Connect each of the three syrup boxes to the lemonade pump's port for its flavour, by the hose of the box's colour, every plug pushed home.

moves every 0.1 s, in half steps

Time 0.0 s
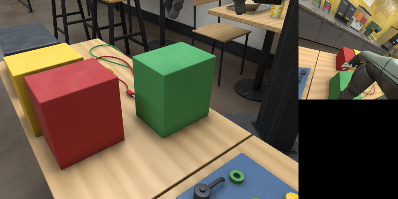C534 R524533379499600500400499493115t519487648i527625649m505626650r484626645e583533441

hold
Rm500498500
Ri497500500m500477498r500488501
Ri495500500m501448482r500451492
Ri493500499m502436455r502430465
Rm502454450r503441438
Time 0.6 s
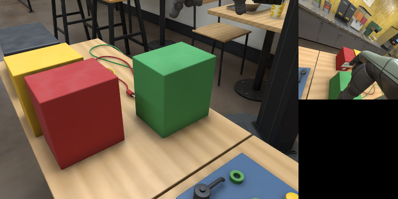C534 R524533379499600500400499493086t519487648i521622649m506563618r484563624e583533441

Rm502480465r504472445
hold
Rm500498492r500500491
Ri500501500m500500494
R490504515497496499500t500503501i500497500
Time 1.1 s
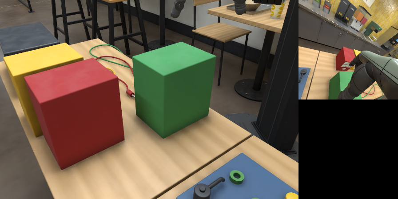C534 R524533379499600500400499493080t520487647i520621650m508552591r487548580e583533441

R476512539490492499500t500505501i500496500
R462522561485488497500t500504501i500495500
R449526576483484494500t500504500i500495500
R444532583481482495500t500505500i500495500
R443536581481482495500t500505500i500495500
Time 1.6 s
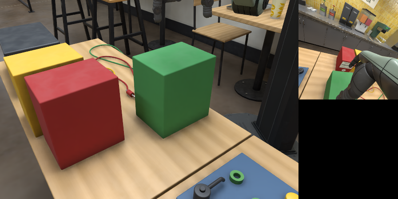C534 R512541396503599485402500479068t520495649i520612650m508553590r487548580e577545458

R447540579480482493500t500505500i500495500
R447542579479482491500t500505500i500495500
R448546578479482491500t500505500i500495500
R452552576480482493500t499505500i499495500
R455560570479482491500t499505500i499495500
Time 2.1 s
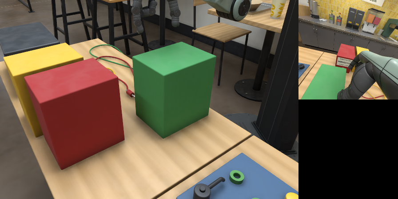C534 R498553417515594468408501461056t519503649i519604650m508553590r487548580e571556482

R456566565478484490500t500505500i500495500
R460576555479484491500t500505500i500495500
R467588542479484491500t500505500i500495500
R479596528481486490500t500505500i500495500
R489602513482488492500t500505500i500495500
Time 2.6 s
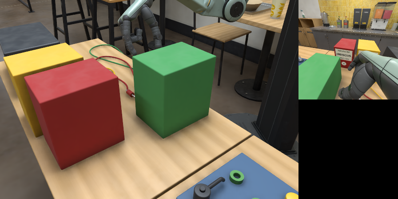C534 R490576428529584454415501447045t519510649i519596650m508553590r487548580e573561498

R499602503483490494500t500505500i500495500
R505602497484492493500t500505500i500495500
R512592489490494494500t500505500i500495500
R518580480495496499500t500505500i500495500
R520560475t500504500i500495500
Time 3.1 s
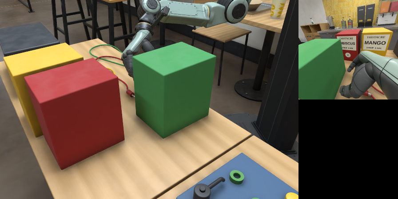C534 R493601424537577447419499441034t519518649i520589650m508553590r487548580e576563501

R517542474500500500500t500504500i500495500
R511524482t500504500i500495500
R505510493t500504500i500495500
Rt500505500i500494500
Rt500505500i500494500
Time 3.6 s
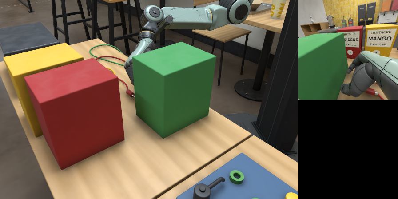C534 R495605421537577447419499442024t519524649i520581650m508553590r487548580e578564500

Rt500505500i501494500
Rt500505500i501494500
Rt500505500i501494500
Rt500505500i500494500
Rt500505500i500494500
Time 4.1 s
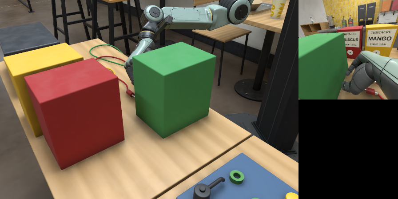C534 R495605421537577448419499442012t519531649i521572650m508553590r487548580e578564500

Rt500505500i500494500
Rt500505500i501494500
Rt500505500i501494500
Rt500506500i501494500
Rt500506500
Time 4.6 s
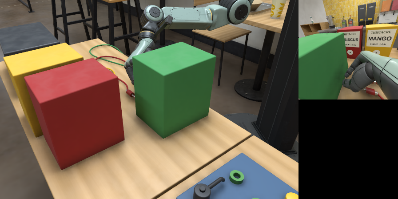C534 R495605421537577448419499442000t520539649i522564651m508553590r487548580e578564500

Rt500506500
R502500496t500506500
R507500489t500506500
R512498481t500506500
R514498480t500503499i500499500
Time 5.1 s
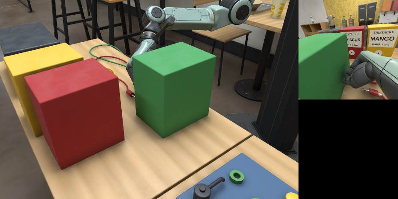C534 R497605419536577448419499442000t519545650i523561650m508553590r487548580e579564500

R512500481t501509497i501493498m500500498r500500498
R518502476t501512496i502491497m500500497r500500497
R523502468t504534485i506469484m500500496r500500496
R528502461m500500496r500500496
R533502458t504528487i506472486m500500496r500500497
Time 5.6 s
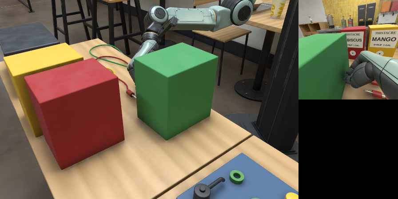C534 R498605416535578447418499443000t518549648i523561650m508553585r487549575e581565499

R536504458t505529487i506470485m500500496r500500497
R535504461t505530486i506468484m500500496r500500497
R531504466m500500496r500501497
R528504472m500500496r500501497
Rt505525489i506472487m500500497r500501497
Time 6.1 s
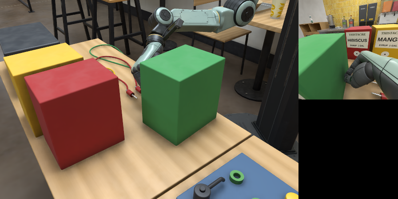C534 R502604411535578448418498443000t518551648i522562650m508553578r487550570e583565497

R519504485t505523490i505473488m500501498r500501498
Rt505524489i505472487r500502499
Rt505523490i505473488
Rt504520492i504476490m500500501
Rt505521491i505476489
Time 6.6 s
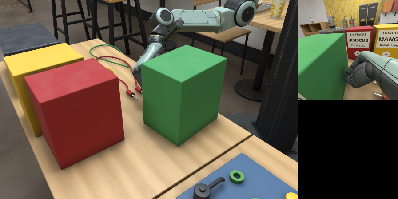C534 R502605410535577447418498443000t518550648i523562650m508554578r487552569e583565497

Rt504520492i504477490r500499501
hold
Rt506529486i507467483
R503502505t505523489i505474487m500499501r500500501
R488498528t503504497i501495497m500499506r500499505
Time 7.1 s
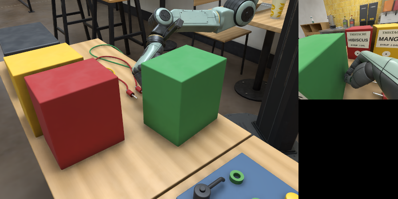C534 R502605411536577448419499442000t517550647i523561650m508553579r487551570e582565497

R485472546503498501500t502487501i498512500m500498509r500497508
R492438551504498502500t502483502i498516501m500499509r500498508
R508424551505498504500t501485502i498516501m500500506
R521428548505496504500
R519464556505496501500r500500501
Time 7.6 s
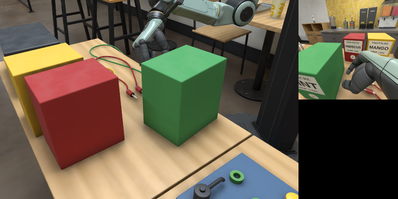C534 R503589425534580451420498440013t519533649i521579650m508552589r487548579e584566501

R507512572505496501500
R498542580
R494548582
R497546578503498501500
R500542572
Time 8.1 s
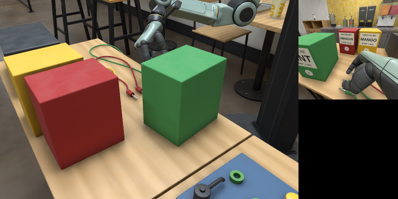C534 R503600447534582453421498439013t519533649i521579650m508552590r487548580e588569509

R500538560
R498532548
R495518528
R497506511
hold
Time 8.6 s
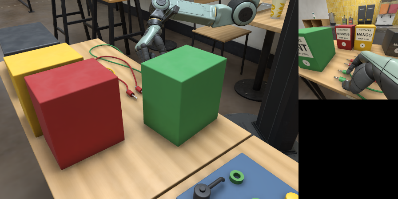C534 R502605456534582454421499439013t519533649i521579650m508552590r487548580e589569512

hold
R504512486503498501500
R506526474
R504536475
R504538484
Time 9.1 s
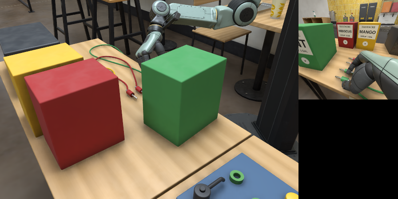C534 R503612451535582455422499438013t519533649i521579650m508552590r487548580e590569511

R502530492
R502522499
R500512500
R500504500
hold
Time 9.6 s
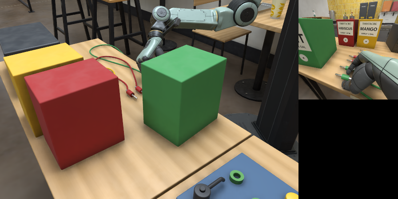C534 R503615450535582455421499438014t520533649i521579650m508552590r487548580e590569510

hold
hold
R497502499t500505500i501495500
R496504498t500507500i501494500
Ri500494500
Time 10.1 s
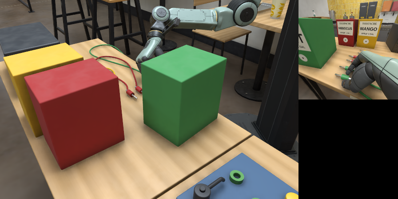C534 R503616450535582455421499438008t521536649i521574650m508552590r487548580e590569510

Rt499506500i500494500
R499502498t498506500i500494500
Rt498504499i500498499
Rt499510497i501491497m500500499r500500499
Rt500518493i503483493m500500496r500500496
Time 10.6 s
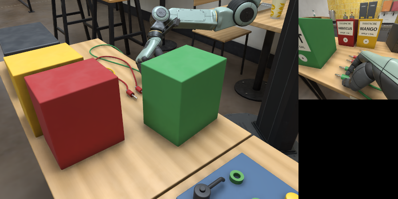C534 R503616450535582455421499438003t521539649i521571650m508552589r487548579e590569510

Rt501525491i504477491
Rm500500496r500500496
Rm500500496r500500497
Rm500500496r500500497
Rr500498497
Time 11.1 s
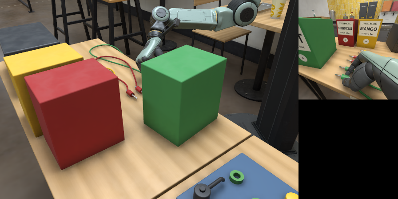C534 R503616450535582455421499438002t521540649i521570650m508552582r487548573e590569510

Rr500497498
Rr500497498
Rr500499499
hold
hold
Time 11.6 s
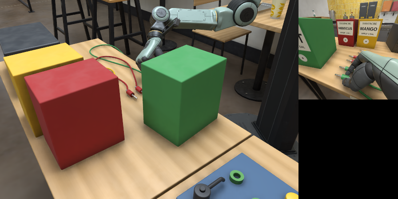C534 R503616450535582455421499438002t521540649i521570650m508552582r487545571e590569510

hold
hold
hold
hold
R499488498
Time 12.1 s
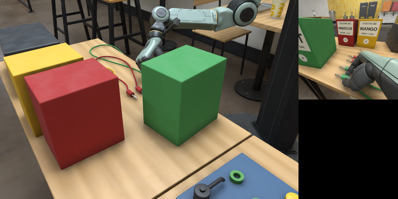C534 R503615450535582455421499438002t521540649i521570650m508552582r487545571e590569510

R497474499
R498462501
R501460502
R501474502
R500490500
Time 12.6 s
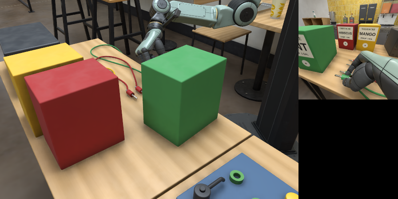C534 R503607450534582455421499438002t520540649i521570650m508552582r487545571e589569510

hold
hold
R511494496500508500500
R525486490500520500500
R535480484500528500500
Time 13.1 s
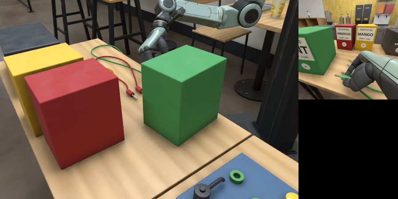C534 R506605449530582452415499447002t520540649i521570650m508552582r487545571e594571510

R538474482500532500500
R541476483500534500500
R543478482500536500500
R543482482500536500500
R544486484500534500500
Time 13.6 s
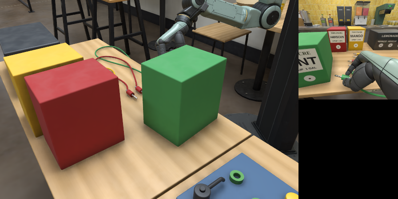C534 R516599444512583445403499478002t519540649i521570650m508552582r487545571e615574513

R543490482500534500500
R542492480500536500500
R540494481500536500500
R540496481500534500500
R542498480499534498500
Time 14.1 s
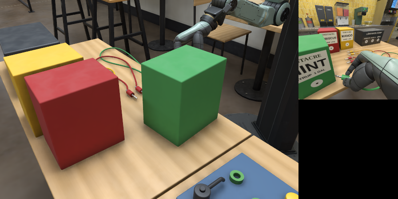C534 R527597439493583445401499512002t519541649i521570650m508552582r487545571e628573520

R542500480499534498500
R539500480500536500500
R539502480500536500500
R542506480500534500500
R544508479499534498500
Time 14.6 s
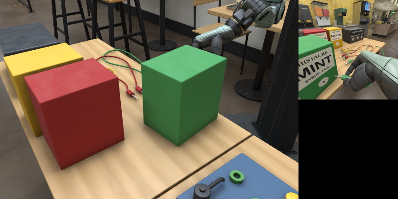C534 R538598434474583450410499544001t519541649i521570650m508552582r487545571e626573525

R544510479499536498500
R541512479502536499500
R540514477501534497500
R532516472501532497500
R516518468501526497500
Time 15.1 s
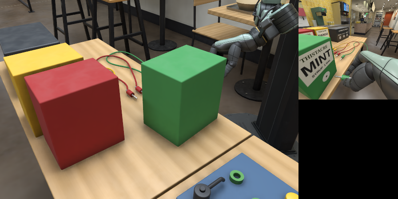C534 R548601428459582460429499571001t518541649i521570650m508552582r487545571e620574515

R498520464501520497500
R485518470
R480512477
R486506487
R494500497500500500500
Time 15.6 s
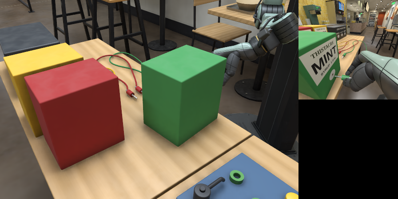C534 R545604422457582463434499575001t518541649i521570650m508552582r487545571e616573504

hold
hold
hold
hold
hold
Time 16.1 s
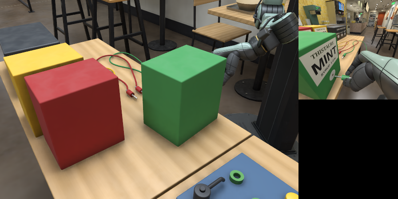C534 R545604422457582463434499575001t518541649i521570650m508552582r487545571e616573504

hold
hold
hold
R501500495498512501500t501502500i500498500m500500508r500503509
R501500490498522501500t502511497i501491497m500500506r500503507
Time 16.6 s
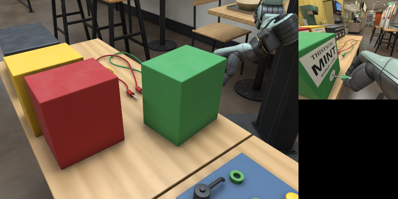C534 R545604422454582465439499579002t518540649i521571650m508552586r487547576e616573502

R498498489498516501500t503518494i503484494m500501500r500503502
R496500493t503517495i503485495m500500496r500500496
R495500496m500500496r500500496
R493498495i502486495m500500496r500500497
R492500493r500501497
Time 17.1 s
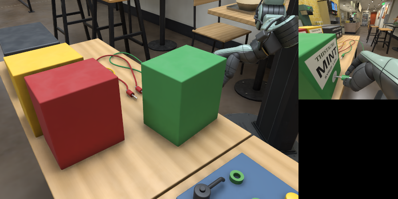C534 R543604420452581467442499582001t518541649i522570650m508553582r487548573e615572497

R493500492m500500496r500501497
R496500493
R499500498m500500497r500501497
hold
Rm500501497r500501498
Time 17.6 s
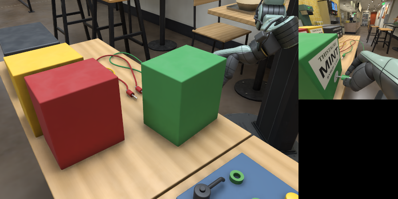C534 R542604419452581467442499582002t519541649i522570650m508553578r487550568e614572496

hold
R498500497502500499500r499502499
R493498492
R491498492501502497500
R492498491499504498500t503517495i502484494
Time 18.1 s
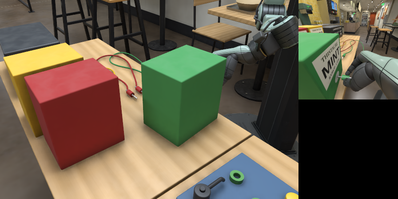C534 R541604418453582468444500583002t518541649i522570650m508554576r486552567e614572494

R490498487500504500500t504520493i503480492
R489500485501506502500t505524492i504477491
R489500485500508500500t506527490i505475489
R487500482498508501500t506530488i505472487
R482500481t507531487i503468485
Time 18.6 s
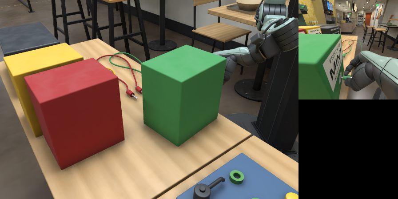C534 R539603416450582472449499586000t512545647i527566649m508554576r486552567e612570489

R479504480500502500500t511529488i499473487
R478506478t515524491i501478490
R478508478t511520494i501482493m500500501r500499501
R480510482
Rt511519494i503482493m500500502r500499502
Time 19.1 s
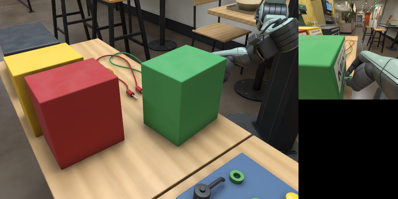C534 R537602413450582472450499587000t510545647i522567649m508554576r486551568e610569485

Rt511514496i502487495m500500503
Rt510509498i501492497m500499503r501499503
R491512492t508504500i501495499r500499502
R495510496t502502500i500498500m500500499r500500499
R498510501t498500500i500499500
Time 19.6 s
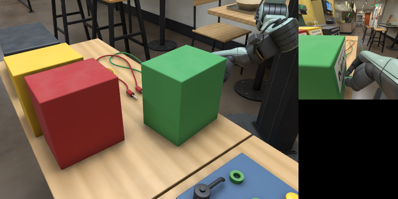C534 R537602413450582472450499587000t512544648i522568649m508553579r486550570e610569485

R498512501i500500499
R500512500t498500499i500501500m500500499
Ri499502500
Rt498498499i499504500
Rt501492500i498510501m500500502r500499503
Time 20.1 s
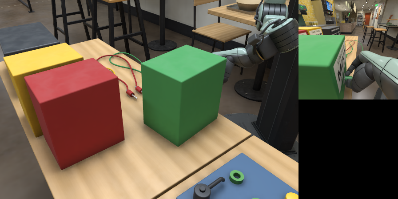C534 R537603414450582472450499586001t510541647i522569648m508553577r486550569e610569486

Rt506489501i498514502m500499506r500499506
Rt508492501i498514501m500499505r500498507
Rt506497501i499505500m500500503r500499507
Rt505499501i500498500m500498505
R505498504500494500500t506499501r500500503
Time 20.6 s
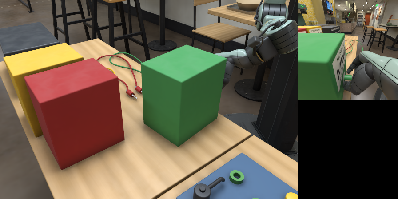C534 R537604414451582472449499586013t516533648i520581650m508551585r486548578e610569486

R509498511500490500500t507499501m500499504
R515500519498488501500
R517502522498488501500t501500500m499501502
R515502519500490500500t498501500
R512502514500492500500m500501502
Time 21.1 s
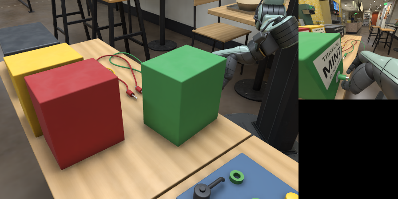C534 R541604418454582466440499580013t520533649i520580650m508551589r486548579e614572495

R506502506500494500500m500501501
Rm500501501
R500500500
hold
Rt500502500i500498500
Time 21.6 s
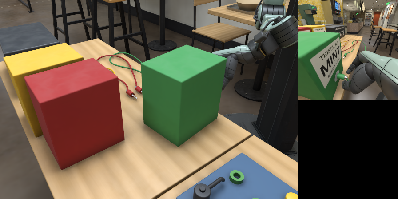C534 R542605419455582465439499579013t520533649i520580650m508552590r486548579e614572497

Rt500505500i501495500
hold
Rt500505500i501495500
Rt499504500i500495500
Rt500504500i500495500
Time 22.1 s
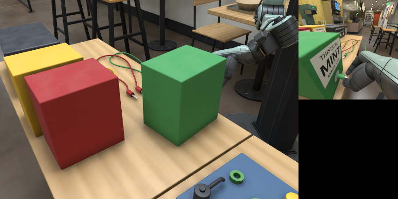C534 R542605419455582466439499579003t519540649i521572650m508552590r486548579e614572497

Rt500504500i500495500
Rt500505500i501495500
Rt500505500i501495500
Rt500506500i500499500
Rt500507499
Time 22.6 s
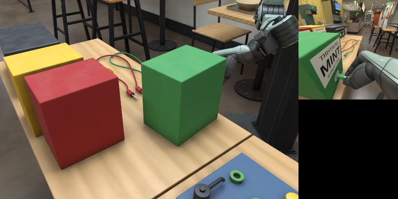C534 R542604419455582465439499579000t519543650i522569651m508552590r486548579e614572497

Rt501509497i501491497
Rt503520493i504479493m500500497r500500498
Rt504531487i506468486m500499496r500500496
Rt504534484i506465483
Rm500500496r500500497
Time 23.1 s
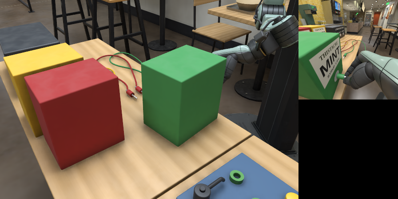C534 R542604419455582466439499579000t519545649i522566651m508551586r486548576e614572497

Rt504534485m500500496r500500497
Rm500500496r500501497
Rm500500496r500501497
R495502496m500500496r500501497
R493502492m500500496r500501497
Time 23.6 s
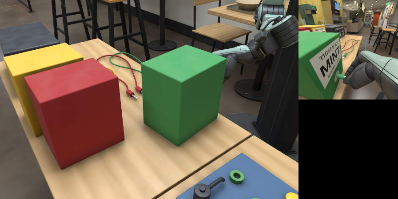C534 R542604419455582466439499579000t519545649i523566651m508552579r486550571e614572497

R490502490m500501497r500501497
R489502488
R488502486m500502498r500501498
R484504484
R484502484
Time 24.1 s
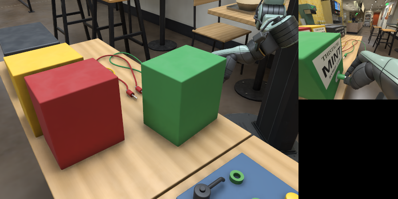C534 R541604418455582466439499579000t518545649i522566650m508554576r486551568e614572496

R482504481
hold
Rt505530487i505470486
Rt505528489i505472488m500500501
Rt505526490i505474489r500500501
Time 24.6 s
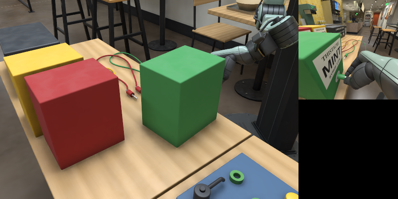C534 R540604417454582466439499580000t517545649i522566651m508554576r486551567e613572495

Rt504523491i504476490m500500502
R495504491t504515494i503485494m500499503r500499504
R500504496t502500498i500500498m500500505r500499506
Rt502489500i498512500m500500507r500499506
R498502497t502489500i498513500m500500505r500499507
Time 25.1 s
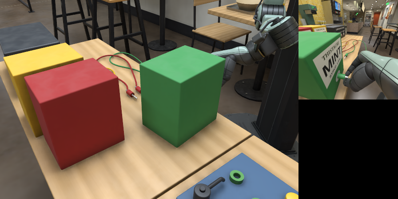C534 R540605417455582466439499579005t519539648i521573650m508554583r486550574e613572495

Rt501489500i498513500m500500503r500499506
Rt500496500i499506500m500500503r500499504
Ri500501500
Ri500498500m500500503
Rt500501500
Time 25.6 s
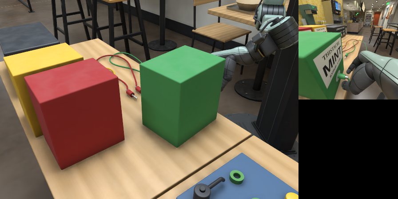C534 R540605417455582466439499579015t520532648i520580650m508553588r486549579e613572495

R503496501m500500502
R509474508m500499502
R516450516500498500500
R506442527500486500500
R491448536500474500500
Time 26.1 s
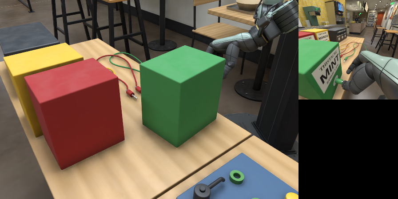C534 R542594421458582462433499574014t520533648i520579650m508552590r486549579e615573499

R477464536500468500500
R471478533500464500500
R468484532501462502500
R470484531501464502500
R470486531498464501500
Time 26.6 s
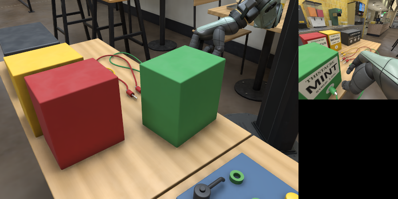C534 R534588429473583451412499547014t520533648i520579650m508552590r486549579e619574514

R470488531498464501500
R471488533498464501500
R471488533498464501500
R470488531501464502500
R469488530501464502500
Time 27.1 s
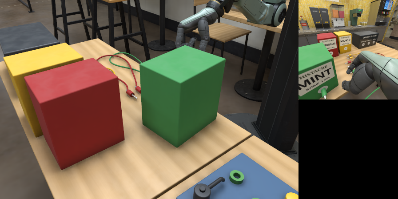C534 R527585438492583444401499513014t520533648i520579650m508552590r486549579e624574518

R467488531498464501500
R466490529498464501500
R468490528500464500500
R469492527500464500500
R469494527500466500500
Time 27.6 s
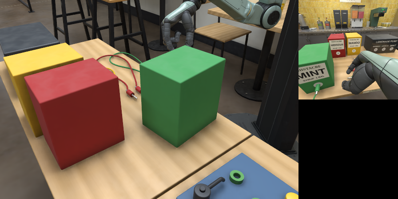C534 R519582445512582444402499478014t520533648i520579650m508552590r486549579e616574513

R471492526500468500500
R474492522498472501500
R478494517498476501500
R489496509500486500500
R497498502
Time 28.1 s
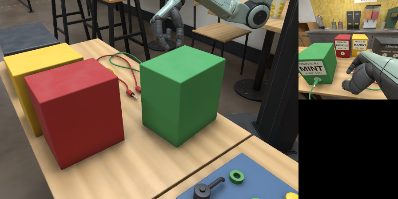C534 R514581450523582447409498458014t520533648i520579650m508552590r486549579e603572511

hold
hold
hold
B507500500
B520500500
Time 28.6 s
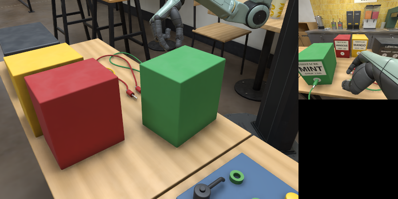C534 R512580449522582447409498459014t520533648i520579650m508552590r486549579e602572511

B532500500
B542500500
B549500500
B552500500
B550500499
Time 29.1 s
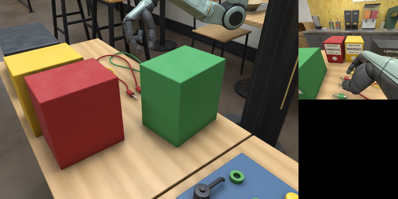C534 R486581448523582447409499459014t520533648i520579650m508552590r486549579e579572510

B545500499
B537500500
B525500500
B511500500
hold
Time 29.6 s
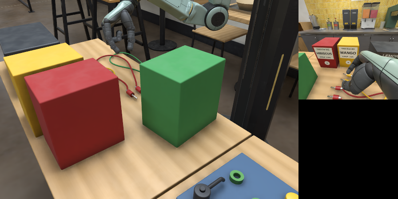C534 R472581447523582447409499459014t520533648i520579650m508552590r486549579e562572509

hold
hold
hold
R493478508
R491456517
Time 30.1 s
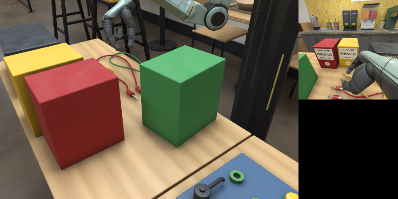C534 R472577448523582447409498459014t520533648i520579650m508552590r486549579e561572509

R479472512500502500500
R465508499500504500500
R459544485502506499500
R460570475502506499500
R462580471501508502500
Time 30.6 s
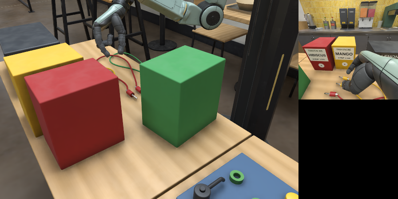C534 R462586446521582447407500462014t520533648i520579650m508552590r486549579e556571508

R464578474499508503500
R468572477499508503500
R469566479
R473556481501506502500
R482542485
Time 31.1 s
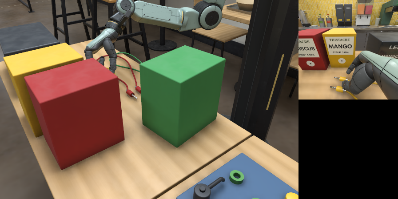C534 R453604440518582446406499467014t520533648i520579650m508552590r486549579e553571506

R492524491500504500500
hold
hold
hold
R496510489501492502500
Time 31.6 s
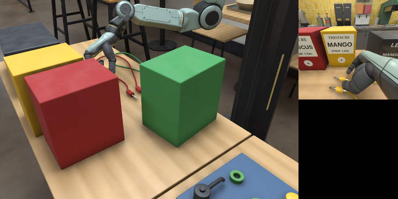C534 R453606439518582446405499468014t520533648i520579650m508552590r486549579e553570505

R491520477501484502500
R490530475501484502500
R492538479500486500500
R495534487498492501500
R498528497
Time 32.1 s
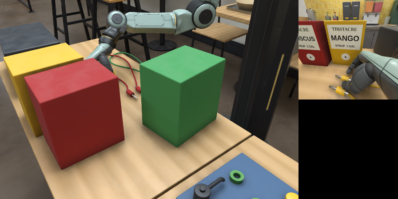C534 R451615433524582448410498457014t520533648i520579650m508552590r486549579e546568503

R501514502
R501504502
hold
hold
R501504497t499502500i500497500
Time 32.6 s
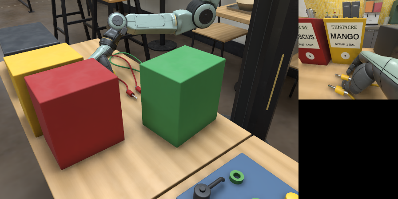C534 R451616434523582448410498457013t520533648i520579650m508552590r486549579e546568503

R502504496t499504500i501496500
R502504496i501495500
Rt499504500i501495500
Rt499504500i500496500
Ri500496500
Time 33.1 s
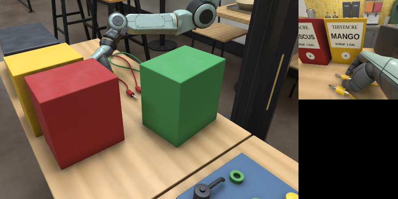C534 R451616433523582448410498457006t521537649i521572650m508552590r486549579e546568503

Rt498505500i500496500
Rt498505500i500499500
Rt499505499i501496499
Rt500513496i502488496m500500497r500500498
Rt500521492i503480492m500499496r500500496
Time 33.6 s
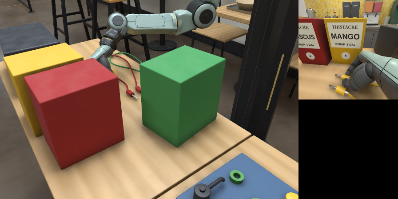C534 R451616433523582448410498457003t521539649i522570650m508552588r486549578e546568503

Rt501523491i504478491
Rm500500497r500498497
Rr500498497
Rt500521493r500498497
Rr500498497
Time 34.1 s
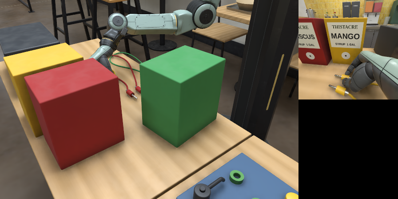C534 R451616433523582448410498457002t521540648i523570650m508552584r486547573e547568503

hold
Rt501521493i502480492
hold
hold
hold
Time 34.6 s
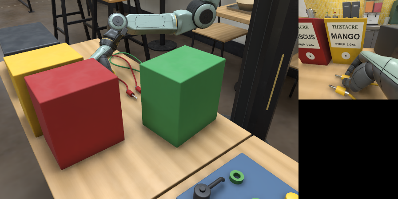C534 R451616433523582448410498457002t521540648i522570650m508552584r486545571e547568503

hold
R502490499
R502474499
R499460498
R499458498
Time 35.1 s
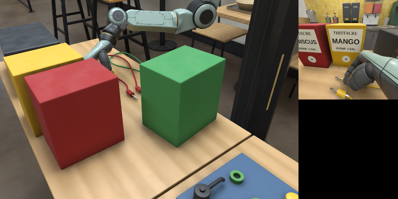C534 R451610433523582448410498457000t521548646i523561647m508552584r486545571e547568503

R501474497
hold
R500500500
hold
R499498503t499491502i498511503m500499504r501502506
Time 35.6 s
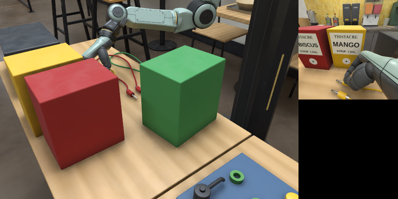C534 R452607433523582448410498457000t521548646i523562647m508552585r486545572e547568503

R500492512500496500500t499488502i498515503
R501488522502492499500t499486502i498517502m500500503r500502505
R502490527502492499500i499510501m500501502r500502504
R501496525499492498500t500495501
R501498513
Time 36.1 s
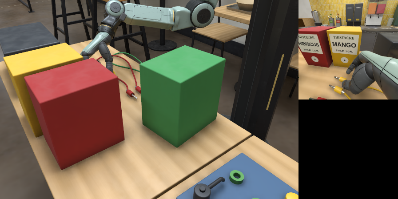C534 R452605438527582449413499451013t519533649i521579650m508552589r487549580e545568504

R500500504
hold
hold
R501514486
R500528472
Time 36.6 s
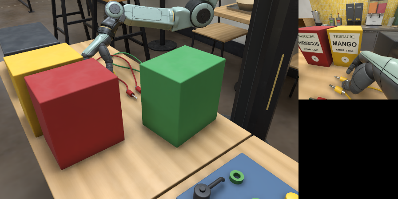C534 R452608436527582450413499451014t519533649i521579650m508552589r487549580e545568504

R500536472502502499500
R502538480
R501534490
R501524497
R500512500
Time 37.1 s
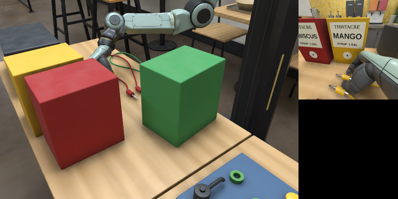C534 R452616433527582450412500452014t520533649i521579650m508552589r487549580e544567503

hold
hold
R498506501t499504500i500498500
R497506499t499507500i500495500
R497506499i500495500
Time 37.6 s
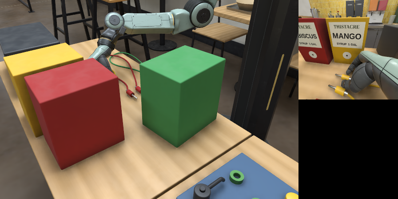C534 R452616433527582450412499452009t522536649i521577650m508552589r487549580e544567503

Rt498507499i500494500
Rt498506500i501494500
Rt498506500i501494500
Rt498501499i500497499
Rt499508496i501489496m500500498r500500498
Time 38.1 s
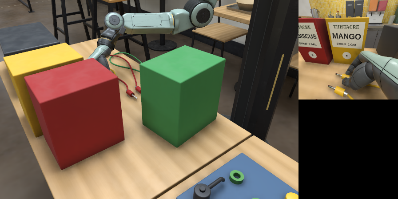C534 R451616433527582450412499452003t521540649i521573651m508552589r487549580e544567502

Rt500517494i503481493m500499496r500500496
Rt501524491i504477491
Rm500500496r500500496
Rt500522492m500500496r500500497
Rr499498497
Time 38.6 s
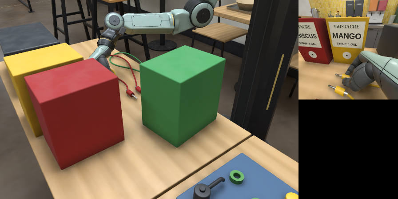C534 R452616433527582450412500452001t522541648i522571650m508552583r487549574e544567502

Rr500497498
Rr500497498
Rr500498498
hold
hold
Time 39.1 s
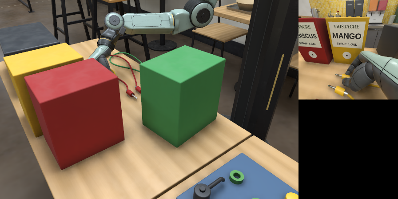C534 R452616433527582450412500452001t522541648i522571650m508552582r487545571e544567502

hold
hold
hold
hold
R500492500
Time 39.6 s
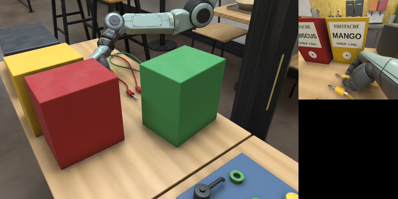C534 R452616433527582450412500452001t521541648i522571650m508552582r486545571e544567502

R499478498
R499464498
R500462500
R500476500
R500492500
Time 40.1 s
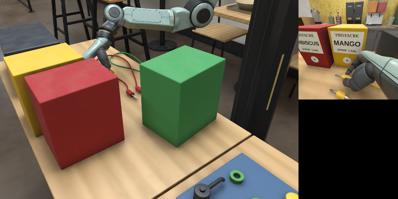C534 R452608433527582450412499452001t520541648i522571650m508552582r486545571e544567502

hold
hold
R497492511500510500500
R494486522500520500500
R494482529500528500500
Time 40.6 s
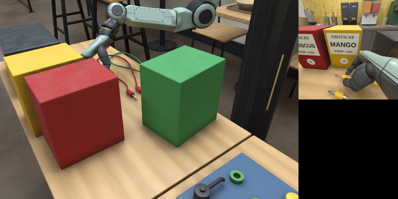C534 R450607436522582448408500461001t519541648i522571650m508552582r486545571e546568503

R494480534500532500500
R492478535500536500500
R491476533500536500500
R491480536501536502500
R490484538501536502500
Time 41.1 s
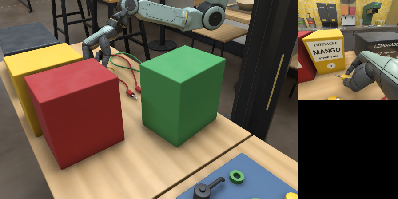C534 R447601446502582443400499495001t519541648i522571650m508552582r486545571e556571506

R488488539500536500500
R486492540500536500500
R485494541500536500500
R485498541500536500500
R484500540503536501500
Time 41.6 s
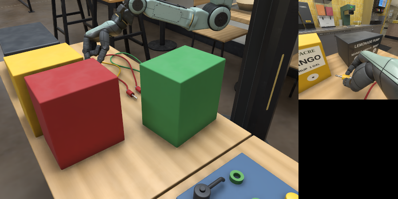C534 R442598458483582445404499529001t519541648i522571650m508552582r486545571e562572507

R484502540503536501500
R483502542500536500500
R482504545500536500500
R481506543502536499500
R480508542502536499500
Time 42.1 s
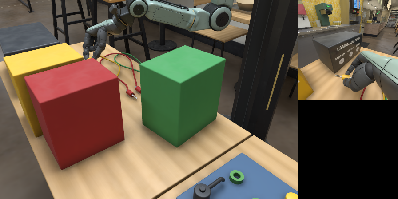C534 R436599471465582454420499560001t519541648i522571650m508552582r486545571e563573507

R479506540502536499500
R479506540502538499500
R476504539502536499500
R475508533502534499500
R466514513500526500500
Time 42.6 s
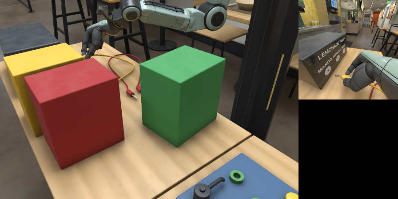C534 R429601481453582468444500583001t519541648i522571650m508552582r486545571e558571505

R456518491501516502500
R459516482
R469512483
R485506490
hold
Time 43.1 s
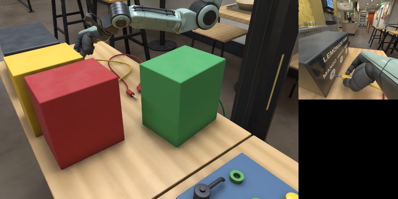C534 R421605478451582471448499585001t519541648i522571650m508552582r486545571e549569501

R500500500
hold
hold
hold
hold
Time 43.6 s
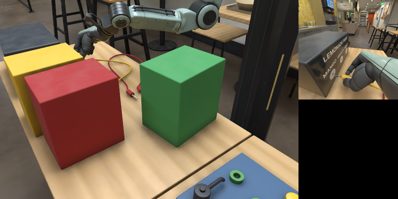C534 R421605478451582471448499585001t519541648i522571650m508552582r486545571e548569501

hold
hold
hold
hold
hold
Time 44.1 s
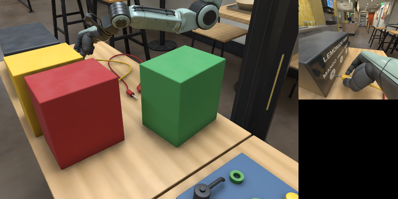C534 R421605478451582471448499585001t519541648i522571650m508552582r486545571e549569501

hold
hold
hold
hold
hold
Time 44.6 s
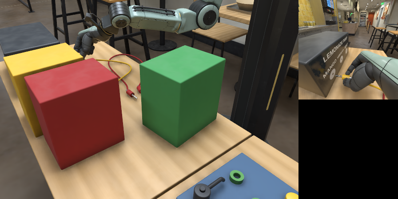C534 R421605478451582471448499585001t519541648i522571650m508552582r486545571e549569501

hold
hold
hold
hold
hold
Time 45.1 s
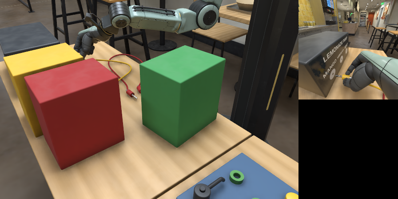C534 R421605478451582471448499585001t519541648i522571650m508552582r486545571e549569501

hold
hold
R498498497499510498500t501509498i502488496m500501506r500501504
R496498493499518498500i501492498r500503507
R492498491t502516495i502485495m500501501r500504503
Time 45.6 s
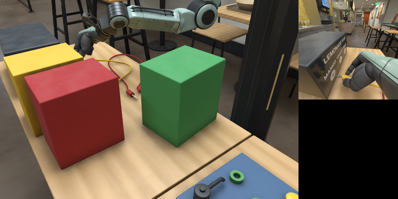C534 R421604477449582474454500589002t519541649i522571650m508552588r487547576e546568499

R492500493t502516495i502486495m500500496r500502499
R493500495t502516495i502485495r500500497
R492498493m500500496r500500497
R492498493m500500496r500501497
R492500493
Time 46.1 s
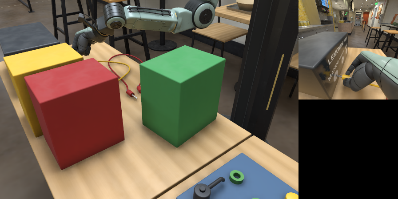C534 R418604475449582474454500589002t519541649i521571650m508553581r486549572e544567497

Rm500500496r500501497
R498500501
hold
R500500500m500501498r500501498
hold
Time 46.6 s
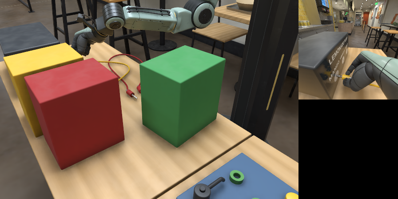C534 R418604475449582474454500589002t519541649i521571650m509553577r486550568e543566497

hold
hold
hold
R496500498502502499500
R492498493
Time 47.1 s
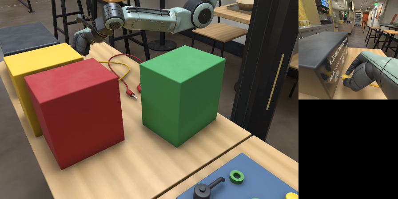C534 R417604475449583475455499589002t519541648i521571650m509554576r486551568e543566497

R491498492501504497500
R491500492
R490500490500504500500t503519494i503482494r500501500
R489500488500506500500t504522493i504479492
R486500487500508500500t505525491i505475490
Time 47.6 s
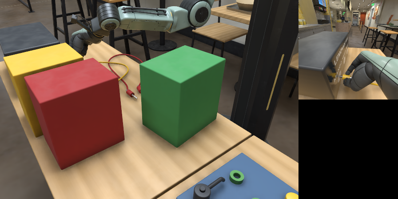C534 R415604473449583478460499592001t517542648i522572650m509554576r486551568e539564494

R485500486498508501500t505527489i505472488
R481500483498506501500t506529488i504469486
R476502482t509530488i503468485
R473502481i505468485
R473504481t510530488
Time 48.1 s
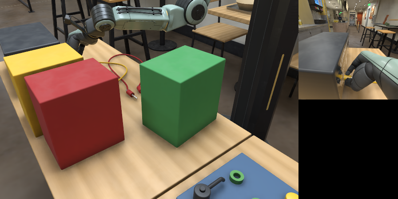C534 R412603471448583480464500593000t513544647i521571650m509554576r486552568e534561491

hold
R487504489
hold
hold
R494506494t506515495i503484494
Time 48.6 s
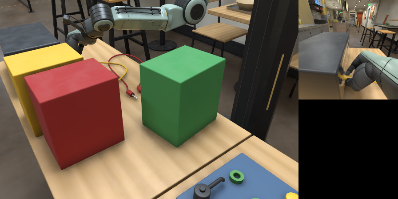C534 R412603471448583480464500593000t511545647i522571650m509554576r486552568e533561491

R501506497t501500500i500499500
R501506497t500499500i499500500
R499504498i499500500
R499504498500498500500t500499500i500500499
hold
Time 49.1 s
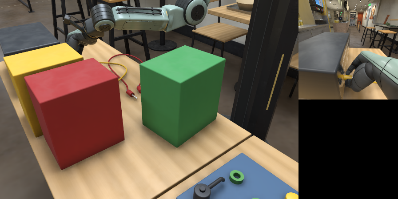C534 R412603471448583480463499593002t511542647i521574650m509554576r486552568e534561491

Rt501495500i500504499m500500501r500500501
Rt505489501i499507500m500501504r500498505
Rt506491501i498508500m500499505r500499506
R503496501t506495501i499504500m499499509r500499506
R511472503t505497501i500499500m499499506r500499506
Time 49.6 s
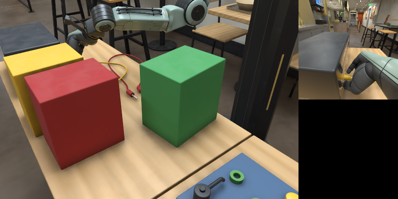C534 R412603471448583479463500593014t517534648i520582650m508553584r486550574e534562491

R522450506500498500500t505498501m499502504r500499505
R536452502500488500500m500500503r500499504
R547466494500476500500t501501500m500500503
R550486487500468500500m500500502
R549504481500464500500t499501500m500500502
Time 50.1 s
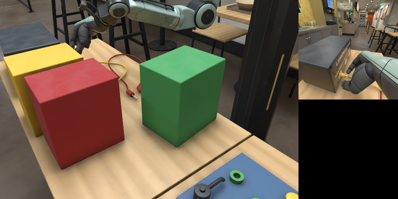C534 R424594469453583470445499584014t520533649i521580650m508553588r486549579e545567496

R548512479500464500500
R547510477498464501500
R547510477498464501500
R548512479498464501500
R546514480498464501500
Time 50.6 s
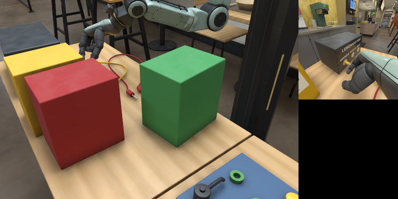C534 R437597462465583456420499560014t519533649i521580650m508553589r486549579e559572504

R544514479500464500500
R543514478500464500500
R541514479498464501500
R542514480497466499500
R543514478497466499500
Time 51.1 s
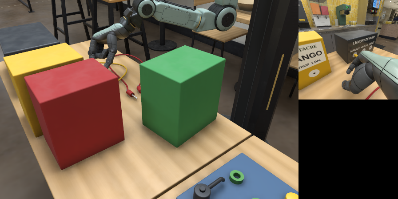C534 R450601455482582446405499530014t519533649i521579650m508553589r486549579e569573508

R544514477498464501500
R544518477500464500500
R540516477500466500500
R535516480499470498500
R529514483499474498500
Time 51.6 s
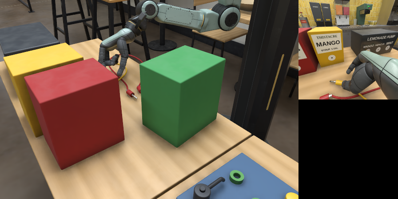C534 R461605448499582443400499499014t519533649i521579650m508553589r486549579e573574510

R521508485497480499500
R511504491498490501500
R503502498500496500500
hold
hold
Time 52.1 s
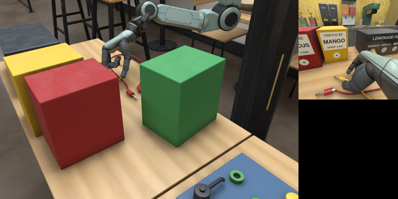C534 R464606447503582443400498492014t519533649i521580650m508553589r486549579e573574510

R493512488499496498500
R488524475499492498500
R486534476500490500500
R490536483500492500500
R496532493
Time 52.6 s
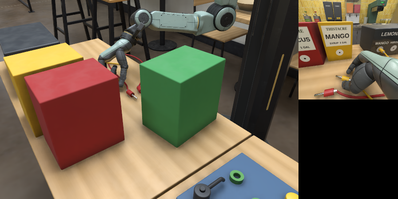C534 R461614442508582443401499485014t519533649i521580650m508553589r486549579e568573509

R501522497
R502512499
R500504500
hold
hold
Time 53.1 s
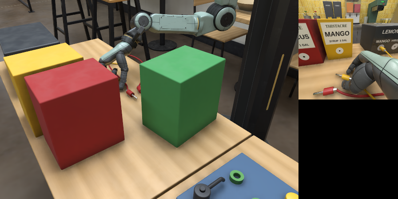C534 R461616442508582443401499485014t520533649i521579650m508553589r486549579e568573509

R498504501t500504500i500498500
R498506501t499505500i500496500
Rt499506500
Rt498506499i500496500
Rt498507499i500496500
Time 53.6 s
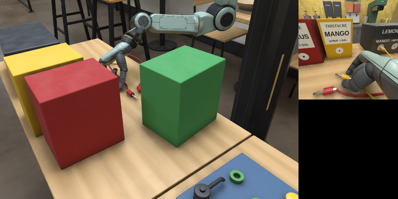C534 R461616442508582443401499485008t522537649i521575650m508553589r486549579e568573509

Rt498507499i500496500
Ri501496500
Rt498501500i500499500
Rt498509497i501492497m500500499r500500499
Rt500517494i503484494m500500496r500500496
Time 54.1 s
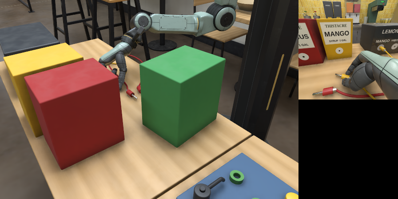C534 R461616442508582443401499485003t522540649i521572650m508553589r486549579e568573509

Rt500523491i504479492
Rm500500496r500500496
Rm500500496r500500497
Rr500497497
hold
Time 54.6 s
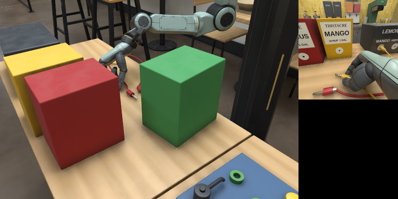C534 R461616442508582443401499485001t522542648i522571650m508553582r487547573e568573509

Rr500497498
Rt500521493
hold
hold
hold
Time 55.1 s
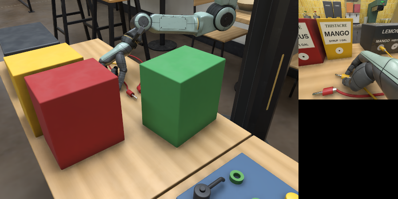C534 R461616442508582443401499485001t522542648i523571650m508553582r487545571e568573509

hold
hold
hold
R497490499
R497474499
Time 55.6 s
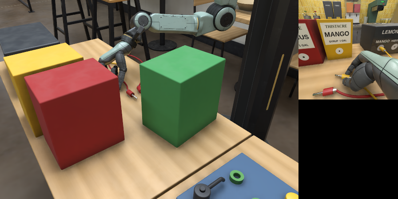C534 R461614442508582443401499485001t520542648i523572650m508553582r487545571e568573509

R497462499
R500462500
R500474500
hold
hold
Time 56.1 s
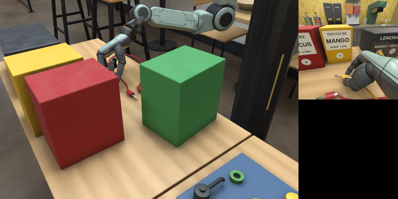C534 R461608442508582443401499485001t520542648i523572650m508553582r487545571e567573508

hold
R502498499501510497500
R503498498501522497500
R505496497501530497500
R505496497501534495500
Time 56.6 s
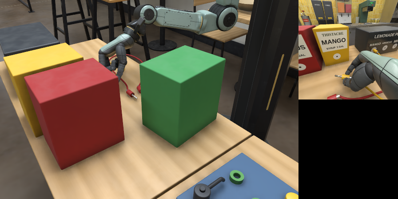C534 R461607441500582443400502503001t520542648i523572650m508553582r487545571e570573509

R505494497500536493500
R504494495499536494500
R503494494500536496500
R502494492500538496500
R502492492499538494500
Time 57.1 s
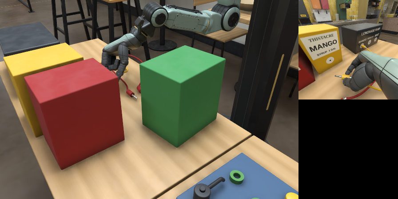C534 R461606440484582445408507538001t520542648i523572650m508553582r487545571e572574508

R501492490497536495500
R501492490497536495500
R503490489497536495500
R502490487497536495500
R501492486497538495500
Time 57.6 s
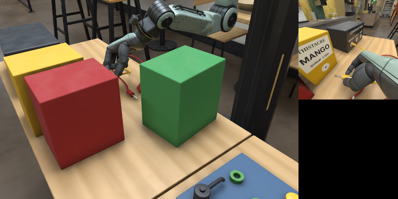C534 R461603438469581451427513567001t519542648i523572650m508553582r487545571e568573504

R498492485497536495500
R492492482497534495500
R478502474498526497500
R462510466499516498500
R460512470499508498500
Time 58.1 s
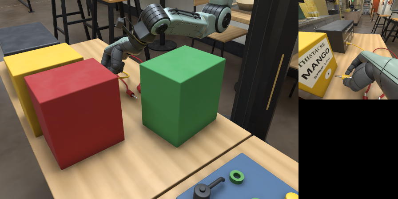C534 R455603431460581458446516583001t519542648i523571650m508553582r487545571e559570493

R468510477
R484506488
hold
hold
R500498496500512500500t501503500i499498500m500499507r500503508
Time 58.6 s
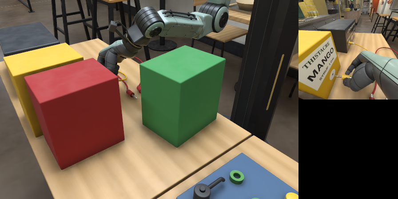C534 R452605429459581458447517583001t519542648i523572650m508553582r487545571e555569489

R499498491500520500500t501511497i500490497m500499504r500504505
R497496490500514500500t502516495i502485495m500500498r500503501
R494500494t502514495i502486495m500500496r500500496
R493498495t502515495i502485495m500500496r500500497
R491500496m500500496r500501497
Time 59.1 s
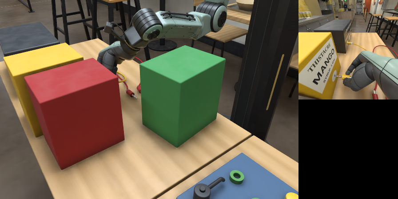C534 R451604427456581462455517588001t519542648i521572650m508552582r487548573e552567485

R492500493r500501497
R492500493
Rm500501497r500501497
hold
hold
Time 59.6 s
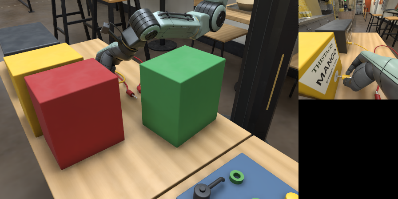C534 R449604426456581462455517588001t519542648i521572650m508553577r487550569e551566484

R496498498502500499500m500501498r500502499
R492498493502500496500
R491498492
R492500493502502499500
R491500492502504499500t502518495i503482494
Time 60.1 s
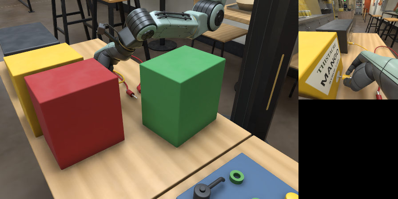C534 R448604425457583464456516588001t518543648i521572650m508554575r487552568e549565481

R490498490500506500500t503521493i504479492
R488500486500508500500t504524491i504476490
R484500484502510499500t505526489i505472488
R483498482t507529488i506470487
R479500480t508530488i506468486r500500499
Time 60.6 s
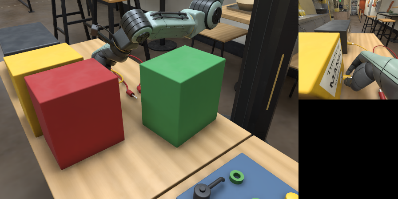C534 R445604423455583468462515591000t515545648i521572650m508554575r486552568e545561476

R476502479
R478502483
R485502486
hold
hold
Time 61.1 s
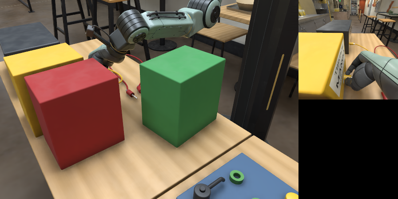C534 R443603422455584468463515592000t513546647i521572650m508554575r487552567e543560474

R492504491t505515495i503484494
R497504495t501500500i500499500
R501504497t500499500i500501500
R503504501
R503504501t501499500i500500499
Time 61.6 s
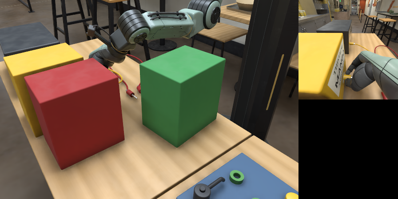C534 R444603422455583467462515591002t513544647i522575650m508554575r487552567e544561475

Rt500499500
Rt501495500i499504500m500500501r500500501
Rt503489500i498507500m500500502r500498506
Rt505490501i498508500m500498508
Rt504494501i499503500m500496508r500499506
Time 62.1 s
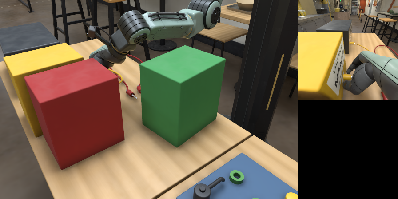C534 R444604422455583467462515591015t517533648i520582650m508553581r487550572e544561476

R501494502i500499500m500499508r500499506
R511472507t502500500i500496500m500501505r500499506
R521450513500498500500t502500500m500502504
R530450520501486502500m500500503r500499502
R533462525501476502500m500500502
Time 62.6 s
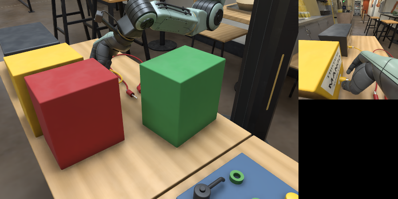C534 R449595425457583464455515588014t519533648i520579650m508552588r487548579e547563479

R534484527503470501500m500500502
R530500524504466502500
R529510522502464503500
R529510522502464503500
R529510522502464503500
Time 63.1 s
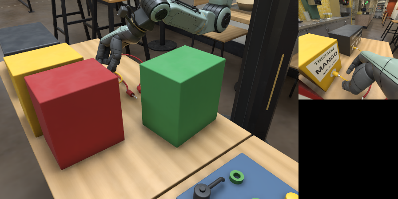C534 R458595431469583454429511569014t519533648i520579650m508552590r487548579e559570493

R528510521502464503500
R528512521500464504500
R528512521500464504500
R526510522500466504500
R525510520500466504500
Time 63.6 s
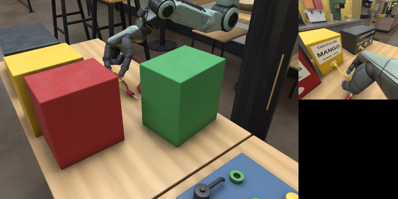C534 R466598436483583447409508541014t519533648i520579650m508552590r487548579e570573506

R527512519499466503500
R530512520499464503500
R530512520500464504500
R527510519500466504500
R526510517499466503500
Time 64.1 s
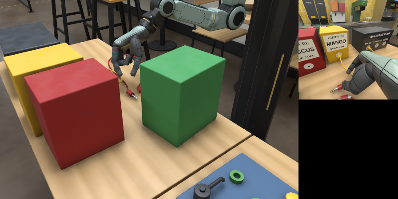C534 R474601441499583444400504508014t519533648i520579650m508552590r487548579e579574513

R526512517498464504500
R525512515498464504500
R525512515499466503500
R525512515499468503500
R522512515498470504500
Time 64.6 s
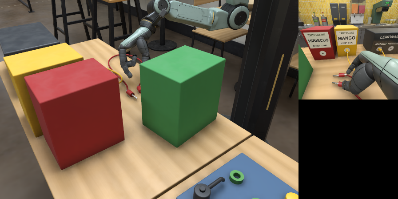C534 R482604445514582445403500476014t520533648i520579650m508552590r487548579e583574514

R518510511498474504500
R514508508498480501500
R507504505500488500500
hold
R500500500
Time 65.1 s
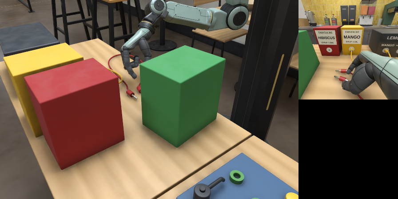C534 R485605446520582446407499464014t519533648i520579650m508552590r487548579e583574513

hold
R501502497
R498514485500502500500
R496526472
R496536472500502500500
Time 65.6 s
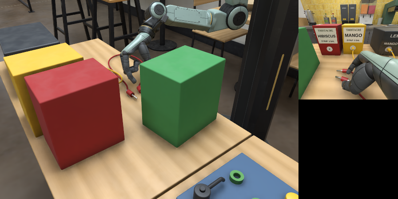C534 R484609442519582446407499464014t520533648i520579650m508552590r487548579e582574513

R498540480500504500500
R499534491
R500526500
R501514502
R501506502500500500500
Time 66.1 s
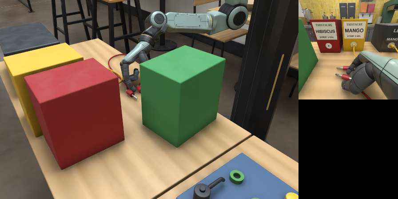C534 R484616441519582446406499466013t521533648i520579650m508552590r487548579e582574513

hold
hold
R500506500t498502500i500497500
R497506499t499504500i501496500
Ri501495500
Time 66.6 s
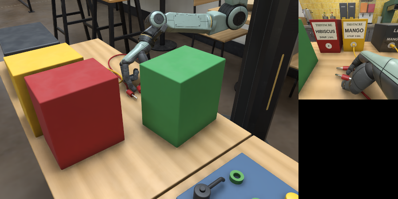C534 R484616441519582446406499466012t521533649i521576650m508552590r487548579e582574513

Ri501495500
Rt498505500i500496500
Ri500496500
Rt498505500i500495500
Rt498506499
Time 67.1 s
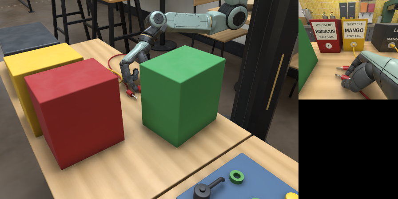C534 R484616441519582446406499466006t522536649i521570650m508552590r487548579e581574513

Rt498507499i500500499
Rt498510497i501492497m500500499r500500499
Rt499518494i503484494m500499496r500500497
Rt500524491i504477491r500500496
Rt500523492m500500497r500499496
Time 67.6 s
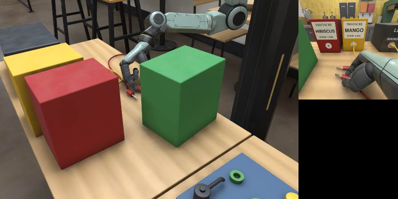C534 R484616441519582446406499466002t522539649i522569650m508552586r487548576e581574513

Rr500498497
Rr500498497
Rr500498497
Rr500499497
hold
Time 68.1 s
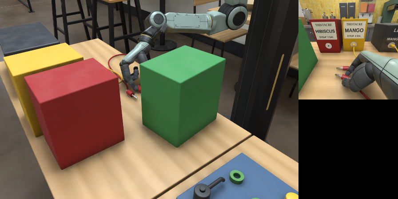C534 R484616441519582446406499466002t522539649i522569650m508552585r487546571e582574513

hold
hold
hold
hold
R500492500
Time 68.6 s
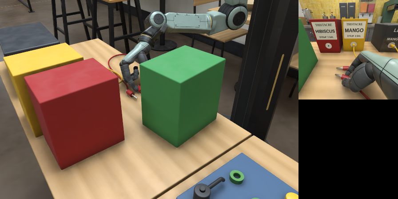C534 R484616441519582446406499466002t522539649i522569650m508552585r487545571e582574513

R501476502
R501462502
R502460499
R502474499
hold
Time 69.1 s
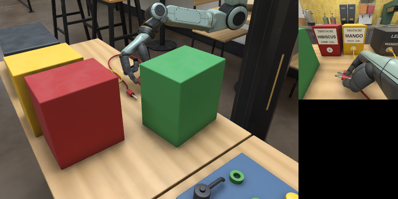C534 R484608441519582446406499466002t520539648i522569650m508552585r487545571e581574513

hold
R503496494501508495500
R511490487505516488500
R519488485506520483500
R520486484506524478500
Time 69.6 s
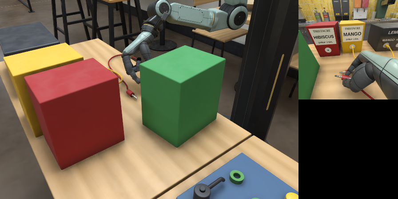C534 R487606438520582446403510478002t520539648i522569650m508552585r487545571e582574513

R522484483506526478500
R522484483506526478500
R520486484503526477500
R518488483500526477500
R515492482500526477500
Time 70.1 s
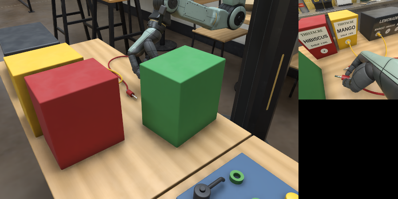C534 R493602433523579443405531504002t520539648i522569650m508552585r487545571e580574513

R513492483500526477500
R512494484499528478500
R511496482497528479500
R511496482497526479500
R509498483497526479500
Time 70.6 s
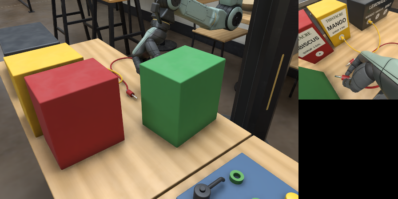C534 R496601428523572435418550527002t520539648i522569650m508552585r487545571e576574510

R505500485495528480500
R505500485493528481500
R504500484492528482500
R502502480490530483500
R500504477490530483500
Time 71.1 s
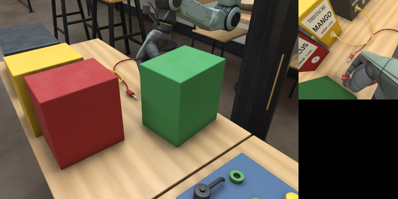C534 R497601423515563424439566543002t519539648i522569650m508552585r487545571e573574508

R497506474491530484500
R485504467490530487500
R475506457492532491500
R460510447495532496500
R451514439497530499500
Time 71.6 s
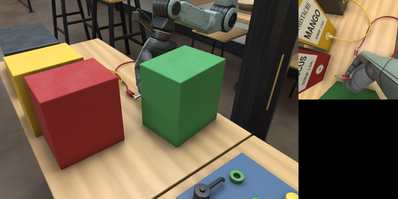C534 R490603411496557418460574554002t519539648i522569650m508552585r487545571e568573502

R448514442500522500500
R452512454501514502500
R463508468
R474506478501504502500
R487504489
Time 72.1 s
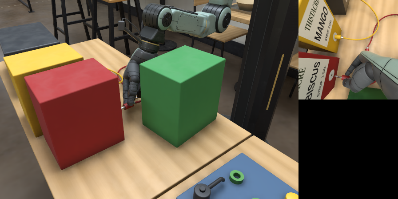C534 R479606400487557419465574558002t519539648i522569650m508552585r487545571e559570491

hold
hold
hold
R496496498502504499500t501509498i501494498m500500503r500503508
R493494495502506496500t501515496i502488496m500500499r500504504
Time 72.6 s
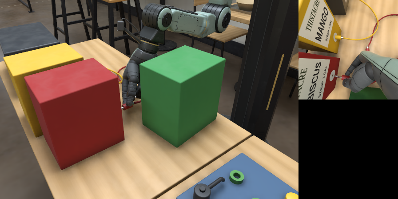C534 R478605400486558420466573559003t519539649i522570650m508552587r487547575e558569490

R492496493i502487496m500500496r500503500
R493500495502502499500i502486495m500500496r500500497
R494500497t502515496m500500496r500500497
R493500495t503515496m500500496r500501497
R490500494
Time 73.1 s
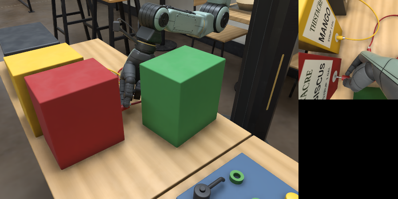C534 R476606398486559421468573560002t519540649i521570650m508553580r487549571e556568488

R490500494m500500496r500501497
hold
Rm500501497r500501498
hold
R500500500
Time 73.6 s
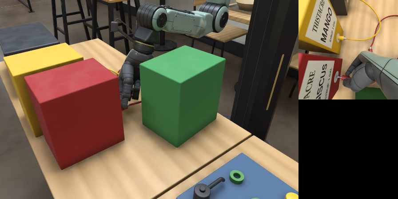C534 R475605398486559420468573560003t519540649i521570650m509553576r487551568e555568487

hold
R497500495500502500500
R495498491501506497500
R493498492
R491498492502504499500t503517495i503484495r500501499
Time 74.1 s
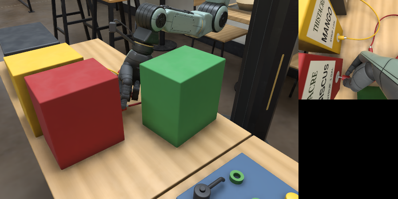C534 R474606397484560421471573561003t518540649i521570650m509554576r487551568e554567485

R488498491502504496500t504520494i503481493
R487498489502504496500t505523492i504478491
R484498488504506495500t505526491i505475489
R482496485504506495500t506529489i505472487
R478498483t508531487i503470485
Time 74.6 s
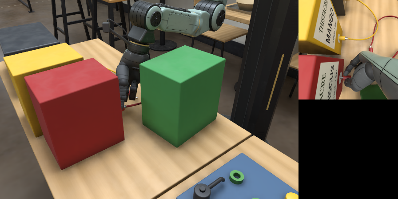C534 R472605395483563424477572565000t513543648i527566649m509554576r487552567e550565481

R477500481t512530487
R476502479500500500500t511529488i502474487
R477504476
hold
R489504485
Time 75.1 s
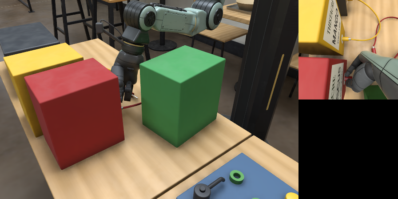C534 R469604393483563425477572566000t509543647i522566648m509553576r487552567e547563478

hold
hold
R498504489t507515496i503486495
R503504494t500499500i500499500
R507504496i500501500
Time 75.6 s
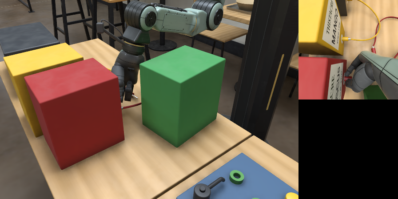C534 R469604394483563424477572565000t509541647i523567649m509553576r487552567e547563479

R508504498
Rt500500499i499501500
R508502498i499501500
Rt500496500i498505500m500500501r500500501
Rt506492501i498511500m500497504r500498506
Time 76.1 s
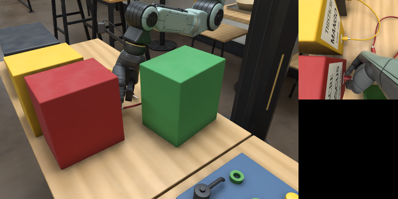C534 R470605393483563424477572565005t509538647i521572649m509553576r487552568e548563479

R503502498t508493502i498512501m500499508
Rt507496502i498510501m500500506r500499506
R500496504t504499501i499502501m500500504r500499506
R503474517t502501500i500498500m499500503r500499506
R505452532500498500500t502501500
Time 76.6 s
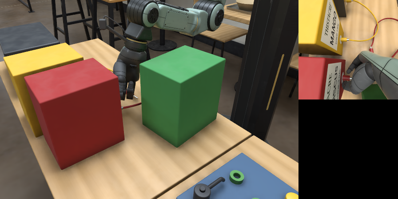C534 R471601396483563424477572565014t518533649i520581650m508552585r487549578e548564480

R503452542505486504500m500500503
R504466546510474506500t501500500m500500503
R503484542512470509500i500499500
R501500534513468511500m500501502
R503506529513466511500m500501502
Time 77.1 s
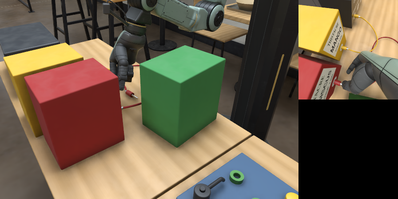C534 R472596407497570428455563563013t519533649i520580650m508552588r487549579e550566485

R502504527511466512500
R502506527510466513500
R502506527508466514500
R502506527508468514500r500500501
R502508527506468515500
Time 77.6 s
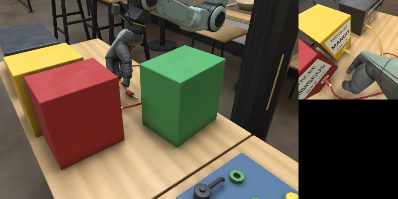C534 R473597415510576436429550549014t519533649i520580650m508552589r487549580e553568490

R502506527505468516500
R503506526505468516500
R503506526505466516500
R503508526503466517500
R502506524500468516500
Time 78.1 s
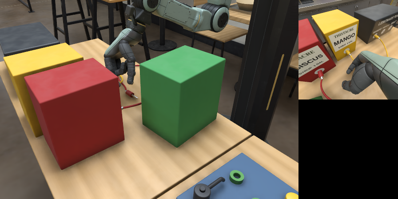C534 R473599422517581444410536524014t519533649i520580650m508552589r487549580e558571497

R502506527500468516500
R502508524498468517500
R503508526497468515500
R503508526497466515500
R502510524495466515500
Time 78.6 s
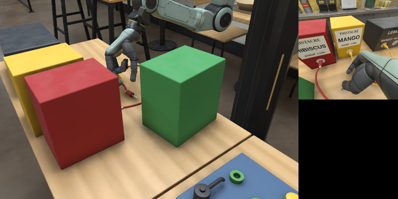C534 R474602429522583449403522493014t519533649i520580650m508552589r487549580e563572504

R501510522495468515500
R502510524495468515500
R502510524492466514500
R501510522492466514500
R500510521491470512500
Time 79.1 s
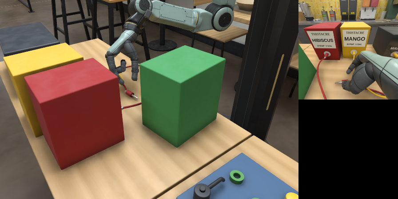C534 R475604436527583451408507461014t519533649i520580650m508552589r487549580e565573507

R502508520490472510500
R503508517492476509500
R500506512494482506500
R500504507497490502500
hold
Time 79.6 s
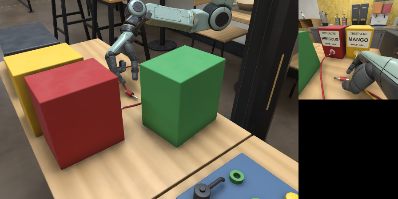C534 R475606439530582451416499446014t519533649i520580650m508552589r487549580e564573508

hold
hold
R498504492501494502500
R498510485501486502500
R498516480502482499500
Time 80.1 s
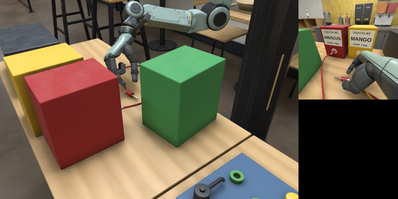C534 R475607437533582454419499441014t519533649i520580650m508552589r487549580e561572507

R497522479502482499500
R496528481500484500500
R497532488500488500500
R501528495
R502520499
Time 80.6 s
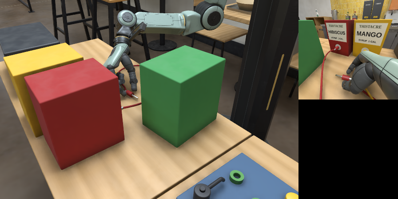C534 R475615433538582458427500432014t519533649i520580650m508552589r487549580e555571505

R501512502
hold
Rr500499500
hold
Rt499501500i500499500
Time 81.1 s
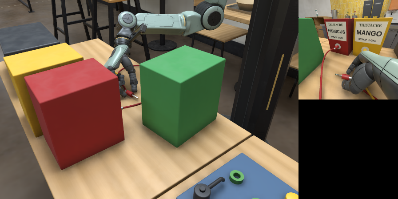C534 R475616433538582458426499432013t520533649i520580650m508552589r487548580e555571505

R499504498t499504500i500496500
R497504495
Rt499505500i501495500
Rt499505500i501495500
Rt499505500i501495500
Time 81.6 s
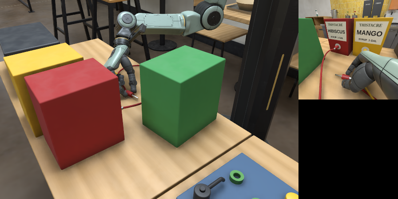C534 R474616433538582458426500432007t521536649i521573650m508552589r487548580e555571505

Rt498506499i500495500
Rt498507499i500495500
Rt498506499i500496499
Rt499515496i502487496m500500498r500501497
Rt501524492i504479492m500500496r500500496
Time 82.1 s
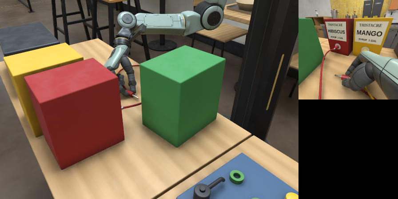C534 R474616433538582458426500432003t521539649i521570650m508552588r487549578e555571505

Rt501527491i504476491
Rm500500496r500500496
Rt501525491i504477491m500500497r500498497
Rr500498497
Rr500498497
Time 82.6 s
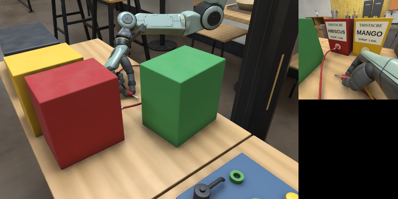C534 R474616433538582458426499432002t521540649i521570650m508553583r487547573e555571505

Rr500498497
Rr500499498
hold
hold
hold
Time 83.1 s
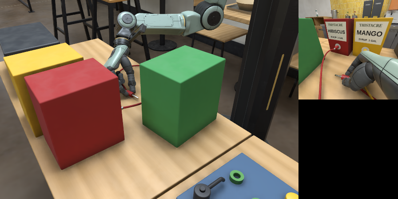C534 R474616433538582458426499432002t521540649i521570650m508552583r487545571e555571505

hold
hold
R499490498
R499474498
R498456501
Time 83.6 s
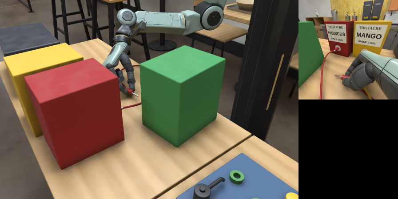C534 R474612433538582458426499433002t521540649i521570650m508552583r487545571e555571505

R499444503
R501444502
R501456502500498500500
R500476500
hold
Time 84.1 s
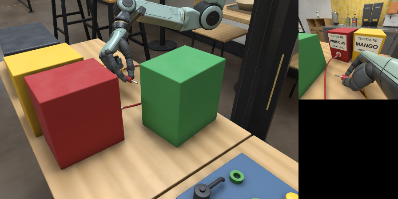C534 R474601433538583458427499432002t521540649i521570650m508552583r487545571e553570505

hold
hold
R496496516500506500500
R489494532500512500500
R478494543498522501500
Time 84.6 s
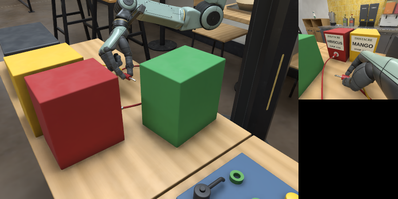C534 R472600437535582455422499437002t521540649i521570650m508552583r487545571e555571506

R472498548500530500500
R467500551500534500500
R465500551500536500500
R464500549500536500500
R465500548501536502500
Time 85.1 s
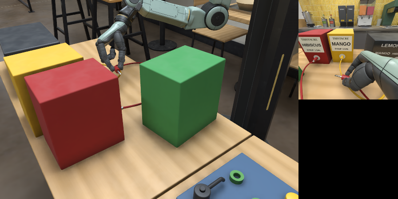C534 R462600451519582446406499466002t521540649i521570650m508552583r487545571e561572509

R465500551501538502500
R465500551500538500500
R465502551502538499500
R463502552503538501500
R464500549501536502500
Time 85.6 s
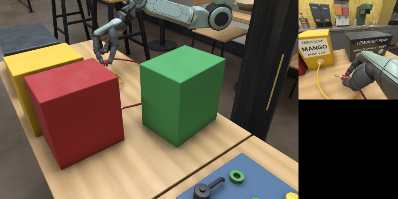C534 R451600466498582443400499502002t521540649i521570650m508552583r487545571e566573511

R464500549500536500500
R464500549500538500500
R464498546501538502500
R463500544503538501500
R463502544502538499500
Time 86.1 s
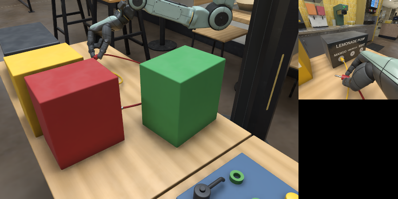C534 R440600479479582447407499536002t521540649i521570650m508552583r487545571e566573511

R463500544500538500500
R464498546503538501500
R462498543503538501500
R460498542500538500500
R460502542500536500500
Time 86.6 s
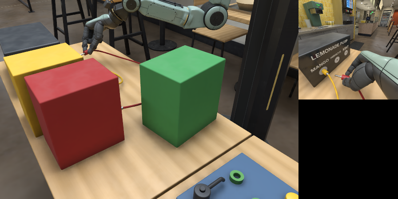C534 R429599493462582457425500567001t521540649i521570650m508552583r487545571e561572510

R459502540503536501500
R458506536503538501500
R453508530502536499500
R446514510502526499500
R441520490502518499500
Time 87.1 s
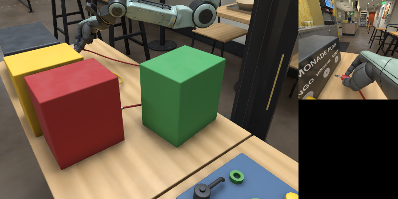C534 R415602500451582471448499585001t521540649i521570650m508552583r487545571e548569507

R451518480
R467512480
R486506487
hold
hold
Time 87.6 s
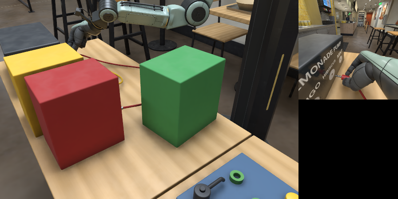C534 R409605497451582472450499587001t521540649i521570650m508552583r487545571e540566504

hold
R495498496498502501500t499506499i501495499m500500506r500503509
R492496493498504501500t500514496i502487496m500500503r500503506
R490498494t501517494i503483494m500500498r500503501
R490500494m500500496r500500496
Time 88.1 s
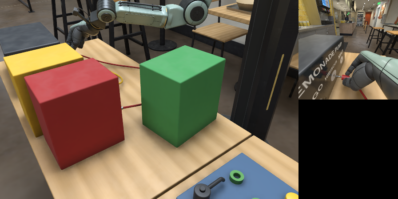C534 R407604496450582473452500587001t520541649i521570651m508552584r487549575e539565504

R490498494t501517495i503482494m500500496r500500497
R491498496m500500496r500501497
R493500495r500501497
R492500493t502518495i503483494m500500496r500501497
Rm500500497r500501497
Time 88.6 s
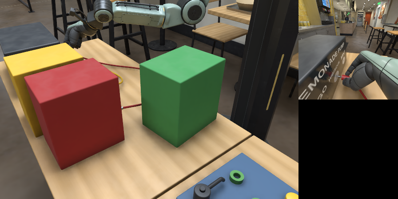C534 R405604495450582473452499587002t520541649i521570651m508553578r487549570e536564503

hold
Rt502519494i503481493m500501498r500501498
Rt502518495i503483494r500502499
Rm500501499
R499500498500502500500
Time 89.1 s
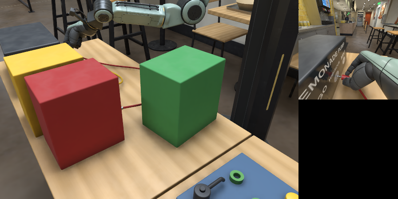C534 R405604495450582473452499588002t520541650i522570651m508554576r487552568e536564503

R498500497499504503500
R494502494499504503500t502519494i502481493
R492502493500504500500t503522492i503478491
R488500491t504525490i504475489
R487502489500502500500t505528489i505472488
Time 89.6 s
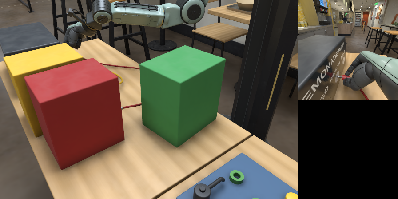C534 R404604494448582475455499589001t518541649i521570651m508554576r487552568e535563502

R485502486498504501500t506531487i506469486
R481500483498508501500t507534486i507466484
R477502481501508502500t508533486
R474504478501506502500t507533486
R476502482498504501500
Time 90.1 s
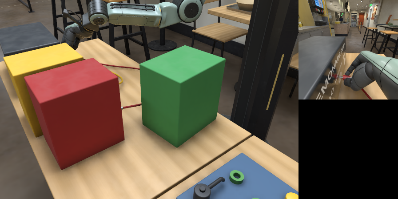C534 R402603492446582479461499592000t515543648i521570651m508554576r487552568e531561499

R470504480
R467506480
R467508480
R475508485
hold
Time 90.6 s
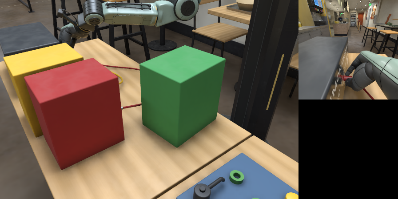C534 R399603490446582479462499593000t511544647i521569650m508554576r487552568e527559498

hold
R489510493t506516495i503483494
R495510496t500501500i500500501
R499510498t500499500i500501500
R501510502
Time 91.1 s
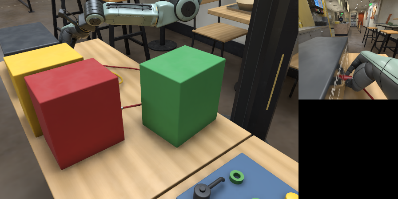C534 R399603490446581478461499592001t510542648i521572651m508554576r487552568e528560498

R501510502t501499500i500500499
hold
Rt500496500i499504500m500500501r500500501
Rt505491500i499508499m500501504r500498505
Rt508490501i499509499m500500506r500497508
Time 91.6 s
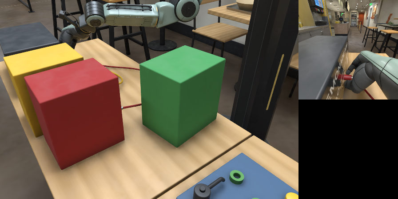C534 R399604490446581478461499592011t513536648i521577650m508554578r487550571e529560498

Rt507494501i499505500m500499509r500497508
R503496501t504499501i500501500r500499506
R509476504t504499501i500498500m499501504r500500504
R519456510m499500503
R539452528502506499500t501500500
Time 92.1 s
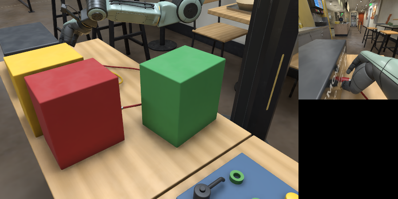C534 R403598492446581478462499592015t520532649i520580650m508553587r487549579e531561499

R561458546501514497500t500501500
R574472559499518498500m500500502
R575486565502520499500m500500502
R575496570502524499500
R576500571501524497500
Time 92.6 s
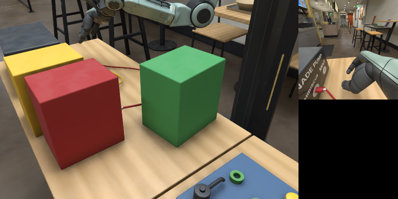C534 R423592510444582489480499598014t520533649i520580650m508553590r487549579e545568504

R579508572501524497500
R579512572501526497500
R580514569501526497500
R579516568501524497500
R577516569502524496500
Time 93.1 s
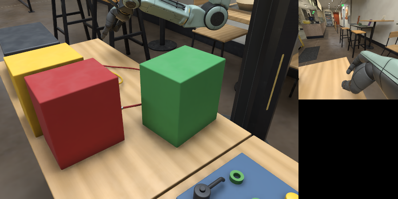C534 R445595529444583502502500600014t520533649i520580650m508553590r487549579e561572509

R577518569502526496500
R576522567501526497500
R574524568501526497500
R574524568501526497500
R576524567501526497500
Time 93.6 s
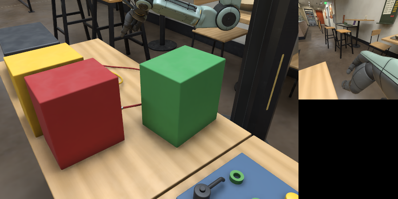C534 R466601548448584514526500597014t520533649i520580650m508553590r487549579e574574512

R575526565501526497500
R572528565501524497500
R566526559501522497500
R558522552502522499500
R547518542502518499500
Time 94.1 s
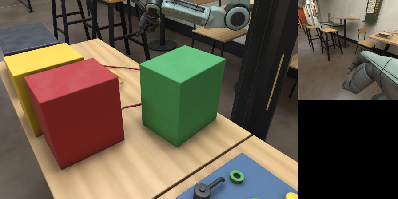C534 R485608565453585525545499589014t520533649i520580650m508553590r487549579e585574511

R536514530501512497500
R519508517
R506502506500504500500
R500500500500502500500
hold
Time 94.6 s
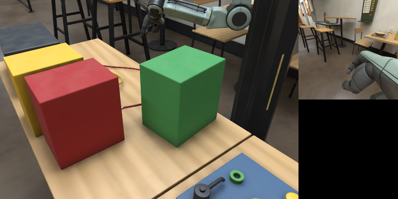C534 R488609568454585526549499587014t520533649i520580650m508553590r487549579e587573511

hold
R498500501
R497500502 B498500501
R494500501 B497500502
R494500501 B496500503
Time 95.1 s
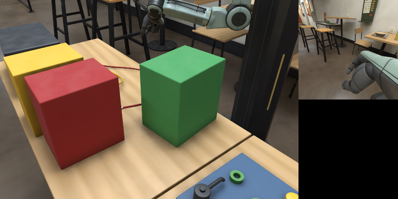C534 R488609568454585526549499587014t520533649i520580650m508553590r487549579e586574511

R492500502 B495500504
R489500502500502500500 B494500505
R488498503 B493500505
R487500505500502500500 B492500505
R486500508 B491500506
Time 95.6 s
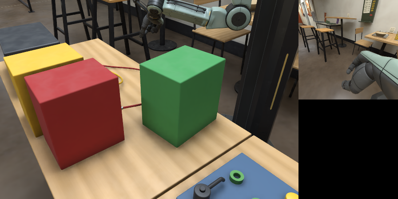C534 R488609567454585526548499587014t520533649i520580650m508553590r487549579e586574511

R485498506500502500500 B490500507
R482500506500502500500 B489500508
R481500507500502500500 B488500509
R480500509500504500500 B487500509
R479500512 B487500509
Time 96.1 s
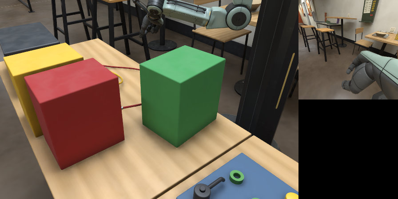C534 R487609566454585526548499588014t520533649i520580650m508553590r487549579e586574512

R479498512500504500500 B486500509
R479500512 B485500510
R476498511501504502500 B485500511
R476498511 B485500511
R475500512500504500500 B484500511
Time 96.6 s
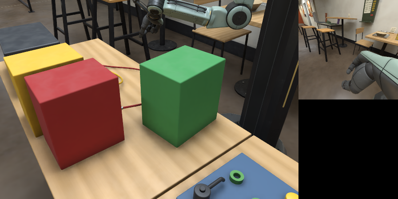C534 R487609566454585526547499588014t520533649i520580650m508553590r487549579e587573513

R476502514 B483500511
R476498514500504500500 B483500512
R476498514500506500500 B484500512
R474498515 B484500512
R474500515500504500500 B483500511
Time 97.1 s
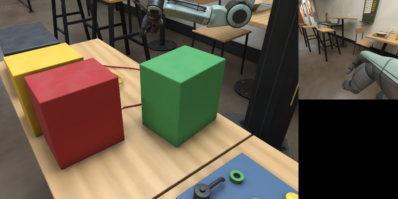C534 R487609565454585526547499588014t520533649i520580650m508553590r487549579e587572514

R477500516500506500500 B483500511
R477498516 B483500512
R476500514500504500500 B484500512
R475500512500504500500 B484500511
R476500514500504500500 B484500511
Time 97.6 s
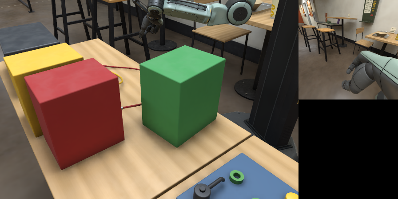C534 R487609565454585526547499588014t520533649i520580650m508553590r487549579e587570516

R480500516500504500500 B485500511
R481498515500504500500 B486500510
R479498515500504500500 B486500509
R480500514500504500500 B486500509
R482500513500504500500 B487500509
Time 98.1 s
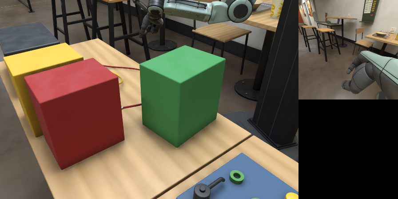C534 R487609566454585526547499588014t520533649i520580650m508553590r487549579e588567517

R484500512500504500500 B488500509
R484498512500504500500 B489500508
R486500512500504500500 B490500507
R486500512 B491500506
R490500510500502500500 B492500505
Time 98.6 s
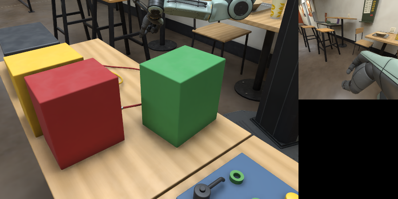C534 R487609566454585526548499588014t520533649i520580650m508553590r487549579e588565518

R492500509500502500500 B492500505
R491500508500502500500 B493500504
R492500507500502500500 B495500503
R495500507500502500500 B496500502
R497500506500502500500 B497500502
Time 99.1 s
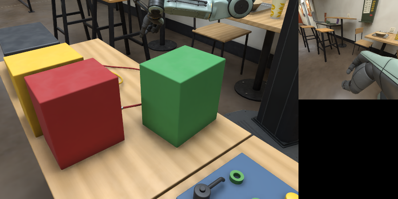C534 R488609567455585526548499587014t520533649i520580650m508553590r487549579e588564519

R499500505
R500500504
R501500506 B500500500
R503500505500502500500 B500500501
R502500503 B500500502
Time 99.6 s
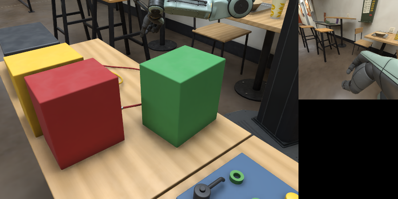C534 R488609568455585527549499587014t520533649i520580650m508553590r487549579e588563519

R502498503 B500500503
R503498505 B500500505
R502500508 B500500506
R502500508500502500500 B501500507
R504500511 B501500507
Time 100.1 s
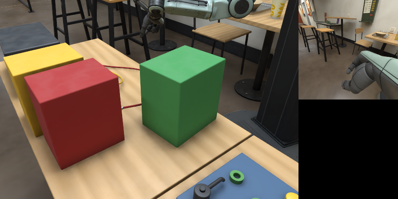C534 R488609567454585526548499588014t520533649i520580650m508553590r487549579e588564519

R505500516500504500500 B501500508
R506500518 B500500509
R507500519500504500500 B500500510
R508500521 B501500511
R508500521500504500500 B501500512
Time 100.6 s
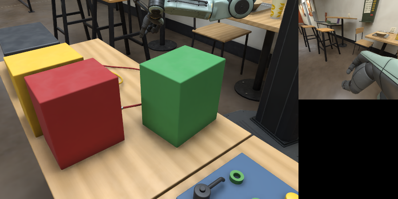C534 R488609566454585525547499588014t520533649i520580650m508553590r487549579e588564518

R507500524500504500500 B501500512
R509500527500504500500 B501500513
R510500529500506500500 B501500514
R511498531503506501500 B501500515
R512498532503506501500 B501500516
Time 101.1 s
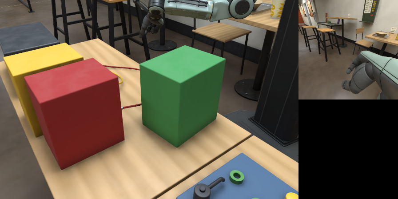C534 R487609565454585526547499588014t520533649i520580650m508553590r487549579e588564517

R512500532500506500500 B501500517
R511500535500506500500 B501500518
R511500540500508500500 B501500518
R512500541500508500500 B501500518
R513500543500508500500 B502500519
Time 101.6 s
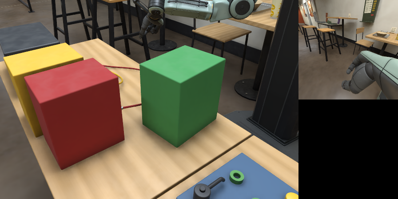C534 R487609564454585525547499588014t520533649i520580650m508553590r487549579e588564516

R515500542500508500500 B502500520
R513500543500508500500 B501500521
R514500545502508499500 B501500521
R515498547502508499500 B502500521
R515498549500508500500 B502500522
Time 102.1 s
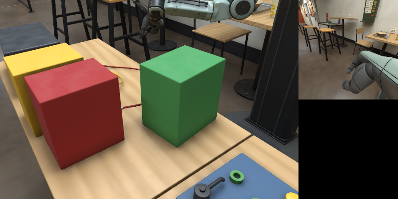C534 R487609563454585525546499589014t520533649i520580650m508553590r487549579e588563514

R515500549500508500500 B501500523
R516500551500510500500 B501500523
R518500552500510500500 B502500523
R517500553500510500500 B502500523
R517500553502510499500 B502500524
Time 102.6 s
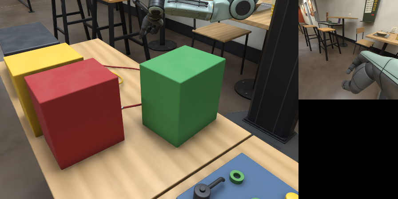C534 R487609563454585525546499589014t520533649i520580650m508553590r487549579e588563513

R517498553502510499500 B501500524
R518500554501510502500 B501500524
R517500557501510502500 B502500524
R519500556500510500500 B502500525
R518498554500510500500 B502500525
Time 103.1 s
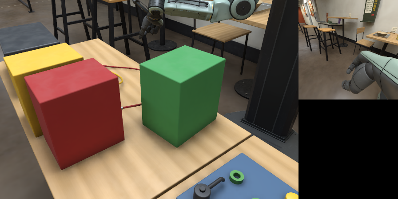C534 R487609563453585525546499589014t520533649i520580650m508553590r487549579e588563511

R518500554502510499500 B502500525
R517500557502510499500 B502500524
R518500559500510500500 B501500524
R518500559500510500500 B501500525
R519498556500510500500 B502500525
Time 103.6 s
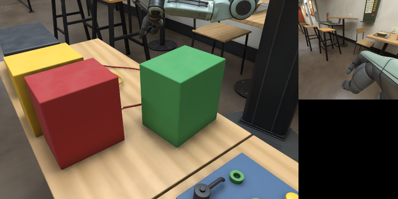C534 R487609563454585525546499589014t520533649i520580650m508553590r487549579e588562510

R518498554500510500500 B502500525
R518500554500510500500 B502500524
R519500556502510499500 B502500524
R517500557502510499500 B501500524
R516500555500510500500 B501500524
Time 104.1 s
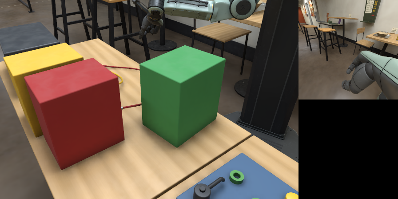C534 R487609563454585525546499589014t520533649i520580650m508553590r487549579e588562509

R519498556501510502500 B502500523
R518498554501510502500 B502500523
R517500553500510500500 B501500522
R517500553500510500500 B501500522
R517500553502510499500 B502500522
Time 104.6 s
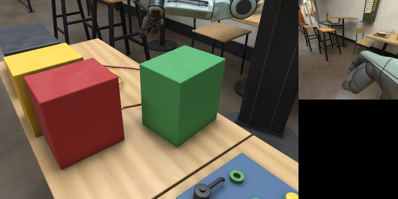C534 R487609564453585525546499589014t520533649i520580650m508553590r487549579e588561508

R515500549502510499500 B502500521
R516500548500508500500 B501500520
R516500548500508500500 B501500520
R516498548500510500500 B502500520
R515498547500508500500 B502500519
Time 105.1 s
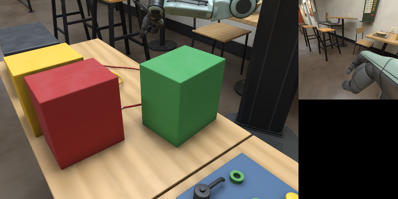C534 R487609564454585525547499588014t520533649i520580650m508553590r487549579e587560508

R513500543500508500500 B501500518
R513500543502508499500 B501500517
R513500543502508499500 B501500517
R514500540500508500500 B501500516
R512498537500506500500 B501500515
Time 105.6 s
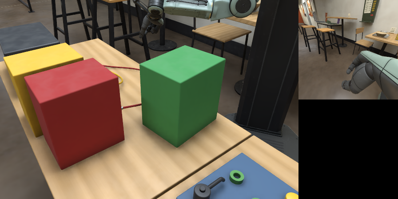C534 R488609565454585526547499588014t520533649i520580650m508553590r487549579e587560507

R512500537500506500500 B501500514
R511500535500506500500 B501500514
R510500533500506500500 B501500513
R510500529500506500500 B501500512
R510500529501506502500 B501500511
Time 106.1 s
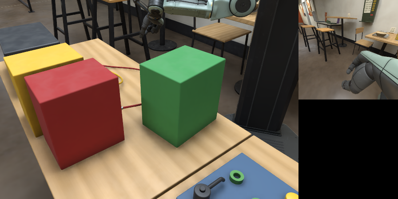C534 R488609566454585526548499588014t520533649i520580650m508553590r487549579e587559507

R509498527501506502500 B501500510
R510498525500504500500 B500500509
R508498526500504500500 B500500508
R507500524500504500500 B501500508
R506500518502504499500 B501500507
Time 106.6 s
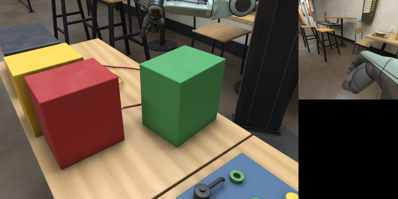C534 R488609568454585526548499588014t520533649i520580650m508553590r487549579e587559508

R505500513 B500500506
R506500515500502500500 B500500504
R506500515500504500500 B500500503
R504500511 B500500503
R502500508
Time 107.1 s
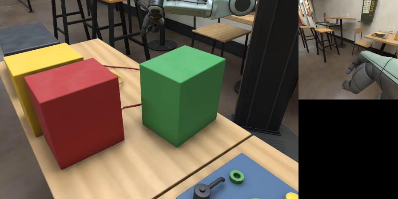C534 R489609569455585527549499587014t520533649i520580650m508553590r487549579e587558508

hold
R499498494
R500498496 B502500499
R500500500 B503500499
R500500504 B504500499
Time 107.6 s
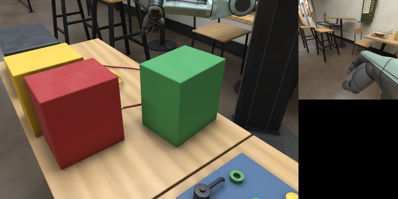C534 R488609568455585527549499587014t520533649i520580650m508553590r487549579e587558507

R502500508 B504500498
R503500510 B505500498
R503500510 B506500498
R503500510500498500500 B508500498
R503500510 B509500497
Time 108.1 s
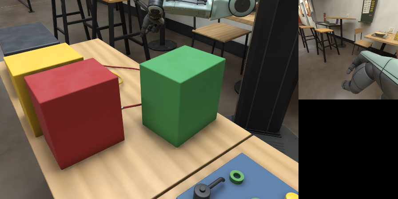C534 R489609569455585527549499587014t520533649i520580650m508553590r487549579e586558505

R504500511 B509500497
R504498514 B510500497
R505500516500498500500 B511500496
R504500514 B511500496
R504500514 B512500496
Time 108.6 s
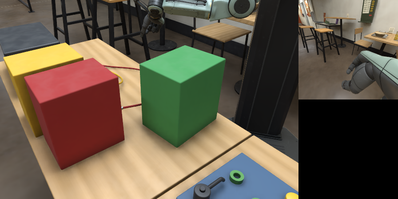C534 R489609569455585527549498587014t520533649i520580650m508553590r487549579e585559502

R505498516 B513500496
R506498518500498500500 B514500496
R506500518 B514500495
R506500518500498500500 B515500495
R507500519 B515500495
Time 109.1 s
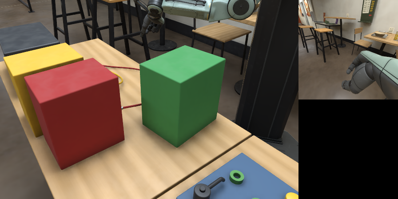C534 R489609569455585527550499587014t520533649i520580650m508553590r487549579e584559498

R506500518500498500500 B516500495
R506500518 B516500495
R507498519500498500500 B516500495
R507498519 B516500495
R507500519501498502500 B517500495
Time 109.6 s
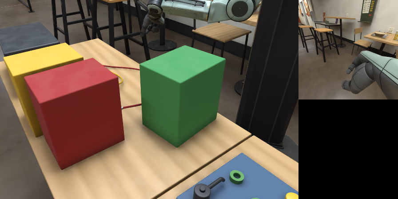C534 R489609569455585527550499587014t520533649i520580650m508553590r487549579e582559493

R505500520501498502500 B517500494
R507500519500498500500 B517500494
R507500519 B517500495
R507500519500498500500 B517500495
R505500520500498500500 B517500495
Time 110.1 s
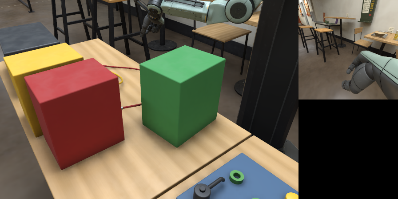C534 R489609569455585527550499587014t520533649i520580650m508553590r487549579e580559487

R505500520500498500500 B516500495
R506500518500498500500 B516500495
R507498519500498500500 B516500494
R507498519500498500500 B515500495
R505498516 B515500495
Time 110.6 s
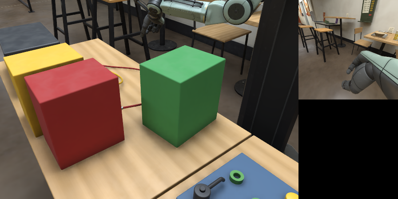C534 R489609568455585527550499587014t520533649i520580650m508553590r487549579e577559482

R504500514500498500500 B515500495
R504500514 B514500496
R504500514500498500500 B513500496
R504500514 B512500496
R504500514501498502500 B512500496
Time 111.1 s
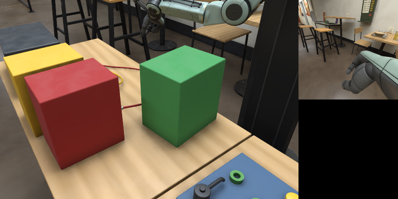C534 R488609568455585527550499587014t520533649i520580650m508553590r487549579e575558478

R503500512 B511500497
R503500510500498500500 B511500497
R503498510 B510500497
R503498510 B509500497
R503500510500498500500 B507500497
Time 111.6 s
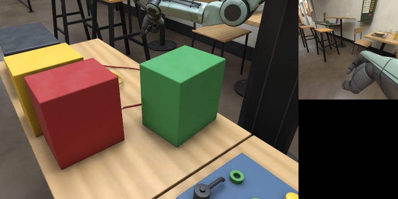C534 R488609567455585527549499587014t520533649i520580650m508553590r487549579e573558475

R502500508 B506500498
B506500499
R499500503 B505500499
R499500503 B504500499
B503500499
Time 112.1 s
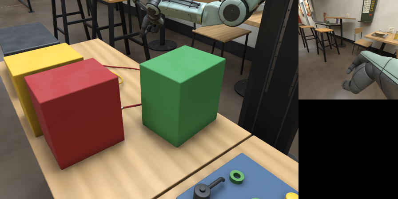C534 R488609567454585527549499587014t520533649i520580650m508553590r487549579e572558473

R501500502500498500500
hold
R501500497
hold
hold
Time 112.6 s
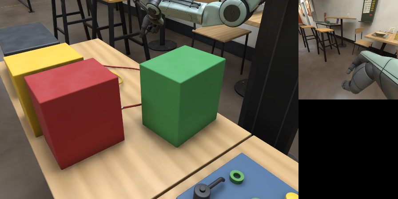C534 R488609566454585526549499587014t520533649i520580650m508553590r487549579e572558473

hold
hold
R500504500
R500512500e500512500
R500518500e500522500
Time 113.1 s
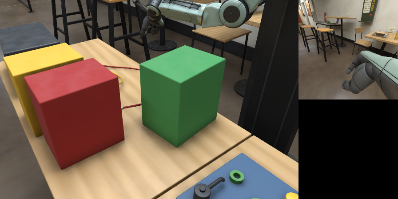C534 R488611566454585526549499587014t520533649i520580650m508553590r487549579e572559473

R500524500e500528500
R500528500e500530500
R502534499e500536500
R500540500e500540500
R500548500e500542500
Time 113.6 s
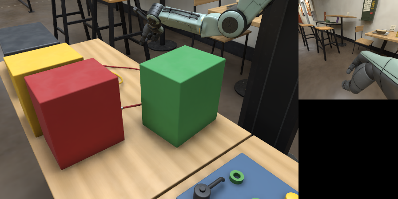C534 R488621566454585526549499587014t520533649i520580650m508553590r487549579e572568473

R500552500e500542500
R500548500e500542500
R500542500e500542500
R500538500e500542500
R502542499e500542500
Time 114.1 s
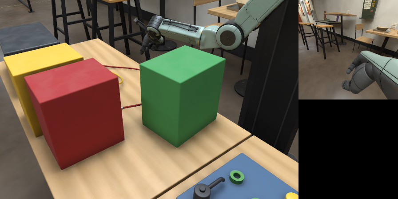C534 R488634566454585526549499587014t520533649i520580650m508553590r487549579e572580473

R502540499e500540500
R500540500e500538500
R500538500e500538500
R500536500e500540500
R500538500e500540500
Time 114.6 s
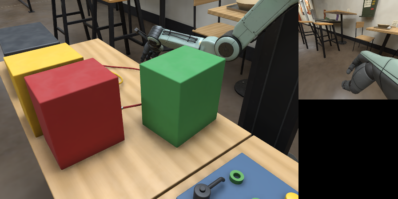C534 R488645566454585526549499587014t520533649i520580650m508553590r487549579e572591473

R500540500e500540500
R500538500e500540500
R500540500e500540500
R500542500e500540500
R500540500e500540500
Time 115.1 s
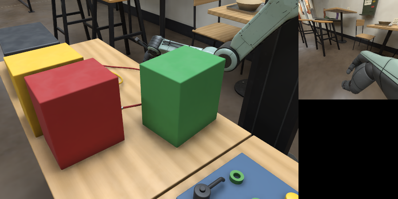C534 R488656566454585526549499587014t520533649i520580650m508553590r487549579e572602473

R500538500e500540500
R502538499e502540499
R502538499e500540500
R500538500e500540500
R500540500e500540500
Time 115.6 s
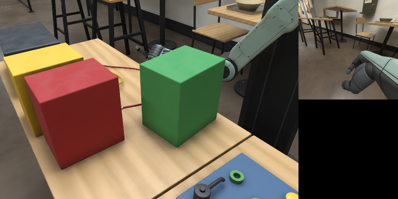C534 R488667566454585526549499587014t520533649i520580650m508553590r487549579e572613473

R500540500e500540500
R500538500e500540500
R500540500e500540500
R500540500e500540500
R500540500e500540500
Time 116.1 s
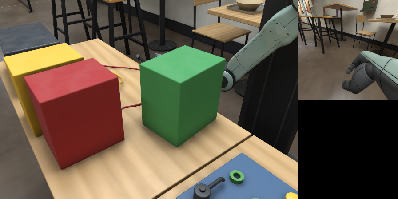C534 R488678566454585526549499587014t520533649i520580650m508553590r487549579e572624473

R500540500e500540500
R500542500e500540500
R500540500e500540500
R500538500e500540500
R502536499e500540500
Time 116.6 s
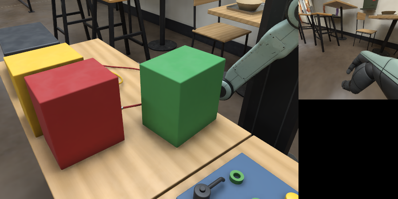C534 R488689566454585526549499587014t520533649i520580650m508553590r487549579e572635473

R502538499e500540500
R500540500e500540500
R500540500e500540500
R500538500e500540500
R500540500e500540500
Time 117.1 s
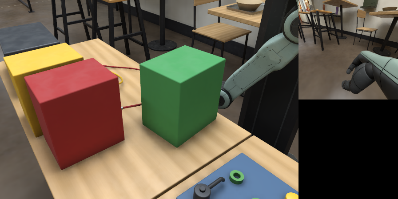C534 R488700566454585526549499587014t520533649i520580650m508553590r487549579e572646473

R500540500e500540500
R500534500e500540500
R500528500e500540500
R500522500e500532500
R500514500e500518500
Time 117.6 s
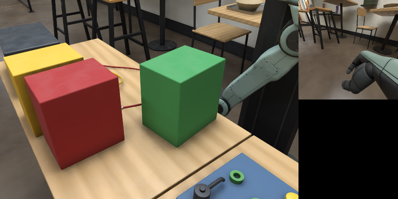C534 R488708566454585526549499587014t520533649i520580650m508553590r487549579e572657473

R500508500e500508500
hold
hold
hold
R500502500
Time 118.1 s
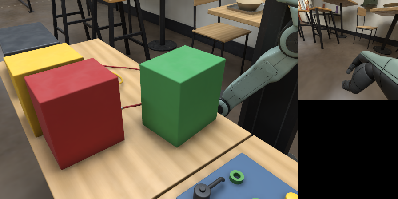C534 R488709566454585526549499587014t520533649i520580650m508553590r487549579e572658473

R500508500e500508500
R500518500e500518500
R502528499e500528500
R500536500e500536500
R500544500e500542500
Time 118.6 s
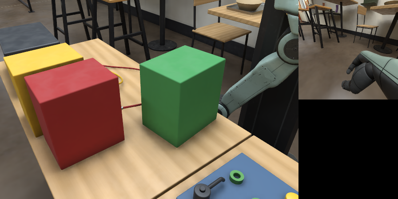C534 R488716566454585526549499587014t520533649i520580650m508553590r487549579e572664473

R500550500e500542500
R500548500e500540500
R500542500e500540500
R500540500e500540500
R500540500e500540500
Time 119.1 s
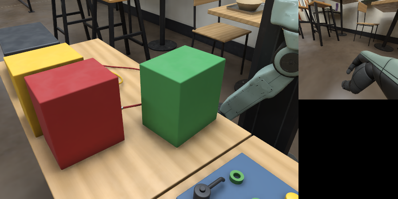C534 R488729566454585526549499587014t520533649i520580650m508553590r487549579e572675473

R500542500e500540500
R500540500e500540500
R500540500e500540500
R502538499e500540500
R502536499e502540499
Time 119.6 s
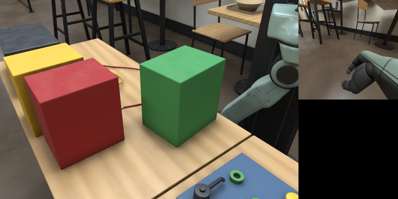C534 R488740566454585526549499587014t520533649i520580650m508553590r487549579e572686473

R500538500e500540500
R500542500e500540500
R500542500e500540500
R500540500e500540500
R500538500e500540500
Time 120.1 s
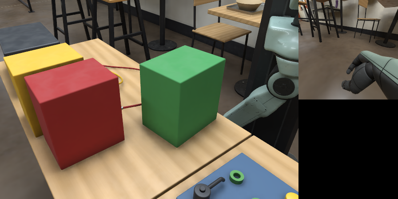C534 R488752566454585526549499587014t520533649i520580650m508553590r487549579e572697473

R500538500e500540500
R500538500e500540500
R500540500e500540500
R500538500e500540500
R500536500e500540500
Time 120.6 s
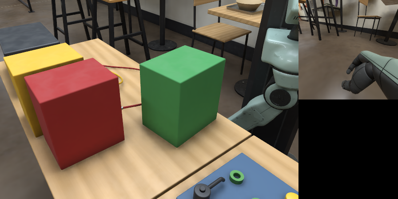C534 R488762566454585526549499587014t520533649i520580650m508553590r487549579e572708473

R500530500e500540500
R500520500e500532500
R500510500e500516500
hold
hold
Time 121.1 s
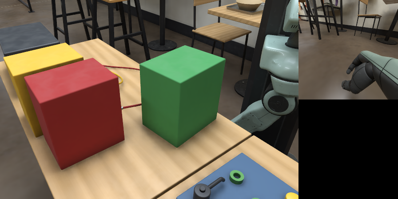C534 R488766566454585526549499587014t520533649i520580650m508553590r487549579e572715473

R500500500
R500488500e500488500
R500472500e500472500
R500462500e500462500
R500464500e500460500
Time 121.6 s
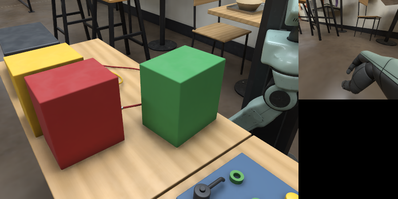C534 R488759566454585526549499587014t520533649i520580650m508553590r487549579e572710473

R500474500e500470500
Re500486500
hold
hold
hold
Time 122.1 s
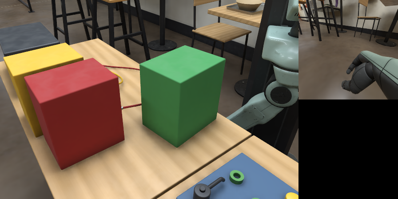C534 R488757566454585526549499587014t520533649i520580650m508553590r487549579e572706473

hold
R511514475500506500500
R519530450499512498500
R524542430499516498500
R527546422499518498500
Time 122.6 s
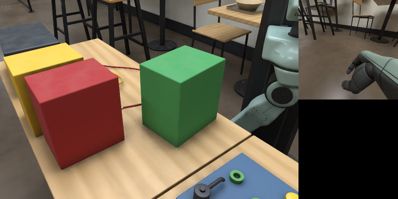C534 R492764555458585530557499582014t520533649i520580650m508553590r487549579e575709467

R531548417498518497500
R532550419498520497500
R533552416498520497500
R532556412498518497500
R529556411497518499500
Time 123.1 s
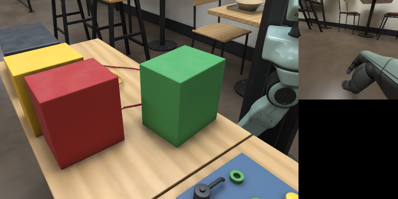C534 R502778531466587536571499571014t520533649i520580650m508553590r487549579e580714456

R528556412496520498500
R529556414496520498500
R529560418496518498500
R527560427496516498500
R522556434496514498500
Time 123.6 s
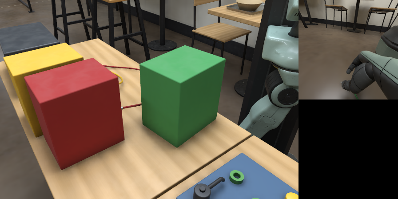C534 R510794509473588540582499558014t520533649i520580650m508553590r487549579e581715449

R517548446496512498500
R514536460499510498500
R508520477499506498500
R502506492497502499500
hold
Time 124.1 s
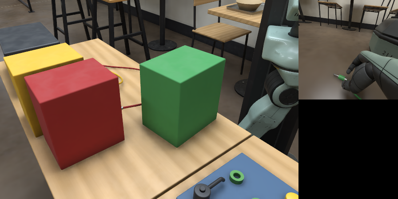C534 R513801502476588541585498553014t520533649i520580650m508553590r487549579e578714447

hold
R500510516
R501522530
R503532529
R502536520
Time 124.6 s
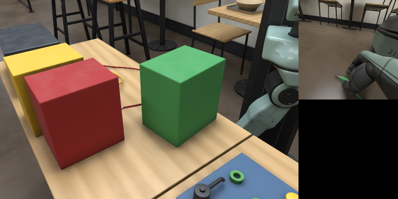C534 R513806507477588540585499553014t520533649i520580650m508553590r487549579e574712449

R499532510
R499522503
R500512500498500501500
hold
hold
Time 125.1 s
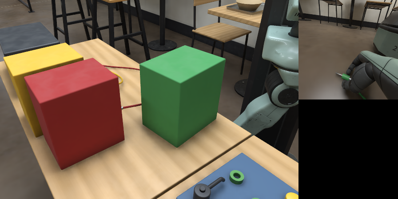C534 R513810508476588540585499553013t520534649i520580650m508553590r487549579e569709451

hold
R503502501t499503500i500497500
R504504502t499505500i500495500
hold
Rt500506500i500495500
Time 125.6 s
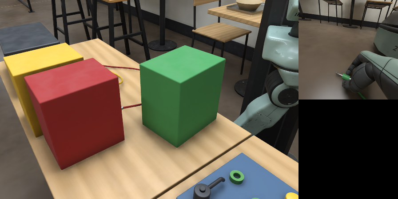C534 R512810508475588540585500553009t519535649i521575650m508553590r487549579e570710451

Rt500507499i500495500
Rt500508499i501495500
Rt500509499i500501500
Ri500502500
Rt500508498i501494499m500500499
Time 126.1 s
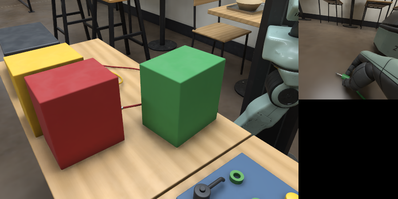C534 R512810508475588539585500553005t520539650i521573650m508553590r487549579e570710451

Rt501515495i502484496m500500496r500500497
R505504501t502523491i504477492
Rt502526490i504478491m500500496r500500496
Rt502526491i504478491m500500496r500500497
Rm500500496r500500497
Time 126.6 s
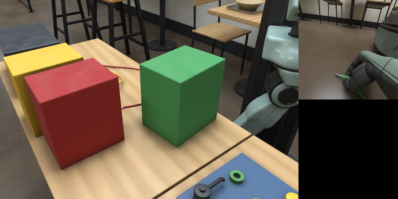C534 R513810508476588540585500553002t521540649i523570650m508553584r487549575e569710451

Rm500500496r500500497
Rm500500497r500498498
Rt501522493r500497498
Rr500497498
hold
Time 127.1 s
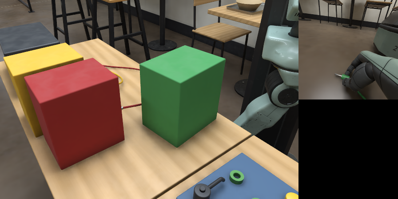C534 R513810508476588540585500553002t520540649i523570650m508553580r487546571e569710451

hold
hold
hold
hold
hold
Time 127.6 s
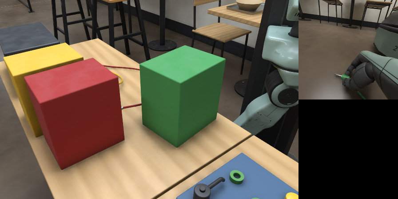C534 R513810508476588540585500553002t520540649i523570650m508553580r487546571e569710451

hold
R503486501
R503466501
R500452500
R500454500
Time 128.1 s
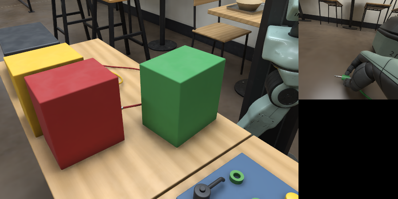C534 R513803508476589539585500553002t517540649i523569650m508553580r487546571e576713450

R500472500
hold
hold
hold
hold
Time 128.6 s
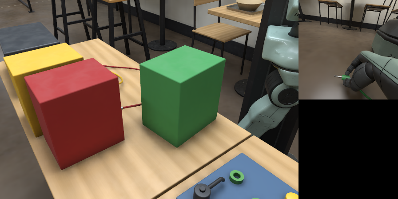C534 R513801508476589540585499553002t517540649i523569650m508553580r487546571e578714449

hold
hold
hold
hold
hold
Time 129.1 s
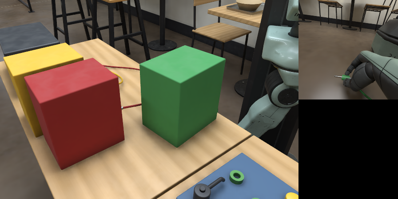C534 R513801508476589540585499553002t517540649i523569650m508553580r487546571e578714449

R497476499500494500500
R492450498500488500500
R489432497500482500500
R488422500502478499500
R486412499502476499500
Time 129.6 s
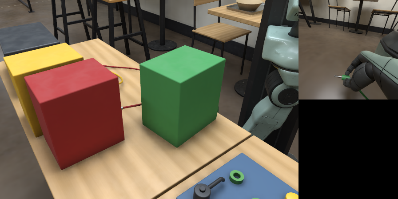C534 R510784508471589536576499565002t517540649i523569650m508553580r487546571e587717447

R484404496500476500500
R482402497500474500500
R478402499503472501500
R477402497503472501500
R474402494503470501500
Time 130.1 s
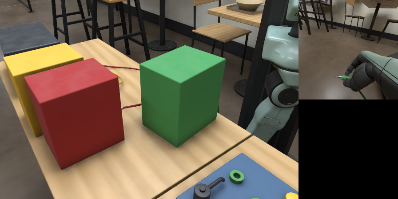C534 R504757507463589527557499582002t517540649i523569650m508553580r487546571e594719446

R472402495502470499500
R472400495500470500500
R471400494501470502500
R468402493501470502500
R469410495500472500500
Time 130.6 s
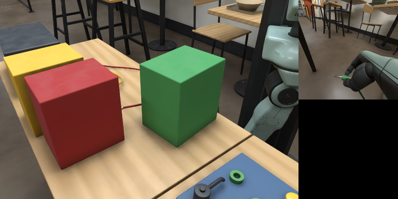C534 R496730504456589516531498595002t517540649i523569650m508553580r487546571e591718447

R473420497502474499500
R477436497500478500500
R483450498501484502500
R490470499501490502500
R497488499
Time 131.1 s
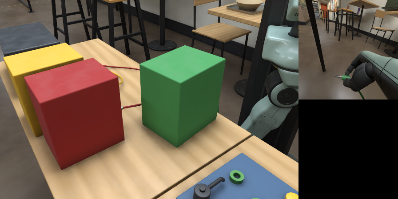C534 R491716504454589509516498599002t517540649i523569650m508553580r487546571e584716449

hold
hold
hold
B500500497
B500500490
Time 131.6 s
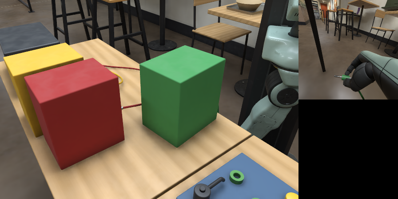C534 R491716504454588510517498599002t517540649i523569650m508553580r487546571e584716449

B500500481
B500500473
B500500465
R501500502 B500500458
B500500452
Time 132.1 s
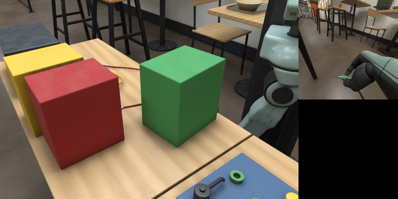C534 R498716521456588515529498596002t517540649i523569650m508553580r487546571e583716454

B500500447
B500500443
B500500439
B500500437
R501500502 B500500435
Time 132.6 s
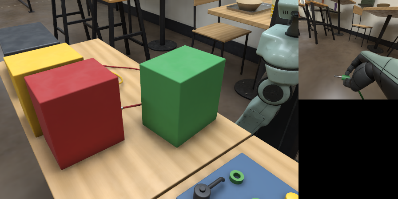C534 R516716549461588525550498586002t517540649i523569650m508553580r487546571e583716463

B500500435
B500500435
B500500437
B500500440
B500500444
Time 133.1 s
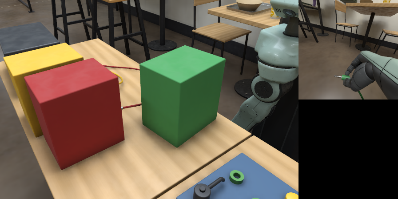C534 R541716572468588534570498572002t517540649i523569650m508553580r487546571e586716473

B500500449
B500500455
R497498499 B500500461
B500500468
B500500476
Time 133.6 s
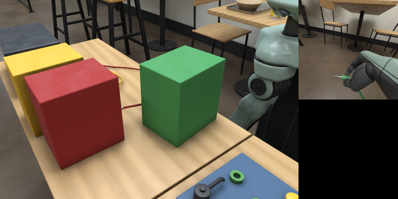C534 R559716584473588538580498560002t517540649i523569650m508553580r487546571e588716480

B500500485
R499500498 B500500493
hold
hold
hold
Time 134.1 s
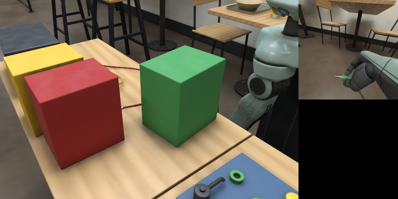C534 R561716585474588539581498559002t517540649i523569650m508553580r487546571e589716481

hold
hold
hold
hold
hold
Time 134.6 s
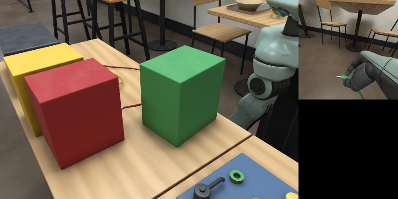C534 R561716585474588539581498559002t517540649i523569650m508553580r487546571e589716481

hold
hold
hold
hold
hold
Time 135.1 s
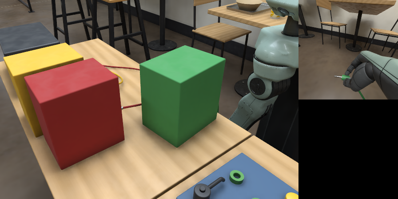C534 R561716585474588539581498559002t517540649i523569650m508553580r487546571e589716481

hold
hold
hold
hold
hold
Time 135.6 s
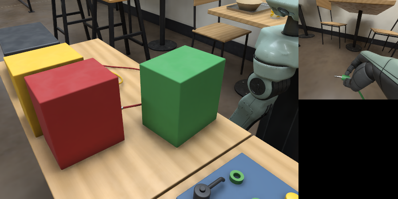C534 R561716585474588539581498559002t517540649i523569650m508553580r487546571e589716481

R500498500
R500494500e500494500
R500486500e500486500
R500478500e500478500
R500470500e500470500
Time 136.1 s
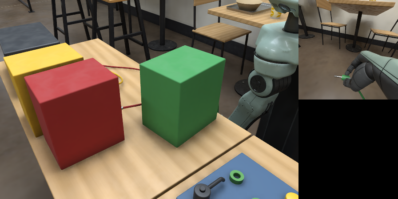C534 R561712585474588539581498559002t517540649i523569650m508553580r487546571e589713481

R500464500e502462499
R502458499e500458500
R502452499e499458503
R500448500e497458506
R500456500e498458504
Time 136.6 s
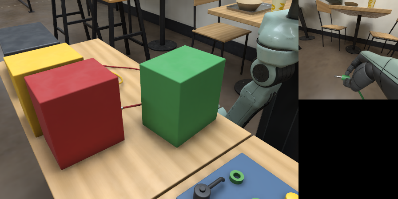C534 R561699585474588539581498559002t517540649i523569650m508553580r487546571e589702482

R500460500e500460500
R500460500e500460500
R500460500e500460500
R500460500e500460500
R500460500e500460500
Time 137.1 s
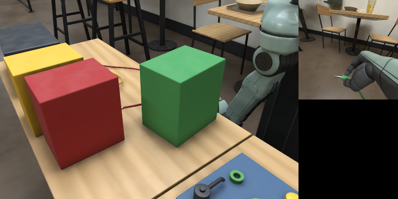C534 R561688585474588539581498559002t517540649i523569650m508553580r487546571e588691482

R500460500e500460500
R500462500e502460499
R500460500e500460500
R500460500e500460500
R500462500e500460500
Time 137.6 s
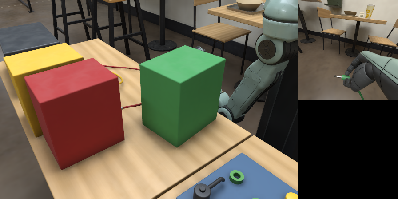C534 R561677585474588539581498559002t517540649i523569650m508553580r487546571e588680482

R500460500e500460500
R500458500e500460500
R500460500e500460500
R500460500e500460500
R500460500e500460500
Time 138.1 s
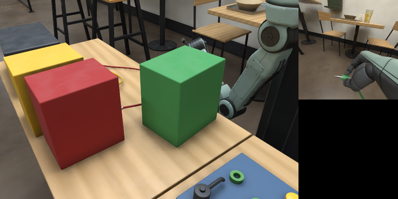C534 R561666585474588539581498559002t517540649i523569650m508553580r487546571e588669482

R500458500e500460500
R500460500e500460500
R500460500e500460500
R500460500e500460500
R500460500e500460500
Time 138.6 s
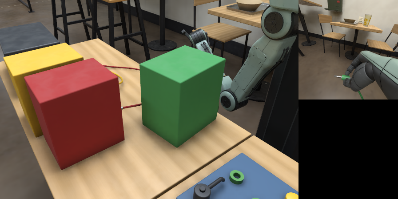C534 R561655585474588539581498559002t517540649i523569650m508553580r487546571e588657482

R500462500e502460499
R500462500e502460499
R502458499e500460500
R502460499e500460500
R500460500e500460500
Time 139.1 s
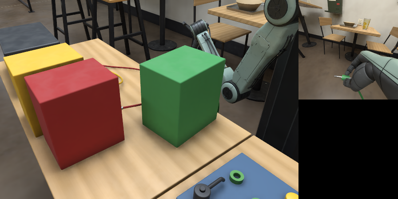C534 R561644585474588539581498559002t517540649i523569650m508553580r487546571e589646482

R500460500e500460500
R500462500e500460500
R500468500e502462496
R499478498e503468494
R499486498e502480496
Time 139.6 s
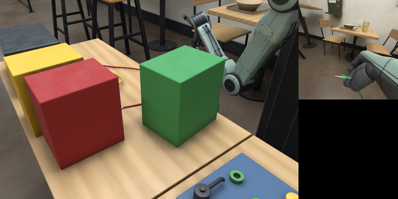C534 R561636585474589539581498559002t517540649i523569650m508553580r487546571e589636481

R500492500
hold
hold
hold
hold
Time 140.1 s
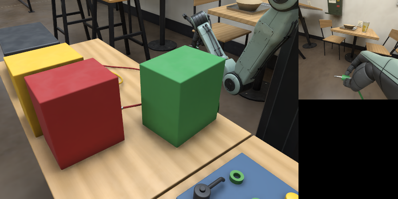C534 R561635585474588539581498559002t517540649i523569650m508553580r487546571e589635481

hold
R481484495500494500500
R461468488500488500500
R446456483500484500500
R436448482500480500500
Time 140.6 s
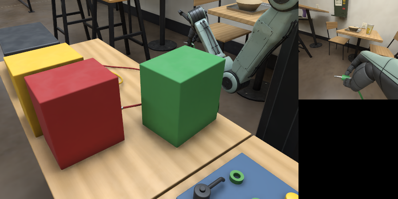C534 R552628582471588537575498566002t517540649i523569650m508553580r487546571e586634483

R425442483498478501500
R418440483498476501500
R416442482498474501500
R415444477498474501500
R413450477500474500500
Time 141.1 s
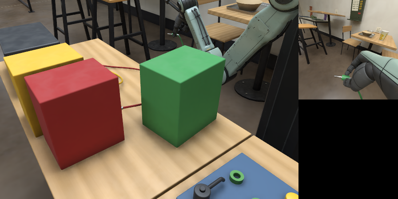C534 R528612576463589528558498582002t517540649i523569650m508553580r487546571e574628490

R408456477501474502500
R407462475499474503500
R409466474498472501500
R411470471500472500500
R412474468501472502500
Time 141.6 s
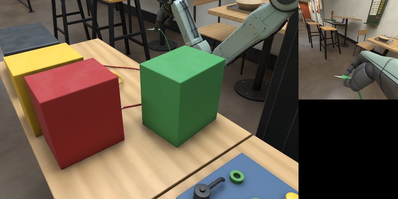C534 R502603569457589518535498594002t517540649i523569650m508553580r487546571e561621493

R410478469499470503500
R406480469498470501500
R404482470500472500500
R404486470501472502500
R406486469499474503500
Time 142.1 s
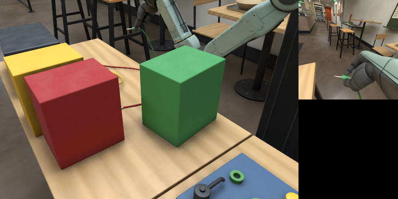C534 R475598559454589505508499600002t517540649i523569650m508553580r487546571e550614493

R407486466499474503500
R407490464501474502500
R405492460499476503500
R407492459499478503500
R410496460501480502500
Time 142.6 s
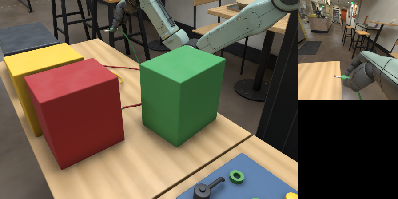C534 R449595548454589494485499599001t517540649i523569650m508553580r487546571e539605491

R412502456499482503500
R414506455499482503500
R415508452499484503500
R414510448499486503500
R413512446499488503500
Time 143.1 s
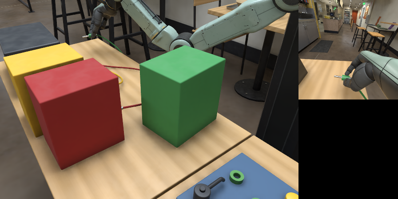C534 R425597534455588486470500595001t517540649i523569650m508553580r487546571e530597486

R413514446499490503500
R416516447499490503500
R420516449499490503500
R430516455501494502500
R439514462501496502500
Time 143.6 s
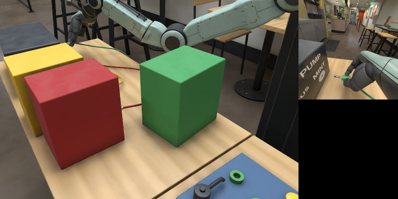C534 R403602520457588481462501592001t517540649i523569650m508553580r487546571e520586480

R453514471
R470514480
R485508490
R496502498
hold
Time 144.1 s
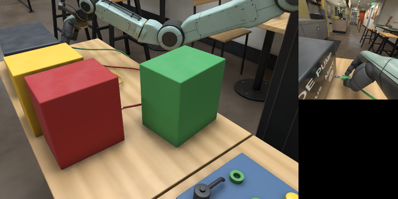C534 R397604516456588481461500592001t517540649i523569650m508553580r487546571e516581477

R501500502
hold
hold
hold
hold
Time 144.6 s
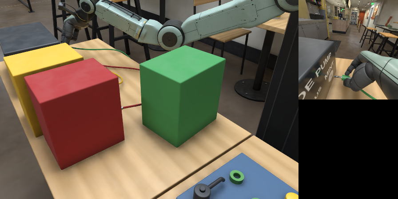C534 R397604516456588481461500592001t517540649i523569650m508553580r487546571e517581478

hold
hold
hold
hold
hold
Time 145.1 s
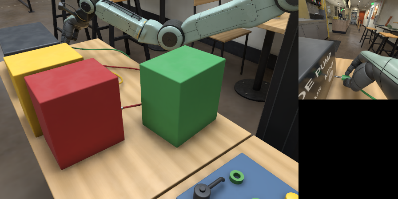C534 R397604516456588481461500592001t517540649i523569650m508553580r487546571e517581478

hold
hold
R496500498502502499500t503507499i499496499m500499509r500503509
R492500493502504499500t504515496i500488496m500499506r500503506
R491498492t504518495i501485495m500500499r500503501
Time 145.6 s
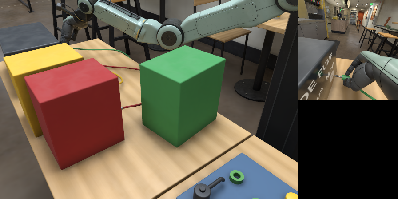C534 R396604515456588483463500593001t517541649i522570651m508552586r487548577e516580477

R491500492i502483494m500500496r500500496
R492500493m500500496r500500497
R492500493m500500496r500501497
R493500495t503517495r500501497
R495498496
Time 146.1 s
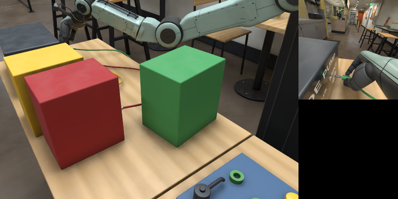C534 R394604514456588483463500593001t516541649i521570650m508552579r487549571e515577476

Rt504520493i503480492m500501497r500501497
R496500493t505523492i504477491
Rt506526491i505474489
Rt506529489i506471487m500501499r499502499
Rt507533486i507466484
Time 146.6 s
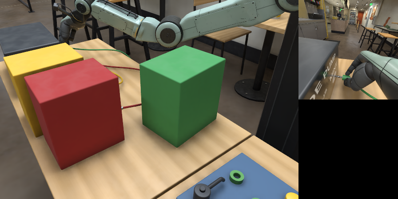C534 R394604514456588483463500593001t515542649i521570650m508554576r486551568e514577476

R503502498
R508502502
R513502506t507530488i506470486r500500499
R516498512t506523492i505477490m500500499
Rt505516495i503484494m500500498
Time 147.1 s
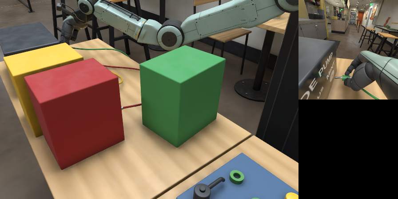C534 R397604516456588483463500593000t515542648i526569650m508554576r486552567e516580476

R502498503m500500499
hold
R501500502t507516495m500500501
hold
hold
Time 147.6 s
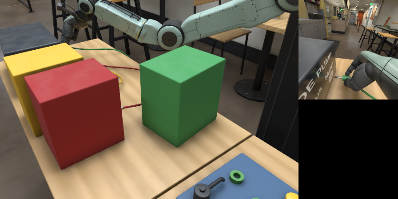C534 R397604516456588483463500593002t516541649i522569650m508554575r486552567e516580477

hold
R499498498
hold
hold
R502500499
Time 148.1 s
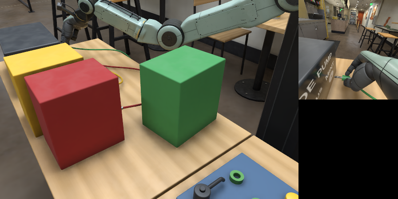C534 R397604516456588483463500593002t516541649i522569650m508554575r486552567e516580477

hold
hold
hold
hold
hold
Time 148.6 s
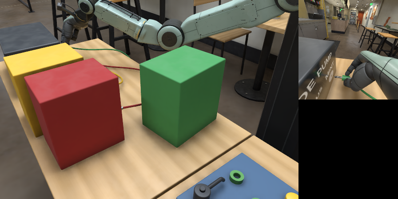C534 R397604516456588483463500593002t516541649i522569650m508554575r486552567e516580477

R498498497496498505500
R495496496493496508500
R494496494495496507500
R492498493
R492500493
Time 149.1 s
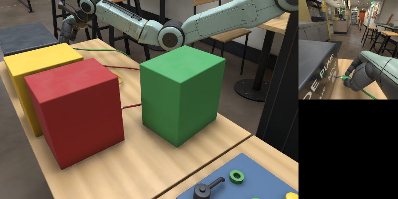C534 R395603514452585479461501592002t516541649i522569650m508554575r486552567e517581477

R493500495
R495500496
R495498496t506521494i503481493
R494500494t506524492i503478491
Rt507527491i504475490
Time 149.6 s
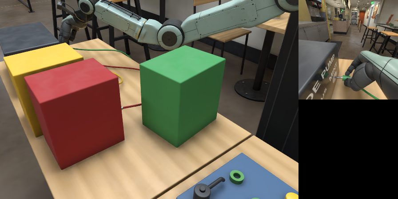C534 R394603514453585479461501592001t514542648i521569650m508554575r486552567e516580477

R496500493t508529489i504472487
Rt509532487i506469485
R497500495t509533486i506467484
R502500496t509532487
R510500501t510532487
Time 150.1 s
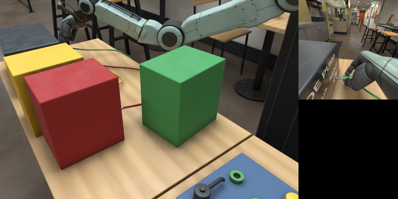C534 R395603514452585479461501592000t513543648i523568650m508554575r486552567e516581477

R513502506
R514500513t510527490i503475489
Rt510519494i502482493m500500499r500501499
R502500503t509516496i500486495
hold
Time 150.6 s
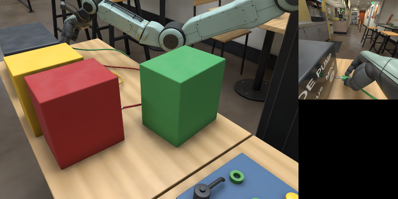C534 R397603515452585479461501592001t516541649i522569650m508554575r486553566e518583478

Rr500499501
R502498499
hold
hold
hold
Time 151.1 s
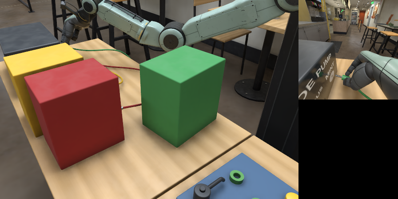C534 R397603515452585479461501592001t518541649i521569650m508554575r486552567e518583478

Rt504517494m500500501
hold
hold
hold
hold
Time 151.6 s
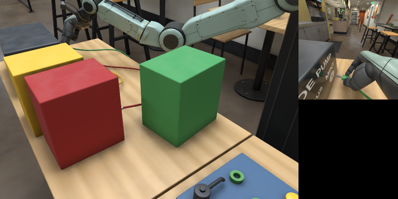C534 R397603515452585479461501592001t517541649i521569650m508554575r486552567e518583478

hold
Rt503517495i503484494
hold
R497500499500498500500
R491504501501488497500
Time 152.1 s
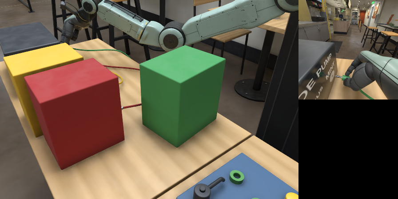C534 R397603515453586478459501591001t517541649i522569650m508554575r486552567e518583478

R488506503502482496500
R489504502503488498500t503519494i502482493
R491502496t504521493i503481492
R493498492t503517495i502485495
R494500494
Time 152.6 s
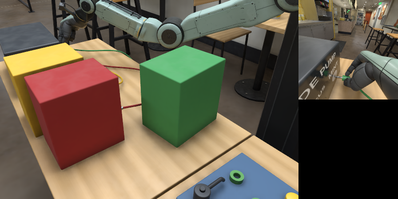C534 R394604515456587476452500588001t515542649i522569650m508554575r486552567e516579479

R494500497
R494500494i503483494
Rt506519494i504480492
R496500493t506522492i504476490
Rt507526490i505473488
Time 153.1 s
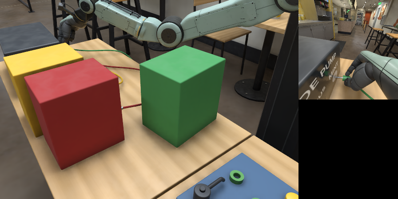C534 R393604515456587476453500588000t514543648i521569650m508554575r486552567e516578479

Rt508529489i506471487
Rt508532487i506468484
R499500494
R503500498
R512502505t510531487i505470485
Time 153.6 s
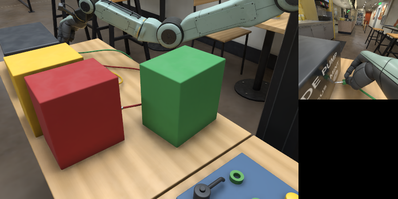C534 R394604514456587476452500588000t513551646i524558646m508554575r486552567e516579479

R516502512t508518493i502486494
R516502512t509519492i502485493
Rt506495503i497510504m500498514r501497513
Rt505497503i495507503
Rt505499503i497504503
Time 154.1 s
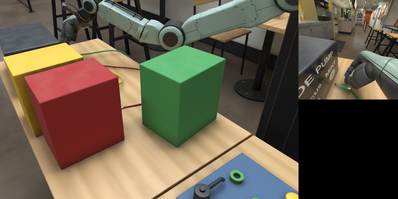C534 R396604516456587476452500588000t517548648i522565650m508552588r487548579e518582480

Ri499499501
Rt502506498i501495498r499500500
Rt503520493i503481493m500500497r500500497
Rt505531486i506471486m500500496r500500496
Rt505533485i506468484
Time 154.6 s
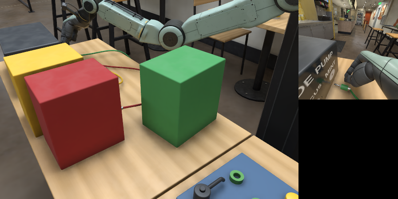C534 R396604516456587476452500588000t517551648i522563650m508552586r487549577e518582480

Rm500500496r500500497
Ri506469484m500500496r500500497
Rr500500497
Rt505520491i503480490m500500501r500500499
Rt503498498i500500497m500500505r500500504
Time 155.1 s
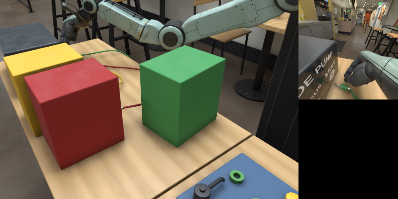C534 R396604516456587476452500588000t518552648i525563650m508552583r487549573e518582480

Rt502483501i498516500m500500507r500500506
Rt501482501i496516500
Rr500500503
hold
hold
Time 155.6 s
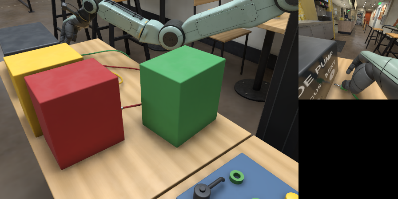C534 R396604516456587476452500588013t520533649i521579650m508552589r487548580e518582480

hold
hold
R501500497
R506510494499496505500
R510524490496494509500
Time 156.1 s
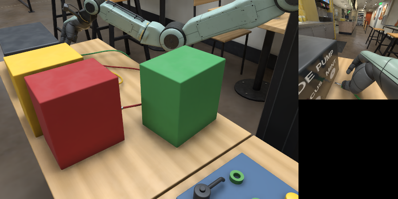C534 R397606515455585474451500587013t520533649i521579650m508552589r487549580e519584480

R512540489496492509500
R509546488496492509500
R506542494497496506500
R502530499
R502514499
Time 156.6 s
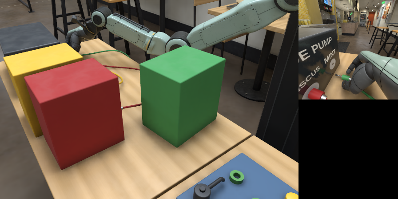C534 R398616513451582471447499585013t520533649i521579650m508552589r487549580e524593479

hold
hold
hold
R500504500t499503500i499499500
R498504501t499505500i499497500
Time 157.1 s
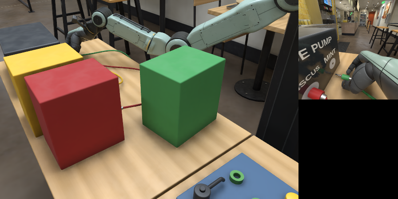C534 R399616513451582470447499585012t520534649i521579650m508552589r487549580e524594479

Ri500497501
Rt499505500i500497501
Rt499505500i501496500
Rt499505500i501493500
Rt499506500
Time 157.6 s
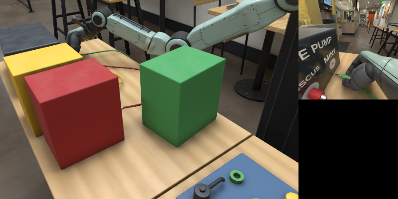C534 R399616513451582470447499585004t521539649i521573651m508552589r487549580e524593479

Rt499502499i500499499
Rt499510497i501492497m500500499r500500498
Rt500519493i502483493m500500496r500500496
Rt501524491i504478492
Rm500500496r500500496
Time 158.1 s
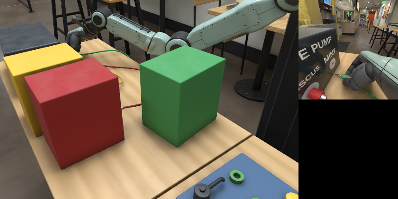C534 R398616513451582470447499585001t521542648i522572650m508553586r487549576e524593479

Rm500500497r500498497
Rr500498497
Rr500498497
Rr500498497
hold
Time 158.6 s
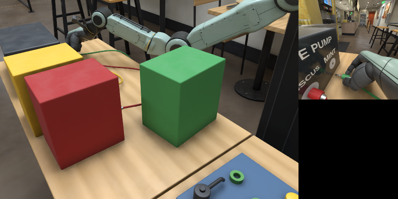C534 R398616513451582470447499585001t521542648i523572650m508553583r487546571e524593479

hold
hold
hold
hold
hold
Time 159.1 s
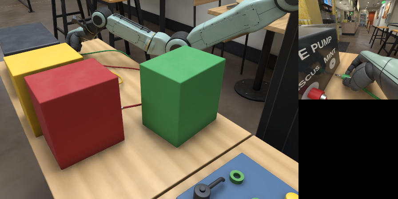C534 R398616513451582470447499585001t521542648i523572650m508553583r487545571e524593479

R501484502504500502500
R500466504507502505500
R498456504512504509500
R495456503518504511500
R493466504518504511500
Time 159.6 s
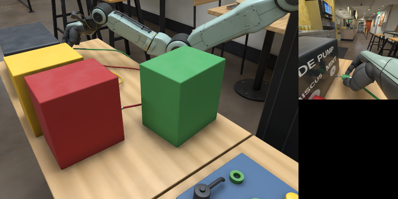C534 R398606515445581481450486586001t519543648i523572650m508553583r487545571e525595478

R493478504512504509500
R497490502
hold
hold
hold
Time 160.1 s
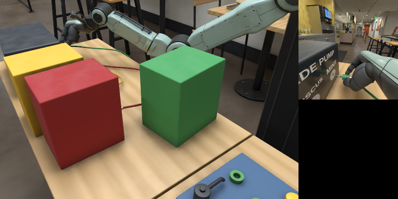C534 R397604515442580484452482586001t519543648i523572650m508553583r487545571e525596477

hold
hold
hold
R498500497500508500500
R497498495499514503500
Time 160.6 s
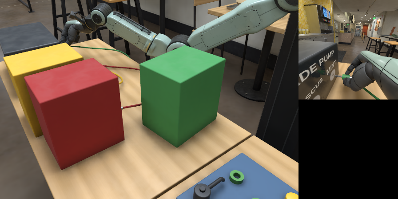C534 R396604515441580486455482588001t519543648i523572650m508553583r487545571e525595476

R496498493499510503500
hold
R496500498
R494500497
R494500497
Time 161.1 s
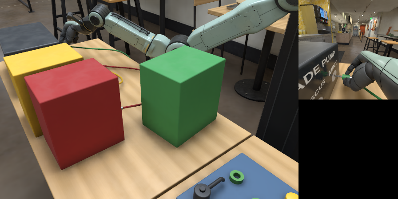C534 R395604514440579488458482589001t519543648i523572650m508553583r487545571e524595474

R494500497
R494498497
R494498494
hold
hold
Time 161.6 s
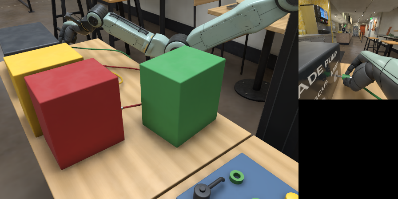C534 R394604513440579488458482589001t519543648i523572650m508553583r487545571e523594474

R500500500
hold
Rt501503500i499496499m500500506r500503509
Rt501511497i500488496m500500503r500504506
Rt502514496i501485495m500500498r500503501
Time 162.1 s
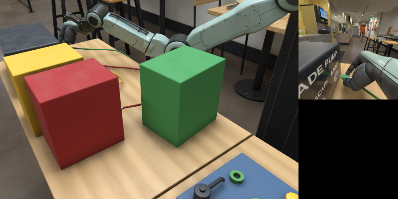C534 R394604513440579488458482589002t518541649i521572650m508552587r487548577e523594474

R499500498502504499500t502516495m500500496r500500496
R500498496502508496500m500500496r500500497
R495498491501506497500m500500496r500501497
R493498492500504500500r500501497
R493500495500504500500m500500496r500501497
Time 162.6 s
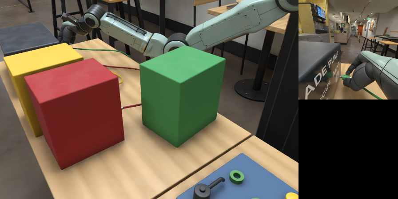C534 R393604512441580491462481591001t518542649i521572650m508553580r487549571e522592472

R492500493
R490500490500504500500t504518494i503484494m500501497r500501498
R489502488501506502500t504521493i503480493r500501498
R486502483499508503500t505524491i504477491m500501498r500501498
R485502481498508501500t506527490i505475490r500502499
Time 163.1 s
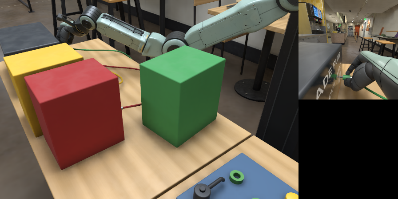C534 R391604510440579495468481593001t516543648i521572650m508554576r487551568e520590470

R482502481500506500500t507529489i505471488
R477502481t508531487i505468486
R476504479
R476506479t511529488
R481508483i505470486
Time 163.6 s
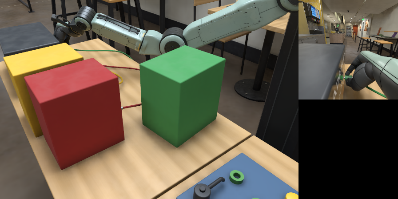C534 R388603508439579497470481594000t510546647i522570650m508554576r487552568e517586468

hold
hold
R492508491
hold
Rt510522492i505477490
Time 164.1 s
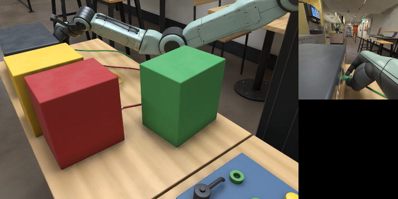C534 R387603508439579497470481593000t510546647i521570650m508554576r487552568e517585468

R499508494t503507498i501492497
R502508496t500499500i499500500
R503506501i497500500
R507506505t500498500i499499500
R507508505i499499499
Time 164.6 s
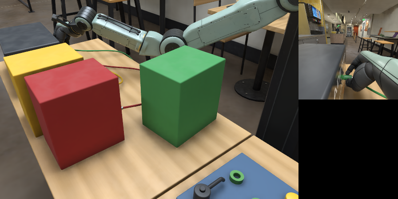C534 R388603508439579496469481593001t510544647i522574651m508554576r487552568e517587468

R506508506t500497500i499501499
Rt502491501i498506499m500499503r500498503
Rt506490501i498508499m500500505r500497507
Rt507492501i498508499m500499509r500497508
R502496499t506497501i499503500r500499507
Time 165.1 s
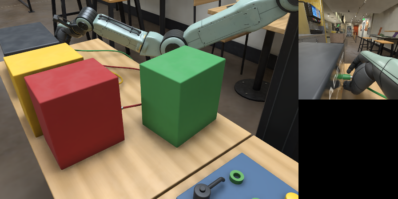C534 R389604509440580496469481593015t516534648i520583649m508553583r487549575e518588468

R509480499t504496501i500503501m499501505r500499505
R517460502t502495501m499500503
R528442509i500501500m500500503r500500502
R537430516i500499500
R541422523m500500502
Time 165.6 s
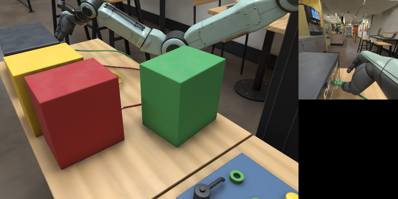C534 R396590511439579496469481593020t519529649i520584650m508553588r487549579e519589470

R543420531m500500502
R541426532t501500500
R537434527
R531446521
R523462516
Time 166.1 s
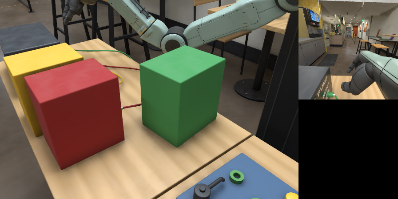C534 R406572518439579496469481593020t520529649i520584650m508553589r487549580e519587475

R512480509
hold
hold
hold
hold
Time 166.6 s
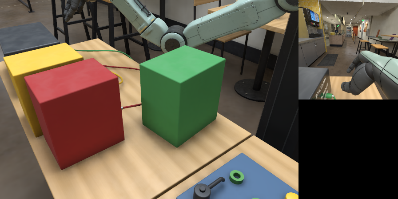C534 R407571519440580496469481593020t520529649i520584650m508553589r487549580e519586476

hold
hold
hold
hold
hold
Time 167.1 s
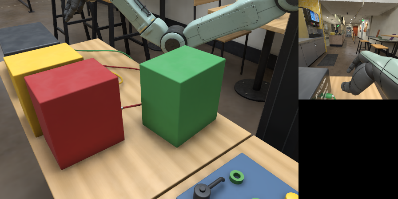C534 R407571519440580496469481593020t520529649i520584650m508553589r487549580e519586476

hold
hold
hold
hold
hold
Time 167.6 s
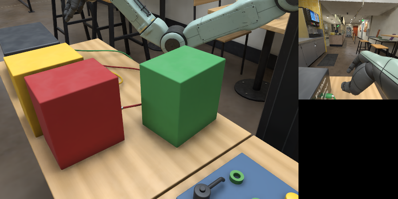C534 R407571519440580496469481593020t520529649i520584650m508553589r487549580e519586476

done
